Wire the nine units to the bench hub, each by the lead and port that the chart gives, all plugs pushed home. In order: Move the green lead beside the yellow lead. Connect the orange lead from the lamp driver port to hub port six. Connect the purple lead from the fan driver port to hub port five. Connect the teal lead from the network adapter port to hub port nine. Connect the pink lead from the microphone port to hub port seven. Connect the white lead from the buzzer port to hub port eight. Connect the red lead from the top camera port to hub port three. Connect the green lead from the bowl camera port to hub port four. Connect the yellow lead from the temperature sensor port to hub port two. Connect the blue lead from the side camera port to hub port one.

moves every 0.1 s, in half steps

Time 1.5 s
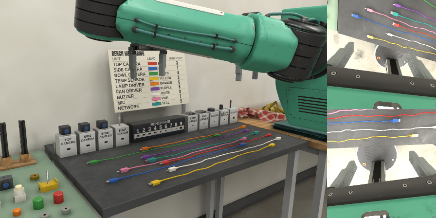C511 R581527535500600500573500568110e652483592 L485521485500600500573500569110e469480395

R503498500500500500460 L503498500500500500460
R502504504502504501460 L497504500502496501460
R498512512503510503460 L490514502503492503460
R496524520505520504460 L482526506505484504460
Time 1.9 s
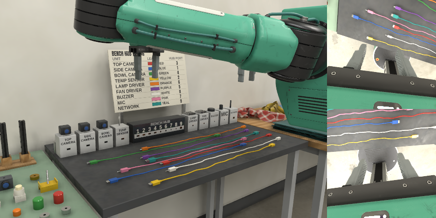C511 R580529536499600502577500564054e653484592 L483523486499600501569500572051e469480395

R493536530508530506460 L472538508506476508460
R492542538509534508478 L467544509508472509500
R492542538510534506500 L467546509508472509500
R492542538512534505500 L467546509507472511500
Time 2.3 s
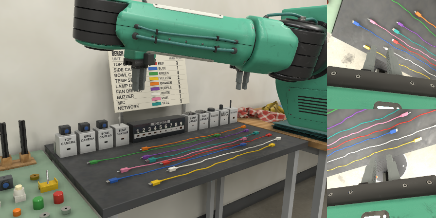C511 R578539545496599509591499542021e656488593 L476534488491600505553500585022e469484393

R492542538512534505500 L465546510507472511500
R492542538510534503500 L465546510505472509500
R492542538510534503500 L468546510505472509500e498508512
R492542538512534505500e494514500 L467546511505472512500
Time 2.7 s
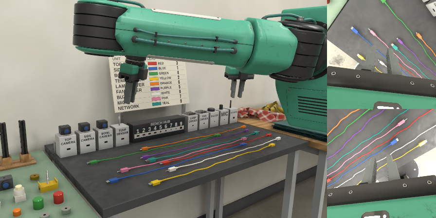C511 R576549553498598518599499517021e655493593 L467545490483598506533500594022e468487394

R492542538512534502500 L465544510505472512500
R491540539513534500500 L467546509504472511500
R490542536513534500500 L465548507501472511500
R490542536511534499500 L465546510503474513500
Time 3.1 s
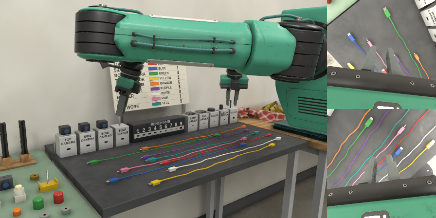C511 R573558562503596527599499490021e652496593 L459556492473596503512501599022e468491398

R493542539511534499500 L467546511503472513500
R492542538511534499500 L468544510501472511500
R492542538511534499500 L467544509501472511500
R492542538511534496500 L465546510500472513500
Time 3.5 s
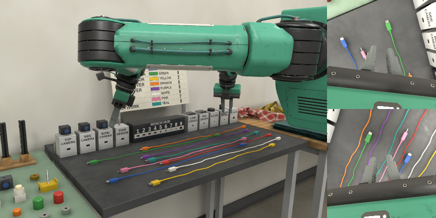C511 R571568571513593533593500464021e647501593 L451566494465593496490500599022e467495404

R490542536511532496500 L467546509498472512500e498516546
R492542538511534496500 L467546509498472512500
R493542536509534495500 L465544510498472512500
R492540538511534493500 L468548510498472512500
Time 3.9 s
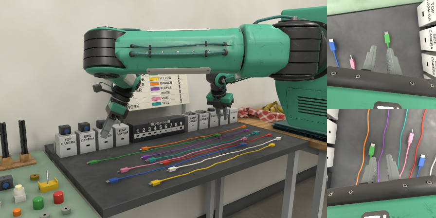C511 R569578579526590535580500441021e640506591 L443577497459590486468500595022e467500414

R490542536511534493500 L468546510498474512500
R490542536508532494500 L467546509495474512500
R493540536506532492500 L468544510494474510500
R494530529507526495500 L475534508496478507500e512520552
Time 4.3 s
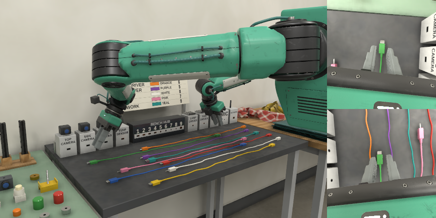C511 R567588588540586532563499422021e632512589 L436588499456586474450501587022e469507425

R497520519505518497500 L483522504498486506500
R499510510 L492508501499492504500
R502502501500502500500
R501498498
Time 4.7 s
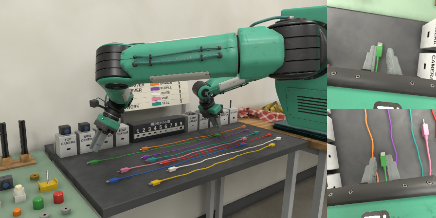C511 R566590590543585530558500419021e630514588 L434590499456585471445500584022e470508430

hold
hold
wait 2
R503496497 L504496498
hold
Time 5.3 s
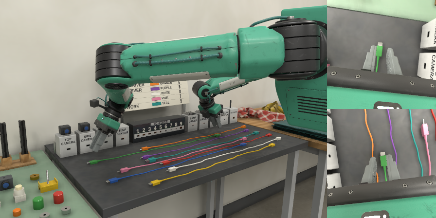C511 R566590589543585531558500419021e630514588 L434590499456585471445500584022e470508429

hold
R503500500 L501500498
R501510498500504500500 L503510497500496500500
R501522496500506500500 L503524497500492500500
R501532496 L503532497500492500500
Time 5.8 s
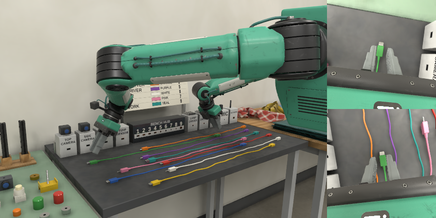C511 R566591589544585530557500418021e629515587 L434592499456585470444500583022e470510430

R501534498502502501500 L504532498
R501526498502502501500 L504526498502498501500
R503520497 L501520498
L501510498500500500500
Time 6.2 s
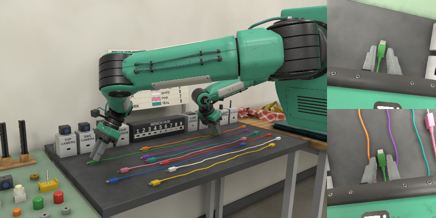C511 R566599589544585529555500417021e628519586 L434599499457585469441499581022e471514432

R501502498
hold
R501498498500500500479 L503496500500500500478
hold
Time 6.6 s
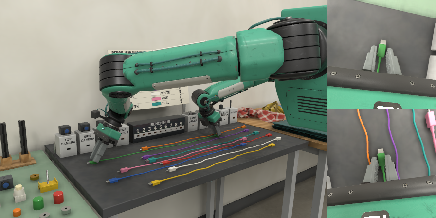C511 R566599589544585529555500417015e628519586 L434599499457585469441500581020e471514432

L501498498
hold
L501498498
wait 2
R503476500 L501474498
R505450497 L504450495e494472495
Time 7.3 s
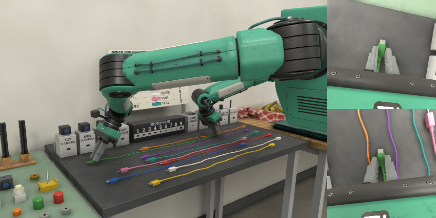C511 R566597589544585529555500417015e628518586 L434598499457585469441500581015e471513432

R520428480e512450513 L518428481
R539424460e516424516 L535422464
R558446437e524430515 L554444446
R574474421498500499500 L565474432500500500500
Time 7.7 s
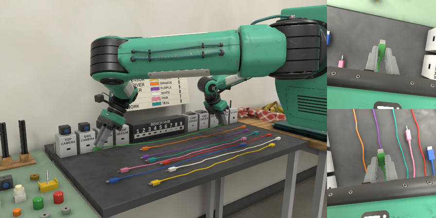C511 R573583580543585530556501417015e633504590 L441584492457585469441499581015e468504421

R577492418e528480508 L568492429
R577500418498500499500e517478504 L568496429
R578502417498500499500e516490503 L569500427
R579502415 L570502426
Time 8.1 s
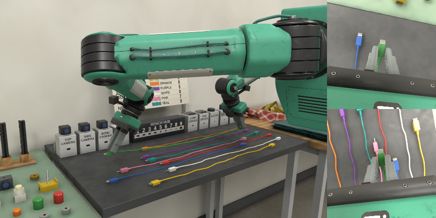C511 R590583562543585530556500417015e639500591 L456583476457585470442499581015e467503407

R578500414498500499500 L572500427
R579504415 L570502429500500500500e503500453
R574516421498500499500 L565514432
R564530431 L557530441
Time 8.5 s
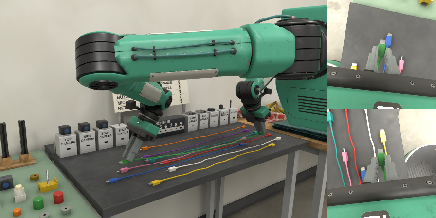C511 R607584545543585530557500418015e642505592 L471584461456585470442499581015e468504395

R541556454 L538556461
R518572481 L516570484
R505560497 L504560498
R501538498 L502538501e500514516
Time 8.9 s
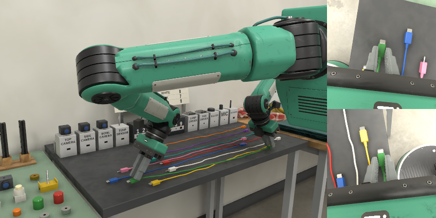C511 R612597539544585529557499418015e640515590 L476597456457585469442499581015e469511395

R503516497 L504514498
hold
R503500500 L501498498
hold
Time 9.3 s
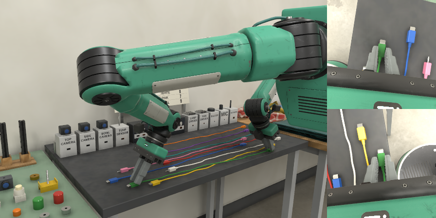C511 R612599538543585529557499418015e640516590 L476599456457585470442499581015e469511396

hold
hold
R502500501500500500510 L502498501500500500510
R502500501500500500507 L503498500500500500507
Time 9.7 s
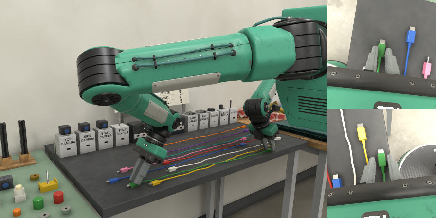C511 R612599538544585529557499418025e640516590 L476599456457585470442499581016e469511396

L503498500
hold
R502486501 L502486501
R502466504 L502464504
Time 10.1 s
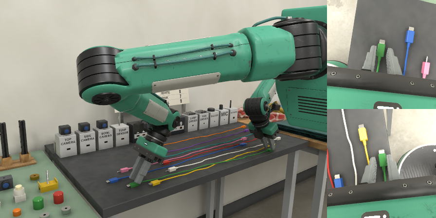C511 R612597539544585529557499418022e641516590 L476597456457585470442499581022e469511396

R502458528 L503456524
R500466568e551452514 L506466558
R500480597500500500496e561450512 L506478586500502500496
R500490609 L504488598
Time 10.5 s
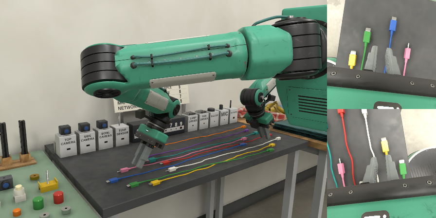C511 R612591555544585529557499418018e650506592 L476591470457585470442499582018e468509405

R498496611500498500500 L507494597e506508599
R498496611502498501500 L508496596500500500500e510508597
R499494609 L505496596e514504593
R498494608 L505496596
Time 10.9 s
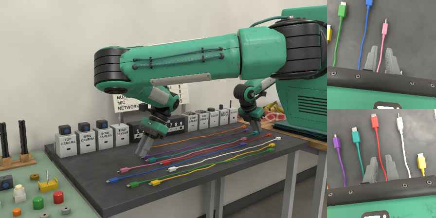C511 R611590580543585529557499418018e663500593 L477591492457585470442500581018e470510426

R497496610 L505496596
R498496608502498501500 L507498595
R498496608 L507496595500502500500
R495496608 L505496596e537504586
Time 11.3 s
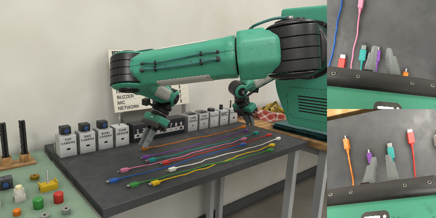C511 R610590602543585530558499418018e668498593 L478590512457585469442500582018e475513445

R496494607 L504496595e541502584
R496494604503498500500e483494501 L504496592e547508584
R498496587 L504496576e544508571
R497496560 L503496552
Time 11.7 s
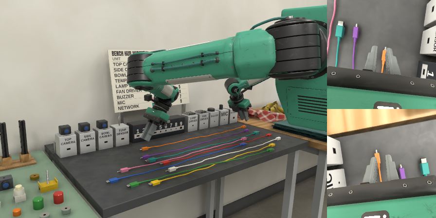C511 R610590626543585530558499419018e666497593 L479590533457585469442500582018e485513462

R498496530 L501498527
L499498507
R498496499
hold
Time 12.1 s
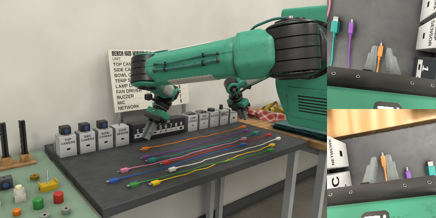C511 R610589629543585531558500419018e665497593 L479590536456585470443500582018e487514465

hold
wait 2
R500498494 L498500496
hold
R498496496
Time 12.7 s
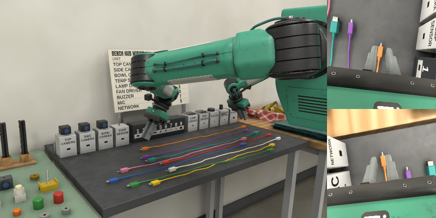C511 R609590629543585531558500419018e665497593 L479590536456585470443500582018e487514465

hold
hold
R500514497500502500500 L501514498500496500500
R500530494 L503530500500494500500
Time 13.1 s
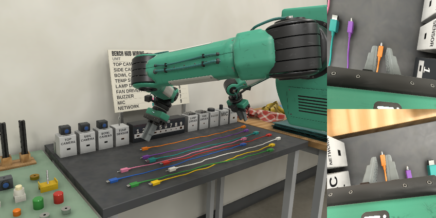C511 R609592628543585530558500418018e664498593 L479592536457585469441500581018e487515466

R498538496500502500500 L502538501500494500500
R498538496 L500538500500496500500
R498530496 L501532498
R501522496 L501524496
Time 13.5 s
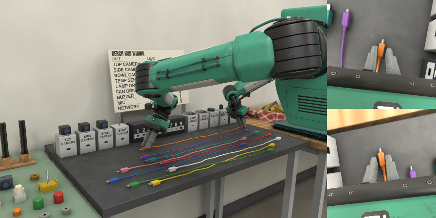C511 R609599628544585530557500418018e662502593 L479600536458585467439500579018e490520468

R501510498 L501512496
hold
hold
R500500497502502501482 L500500497500500500483
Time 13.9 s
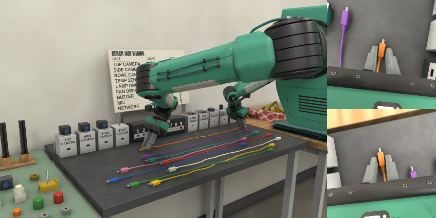C511 R609601628543585530557500418017e661503593 L479601536458585468439500579015e491521468

hold
hold
hold
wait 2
R497478497500496500500 L500478500500502500500
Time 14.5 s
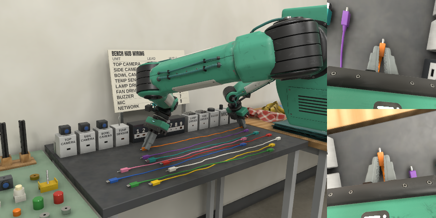C511 R609601628543585530556500417011e661503593 L479601536458585468439500579011e491521468

R494450495500492500500 L504450501500506500500e490468497
R488418490500486500500 L509420502501514498500e483450496
R480402480501478498500 L515402504500522500500e482442493
R468402473501470498500 L521402512500530500500
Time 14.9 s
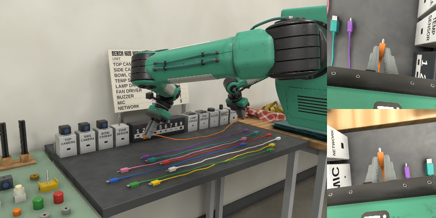C511 R607588627540585534563500423011e666496593 L480589537455585471446500584011e487511466

R459414471500466500500 L526416516500536500500
R454428471500464500500e491460498 L529430519500538500500
R452438470500464500500e486466498 L527438520500538500500
R452444467500464500500 L527446520500536500500
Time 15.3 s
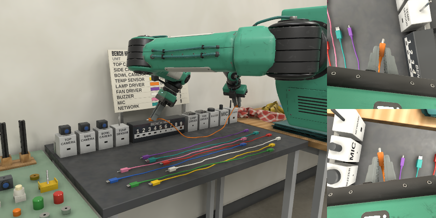C511 R596569620529585544583501445011e666487592 L487569542449585487474500597011e485501464

R453448466500462500500 L530450520500536500500
R453454466500462500500e493488499 L531454519500538500500e502468501
R450456466500464500500e486480498 L529456519500538500500
R449460468500464500500e479474498 L529460522500538500500
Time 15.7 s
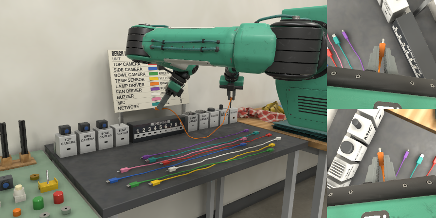C511 R585559613515585551596501471011e665482592 L493559548447585501503500600011e484493464

R449462468500464500500 L529464522500538500500
R449468468500462500500 L529466522503538500500
R452472467500462500500 L529472522503538500500
R450480469500464500500 L528480523500536500500
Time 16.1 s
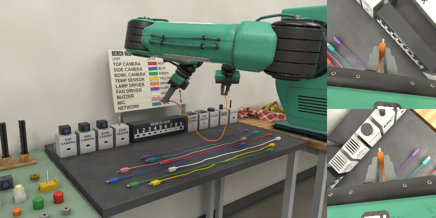C511 R574552606500585553600500500011e662478591 L500552553450585518532500595011e484489463

R448488469500464500500 L528488523500536500500
R446500471500464500500 L526500525500538500500e502496501
R445514472500462500500 L525516526500538500500
R445538475500464500500 L525540529501536498500
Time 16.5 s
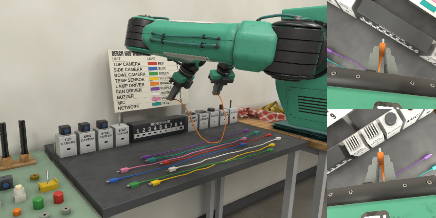C511 R564552601487585551597500524011e657478591 L505552559455585529555500584011e484489464

R446564478500466500500e462530505 L523564532503536500500
R449584483500470500500e458536504 L517584530502530501500
R457594490499476502500e456548502 L512596526500524500500
R464598493500480503500e457552501 L509598523501522498500
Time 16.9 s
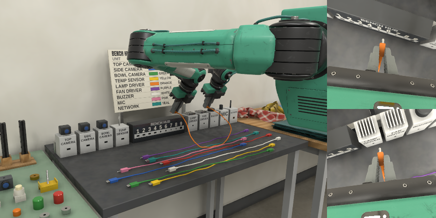C511 R551570597475586545587500549011e648486592 L509571567465585540575500566011e486499466

R467594496502482501500e459554499 L505590522501518498500
R473580501500488500500e466552497 L499580520502512501500e512528507
R481568507499494502500e471544497 L496570517502506501500e518546515
R488552511 L494552513500502500500e515548510
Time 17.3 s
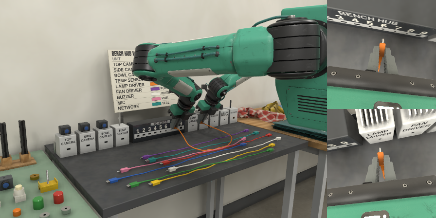C511 R545589598470585543582500557011e640496592 L509589572469584544582500558011e489509469

R492536509 L494536510
R497516503 L496516505
hold
hold
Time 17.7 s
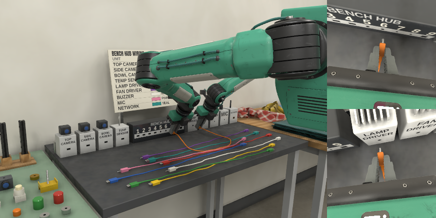C511 R544594599470585543582500557011e639499591 L508594574469585544582500558011e491513470

R500498497
hold
R500498500501498498500 L496498499
R500500506 L490500499
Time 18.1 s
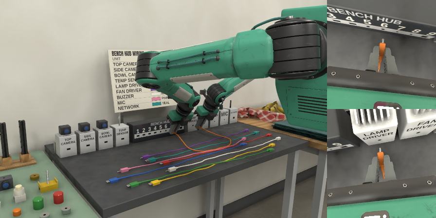C511 R544594599470585543582500557011e639499591 L508594573469585543582500558011e491513470

R498500509 L488500505
R494498510 L487500512
R491496514 L487498515
R491498514 L488498514
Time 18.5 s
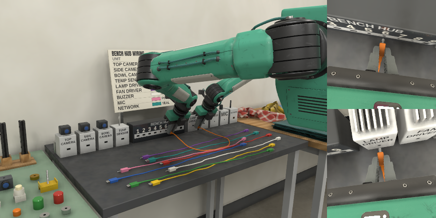C511 R542594602470585543582500558011e638500591 L505595576469585543582500558011e492514471

R491498511 L491498514
R490498512502500501500 L490498512502498501500
R489498517 L488498514
R486500520 L485500518
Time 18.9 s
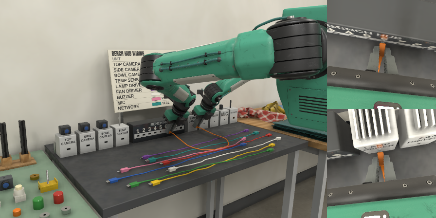C511 R541595604470586542582500558011e636500591 L504595578469585543581500558011e493515473

R486500520 L485500518
hold
R494498508 L492498506
R500498500 L498498499e497494497
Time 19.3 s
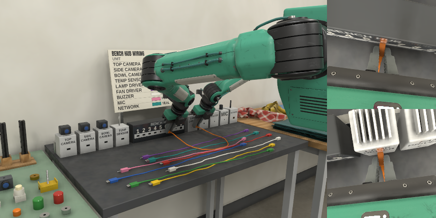C511 R540595605470586542582500558011e636500590 L503595579469585542581500558011e494515473

R504496495 L502496494
hold
hold
hold
hold
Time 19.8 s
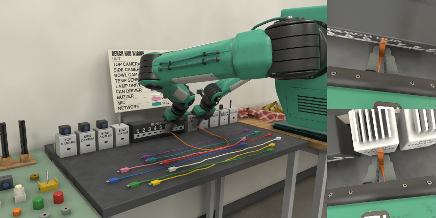C511 R540595605470585543581500558011e637500591 L503595579469584543581500558011e493514473

R501496496500500500510 L501496496500500500510
R501496496500500500507 L501496496500500500507
hold
hold
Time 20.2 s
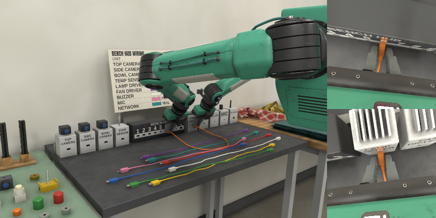C511 R541594605470585542581500558018e637500591 L503595579469585543581500558018e493514473

R503496497 L501496496
R507480488 L506480487
R517462480501504498500 L511462475500498500500
R533456476500512500500 L509456458500488500500
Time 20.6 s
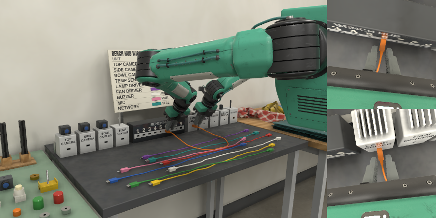C511 R543589602471585543583500556018e639498591 L505590575468585543580500560018e491511471

R548460480500522500500 L502460444500476500500
R553478493500530500500 L492478444500468500500e486486486
R551496504500534500500 L481498448500462500500e492496491
R550504508501536498500 L477504449500462500500
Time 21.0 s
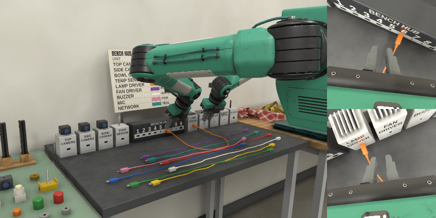C511 R555586602481585549594500535018e645496592 L503586563458584534563500578018e487508467

R550504506501536498500 L478504448498462499500
R551502504500536500500e508504499 L478502448498462499500
R553502505500536500500e512504502 L481502448499462502500
R553502505500534500500e512506502 L481502448499462502500
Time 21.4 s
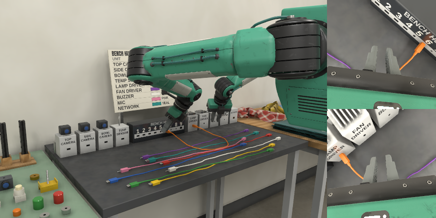C511 R566587603495585552600500508018e649496593 L498587552450584520538500593018e485509464

R551504504500534500500 L480504449500462500500
R550502506501536498500 L477504449500462500500
R550502506501536498500 L478502448500462500500
R550500506500536500500 L480502449500462500500e495508491
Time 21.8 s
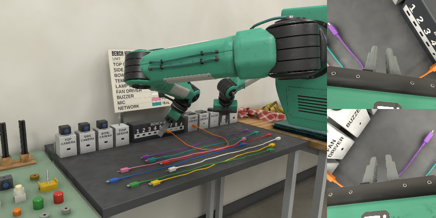C511 R576587605508585552599500485018e652498593 L494588543447584507513500599018e483512460

R553500505500536500500 L480502449498462499500e495508491
R553502505500534500500 L480502449498462499500e493508486
R553502505500534500500 L478502448500462500500
R553502505501536498500 L478502448500462500500
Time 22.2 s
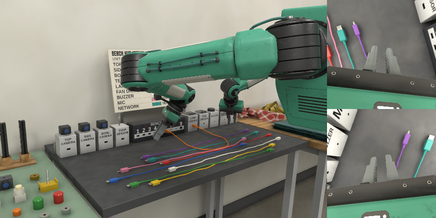C511 R589588607523585547589500455018e658499593 L489589530448585489480500598018e481513456

R551502504501536498500 L480502449500462500500
R550502506500536500500 L479502451500462500500
R550502506500536500500 L480504449500462500500
R550502506500534500500 L480502449500462500500e489506475
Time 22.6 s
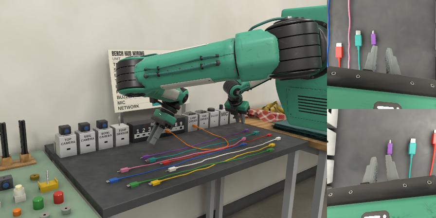C511 R601589608535585539574500433018e663501593 L485590519453585475452500588018e479516450

R546502505500532500500 L480502452500466500500e491504479
R537500502500524500500 L486500464500474500500
R523498501500514500500 L491500477500482500500
R510498501501508498500 L496500489
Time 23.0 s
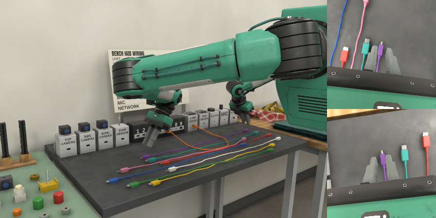C511 R608590609541585533562500422018e668501593 L482590513458585467437499578018e477517446

R503498500 L500500494
R500498497500500500500
hold
R501500498 L500500497
R501512498500502500500 L498514499
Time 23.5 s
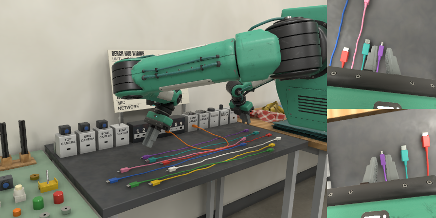C511 R608590610542585533562500421018e668502593 L482590512458585467437500578018e477517446

R501528498500504500500 L497530497
R500536500 L498538499
R500538497500502500500 L498538499
R500530497e479514500 L498532499
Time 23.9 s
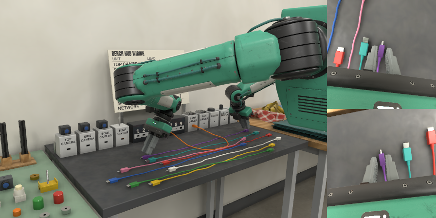C511 R608597610542585532560500420018e666505593 L481597512458585467437500578018e478522446

R501522498e484510500 L500522500
R500510497e490508499 L501510498
R501502496e492500501 L503502497
Re494502500
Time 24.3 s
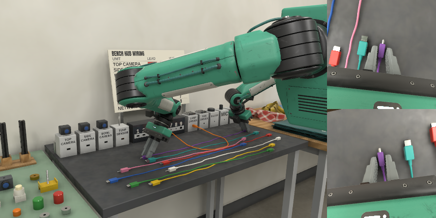C511 R608601610542585532560500420017e664506593 L481601513458585467437500578018e479523447

R501500498
hold
R501500498500500500482 L500500497500500500482
hold
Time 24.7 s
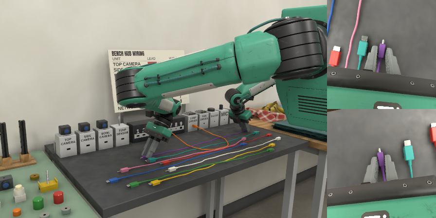C511 R608601609543585532560500420011e664506593 L481601512458585467437500578012e479523447

hold
hold
hold
hold
R503478497 L501478496e496486502
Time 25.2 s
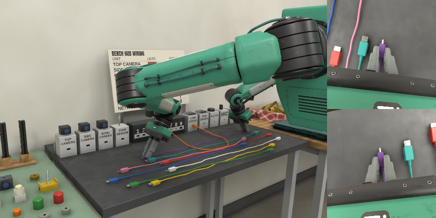C511 R608601609543585532560500420011e664506593 L481601512458585467437500578011e479523447

R505456491 L505456491e490474494
R520442470500496500500 L518442473500504500500e484472479
R537442447500490500500 L533442452500510500500e480474465
R549458426501486498500 L546458436500516500500e481484458
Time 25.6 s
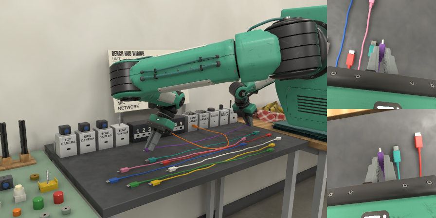C511 R611592605541585533562500421011e672501592 L484592509458585468439500580011e475517442

R556478414501482498500 L551478428498518499500e484492457
R558488413498482499500 L553488424497518500500e485494459
R558488413498482499500 L553488427499520502500e488498461
R548482418501478498500 L553484437500524500500e490494468
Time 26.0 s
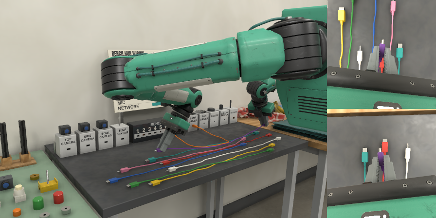C511 R624586585536585539573501432011e684500590 L497586492453585476453499589011e472516432

R534476429501472498500 L548476452498528499500
R497466466498470499500 L531466497498532499500
R462458505498468499500 L514458546500536500500
R437454528498464499500 L502454575499536502500
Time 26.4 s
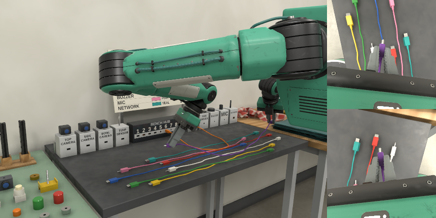C511 R624579577526585546587500451011e687498589 L504579491449585488477500597011e471512432

R429452537500464500500 L496452586499536502500e507458545
R427448540502464501500e474466507 L495450587500538500500e506456539
R428448539502464501500 L496448586501538498500e509460533
R429450537502464501500 L496450583503538500500e508464528
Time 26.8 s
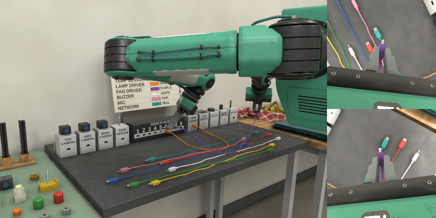C511 R610570585514585551596500473011e682491590 L503570508447585500501501600011e473503441

R427450538500464500500e486482504 L496452586502538501500e510466529
R425454539500466500500e479478503 L495454587502538501500e508468531
R428460539502466501500e475474502 L496460586500538500500e512474526
R429464537502464501500 L496464583501538498500e512480526
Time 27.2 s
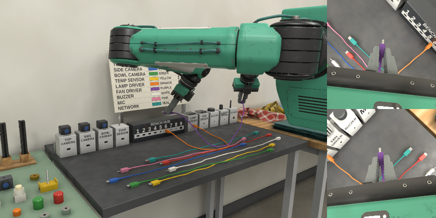C511 R594560594500585553600500500011e678485591 L502560528449585515530501595011e475495448

R431472536500464500500 L497472581503538500500e510486522
R430482533502464501500 L500484581502538501500e514492527
R432496531502464501500 L500498581500536500500
R434520528502464501500 L501520579501536498500
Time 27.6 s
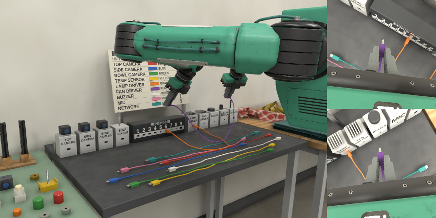C511 R576556603484585551595499531011e673483591 L501556549457585530559501581011e478493454

R439548522500466500500 L503548571503536500500
R450574513500472500500 L506576555503530500500
R464592506502478501500e461538506 L508592540503524500500e516552521
R473596504502482501500e462540505 L508598531502518501500e519552524
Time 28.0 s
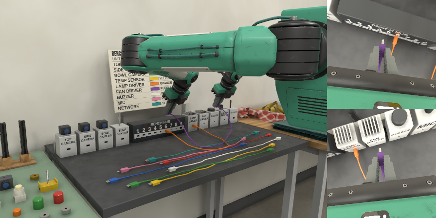C511 R566568607475585547587499549011e665490593 L502568562464585539575500567011e482502460

R476590503499486502500e463544503 L507592526500514500500e520554522
R481582505499490502500e465544502 L502584523501510498500e520554520
R485570508500494500500 L495570519501506498500e518544515
R489552509 L493554512e515532513
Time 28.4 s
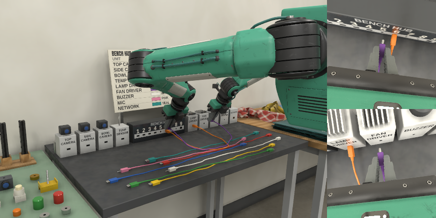C511 R560589609470585543581499558011e658498593 L502589569469585543581500558011e486512464

R494534508 L493536505
R497516503 L499518502
hold
hold
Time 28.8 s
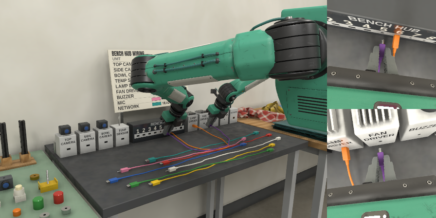C511 R559594611470585543581499558011e656501593 L501595571469585543581500558011e487515465

R501498496
R501498498 L498498496
R503498503 L494500498498500499500
R502498507502500501500 L492500501
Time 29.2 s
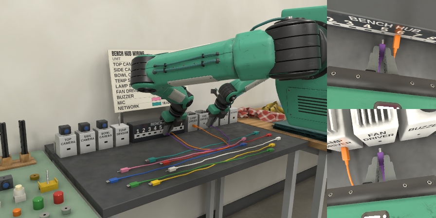C511 R559594611470585543581499558011e656501593 L500595570469585543581500558011e487515465

R498498509 L492498504498500499500
R494498510 L491498508
R491498511 L491498511
R491498511 L491498511
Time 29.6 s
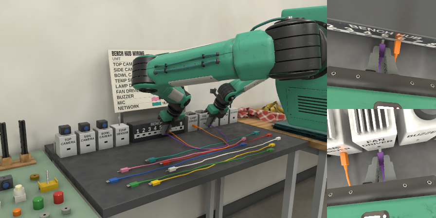C511 R558595614469584544581500558011e655501593 L499595572470586542581500558011e488516466

R491496511 L491498511
R490498515 L490500512
R487500518 L487500515
R486500520 L485500518
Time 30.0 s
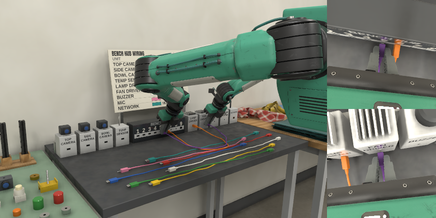C511 R557595615470585543581500558011e654501593 L497595574470586541581500558011e490516468

R486500520 L486502517
R491500511
R497498503 L496500502
R503498497 L501498496
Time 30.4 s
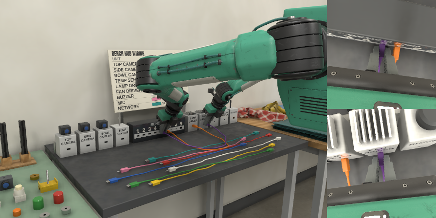C511 R556595616470585543581499558011e653501593 L497595575470586541581500558011e490517468

R504496495 L502498494
hold
hold
hold
hold
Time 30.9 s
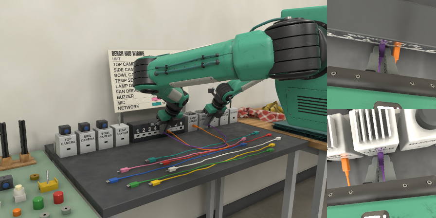C511 R556595616469585544581500558011e654501593 L497595575470585542581500558011e489516467

R501496496500500500510 L502496494500500500510
R503496497501500498507 L502496494500500500507
hold
hold
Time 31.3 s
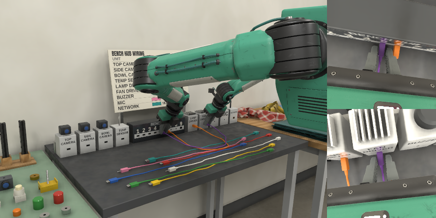C511 R557594616470585544581499558018e654501593 L497595574470585542581500558018e489516467

R502490491 L502490494e500490503
R510472482 L509472484
R523458475500506500500 L511458468500492500500
R539456470500518500500 L511454449500482500500
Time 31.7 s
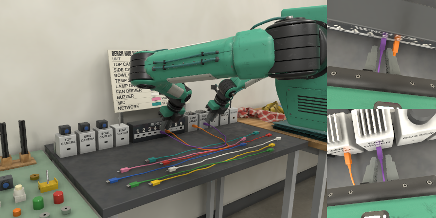C511 R560588613471585545583499555018e658499593 L499589570468585541579500562018e487513465

R546468470500528500504 L505468441500474500504
R545486480500534500500 L495488444500466500500
R544500488500536500500e503502500 L488500446500462500500e493502489
R546504489500536500500e503502500 L487504447500464500500e493502489
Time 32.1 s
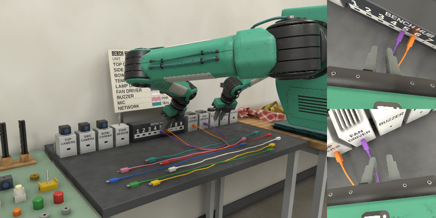C511 R571586609483584551595500532022e662498593 L498586558458585532561500580022e483511460

R547502487500536500500 L488502446500464500500e495506491
R547502487500536500500 L491502445500462500500e496510492
R547502487500538500500 L489502444500462500500e496510492
R546502486498536499500 L488504446500464500500
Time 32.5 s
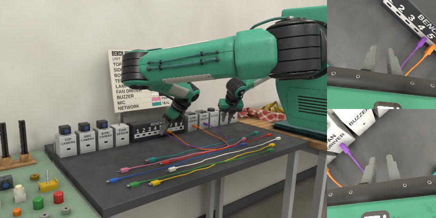C511 R581587606498585553600500504022e664499593 L496587546451585519536500593022e481512457

R544502488500536497500 L488504446500464500500
R546502489501538498500 L489502444497462500500
R544502488500536500500 L488502446497462500500
R546502486500536500500 L490502447500464500500e495508488
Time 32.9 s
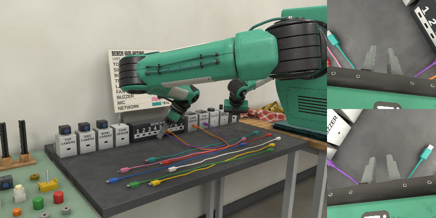C511 R591588604513585552597500476022e666501593 L493588534448585504508500600022e480515454

R547502487500536500500 L491504445500464500500e495506488
R547502487500536500500 L488502446500462500500
R547502487500538500500 L488502446500462500500
R544502488500538500500 L488502446499464502500
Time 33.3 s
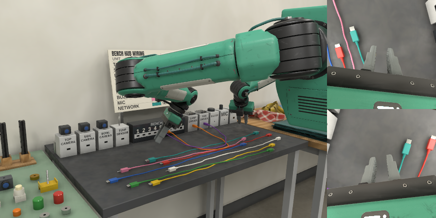C511 R602588602527585546586500450022e669503592 L491589522449585489479500598022e478517449

R544502488500536500500 L490502447499464502500
R546502489500536500500 L490504447500462500500
R546500489500536500500 L490504447500464500500
R544500488500534500500 L490502447500466500500e492508475
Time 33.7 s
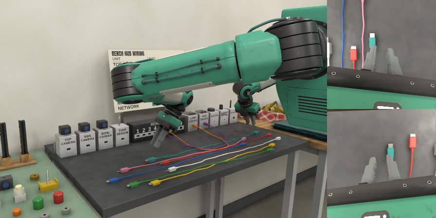C511 R612589600538585537569500428022e674504592 L489590511453585475453500588022e477520444

R536502488500528500500 L490502455500470500500e494504482
R525502492500520500500 L493500468500478500500
R515500494501512498500 L497500482500488500500
hold
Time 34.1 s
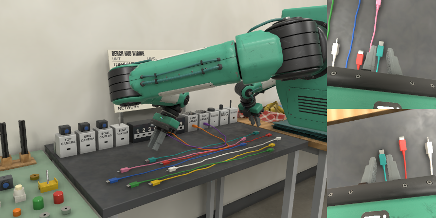C511 R616590599543585532559501420022e677505591 L488590505457585469441500581022e475521440

hold
hold
R501512498500502500500 L500514497500498500500
R503528500500504500500 L500530497
R503538500e483514501 L500538497500498500500
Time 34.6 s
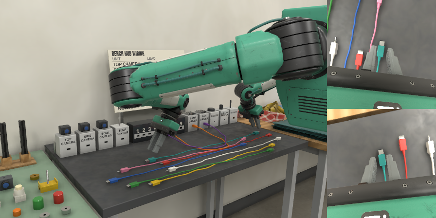C511 R617593599543585531558500418022e676506591 L488594505457585468440500580022e476523440

R501538498500502500500e483514501 L500538497500498500500
R501530498e486512501 L500532497
R501522498 L500524497
R500512497 L501512498
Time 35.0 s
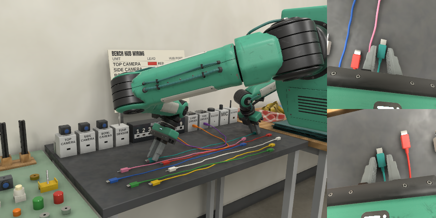C511 R617600599544585531557500418022e674509591 L487600505458585468439500580022e477527441

R501502496
hold
R501500496499500502479 L501500498500500500478
hold
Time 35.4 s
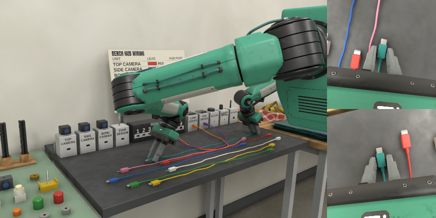C511 R617601599544584531557501418021e674509591 L487601505458585468440500580021e477527441

R500500500500500500500
hold
hold
hold
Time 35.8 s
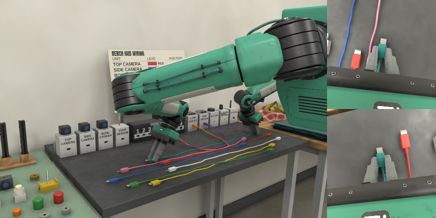C511 R617601599544585530557500418015e674509591 L488601505458585468440500580015e477527441

R503480497 L500478497
R505456491500498500500 L505456491500502500500
R517442470500492500500 L519442471500508500500e484470481
R532438449500486500500 L534442450500514500500e480468468
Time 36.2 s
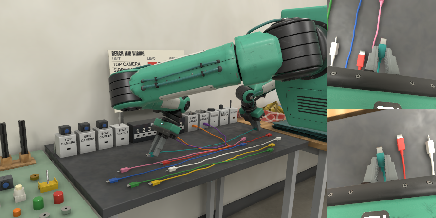C511 R619593596542585531559500420015e678506591 L489594503457585469442500581015e475523438

R546454429501480498500 L545456434500520500500e484482460
R553472419501476498500 L556472427500526500500e487490460
R548478428500470500500 L558478437499530502500e490494471
R538474448498466499500 L555474460497532500500e495490491
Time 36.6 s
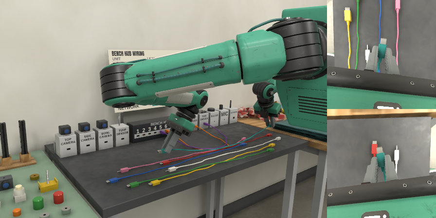C511 R628586582537585538571501430015e690503588 L500587490452585477456499590015e472520430

R517468489500466497500 L542468509498534499500e502482523
R496462530501466498500 L532462555500536500500e510476553
R481460557500466500500 L523460585500536500500e515454573
R475458567500464500500 L520458598500536500500e515436575
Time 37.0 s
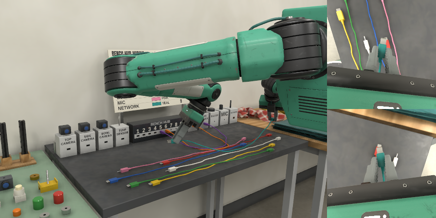C511 R629578585524585547589500454015e699499585 L509578499448585492485500599015e473513439

R473456569500464500500 L519456599500536500500e520448569
R473454569502464501500 L518454599500536500500e521460559
R473456569502466501500 L517456598502536501500e522468552
R472456568502464501500 L517456601503536500500e523472548
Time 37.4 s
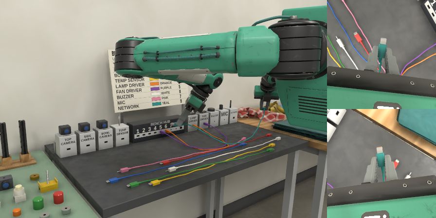C511 R624570599512585552597500477015e706495581 L512570519447585504509501600015e478503453

R472458568502464501500 L517460601501536498500e525472547
R472460568500464500500 L518462599500536500500e527470549
R473466569501464498500 L520468600502538501500
R475472567502464501500 L520474600503538500500e529498543
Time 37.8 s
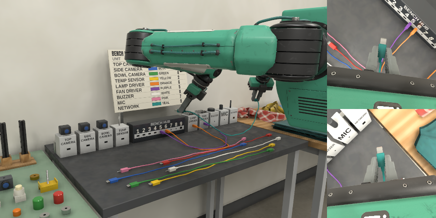C511 R618561615498585553600500504015e709494579 L516562542450585518536501593015e484497464

R476482566502462501500 L520484600503538500500e531508541
R476494563502462501500 L523496597503538500500
R478516560502464501500 L525518594503536500500
R483538554502466501500 L528538588501534498500
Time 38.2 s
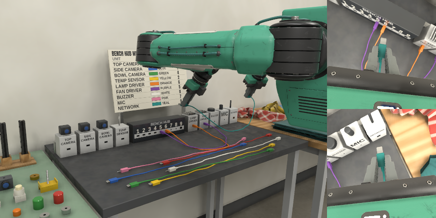C511 R612560632481585550594500535015e709494579 L521561567458585533563501577015e492499473

R489562541500470500500e481506510 L529564571501530498500e539542538
R495582527500476500500e476508513 L526584553503524500500e534546528
R496588517500482500500 L521590541503520500500
R496586515500486500500 L516586534502516501500
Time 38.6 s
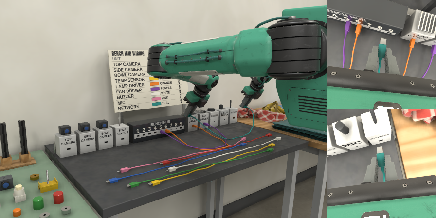C511 R610577640472585545585500553015e705496582 L526577581466585541577500563015e499509481

R493578515500490500500 L507578526502512501500
R493566515502494501500 L499568520501506498500
R491548511 L494554513e524530512
R492532506 L495536506
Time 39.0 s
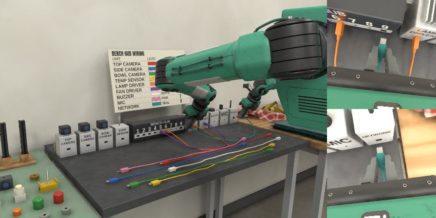C511 R608591643469584544582500557015e699500585 L527591587468585543581500559015e505518484

R497516503501500498500 L496516502
hold
hold
hold
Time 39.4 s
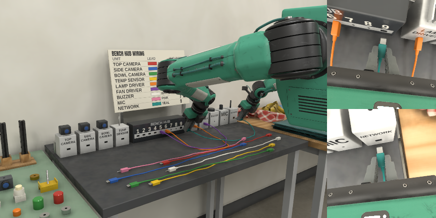C511 R608595644470584544582500557015e697501585 L526595588468585543581500559015e506519484

L497500497498500499500
R499498502 L496500499497500497500
L496498499497500497500
R499498502 L494496500497500497500
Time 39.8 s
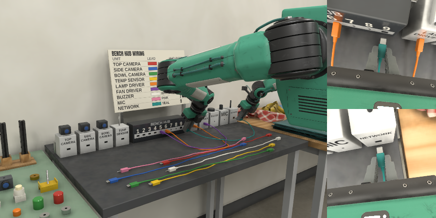C511 R608595645470584544582500557015e697501586 L525595588470586541581500559015e506519484

R496496505 L493496505
R492496509 L492498509
R490496512 L490498512
R490498512 L490498512
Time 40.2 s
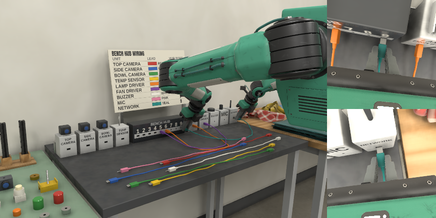C511 R606595648470584544582500557015e694501586 L524595590470586541581500559015e508519485

R488498511 L490498512
R487498515500500500500 L487500512
R487498518 L485500518
R486498520 L485502518
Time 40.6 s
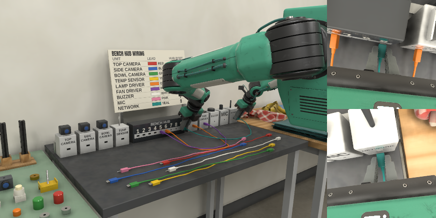C511 R604595650470585543582500557015e691501588 L522595593471587540581500559015e510520487

L486502517
L489502509
R499498502 L496500502
R502496494 L500498494
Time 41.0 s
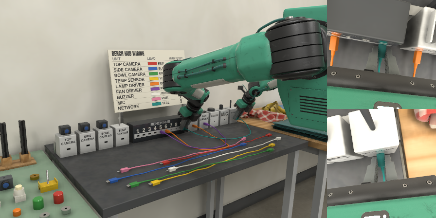C511 R604595650470585543582500557015e690501588 L522595593470587540581500559015e510520487

R504496493 L501498493
R502496494
hold
hold
R501496496500500500510 L500498494500500500510
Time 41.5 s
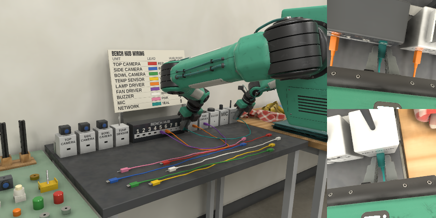C511 R604595650469585544582500557015e692501588 L522595593470586541581500559015e509520486

R502496494500500500507 L500498494500500500507
hold
hold
R502488494 L504488493
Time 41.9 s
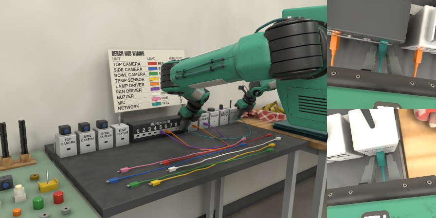C511 R604594650469585544582500557022e692501587 L522595592470586541581500559022e509520486

R509472484e511486496 L509472484e490478499
R514458468500506500500 L507458464500494500500e476470491
R513454451500516500500 L495454438500484500500
R505466439500526500496 L478466421500474500496
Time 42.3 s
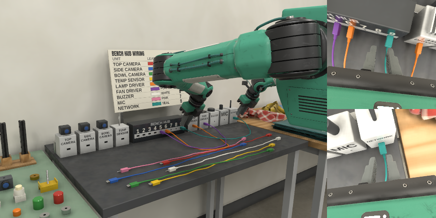C511 R607587644472585545585500553022e698498585 L523588585468586539577500563022e502514482

R493486437500532500500 L460486414500468500500
R489500441498534499500 L450500413500464500500e458496460
R489504441498536499500 L448506412500462500500
R489502441500536500500 L450504411500462500500
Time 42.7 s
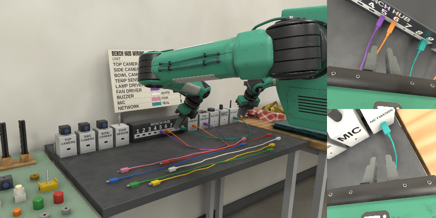C511 R605586629486585551597500525018e696499586 L512586564457586529555499583018e492513472

R489502438501536498500 L449504408499462502500e465504455
R489502438501536498500 L448502409499464502500e466504453
R489502438500536500500 L448504412500464500500e467504452
R489504438500536500500 L450506411500462500500e470506451
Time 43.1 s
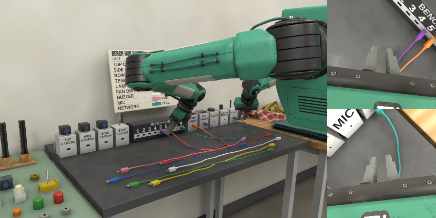C511 R603587617499585553600500501018e687501589 L502587547452586518534499594018e484514460

R489502441500536500500 L450502411499462502500e472506450
R491502440498538499500 L450502411499462502500e473504448
R491502440498536499500 L448504412500462500500
R489502438500536500500 L450504411498462499500
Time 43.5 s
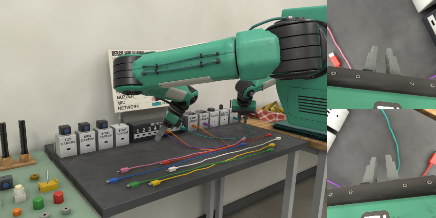C511 R600588605514585551596500473018e676504591 L491588528448585503505499600018e477515448

R489502438500536500500 L450504411497464500500e476502441
R489502438500536500500 L451502412499464502500e478498439
R489502441500536500500 L450502413499464502500e481500439
R489502441500536500500 L451502412500464500500
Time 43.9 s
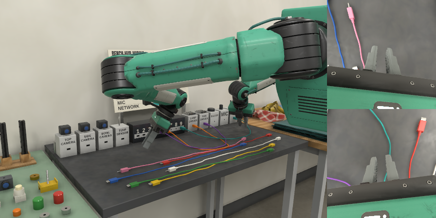C511 R598589591528585545585500448018e665508592 L480589508449585488478500597018e472515434

R489502441500536500500 L451502412500462500500
R491502440498536499500 L451504415499464502500
R491502443498534499500e454516498 L453504419499466502500e491496443
R492502454500528500500e464508499 L461500431499470502500
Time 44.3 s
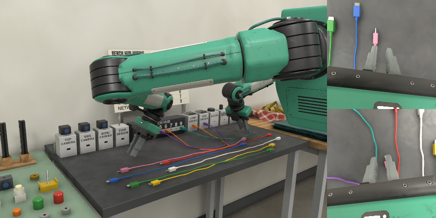C511 R596589579539585536568500427018e655512592 L470590489454585475452500588018e469515418

R496500468500520500500e474500499 L473498451500478500500
R500500482500512500500e483500499 L488500471500488500500
R501500493e490498499 L496498489
hold
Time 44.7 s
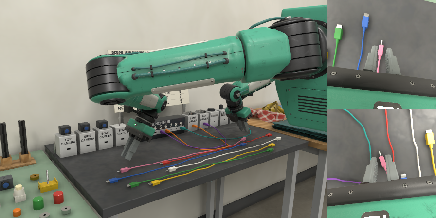C511 R595590574543585532560500420018e651512592 L466590482457585470443500582018e469515413

hold
R501498498
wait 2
R503498500 L503498500
hold
L503498500
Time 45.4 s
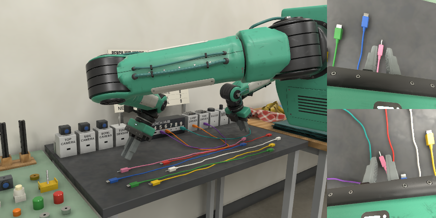C511 R595590574543585532560500420018e651512592 L466590482456585470443500582018e469515413

hold
hold
R501506498500494500500 L501504498
R501512498500488500500 L498512499
R498518499500482500500 L497518497500498500500
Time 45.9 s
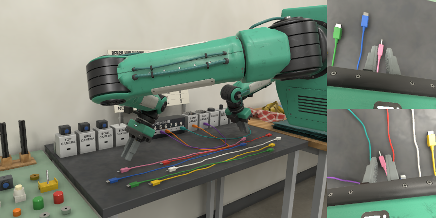C511 R595591574541585534564500423018e651512592 L466591482456585470443500582018e469515413

R498522499500478500500 L498522496
R500528497500480500500 L500528497
R500532497500484500500 L501532498
R500530500 L501530498
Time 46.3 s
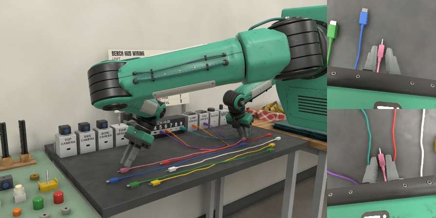C511 R594597574536584539574499433018e650515591 L465598482457585469442500581018e470518414

R501524498 L501524498
R501514498 L500512500
hold
L501500498
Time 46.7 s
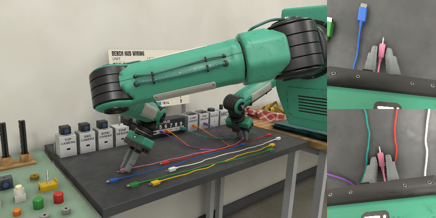C511 R594601574536584540575500434018e650516591 L465601482457585469442500581018e470520415

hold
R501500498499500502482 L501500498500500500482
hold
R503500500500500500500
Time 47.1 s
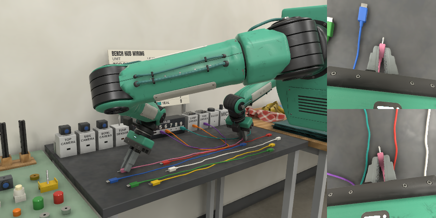C511 R594601574535585540575500434011e650516591 L465601482457585469442500581011e470520415

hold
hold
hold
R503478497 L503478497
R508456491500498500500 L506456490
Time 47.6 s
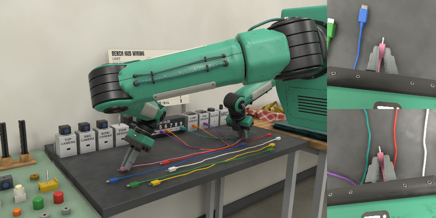C511 R594598573535585540575500434011e650516591 L465598481457585469442500582011e470520414

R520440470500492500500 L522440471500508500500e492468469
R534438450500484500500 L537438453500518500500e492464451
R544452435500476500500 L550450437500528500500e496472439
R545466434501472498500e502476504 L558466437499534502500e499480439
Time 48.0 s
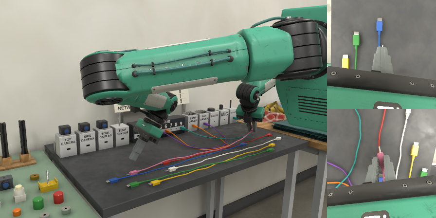C511 R601587564530585543582500443011e655511592 L473588473453585476453500588000e468513403

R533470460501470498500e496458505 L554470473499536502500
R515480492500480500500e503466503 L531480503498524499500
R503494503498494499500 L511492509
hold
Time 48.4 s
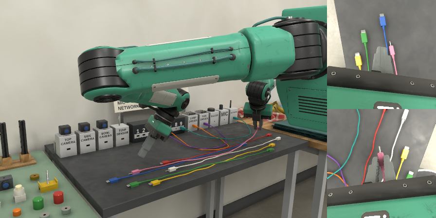C511 R605583559524585547590500456011e655505593 L480584470450585484470500595000e468511399

hold
L503498497
L501498498500498500517
L499502504500492500500
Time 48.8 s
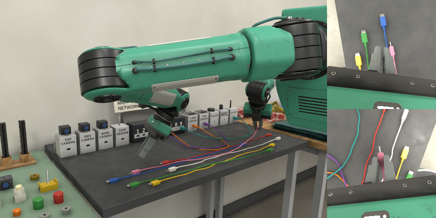C511 R605583559524585547590500456011e655505593 L480584470450585483469500595006e468511399

L495508512500484500500
L490514518500476500500
L488518521500468500500
L489520522500466500500
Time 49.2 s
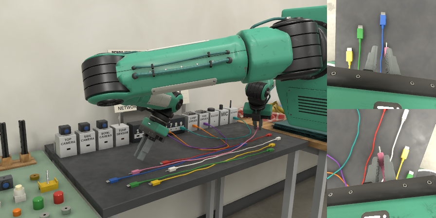C511 R605583559524585547590500456011e655505593 L477587474455585473449500586017e468514406

L489518522500468500500
L493512515502476501500
L495506509502486501500
L500500503500494500500
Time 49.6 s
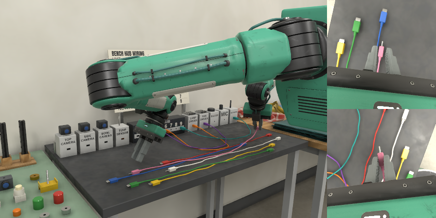C511 R605583559524585547590500456011e655505593 L475590477459585466437500577017e469517411

hold
L501498498
hold
L500502500
L497514500e501500508
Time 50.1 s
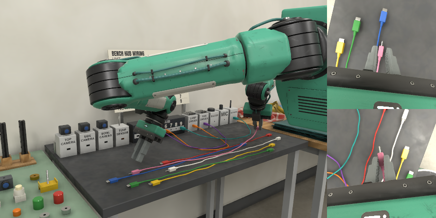C511 R605583559524585547590500456011e655505593 L475591478459585466436500577017e469517412

L497526500
L500532500502500501500
L500534500
L500528500
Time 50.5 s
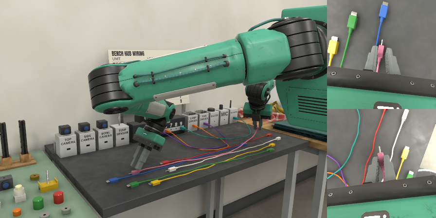C511 R605583559524585547590500456011e655505593 L474598478459585467436500577017e470520413

L501520498
L501510498
hold
L503498500500500500483
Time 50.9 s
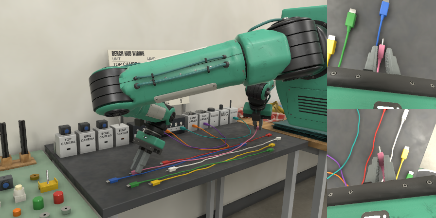C511 R605583559524585547590500456011e655505593 L475600478459585466436500577017e470521413

hold
hold
hold
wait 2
R503478497 L503476497
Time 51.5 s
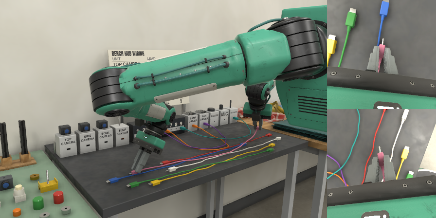C511 R605583559524585547590499456011e655505593 L475600478459585466436500577011e470521414

R505454494500498500500 L505454491500502500500
R509440486500492500500e504460501 L515440479500510500500e492470478
R510438482500488500500e496440502 L528440466500520500500e492464469
R510452482501482498500e494446500 L534452463499528502500
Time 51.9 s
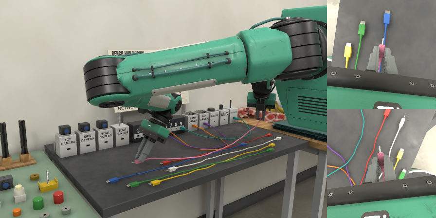C511 R606570556520585549593500463011e656496593 L479587473455585472445499584011e469515408

R507470488501478498500 L535466467499534502500
R501478508500476500500 L535472496500536500500
R497478529500476500500 L534468531500536500500
R492478550500478500500 L531464565499536502500
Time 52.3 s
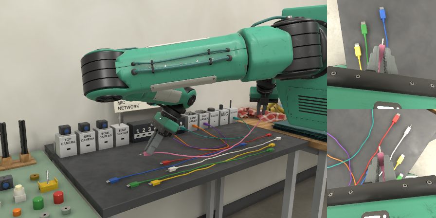C511 R606565560511585552598499480011e660489593 L486581475449585485470499596011e468512405

R489480566500478500500 L529460590499536502500
R485478574500476500500 L527458598500536500500e504480582
R484476572502476501500e570496488 L527460598500534500500e507476579
R484476572502478501500 L526460600500534500500e508476575
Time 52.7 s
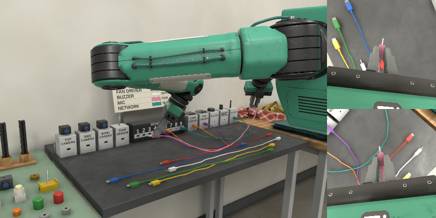C511 R602561574503585553600499495011e676486591 L491573495447584496494500600011e469508422

R485478571502478501500 L524460599500534500500e512480570
R485478571500476500500 L526460600500536500500e513476566
R485478571500478500500 L526460600503536500500e517476564
R484480572502478501500 L526462600503534500500e520476564
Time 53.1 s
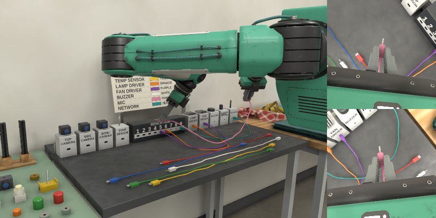C511 R599557591494585553599499512011e687485588 L496565518448585511521500598011e472502438

R483484570502476501500 L526468600500536500500
R485490571502476501500 L527472604502538501500
R486494572502476501500 L529478603503536500500
R486502572500476500500 L530486601501536498500e529496559
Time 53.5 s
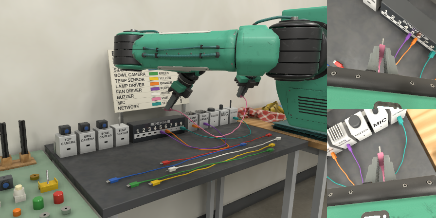C511 R595555607484585551595499530011e694486586 L502559541452585524547501589011e477499451

R487514568500476500500 L531498599500538500500e532498558
R490532562502476501500 L534518596502538501500e535510558
R495550556502478501500 L536540588503534500500e536528554
R498570543500482500500 L535564571503530500500e532542543
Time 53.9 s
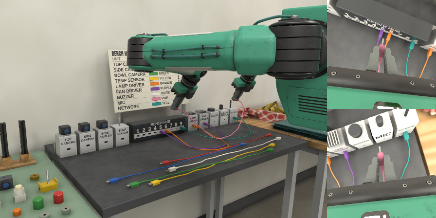C511 R593564624475585547588499548011e695488586 L510564565462585537571501570011e485501464

R501584530500484500500 L530582554503524500500e532550537
R502588523502486501500 L524588543501520498500e530554530
R499584520502490501500 L519584537500516500500e532552530
R496578517500494500500 L510578529500510500500e531546526
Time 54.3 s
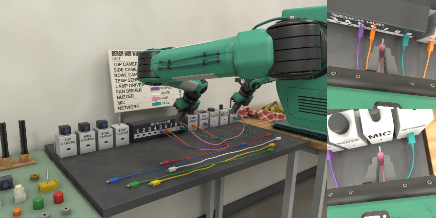C511 R593584630470584545583499556011e692494588 L515583576467585542580501560011e491511472

R493566515500496500500 L500568521503506500500
R492548509 L494552513
R493532505 L492536506
R496516502 L497518500
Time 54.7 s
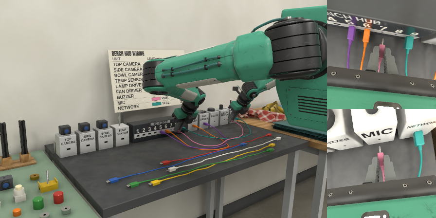C511 R592594633470585544582499557011e686499589 L514594579468584544581500558011e495519474

hold
hold
hold
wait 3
R498496496 L498498496
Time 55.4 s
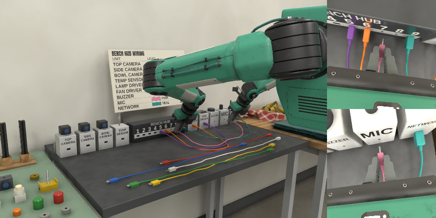C511 R592594633470584544582499557011e685499590 L514594579468584544581500558011e495519474

hold
hold
hold
R500498503502500501500 L496498499498500499500
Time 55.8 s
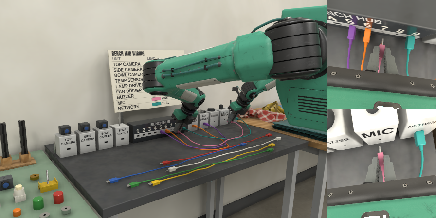C511 R591594633470584544582499557011e685499590 L514594579468584544581500558011e495519474

R501498508 L490498499
R497498510 L489498504
R491498511 L489498507
R490498512502500501500 L491498511
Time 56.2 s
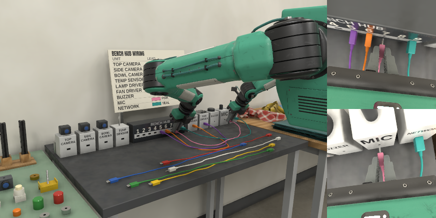C511 R590595635469584545582500557011e684499590 L512594580469585543581500558011e495519474

R490498512 L488498514
R488498514e476494506 L488498514
R487498515 L484500516e514500514
R485498518 L482502519e516498516
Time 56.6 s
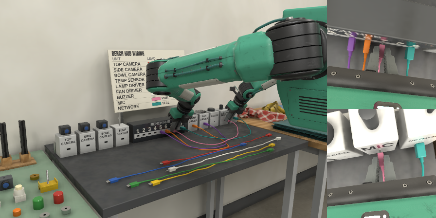C511 R589595638469584544582500557011e681498591 L510594583469585542581500558011e497519476

R485500521 L483502520
R486500520 L486504517
R490500512 L489502509
R496498505 L495502503
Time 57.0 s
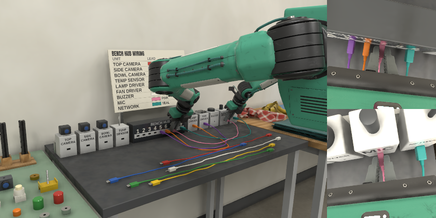C511 R588595639470585544582500557011e678498591 L509594584469585542581501558011e499519477

R500496497 L500500494
R501496496 L500498494
L500498494
hold
hold
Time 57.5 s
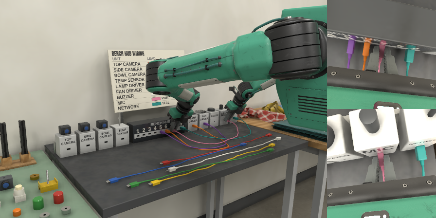C511 R588595639469584545582500557011e680498591 L509594584469585543582500558011e497519476

R500496497502500501510 L498498496500498500510
R500496497500500500507 L500498494500498500507
R500496497500500500500
hold
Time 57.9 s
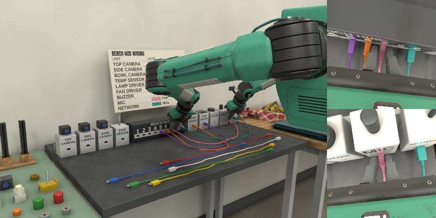C511 R588594639469584545582500557018e680498591 L509594584469585543581500559018e497519476

R505488491 L504488493
R511472483 L510472485
R521458468500506500500 L514458465500494500500
R533456452500516500500 L512456439500484500500e472476477
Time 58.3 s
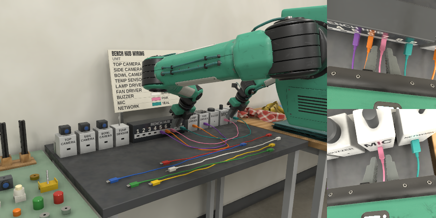C511 R590590635470584545583500556018e685496590 L511589580468585542580500560018e495516474

R539468447500526500500 L506468424500476500500e471478473
R538486448500534500500 L499488421500468500500
R536500452500536500500 L493500421500464500500
R534504453498536499500 L493506421498462499500
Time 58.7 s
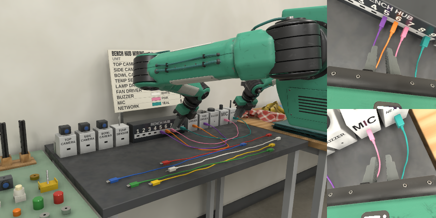C511 R600586623482584552595500532018e692497588 L511586561458585533562500578018e488514467

R536504452498538499500 L492504420498462499500
R537502450500538500500 L492504420500462500500e485508477
R537502450500536500500 L493506418499462502500e487508478
R536502452498536499500 L493504418497462500500e488512477
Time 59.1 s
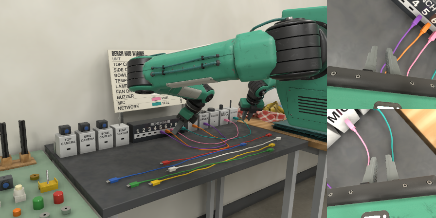C511 R608587613498584554600501503018e692499587 L510587544451585520537500593018e485516461

R536502452498538499500 L493504421498464499500e488516474
R536502452498538499500 L492506420500464500500e486516470
R536502452498536499500 L493506418500462500500e488518471
R536502452500536500500 L493504421500462500500e489516473
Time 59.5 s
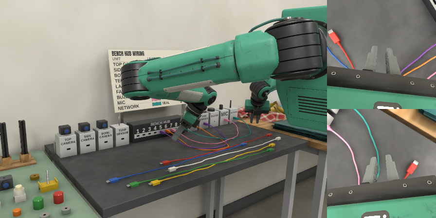C511 R615587604511585552598500478018e691500588 L509588529448585508514499599018e481519454

R536502452500538500500 L493504421498464499500
R536502452498538499500 L493504421498464499500
R536502452498536499500 L492504420499462502500
R537502450500536500500e493504502 L493504421499462502500
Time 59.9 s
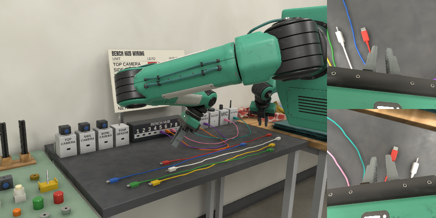C511 R624588592527585545586500448018e691502588 L507589510448585491482500598018e478524446

R537502450500538500500 L494504420500464500500
R536502452498538499500 L493504421500464500500e486512454
R536502452498536499500 L493504421498464499500
R536502454500534500500 L493504424498464499500
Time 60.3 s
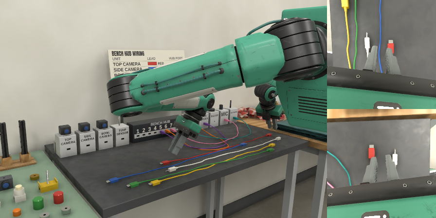C511 R632589582539585536568500427018e691504588 L506590493453585477456500590018e476527435

R529502462500530500500 L496504436500470500500
R520500473500522500500 L496502455500480500500
R511498483500512500500 L498500475499490502500
L498498490499496502500
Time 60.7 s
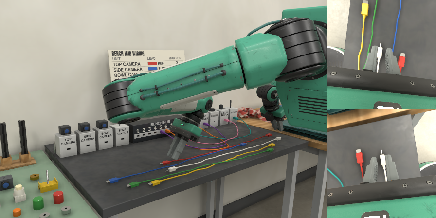C511 R636589577543585530557500418018e693505587 L505590484456585471444500583018e474530428

hold
R501500498
L501500498
hold
hold
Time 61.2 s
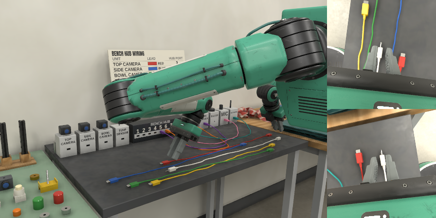C511 R636590577543585530557500418018e693505587 L506590484456585470444500583018e475530428

L501500498
hold
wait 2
R500514497 L503514500501498498500
R500530497 L504530501501496498500
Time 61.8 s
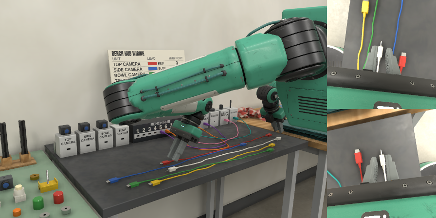C511 R636591577543585530557500418018e692506587 L506592485456585470443500582018e475531428

R500538500500498500500 L503538500500496500500e508514506
R500538500 L503538500500496500500e506510508
R500530497 L503532500e506512505
R501522496 L501522498
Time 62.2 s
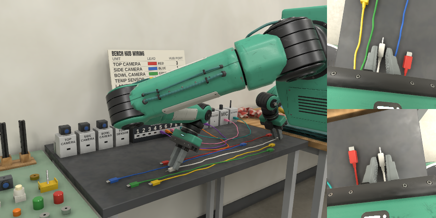C511 R636600577543585530558500418018e690509588 L506601485457585469441500581018e476534429

R500512497 L500512497
hold
R498500499500500500500
R498500499500500500482 L500502497500500500483
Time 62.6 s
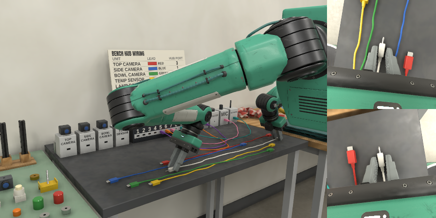C511 R636601577544585531557500418016e689510588 L506601485457585469441500581017e477534429

hold
hold
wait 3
R500478497500498500500 L501480498500504500500
R498454499500494500500 L503456503500508500500
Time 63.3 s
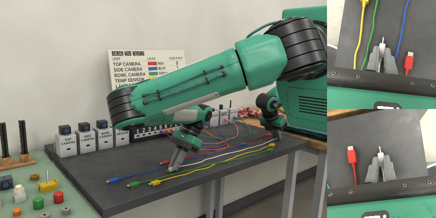C511 R636599577543585531558500419011e689509588 L507600485457585469442500582011e476534429

R493424502500486500500 L507426514500514500500e488462514
R484406507500478500500 L512406526500520500500e485424540
R469408518500472500500 L514408546500528500500e488390563
R459420531501466498500 L511418564500534500500e499380572
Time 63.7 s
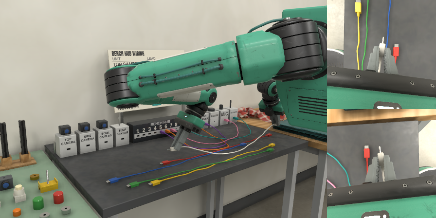C511 R632581579537585537570500429011e694502587 L509582492452585477456500590011e474518437

R451432537501464498500 L509432576500536500500e509382570
R449440538500464500500 L510442579500536500500e518414562
R449446538502462501500 L510446581500536500500e518444550
R448452537502462501500e487474503 L510452581501538498500
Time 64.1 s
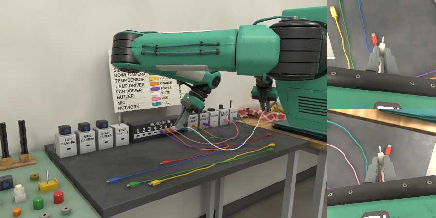C511 R621568588526585546587500451011e693496587 L510568510448585490482501598011e477498451

R445456540500464500500 L510456581501538498500
R444458542501464498500 L509460583500538500500
R445464540502462501500 L509464583502536501500
R445466540502462501500 L509466586503536500500
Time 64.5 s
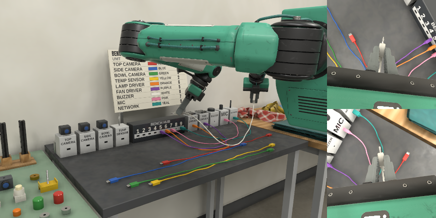C511 R610560596514585551597499474011e690491588 L512561527447585503507501600011e481492459

R447468539502464501500 L510470584501538498500e521482531
R447474539502464501500 L510476581500538500500
R447480539502462501500 L511482580502538501500e516504524
R448488537500462500500e487490503 L511488580503538500500
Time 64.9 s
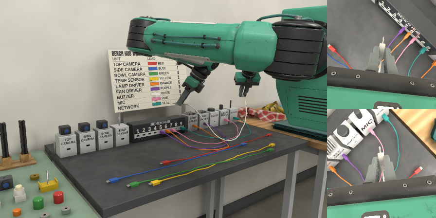C511 R597554607497585553600500506011e689489588 L514555548451585520539501592011e486490465

R448498534500462500500 L512500578503538500500
R450510531502464501500 L514512577503536500500
R454534527502464501500 L516536574501536498500
R459556523502464501500 L519558568501536498500
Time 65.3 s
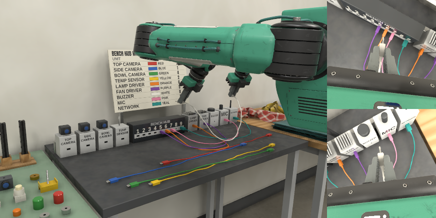C511 R587556614484585551595500531011e686490589 L517556564458585531560500580011e490493472

R466578516500470500500 L519580555503532500500
R475592508499476502500 L521594541502526501500e527552528
R481596505500480503500 L517598533500520500500e526552522
R482590506502482501500 L512590529501516498500e524554518
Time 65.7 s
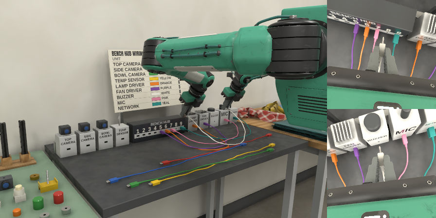C511 R579576618472585545585500552011e681496591 L521577578466585540578501563011e496504477

R484580507500488500500 L506582524501512498500e522552514
R485566508500494500500 L497568519
R491550508 L494554513500502500500
R495536506 L494538508
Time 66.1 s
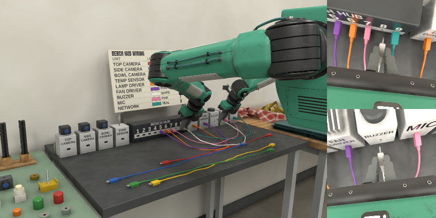C511 R576591621469585544582500558011e675503592 L521592582469585542581500559011e500514480

R496516502 L497516500
L500502497
R500496497
hold
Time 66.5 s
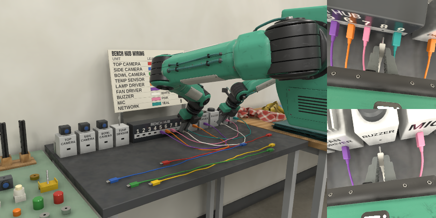C511 R575594622469584544582500558011e674504592 L520595583469585542581501558011e501516481

hold
hold
hold
L498496496
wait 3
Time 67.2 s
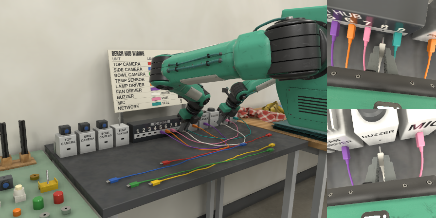C511 R575594622469584544582500557011e674504592 L520595583469585542581501558011e501515481

R502498501502498501500 L496498499503500500500
R502500507503498503500 L490496499
R499498510 L489496504
R494496510 L491498508
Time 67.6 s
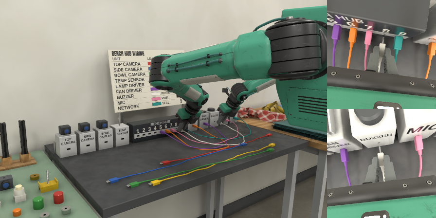C511 R575595624468584545581500558011e674504592 L518595584469585543581500558011e500516480

R490498512 L491498511
R488498514 L488498514
R487498512 L488498514
R487498515 L484498516
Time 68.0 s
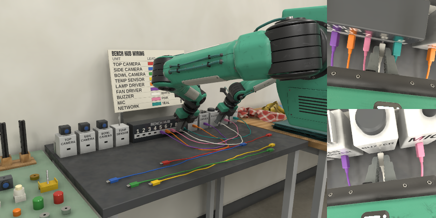C511 R573595627468584544581500558011e672504592 L516595587470585543581500558011e502517482

R486500520 L485500518e515502513
R485500521 L483502520e515500513
R486502520 L485502518
R490500512
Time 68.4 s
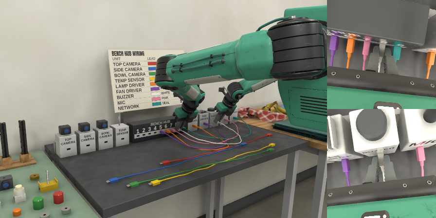C511 R572595628469584544581500558011e669504592 L516595588470586542581500558011e504516483

R496500505 L493500505
R500498497 L498498496
R501498496 L500496494
hold
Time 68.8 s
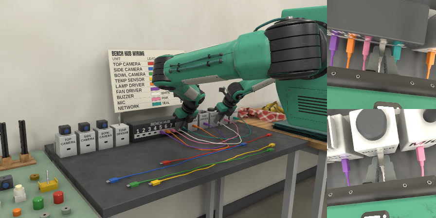C511 R572595628468584544581500558011e671504592 L516595588470585543581500558011e503516482

hold
R500496497502500501510 L498496496502500501510
R500496497502500501507 L498496496502500501507
hold
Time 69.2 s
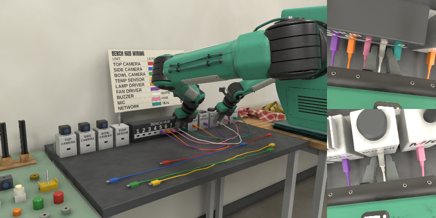C511 R572594628468583545581500558018e671504592 L515595588469585543581500558018e502516482

L500498497
R503496497 L501496496
R507480488 L507480488
R516462477500502500500e520480498 L513462475500498500500
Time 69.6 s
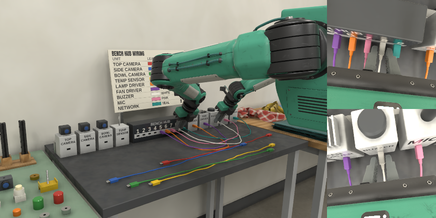C511 R573593627468583545581500558018e672504592 L516593587469585543581500558018e502515481

R531456466500512500500e527480496 L511456452500488500500
R542462459498524499504e527486496 L506462434500478500504
R547478463498532499500 L492478428500470500500
R544496469498536499500 L485496427498466499500e480498480
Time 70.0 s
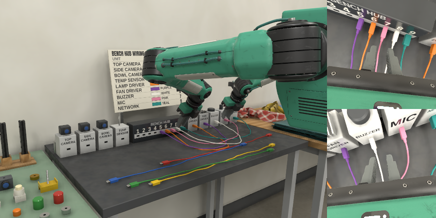C511 R583586619477584549591501541022e679501591 L517586573462585537570500572022e495510476

R542500472500538500500 L484502432498464499500e484498481
R544504472501538498500 L483504431500462500500e486504483
R544504472500538497500 L484504429500462500500e486508483
R544500472498538499500 L484502429498464499500e486506483
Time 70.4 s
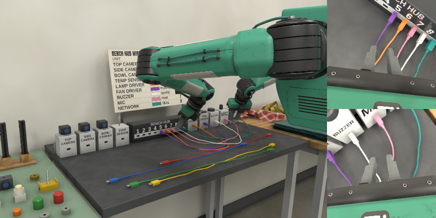C511 R592587613493584554599500513022e680502591 L513587558453585526547499588022e491510471

R544502472500538500500 L484504429497464500500
R544502472500538500500 L483504431499464502500
R544502472498538499500 L484504432500464500500
R544502472498538499500 L483502431500464500500
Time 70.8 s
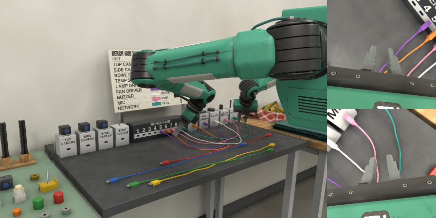C511 R602587607509584553599500484022e681503590 L510588543448585512521499598022e487512466

R543502474500538500500 L484502429498464499500e485508477
R543502474500538500500 L485504430498464499500
R544502472498538499500 L484502432500464500500
R543500474500538500500 L484502432500464500500
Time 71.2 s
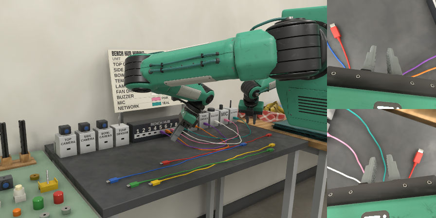C511 R612588602523585548590500456022e683505590 L507588528447585497493499600022e483515459

R544500472500538500500 L483504431499462502500
R544502472498536499500 L484504429497464500500e485510469
R542502472498536499500 L485502430498464499500e483506465
R542502472500538500500 L484502432500464500500
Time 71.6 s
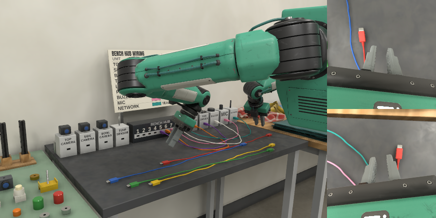C511 R622589596536585539573500432022e686507589 L503589513450585482465500594022e479517451

R544502472500538500500 L483504431500464500500
R540502474500534500500 L483502436500468500500
R530500480500526500500 L489500451500476500500
R519498487500516500500 L495500469500484500500
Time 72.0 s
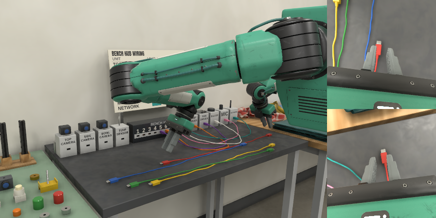C511 R629589592544585530556500417022e690508587 L500590501455585472446500584022e476520442

R511498493498508499500 L497502485
L500500494
hold
R500498497 L500498497500498500500
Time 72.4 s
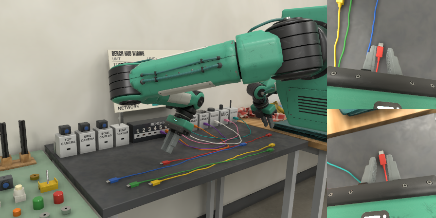C511 R630590592545585528554500416022e691508587 L500590500456585471445500583022e475520440

hold
hold
R501514498502498501500 L501514498500498500500
R503530500502496501500 L501530498
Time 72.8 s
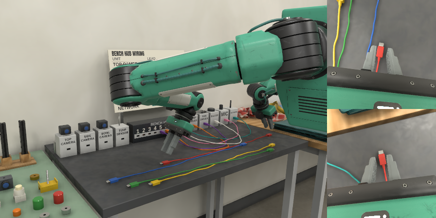C511 R630591591544585529555500416022e691508587 L500592500456585470443500582022e476521441

R503538500500496500500 L501538498500498500500e508514509
R503538500500496500500 L501538498500498500500
R500530500 L500532497
R500522497 L500522497
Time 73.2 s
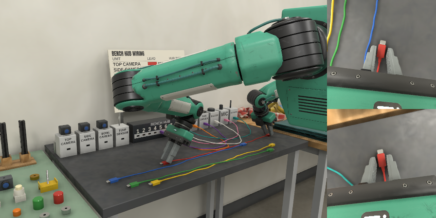C511 R631599592544585530557500418022e689511587 L500600500457585469442500582022e477525442

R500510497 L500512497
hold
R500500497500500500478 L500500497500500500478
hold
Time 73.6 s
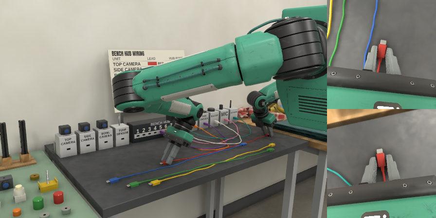C511 R631601592544585530557500418015e689512587 L500601500457585469442500582015e477526442

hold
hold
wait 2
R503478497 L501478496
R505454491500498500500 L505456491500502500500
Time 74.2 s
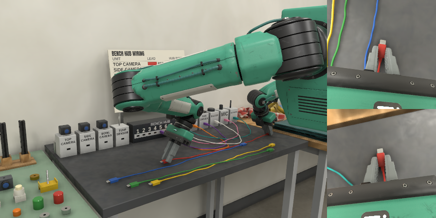C511 R631598592543585530557500418015e689511587 L501598499457585469443500582015e477525442

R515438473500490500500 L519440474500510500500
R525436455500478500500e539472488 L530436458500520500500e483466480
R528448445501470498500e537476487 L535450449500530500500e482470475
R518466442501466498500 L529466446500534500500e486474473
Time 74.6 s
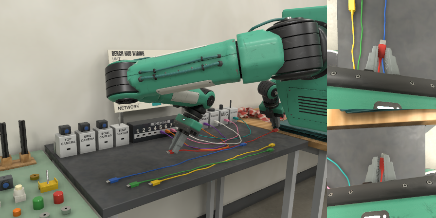C511 R636586582537585538571500430000e698506585 L507587491452585478458500591015e474519437

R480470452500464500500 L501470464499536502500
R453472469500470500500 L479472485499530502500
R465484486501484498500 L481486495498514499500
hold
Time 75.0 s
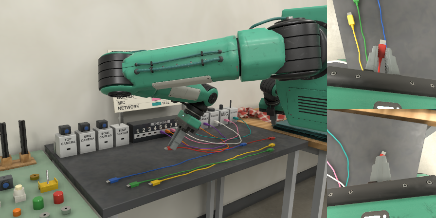C511 R629582577530585544582500443000e694506586 L505582487449585486474500597015e471513430

hold
R503498497500502500521
R501502498500506500500
R499506502500514500500
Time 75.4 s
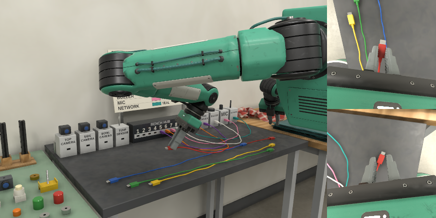C511 R630582577532585543580500441021e694506586 L505582487449585486474501597015e471513431

R499512502500526500500
R502516501500532500500
R500516503500536500500
R500516503500536500500
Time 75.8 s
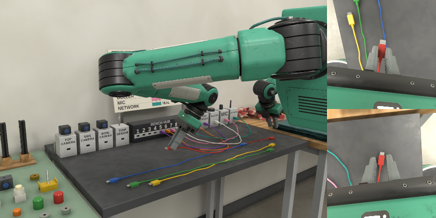C511 R630586578541585534563500422021e690508588 L505582487449585486474501597015e471513431

R502516501500534500500 L500498497
R502516501499532502500
R500512500499524502500
R500506500500516500500
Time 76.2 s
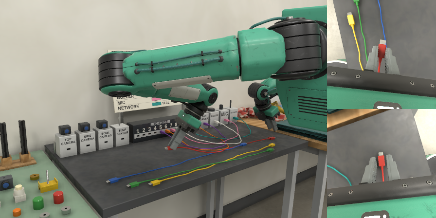C511 R630589578547585524545500411021e688511588 L505582487449585486474501597015e471513430

hold
hold
hold
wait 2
R501500498
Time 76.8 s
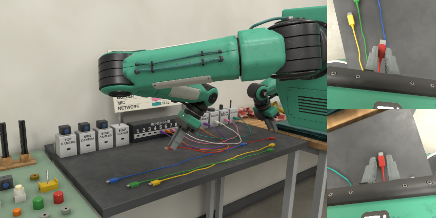C511 R630590578548585523544500410021e688511588 L505582487449585486474501597015e471513430

hold
hold
hold
R498512499502504501500
R497528500502506501500
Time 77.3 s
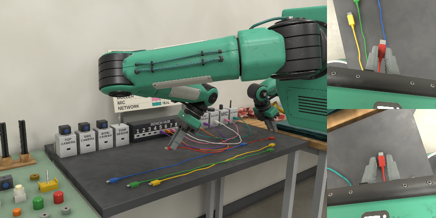C511 R630590578548585523543500410021e687511588 L505582487449585486474501597015e471513430

R499536502500506500500
R497536500
R498530499
R498522499e487506503
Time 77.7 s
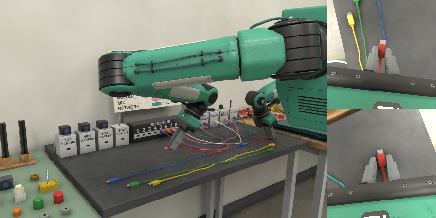C511 R629599579549585521540500408021e685515588 L505582487449585486474501597015e471513430

R500512497e490502502
Re493498502
hold
hold
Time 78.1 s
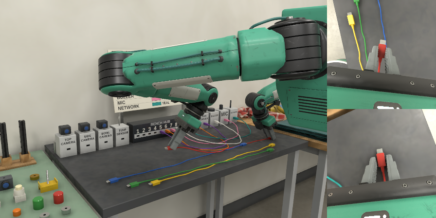C511 R629601579548585521540500408021e684515588 L505582487449585486474501597015e471513430

R501500498500500500479
hold
hold
hold
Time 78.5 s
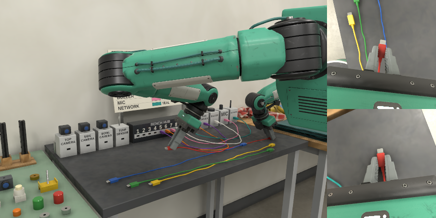C511 R629601579549585521540500408015e684515588 L505582487449585486474501597015e471513430

hold
hold
R503478497 L503478497
R505456494502498501500 L505454494500502500500
R507440485500490500500 L509440489500508500500e492460494
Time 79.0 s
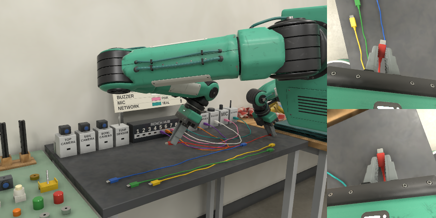C511 R630595578548585522542501409015e686513588 L506576487449585487476501597015e470511430

R511436478500478500500 L511438483500514500500e493436496
R511450475501470498500 L511454483500520500500e495442496
R503470474501466498500 L509472486500524500500
R478474479501464498500 L491478495500526500500
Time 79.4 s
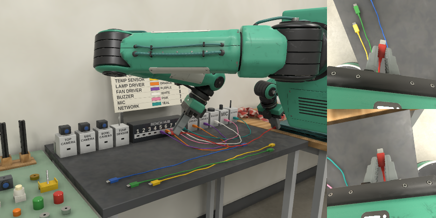C511 R631585573541585533562501422015e690509588 L508567484448585496492500600015e469500428

R452470483500464500500 L469478503500524500500
R422468487500464500500 L448482509500522500500
R403466491501466498500 L436484514500522500500
R396464493501470498500e394472520 L429482519500522500500e495476444
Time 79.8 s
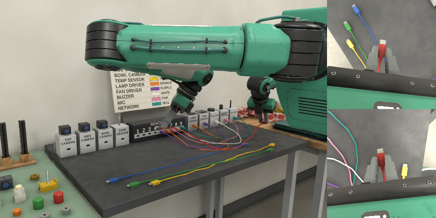C511 R612578571532584543581500441015e675509591 L496563487448585504510501600015e467496417

R395464495500470500500e395452516 L429482519502522501500
R396464496500468500500e399448509 L429482519502522501500e498494446
R397466495500468500500e404450503 L431482517500520500500
R395464495500470500500e412458496 L429480519502520501500
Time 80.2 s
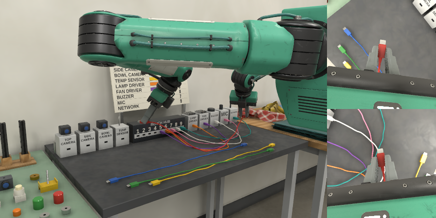C511 R592572570522584549591500459015e653497593 L481560491449585511524501597015e467493405

R397466495499470502500e420470490 L431482520502522501500
R397466495500468503500e431478489 L431482520500522500500
R396466496502468501500 L432482519500520500500
R395468495500468500500 L431486517502520501500
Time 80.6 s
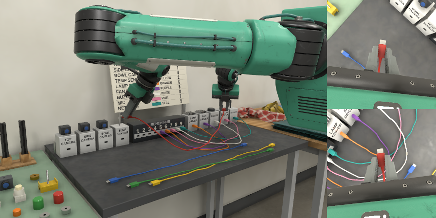C511 R565564569509584553599499485015e636492590 L463556496452585521541501591015e468491397

R395470495500468500500 L429486519502522501500
R395474495500468503500 L429490519502522501500
R393478494500468503500 L429492519502522501500
R394482492502468501500 L431498520500522500500
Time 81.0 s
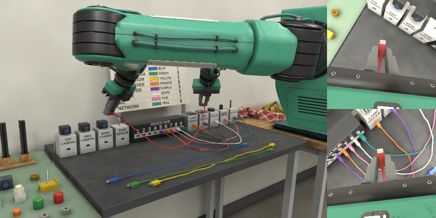C511 R540558568496584554600499509015e621488586 L446555500456585529556501583015e468492393

R391488492502466501500 L429502519500522500500e499500507
R390498491499466502500 L429512516502522501500e499500507
R393508488499466502500 L430520515502522501500
R398526485500468503500 L436536511500522500500
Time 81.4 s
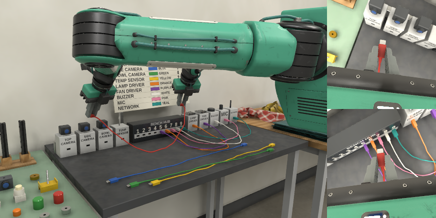C511 R516559565482584551594499534015e608489579 L430559503462585536569500572015e468493394

R408546482500470503500 L441552508500520500500
R422566481502474501500 L451568503502516501500
R433578480502478501500 L460576501502514501500
R442582482500480503500 L466580500500512500500e498534530
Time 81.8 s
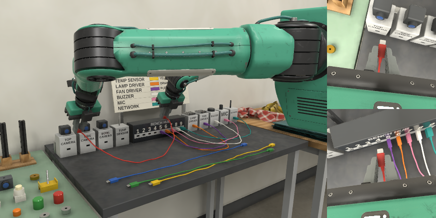C511 R498574561473584547586499551015e595498571 L418575504467585541578500563015e468500397

R452580489500484503500 L469578503499510502500e500530534
R466574497499488502500 L476572506500508503500
R476568506 L485566511
R488552511502498501500 L491550511500502500500
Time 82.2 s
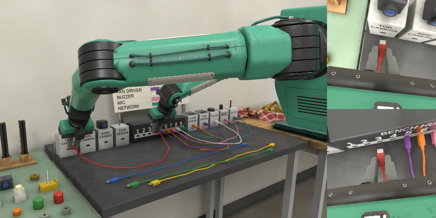C511 R490590561470584545582499557015e589509565 L413591506468585542581501559015e468507404

R495536509502498501500 L497534510
R500516506 L500514506
R504504501
hold
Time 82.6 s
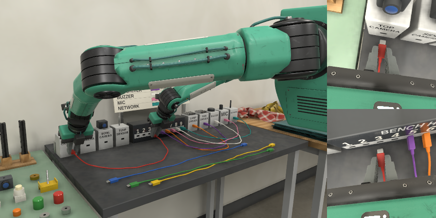C511 R489594562469584545582499558015e588512563 L412595507469585542581501558015e468510407

hold
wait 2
R503498503 L504496501
R505498504 L506496502
hold
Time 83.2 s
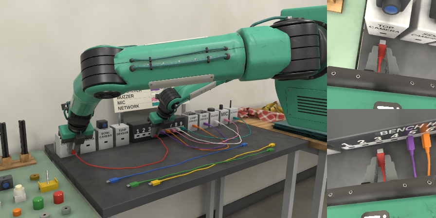C511 R489594562469584545582499558015e589512563 L412595507469585542581501558015e468510407

L504496501
hold
hold
R502498501498500499500 L500496500
R502500504494500498500 L499498502498500499500
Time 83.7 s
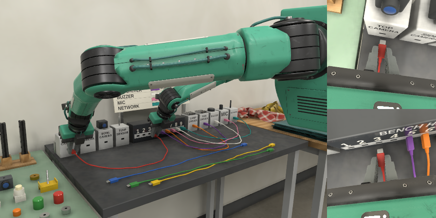C511 R489594562469584545582499558015e589512563 L412595507469585542581501558015e468510407

R502500504494500498500 L499498502
R502500504495500496500 L497498503498500499500
R498498506 L496498507
R494498510 L494498510
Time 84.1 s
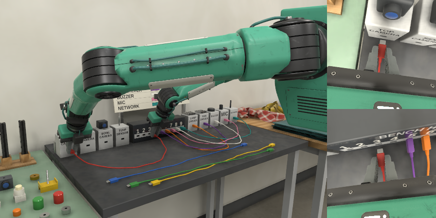C511 R489594564472586541582499558015e588512563 L411595508470586542581500558015e468510410

R493498512 L493496512
R494496513 L494496513
R494496513 L494498513
R491500516 L491500516
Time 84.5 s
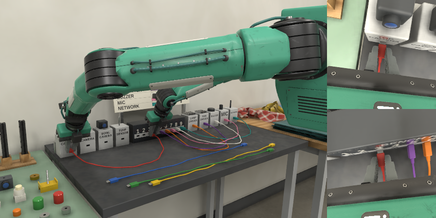C511 R487594566472587541582499558015e587513562 L409595510470586541581500558015e468511413

R489500519 L489500519
R488500521 L486500522
hold
L493500515
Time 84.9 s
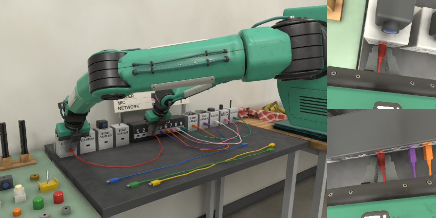C511 R486594567473587541582499558015e586514560 L408595511471587540581500558015e469512416

R500500506 L496500507e500498503
R504498498 L503498500e498492493
R505498497 L504498498
hold
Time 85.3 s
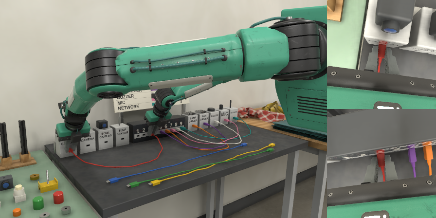C511 R486594567472586541582499558015e587513562 L408595511470586541581500559015e468511414

R506498500
hold
R506498500500500500510 L503498503500500500510
R506498500500500500507 L503498503500500500507
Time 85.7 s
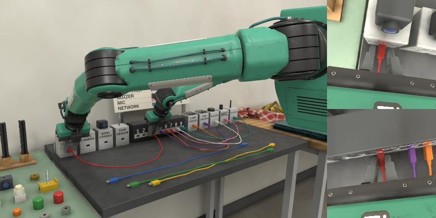C511 R486594567471586541581499558024e587513562 L408595511470586541581500558025e468511414

hold
hold
R504494495 L505492497
R509478489 L509478489
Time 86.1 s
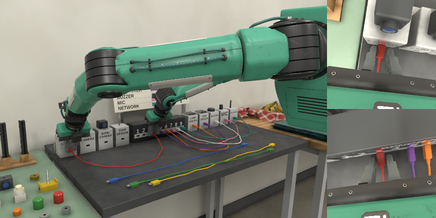C511 R487594567471586541581499558022e588513562 L409594511470586541581500558022e468511414

R520462483500502500500 L518462479500498500500
R546456473500512500500 L532454465500490500500
R571460468500520500500 L546458458500480500500
R588476472500528500500 L553474456500470500500
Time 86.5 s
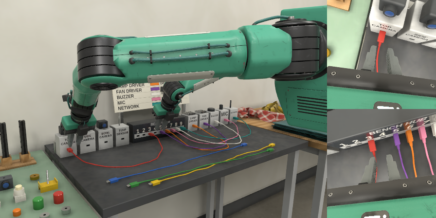C511 R495586561474586544586499551022e592506567 L415586504467586539576500565022e467504403

R599496479500536500500 L554494457500466500500e501486467
R604506483500538500500 L553504458500464500500e502494473
R604506483501538498500 L553502458500462500500e501500483
R603504480501538498500 L554502457500462500500
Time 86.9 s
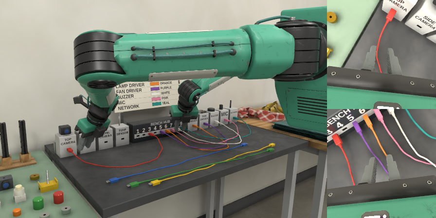C511 R520585557488586550597500523022e600505574 L428586494456585527552500585022e468503395

R605502478500538500500 L554502457500464500500
R606506479500538500500 L554504457500464500500
R605506481500540497500 L555502460500462500500
R603506480500540497500 L553504459498462499500e500504500
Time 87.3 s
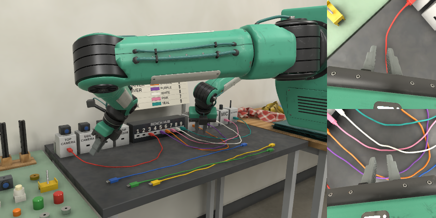C511 R540586553501586551600500498022e607507579 L438587486450585516530500595022e469504392

R603504480501538498500 L553502458498464499500e500502500
R605504481501538498500 L554502457500464500500e500506503
R603504480500538500500e534508516 L554504457500462500500
R605506478500538500500e527486515 L554502457500462500500
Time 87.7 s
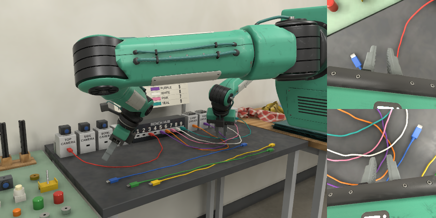C511 R565587548517586549594501466022e616510583 L451588475448585499498499600022e469505391

R603504480501538498500e524472515 L553502458499464502500
R603504480500540497500e530484514 L553504458497464500500
R605504481500540497500 L555502460498462499500
R605506481501538498500e546502517 L556502458500462500500
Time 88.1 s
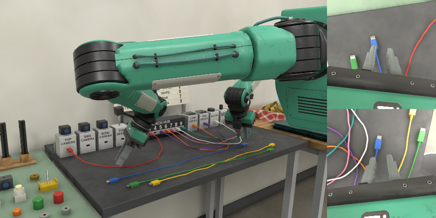C511 R587588544531585543581500441022e623507586 L463589466450585484470500595022e469508392

R603506480500538500500e542490515 L554502457500464500500
R602504478498538499500e554498517 L552502457500464500500
R595502480500536497500e560510516 L548502462497466500500
R571502487501526498500 L539502473497474500500
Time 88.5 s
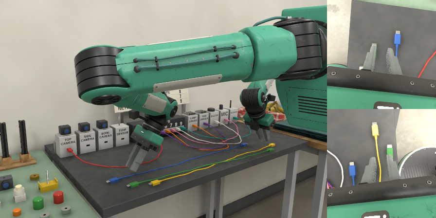C511 R606589540540585534564500423022e635507590 L473589458455585473448500586022e469510392

R546502492500516500500 L525500482500484500500
R524502494498508499500 L511500491500492500500
L503498497
hold
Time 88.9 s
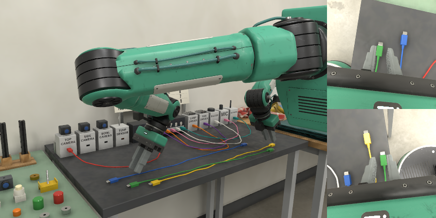C511 R612590538543585530558500418022e639508591 L476590456457585469442500581022e469511392

R500498500
hold
hold
R501500498
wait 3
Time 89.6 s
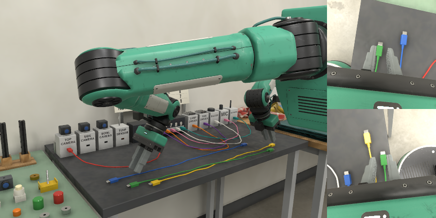C511 R612590538543585530558500418022e639508591 L476590456457585469442500581022e469511392

R503514497500504500500 L503514497
R504530498502508501500 L503532497500498500500
R504538498502508501500 L503540497
R504540498500506500500 L503540497500498500500
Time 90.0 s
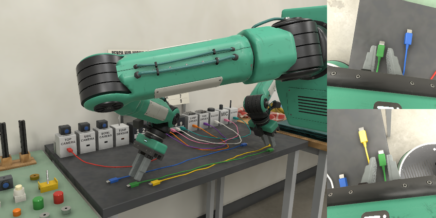C511 R612596538545585529554500416022e639512590 L476597456457585468441500581022e470514393

R503534500 L501532498
R503524500 L501522498
R501512498 L503510500
hold
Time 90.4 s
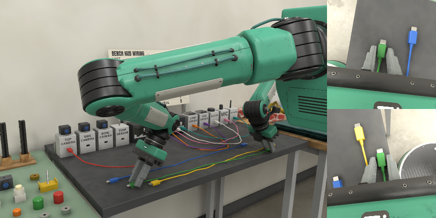C511 R612601538545585529553500415021e638516589 L476601456457585468440500580022e470517394

L503502500
R501502498500500500478 L503502500500500500478e497496503
Le498496506
hold
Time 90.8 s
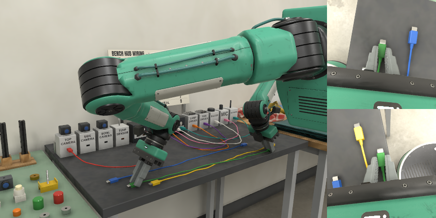C511 R612601538545584529553500415015e638516589 L476601455457584468440500580015e470516395

hold
hold
hold
R498478499499496502500 L502478501503504500500
R494452498499492502500 L502452501503508500500
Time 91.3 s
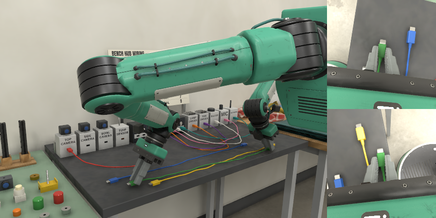C511 R611598538544585529555500417015e638515590 L476598456457585470442500582015e470515394

R480424499500486500500 L499422507500514500500
R465408502501480498500e469436500 L496406517499520502500e495460493
R443410512501472498500e450412494 L487408534499526502500e495458503
R424422519500466500500e441404487 L481422547500532500500e495464509
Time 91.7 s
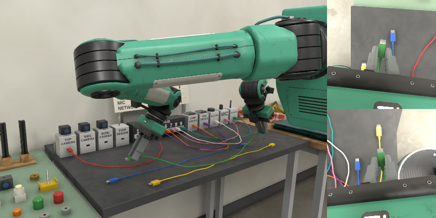C511 R601579540538585537569500428015e632501590 L474579462452585477457500590015e469507391

R411434525500464500500e449420483 L475434558500536500500e496470515
R407442529500464500500 L474442562500536500500e496474520
R406448531502462501500 L476446563499536502500e495472519
R403452531502462501500 L476450566500538503500
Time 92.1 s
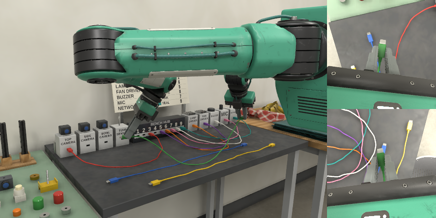C511 R580567546527585546587500451015e622486586 L467567476448585491484500599015e468500394

R401456531502462501500 L473454566502538501500
R401460531500462500500 L472458565500538500500
R399462533502460501500 L472460568500538500500
R399466533502460501500 L473464569502536501500e497482519
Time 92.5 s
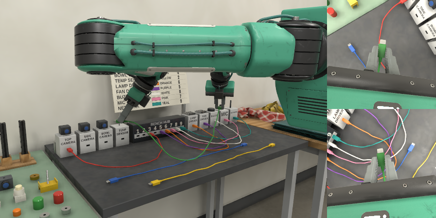C511 R557558553512584553598499478015e616479582 L460558491448585507513501599015e468497398

R399470533502462501500 L475468567502536501500e497482519
R400474531500462503500 L474472565502538501500e500488521
R403482528499460502500e479496485 L476482563500538500500e496494523
R403488528500460500500e475510489 L477486564500538500500e502498525
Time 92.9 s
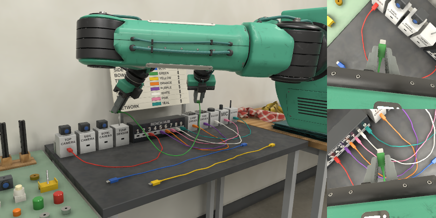C511 R534553560497584554600499508015e610476578 L454553505452585521541501591015e467494402

R402496527500462503500e474520491 L477494564502538501500
R407516524500462503500 L478512560502538501500
R409534518500462503500 L481532557502536501500
R416554510500464503500 L486554551500534500500
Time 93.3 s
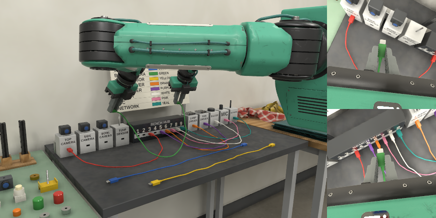C511 R512558564482584551594499535015e603481575 L448558519459585534565501576015e467495408

R432580503502468501500 L491576539500530500500e501532527
R447596497502472501500 L494592529502526501500e502538525
R457598495500476503500 L498598524502522501500e504546527
R464594496499480502500 L498596521500518500500e505546528
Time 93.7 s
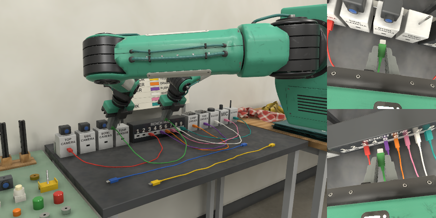C511 R500578564472584547585499553015e596493571 L446578525467585541578501562015e467503413

R473586501499486502500 L496584520500512500500e506542534
R481574507 L493570518500506500500e507538532
R489556509499498502500 L496554515e507530532
R497538510 L497536510
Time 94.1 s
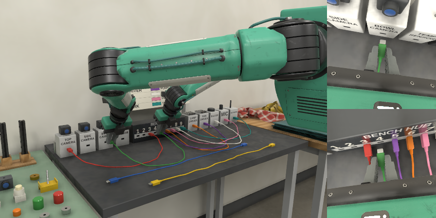C511 R495593566469584545582499557015e592504568 L444593529469585543581501559015e469511419

R500520506 L500518506
hold
hold
hold
hold
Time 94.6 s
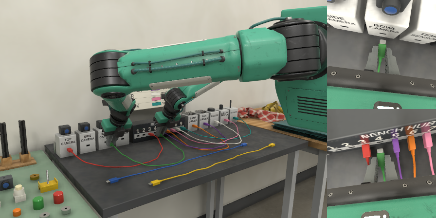C511 R495594567469584545582500557015e592506567 L444595530468585543581501559015e469512421

hold
hold
R504498501
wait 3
R503496500498498499500 L500498500
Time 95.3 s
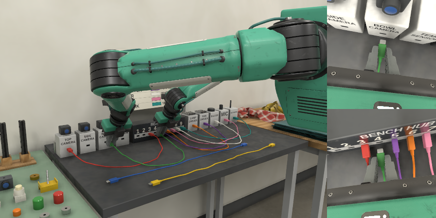C511 R495594567469584545582500557015e592506567 L444595530468585543581501559015e469512421

R503496503497498497500
R503498505496500499500 L499496502498500499500
R503498505496500499500 L497496503
R501498508 L498498506
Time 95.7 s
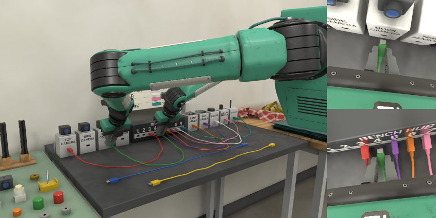C511 R495594567470585542582500558015e593506568 L443595530469585542581500559015e469512421

R495498512 L495498509
R493498512 L493496512
R493498512 L493496512
R494498513500500500500 L494498513
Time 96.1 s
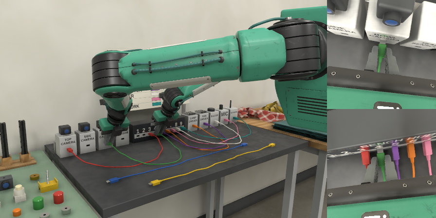C511 R494594570470586542581500558015e592507567 L441595532469585542581500559015e469512424

R493498515 L493498515
R489500519 L489498519
R489500522 L488500521
R490500521 L489500517
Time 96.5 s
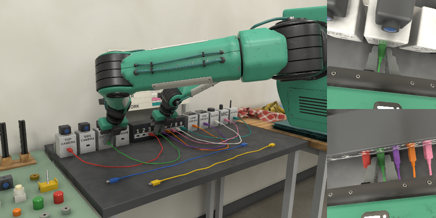C511 R492594572471587541581500558015e591508566 L440595534470586541581501559015e470513427

hold
R500498506 L498498506
R506498500 L503498497
R507498498
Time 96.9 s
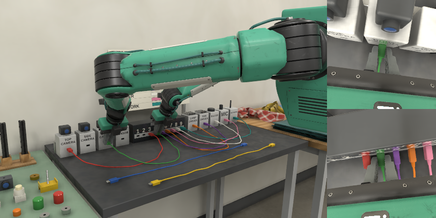C511 R492594572471586541581500558015e591507567 L440595534470586541581500559015e470513426

L504496498
L503496500500500500500
hold
hold
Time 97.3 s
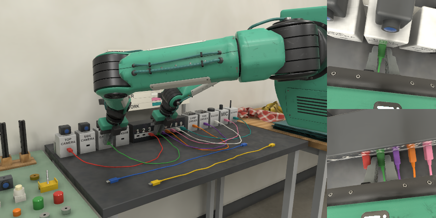C511 R492594572470586541581500558015e592507567 L440595534470586542581500558015e470513425

hold
hold
L504496498
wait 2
R507498498500502500510 L505496497500500500510
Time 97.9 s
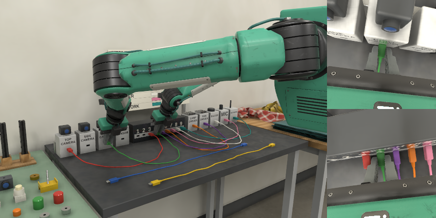C511 R492594572470586542581500558015e592507567 L440595534469585542581500558015e470513425

R507498498500502500507 L505496497500500500507
hold
L501498498
R507488495 L504490495
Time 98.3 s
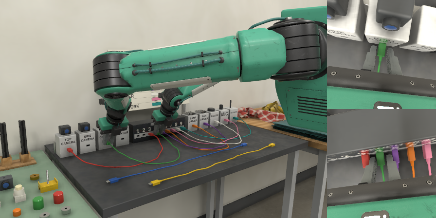C511 R493594571470586542582500558022e592507567 L440594533470586542581500558022e470513425

R512470486 L513470485e495480491
R534456479500506500500 L524456468500494500500
R563456472500516500500 L536454452500484500500
R586468476500526500500 L542468444500474500500
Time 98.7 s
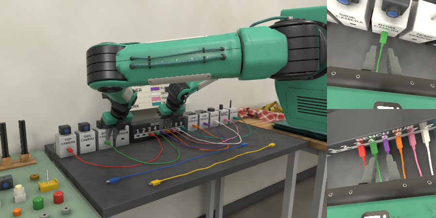C511 R500587567473586543585500553022e595500571 L445587527467586540578500563022e468508417

R598488483500534500500 L542486444500466500500
R603502490500538500500 L542500444500462500500
R604506491500540497500 L539504444499462502500e500506484
R606504489500540497500 L540504443499462502500e500506487
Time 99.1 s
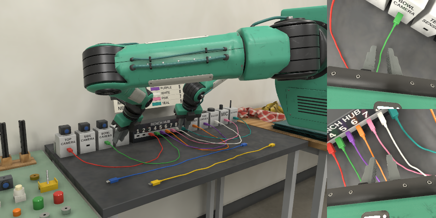C511 R524585564487586550597500525022e604498577 L455586513456585528554500584022e468508411

R606504489500538500500 L542504441500462500500e501508490
R607504491500538500500 L542504441500462500500e501510490
R607504491501540498500 L540502443500462500500e501508496
R606506489501540498500 L539502444498462499500
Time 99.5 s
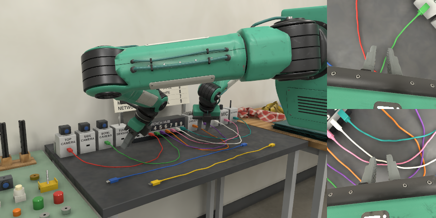C511 R547586562502585552600501496022e612498582 L464587500449585515528500596022e468510407

R607506488501540498500 L540504443498462499500
R606506489501540498500 L540504443500464500500
R606506489498540499500 L542504441499462502500
R606504489498540499500 L542504441499462502500
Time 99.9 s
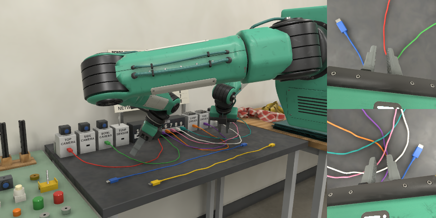C511 R570587559517586549594500467022e623501587 L473588487447585500499500600022e468514405

R606504489501540498500 L542502444500462500500e501510498
R606506489501540498500 L540502443498462499500
R606506489501538498500 L540502443498462499500
R604504488501538498500 L540504443500462500500
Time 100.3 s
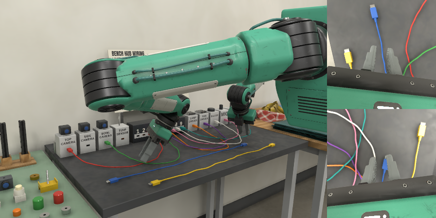C511 R592588557531585543581501441022e637505591 L482589474450585485470499595022e469517404

R605502487498540499500e573506512 L539504441499462502500
R604502488498538499500 L540504443500462500500
R600504490501536498500 L539504444498464499500e503512490
R584504490501532498500 L533502452498470499500e502506491
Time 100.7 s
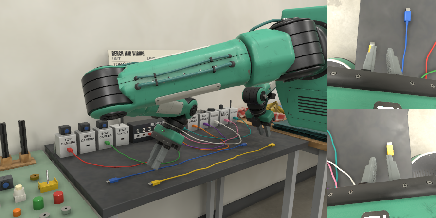C511 R612589555541585534563500423022e654506593 L489590463455585473447500585022e470520400

R559502492500522500500 L523500467500478500500
R532500496500512500500 L513500482500488500500
hold
hold
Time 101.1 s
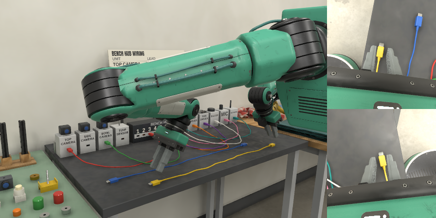C511 R620590554544585529554500416022e662507593 L492590459458585468439500579022e470521399

hold
R501498498
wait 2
L501500498
hold
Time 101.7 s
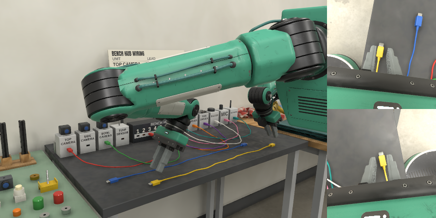C511 R620590554544585529554500416022e662507593 L492590459458585468439500579022e470521399

L501500498
hold
hold
R500514497500496500500 L500514500
R498530499500492500500 L502530501
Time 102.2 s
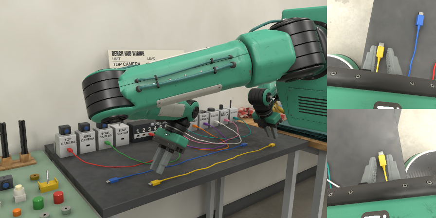C511 R620591554544585530555501417022e661508593 L492592459458585468439500579022e470522399

R500538500500492500500 L503538500
R501540498500494500500 L503536500
R501532498 L503530500
R501522498 L501522498
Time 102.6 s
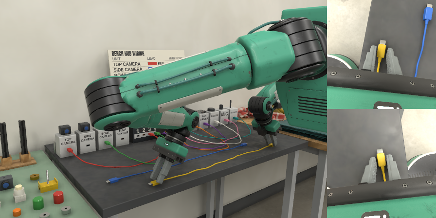C511 R620600554543585531559500419022e659512592 L492600459458585468439500579022e471526400

R501512498 L501512498
hold
R501500498500500500478 L501502498500500500478
hold
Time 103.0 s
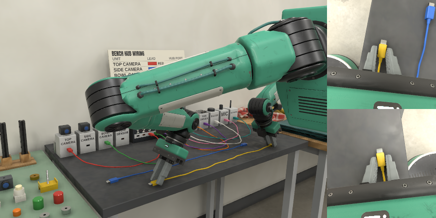C511 R620601554543585532559500419015e659513592 L493601459458585467439500579015e472526401

hold
L499502502
hold
hold
R497478497500496500500 L499480502502504501500
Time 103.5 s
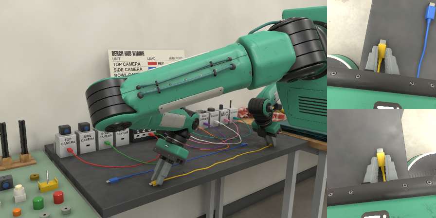C511 R620601554543585531559500419015e659513592 L493601459458585467439500579015e472527401

R491450495500492500500 L500452503502508501500e493474496
R477424493500486500500 L496424507500514500500e490458497
R460410492500482500500 L491408516500520500500e490454499
R437412497500476500500 L484412531500524500500e489456507
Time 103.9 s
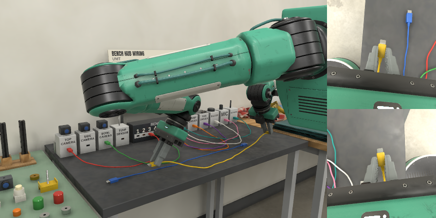C511 R613583553538585536569500427015e655505593 L491584462454585474450500587015e470519399

R418424501500470500500e424434497 L478424544500528500500e491460514
R407436505501468498500e413422492 L473434553500532500500
R404442505501468498500e422438487 L469442555499534502500
R401446506500468500500e435454484 L470446558499534502500
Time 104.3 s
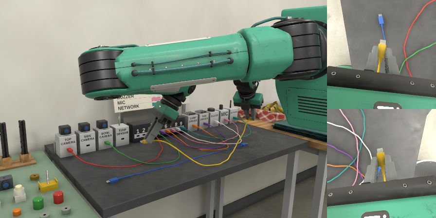C511 R591569554529584545584500446015e639491591 L484570474449585485473500596015e468510402

R400450507499468502500 L470450561500534500500
R397456507500468503500 L471454562502534501500
R396458509502468501500 L468456562502534501500
R393460509502466501500 L467458564500534500500e497472513
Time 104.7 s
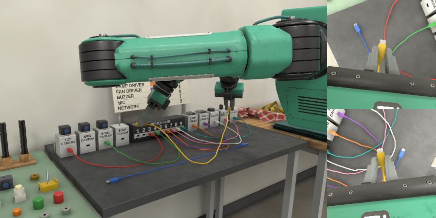C511 R568560556517585550595499468015e626483587 L477560489447585499498501600015e467505405

R393462509502466501500 L467462564500534500500e499474517
R393464509502466501500 L469464565502536501500e500480516
R391468508499464502500 L469464565502536501500e500486513
R389472508499464502500 L467470564502536501500e500488513
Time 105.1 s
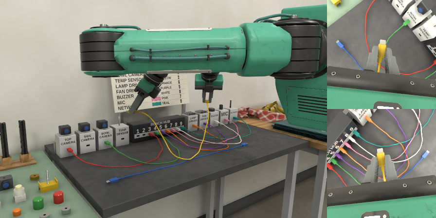C511 R543552558504585553600499495015e614478581 L469553503449585513525501597015e467499408

R389478508500464503500 L469476565500536500500e500490518
R390486507500464503500 L469482565501536498500e500492518
R388494505502464501500e449522473 L470490564503538500500
R389510501502464501500 L474504559502538501500
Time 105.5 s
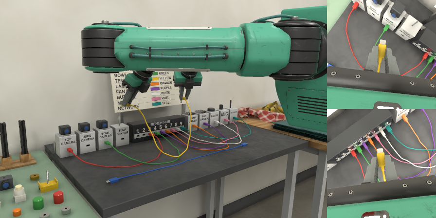C511 R521550559491585553598499518015e604479575 L462550516454585525549500587015e467497412

R391524500500464503500 L476520556500536500500
R405548495500466503500 L483544546500534500500
R418570491500470503500 L489562535502530501500
R434586489500474503500 L495578525502524501500
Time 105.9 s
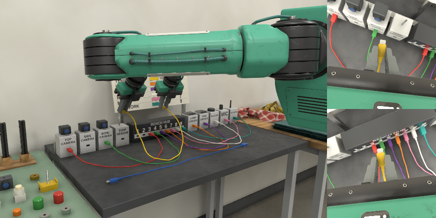C511 R497563558477584548590499544015e592488568 L457561527463585537571501570015e467502415

R445594488500478503500 L499588517500522500500e504540511
R452596489499482502500 L500588513500520500500e504534511
R458592491499484502500 L498584514503516500500e506536515
R469582500502488501500 L496576515501510498500
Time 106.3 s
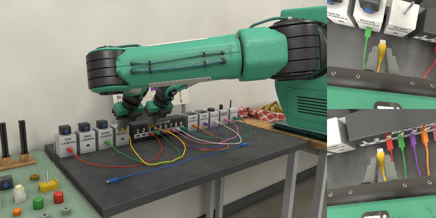C511 R485583556471585545583499556015e585502561 L455581530468585542580500560015e468510417

R481572507502494501500 L496566515500506500500
R489556509 L496552515
R497540510 L495536512
R500520506 L499516504
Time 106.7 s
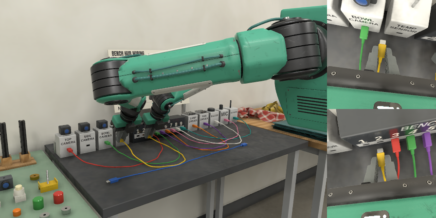C511 R483594557470584544582499557015e582510556 L454591533469585543581500558015e470516421

R503504503 L503502500
hold
hold
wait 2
R504498501 L503496500
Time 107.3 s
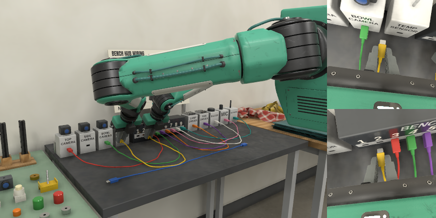C511 R482594558469584544582500557015e582511556 L454592533469585543581500558015e470517421

hold
hold
hold
R503498505497498500500
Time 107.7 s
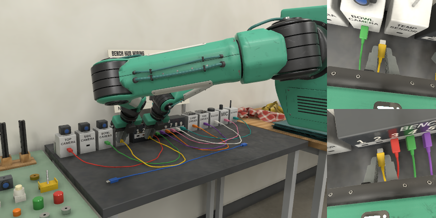C511 R483594558469584544582500557015e582511556 L454592533469585543581500558015e470516421

R502498510496498499500
R499496510
R495496509
R493498512
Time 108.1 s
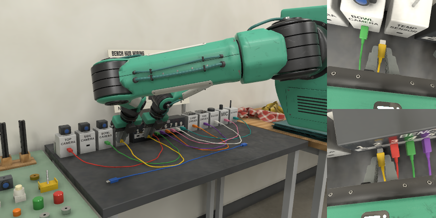C511 R482594561470585542582500558015e582511557 L454592533469585543581500559015e470516421

R494498513
R494498513
R493500518
R490500521
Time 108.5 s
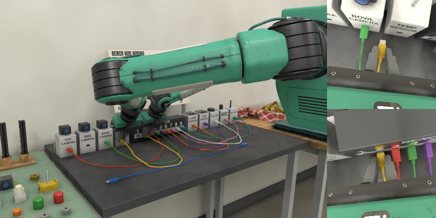C511 R480594562470586542581500558015e582512555 L454592533469585543581500559015e470516421

R489500522
R493500518
hold
R501500508
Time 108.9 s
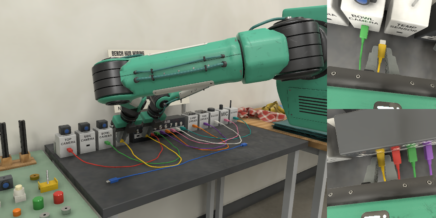C511 R480594563471586541581500558015e581513554 L454592533469585543581500559015e470517422

R506498502
R506498500
R506498500
hold
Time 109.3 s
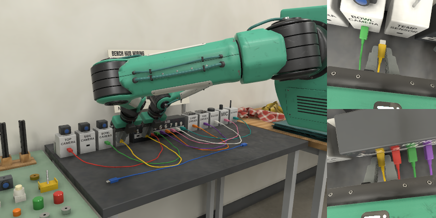C511 R480594563469585542581500558015e582512556 L454592533469585543581500559015e470516421

hold
R506498500500502500510
R506498500500502500507
hold
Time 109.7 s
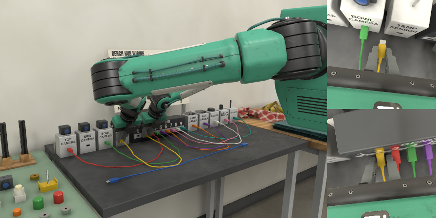C511 R480594563470585543582500558022e582512556 L454592533469585543581500558015e470516421

hold
R504494498
R508484494
R514470486 L504498501
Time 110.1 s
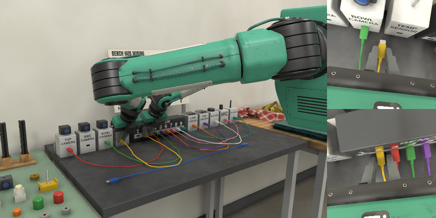C511 R481592562470585543582500557022e582511556 L454592533469585543581500559015e470516421

R528456482 L509500508
R544450482 L516502516
R557456491 L522506526
R562468500 L527510533e509508539
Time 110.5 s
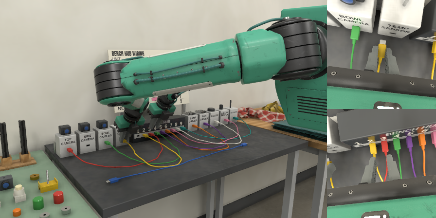C511 R491583559469585543582501558022e588503564 L457594538469585543581500558015e471518425

R553480505 L524508528
R536490504 L517504517
R517494501 L508502506
hold
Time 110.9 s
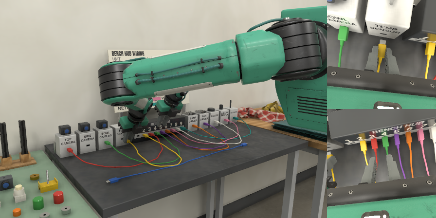C511 R497581560469585543582501558022e593499569 L459595541469585543581500559015e472519430

hold
hold
L500498500498500499500
L497498503
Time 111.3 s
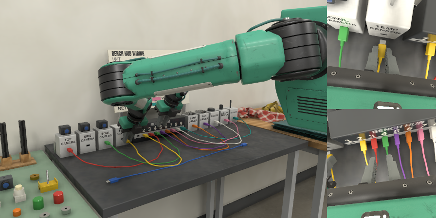C511 R497581560470585543582500557022e593499569 L459595541470585542581500559015e472519430

L494496508
L494496510
L493498512
L494498513
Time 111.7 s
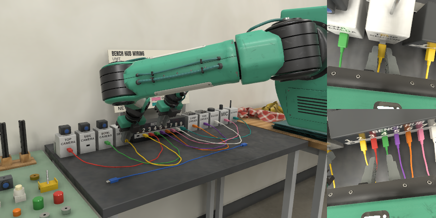C511 R497581560470585543582500557022e593499569 L457595544470585542581500558015e472519432

L494498513
R503498500 L491500516
L487500518
L486502520
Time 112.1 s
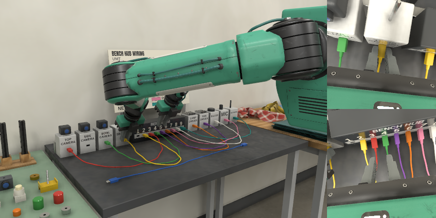C511 R497581559470585543582500557022e593499569 L456595545470586541581500558015e473519435

L490500515
L491500514
L496500507
L501498498
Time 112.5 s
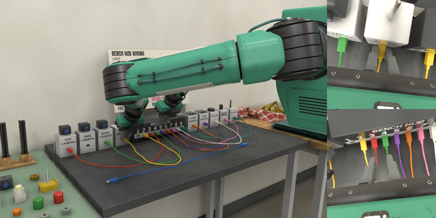C511 R497581559470585543582500557022e593500569 L456595545470586541581500559015e473519435

L503498497
L503498500
hold
hold
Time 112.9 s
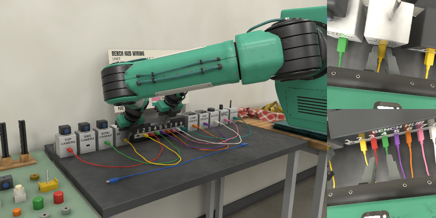C511 R497581560470585543582500557022e593499569 L456595545470585542581500558015e473519434

L503498500500500500510
L503498500500500500507
hold
hold
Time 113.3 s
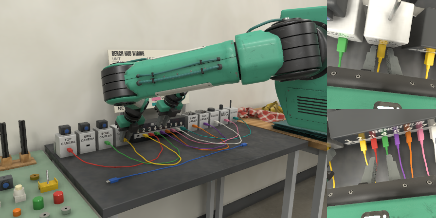C511 R497581560470585543582500557022e593499569 L456595545470586542581500558022e473519434

L504494498
L509478489e495486496
R508498499500502500500 L514462478500498500500e490474484
R528500498500512500500 L518456457500488500500e489480467
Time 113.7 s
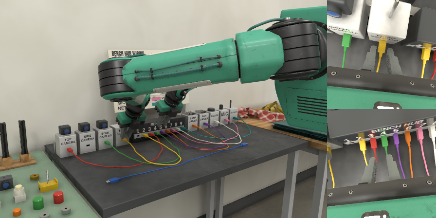C511 R498581560471585543583500556022e594499569 L458590542469585542580500560022e472516431

R549502497500522500500 L517460439500476500500e488484458
R565504497500530500500 L511478434500468500500
R574506496500536500500 L504496436500464500500
R576506496500538500500 L502504436500462500500
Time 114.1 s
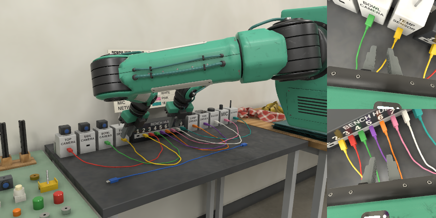C511 R512582559481585549594501534022e597499572 L459586527459585533563500578022e469514421

R576506496501536498500 L502504436498462499500
R576506496501536498500 L502502436498462499500
R578506495500538500500 L500502438499462502500
R579506496500538500500 L502504436499462502500
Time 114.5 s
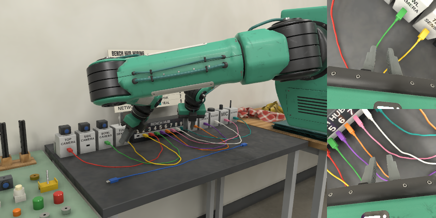C511 R527584558494585552599501510022e602500576 L459587515453585522541500591022e469516415

R576506496498538499500 L502502436500462500500e500502482
R576506496498538499500 L500502438500462500500e500502484
R578506495501536498500 L500502438499462502500e500504482
R578508498501536498500 L502504436499462502500e500504482
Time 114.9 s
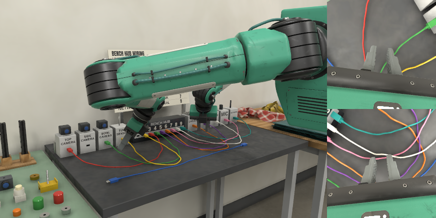C511 R543585557509585552598500482022e608503579 L459588501448585507512500599022e469517410

R576506496500538500500 L502502436500462500500e501506480
R576506496500538500500 L502502436498462499500
R578506495498538499500 L502502436498462499500
R578506495498536499500 L502502436500462500500
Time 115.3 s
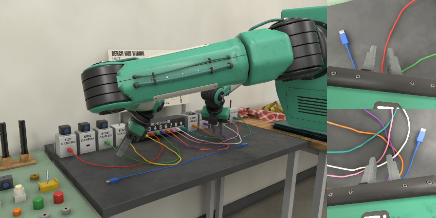C511 R560587556524585547589500454022e616506583 L459589486448585491483500599022e469518403

R576506496501536498500e532500514 L503502437499462502500
R576506496501538498500e532490514 L500502438499462502500
R576504496500538500500e540496515 L502502436500462500500
R574506496500536500500e548506517 L503502437498464499500
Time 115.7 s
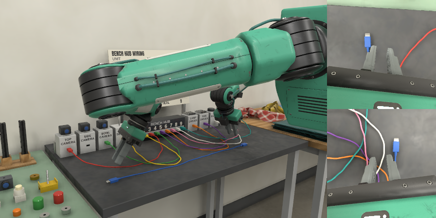C511 R579589555537585538570501429022e624506587 L459590470454585475452500588022e470519397

R569506495498534499500e550510516 L501502443498466499500
R554504495498526499500 L500500456499474502500
R534502497500516500500 L502500473499482502500
R517500499 L502500486
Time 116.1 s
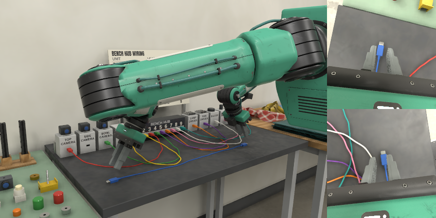C511 R589590555543585530557500418022e633507589 L459590462459585467437500578022e471519392

R506500500500502500500 L501498496500498500500
R503498500
hold
R503502500 L503500500
R501516498 L500514500
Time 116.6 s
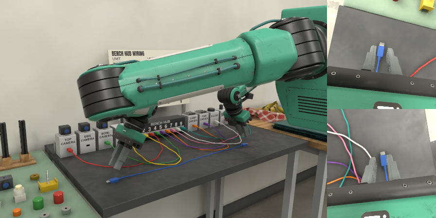C511 R589590555543585530557500418022e634508590 L459590462459585467437500578022e471519392

R503528497 L500528500500498500500
R503536497500502500500 L502536501
R503538497 L502538501e501512514
R504532498 L503532500
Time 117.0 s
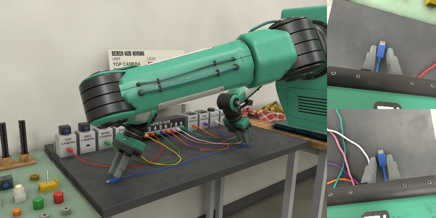C511 R589598554544585530556500417022e632512589 L459598462459585466436500577022e471522394

R503522500 L503520500
R501512498 L503510500
hold
L501500498
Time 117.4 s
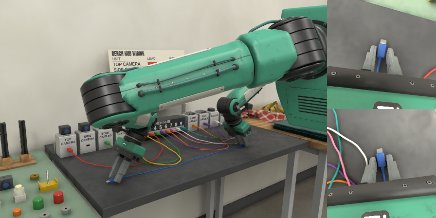C511 R589601554544585530556500417022e632514588 L459601462459585466436500577022e471523394

R502500501500500500478 L501500498500498500478
hold
hold
R503500500
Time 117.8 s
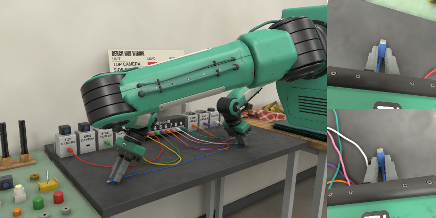C511 R589601554544585530556500417015e632514588 L459601462459585466436500577015e471523394

hold
hold
R504478498 L503478497
R506454492500498500500 L506454492502504501500
R512438479500488500500 L517438480500512500500
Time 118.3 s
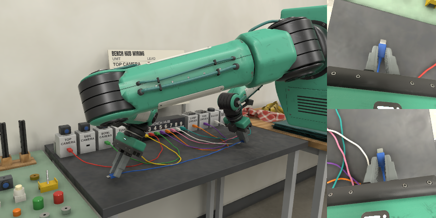C511 R590594553543585530558500418015e633511589 L460595461458585467438500578015e471521392

R520438467500478500500 L526436469500522500500
R519452461500470500500 L528448466500532500500
R510464464501464498500e467464493 L527464471499536502500
R479468475501464498500e445444488 L512468495499538502500
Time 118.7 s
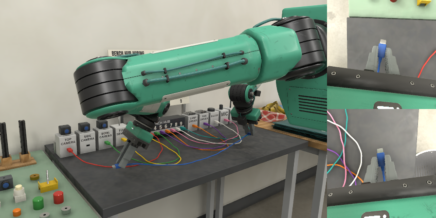C511 R592584545534585541576500435015e630504589 L466585455451585478459500591015e473515381

R447462489500464500500e440444484 L493462520500538500500
R421458501498466499500 L478458542500536500500e495478503
R404454508500466500500 L471452556500534500500
R399452512502466501500 L467450561500534500500
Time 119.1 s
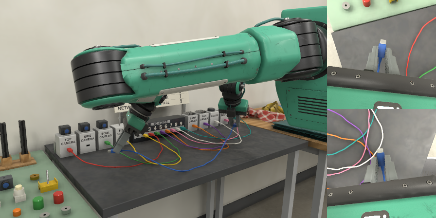C511 R573575546523585548591500457015e618493584 L460575465448585492486500599015e472510380

R398452513502468501500 L467450561500534500500
R398452513499468502500 L468452560500534500500
R398454513499466502500 L467452561502534501500
R399454514502466501500 L467452561502534501500e493480520
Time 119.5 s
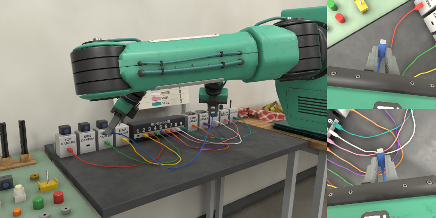C511 R552566549512585552598499478015e609486579 L452566477447585504509500600015e471507383

R399456512502466501500 L468454560500534500500
R396458512500466503500 L467456561500534500500
R393462512500466503500 L466460563502536501500
R393468512502464501500 L466466563502536501500
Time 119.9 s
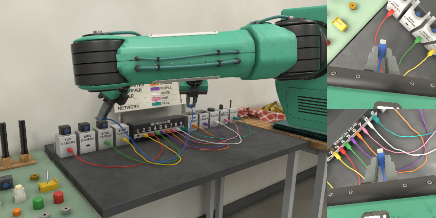C511 R525556551496584553600499507015e601481573 L443557492451585520538500592015e469504388

R390474509502462501500e461510472 L467474561502536501500
R389488508500462503500 L467486561502538501500
R390506507500464503500 L470502561500538500500e495498537
R398530503500466503500 L472528555500536500500
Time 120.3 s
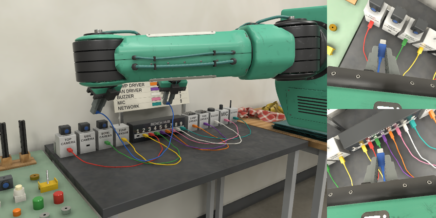C511 R503555553484584551595499531015e592483566 L436555504458585531560500580015e468503395

R408554498500468503500 L477552546502532501500
R427576494500472503500 L484576534502526501500
R445592491502478501500 L491590524502522501500
R454596493500484500500 L495594519500518500500e502534528
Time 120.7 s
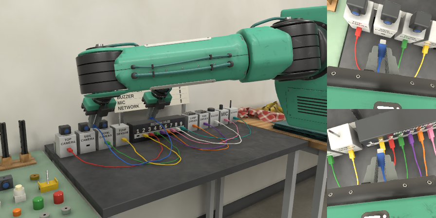C511 R485570552473584547586499551015e583495558 L431571513466585540576500565015e468509401

R460592495499486502500 L496592517500514500500
R470584501500490503500 L493582518500510500500
R479572509500494503500 L493570518
R490554512 L496552515
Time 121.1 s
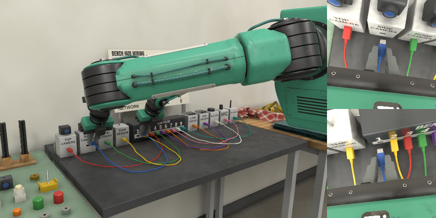C511 R477590553469584545582499557015e578508551 L429591517469585542581500559015e469517407

R497538510 L497536510
R502520504 L499516504
R503506500
hold
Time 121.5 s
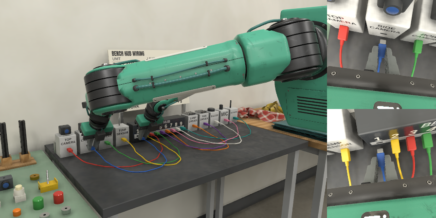C511 R476594553469584545582500557015e577512550 L428595518469585542581500559015e470519410

L503496500500502500500
hold
hold
R503498505498500499500 L499496502
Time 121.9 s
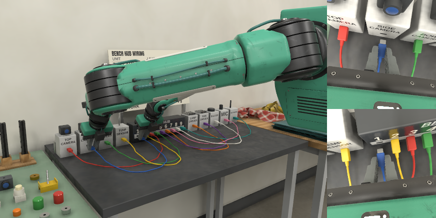C511 R476594554469584544582500557015e577512550 L428595518470585543581500558015e470519410

R504496508497500497500 L497496503497500500500
R499496510 L496498507
R495498512 L495498512
R494498510 L493498512
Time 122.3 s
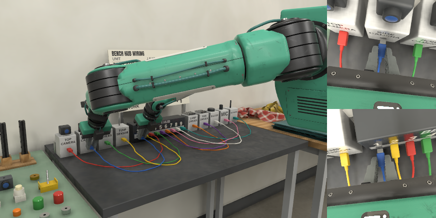C511 R475594556470585543582499557015e577513549 L426595520470586542581501558015e470520412

R494496513 L493496512500498500500
R494496513 L494498513
R493498518 L491500516
R490500521 L489500519
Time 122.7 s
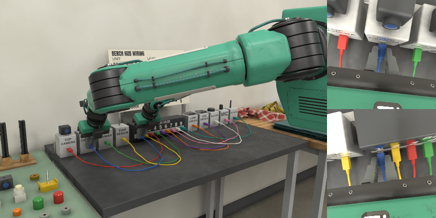C511 R474594557471586542582499558015e576514547 L425595522470586541581500559015e470520416

R489500522 L488500521
R490500521 L491500516
R494500513
R499500507 L498500506e499496502
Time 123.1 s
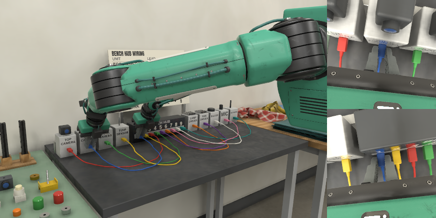C511 R473594558471586543582499557015e575515546 L424595522470587540581501559015e470521418

R506498500 L503498500
R507498498 L504498498
hold
hold
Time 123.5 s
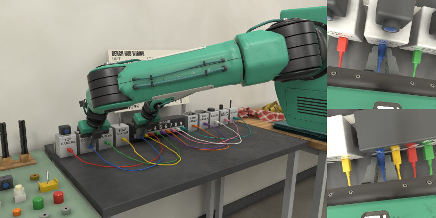C511 R473594558470585543582500558015e576513548 L424595522470586541581500559015e470519416

R506498502500500500510 L504498501500500500510
R507498501500500500507 L504498501500500500507
hold
L501496498
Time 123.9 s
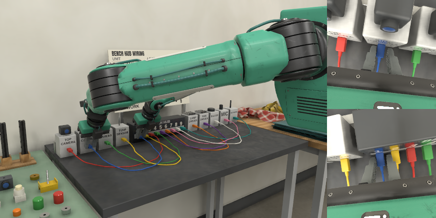C511 R474594558470585543581500558022e577513549 L425595523470586541581500559022e470519416

R504492498 L503492497
R509478489 L509478489
R520460483 L518460481
R543446486 L529444478
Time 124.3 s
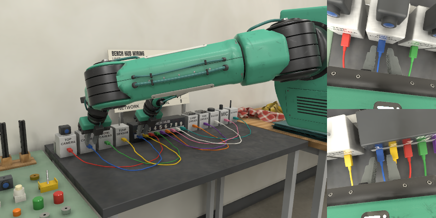C511 R476589556470585543581500558022e578510551 L427589520470586541581500559022e469517412

R566440496 L539438478
R585446514 L547444487500502500500
R596456529 L549454494
R600462537 L547462497500500500500e498482490
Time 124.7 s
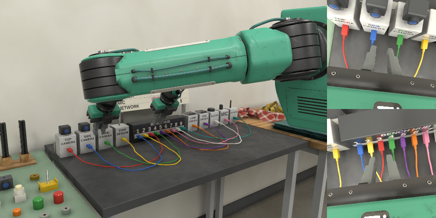C511 R495578560469585543581500558022e590498566 L437578517470586542581500558022e468513405

R600462537 L547462497
R599462534 L548460496
R599462534 L548460496
R599462534 L547460497
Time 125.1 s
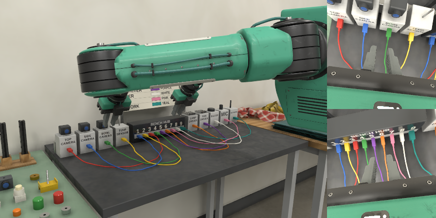C511 R516569567469585543581500558022e609489580 L446570517469586542581500559022e468509402

R601462535 L548460499502502501500
R601462535 L548460499
R601462535 L547460497
R601464535 L548460496
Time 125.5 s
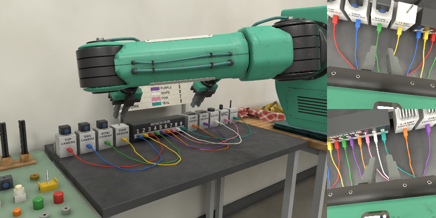C511 R535562574469585543581500558022e631482588 L455562517469585543581500558022e468507401

R598464536 L548462496e498480506
R598462536 L547462497e498482509
R599462534 L547462497e499490510
R598462533 L547462497e498488506
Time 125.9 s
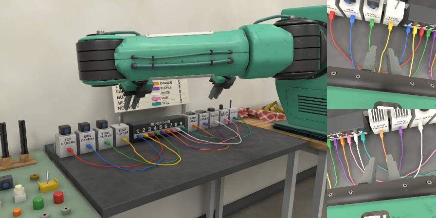C511 R557553582469585543581500558022e655478591 L466554516469585543581500558022e467503401

R591466532e605494494 L542464496
R569476524e577496492 L532474496500500500500
R542482515 L520482498
R520492507 L510494498
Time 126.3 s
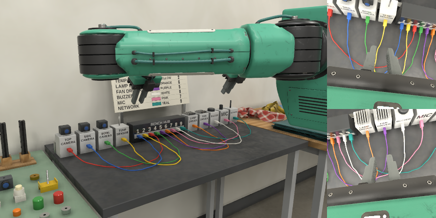C511 R572548587469585543581500558022e674477590 L473548516469585543581500558022e467500402

hold
hold
hold
hold
R501498498502500501500 L501498498
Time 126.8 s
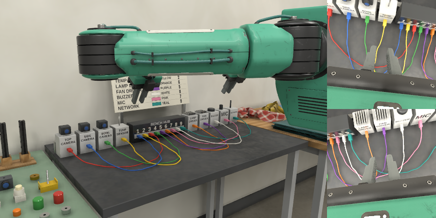C511 R572548588470585543582500558022e675477590 L473548516469585543581500558022e467500402

hold
L500498497
hold
hold
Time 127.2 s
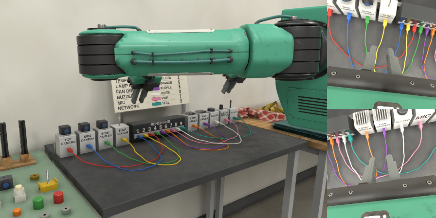C511 R572548588469585543582500558022e675477590 L473548516469585543581500558022e467500402

hold
hold
hold
hold
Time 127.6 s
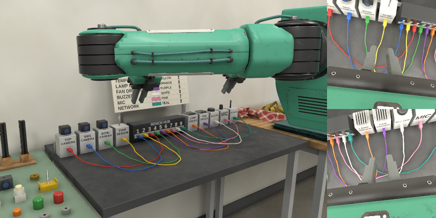C511 R572548588469585543582500558022e675477590 L473548516469585543581500558022e467500402

hold
hold
hold
hold
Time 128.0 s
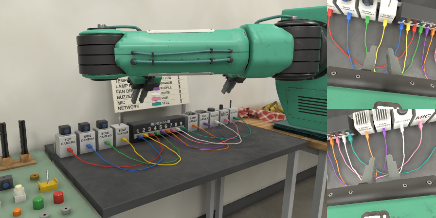C511 R572548588469585543582500558022e675477590 L473548516469585543581500558022e467500402

done
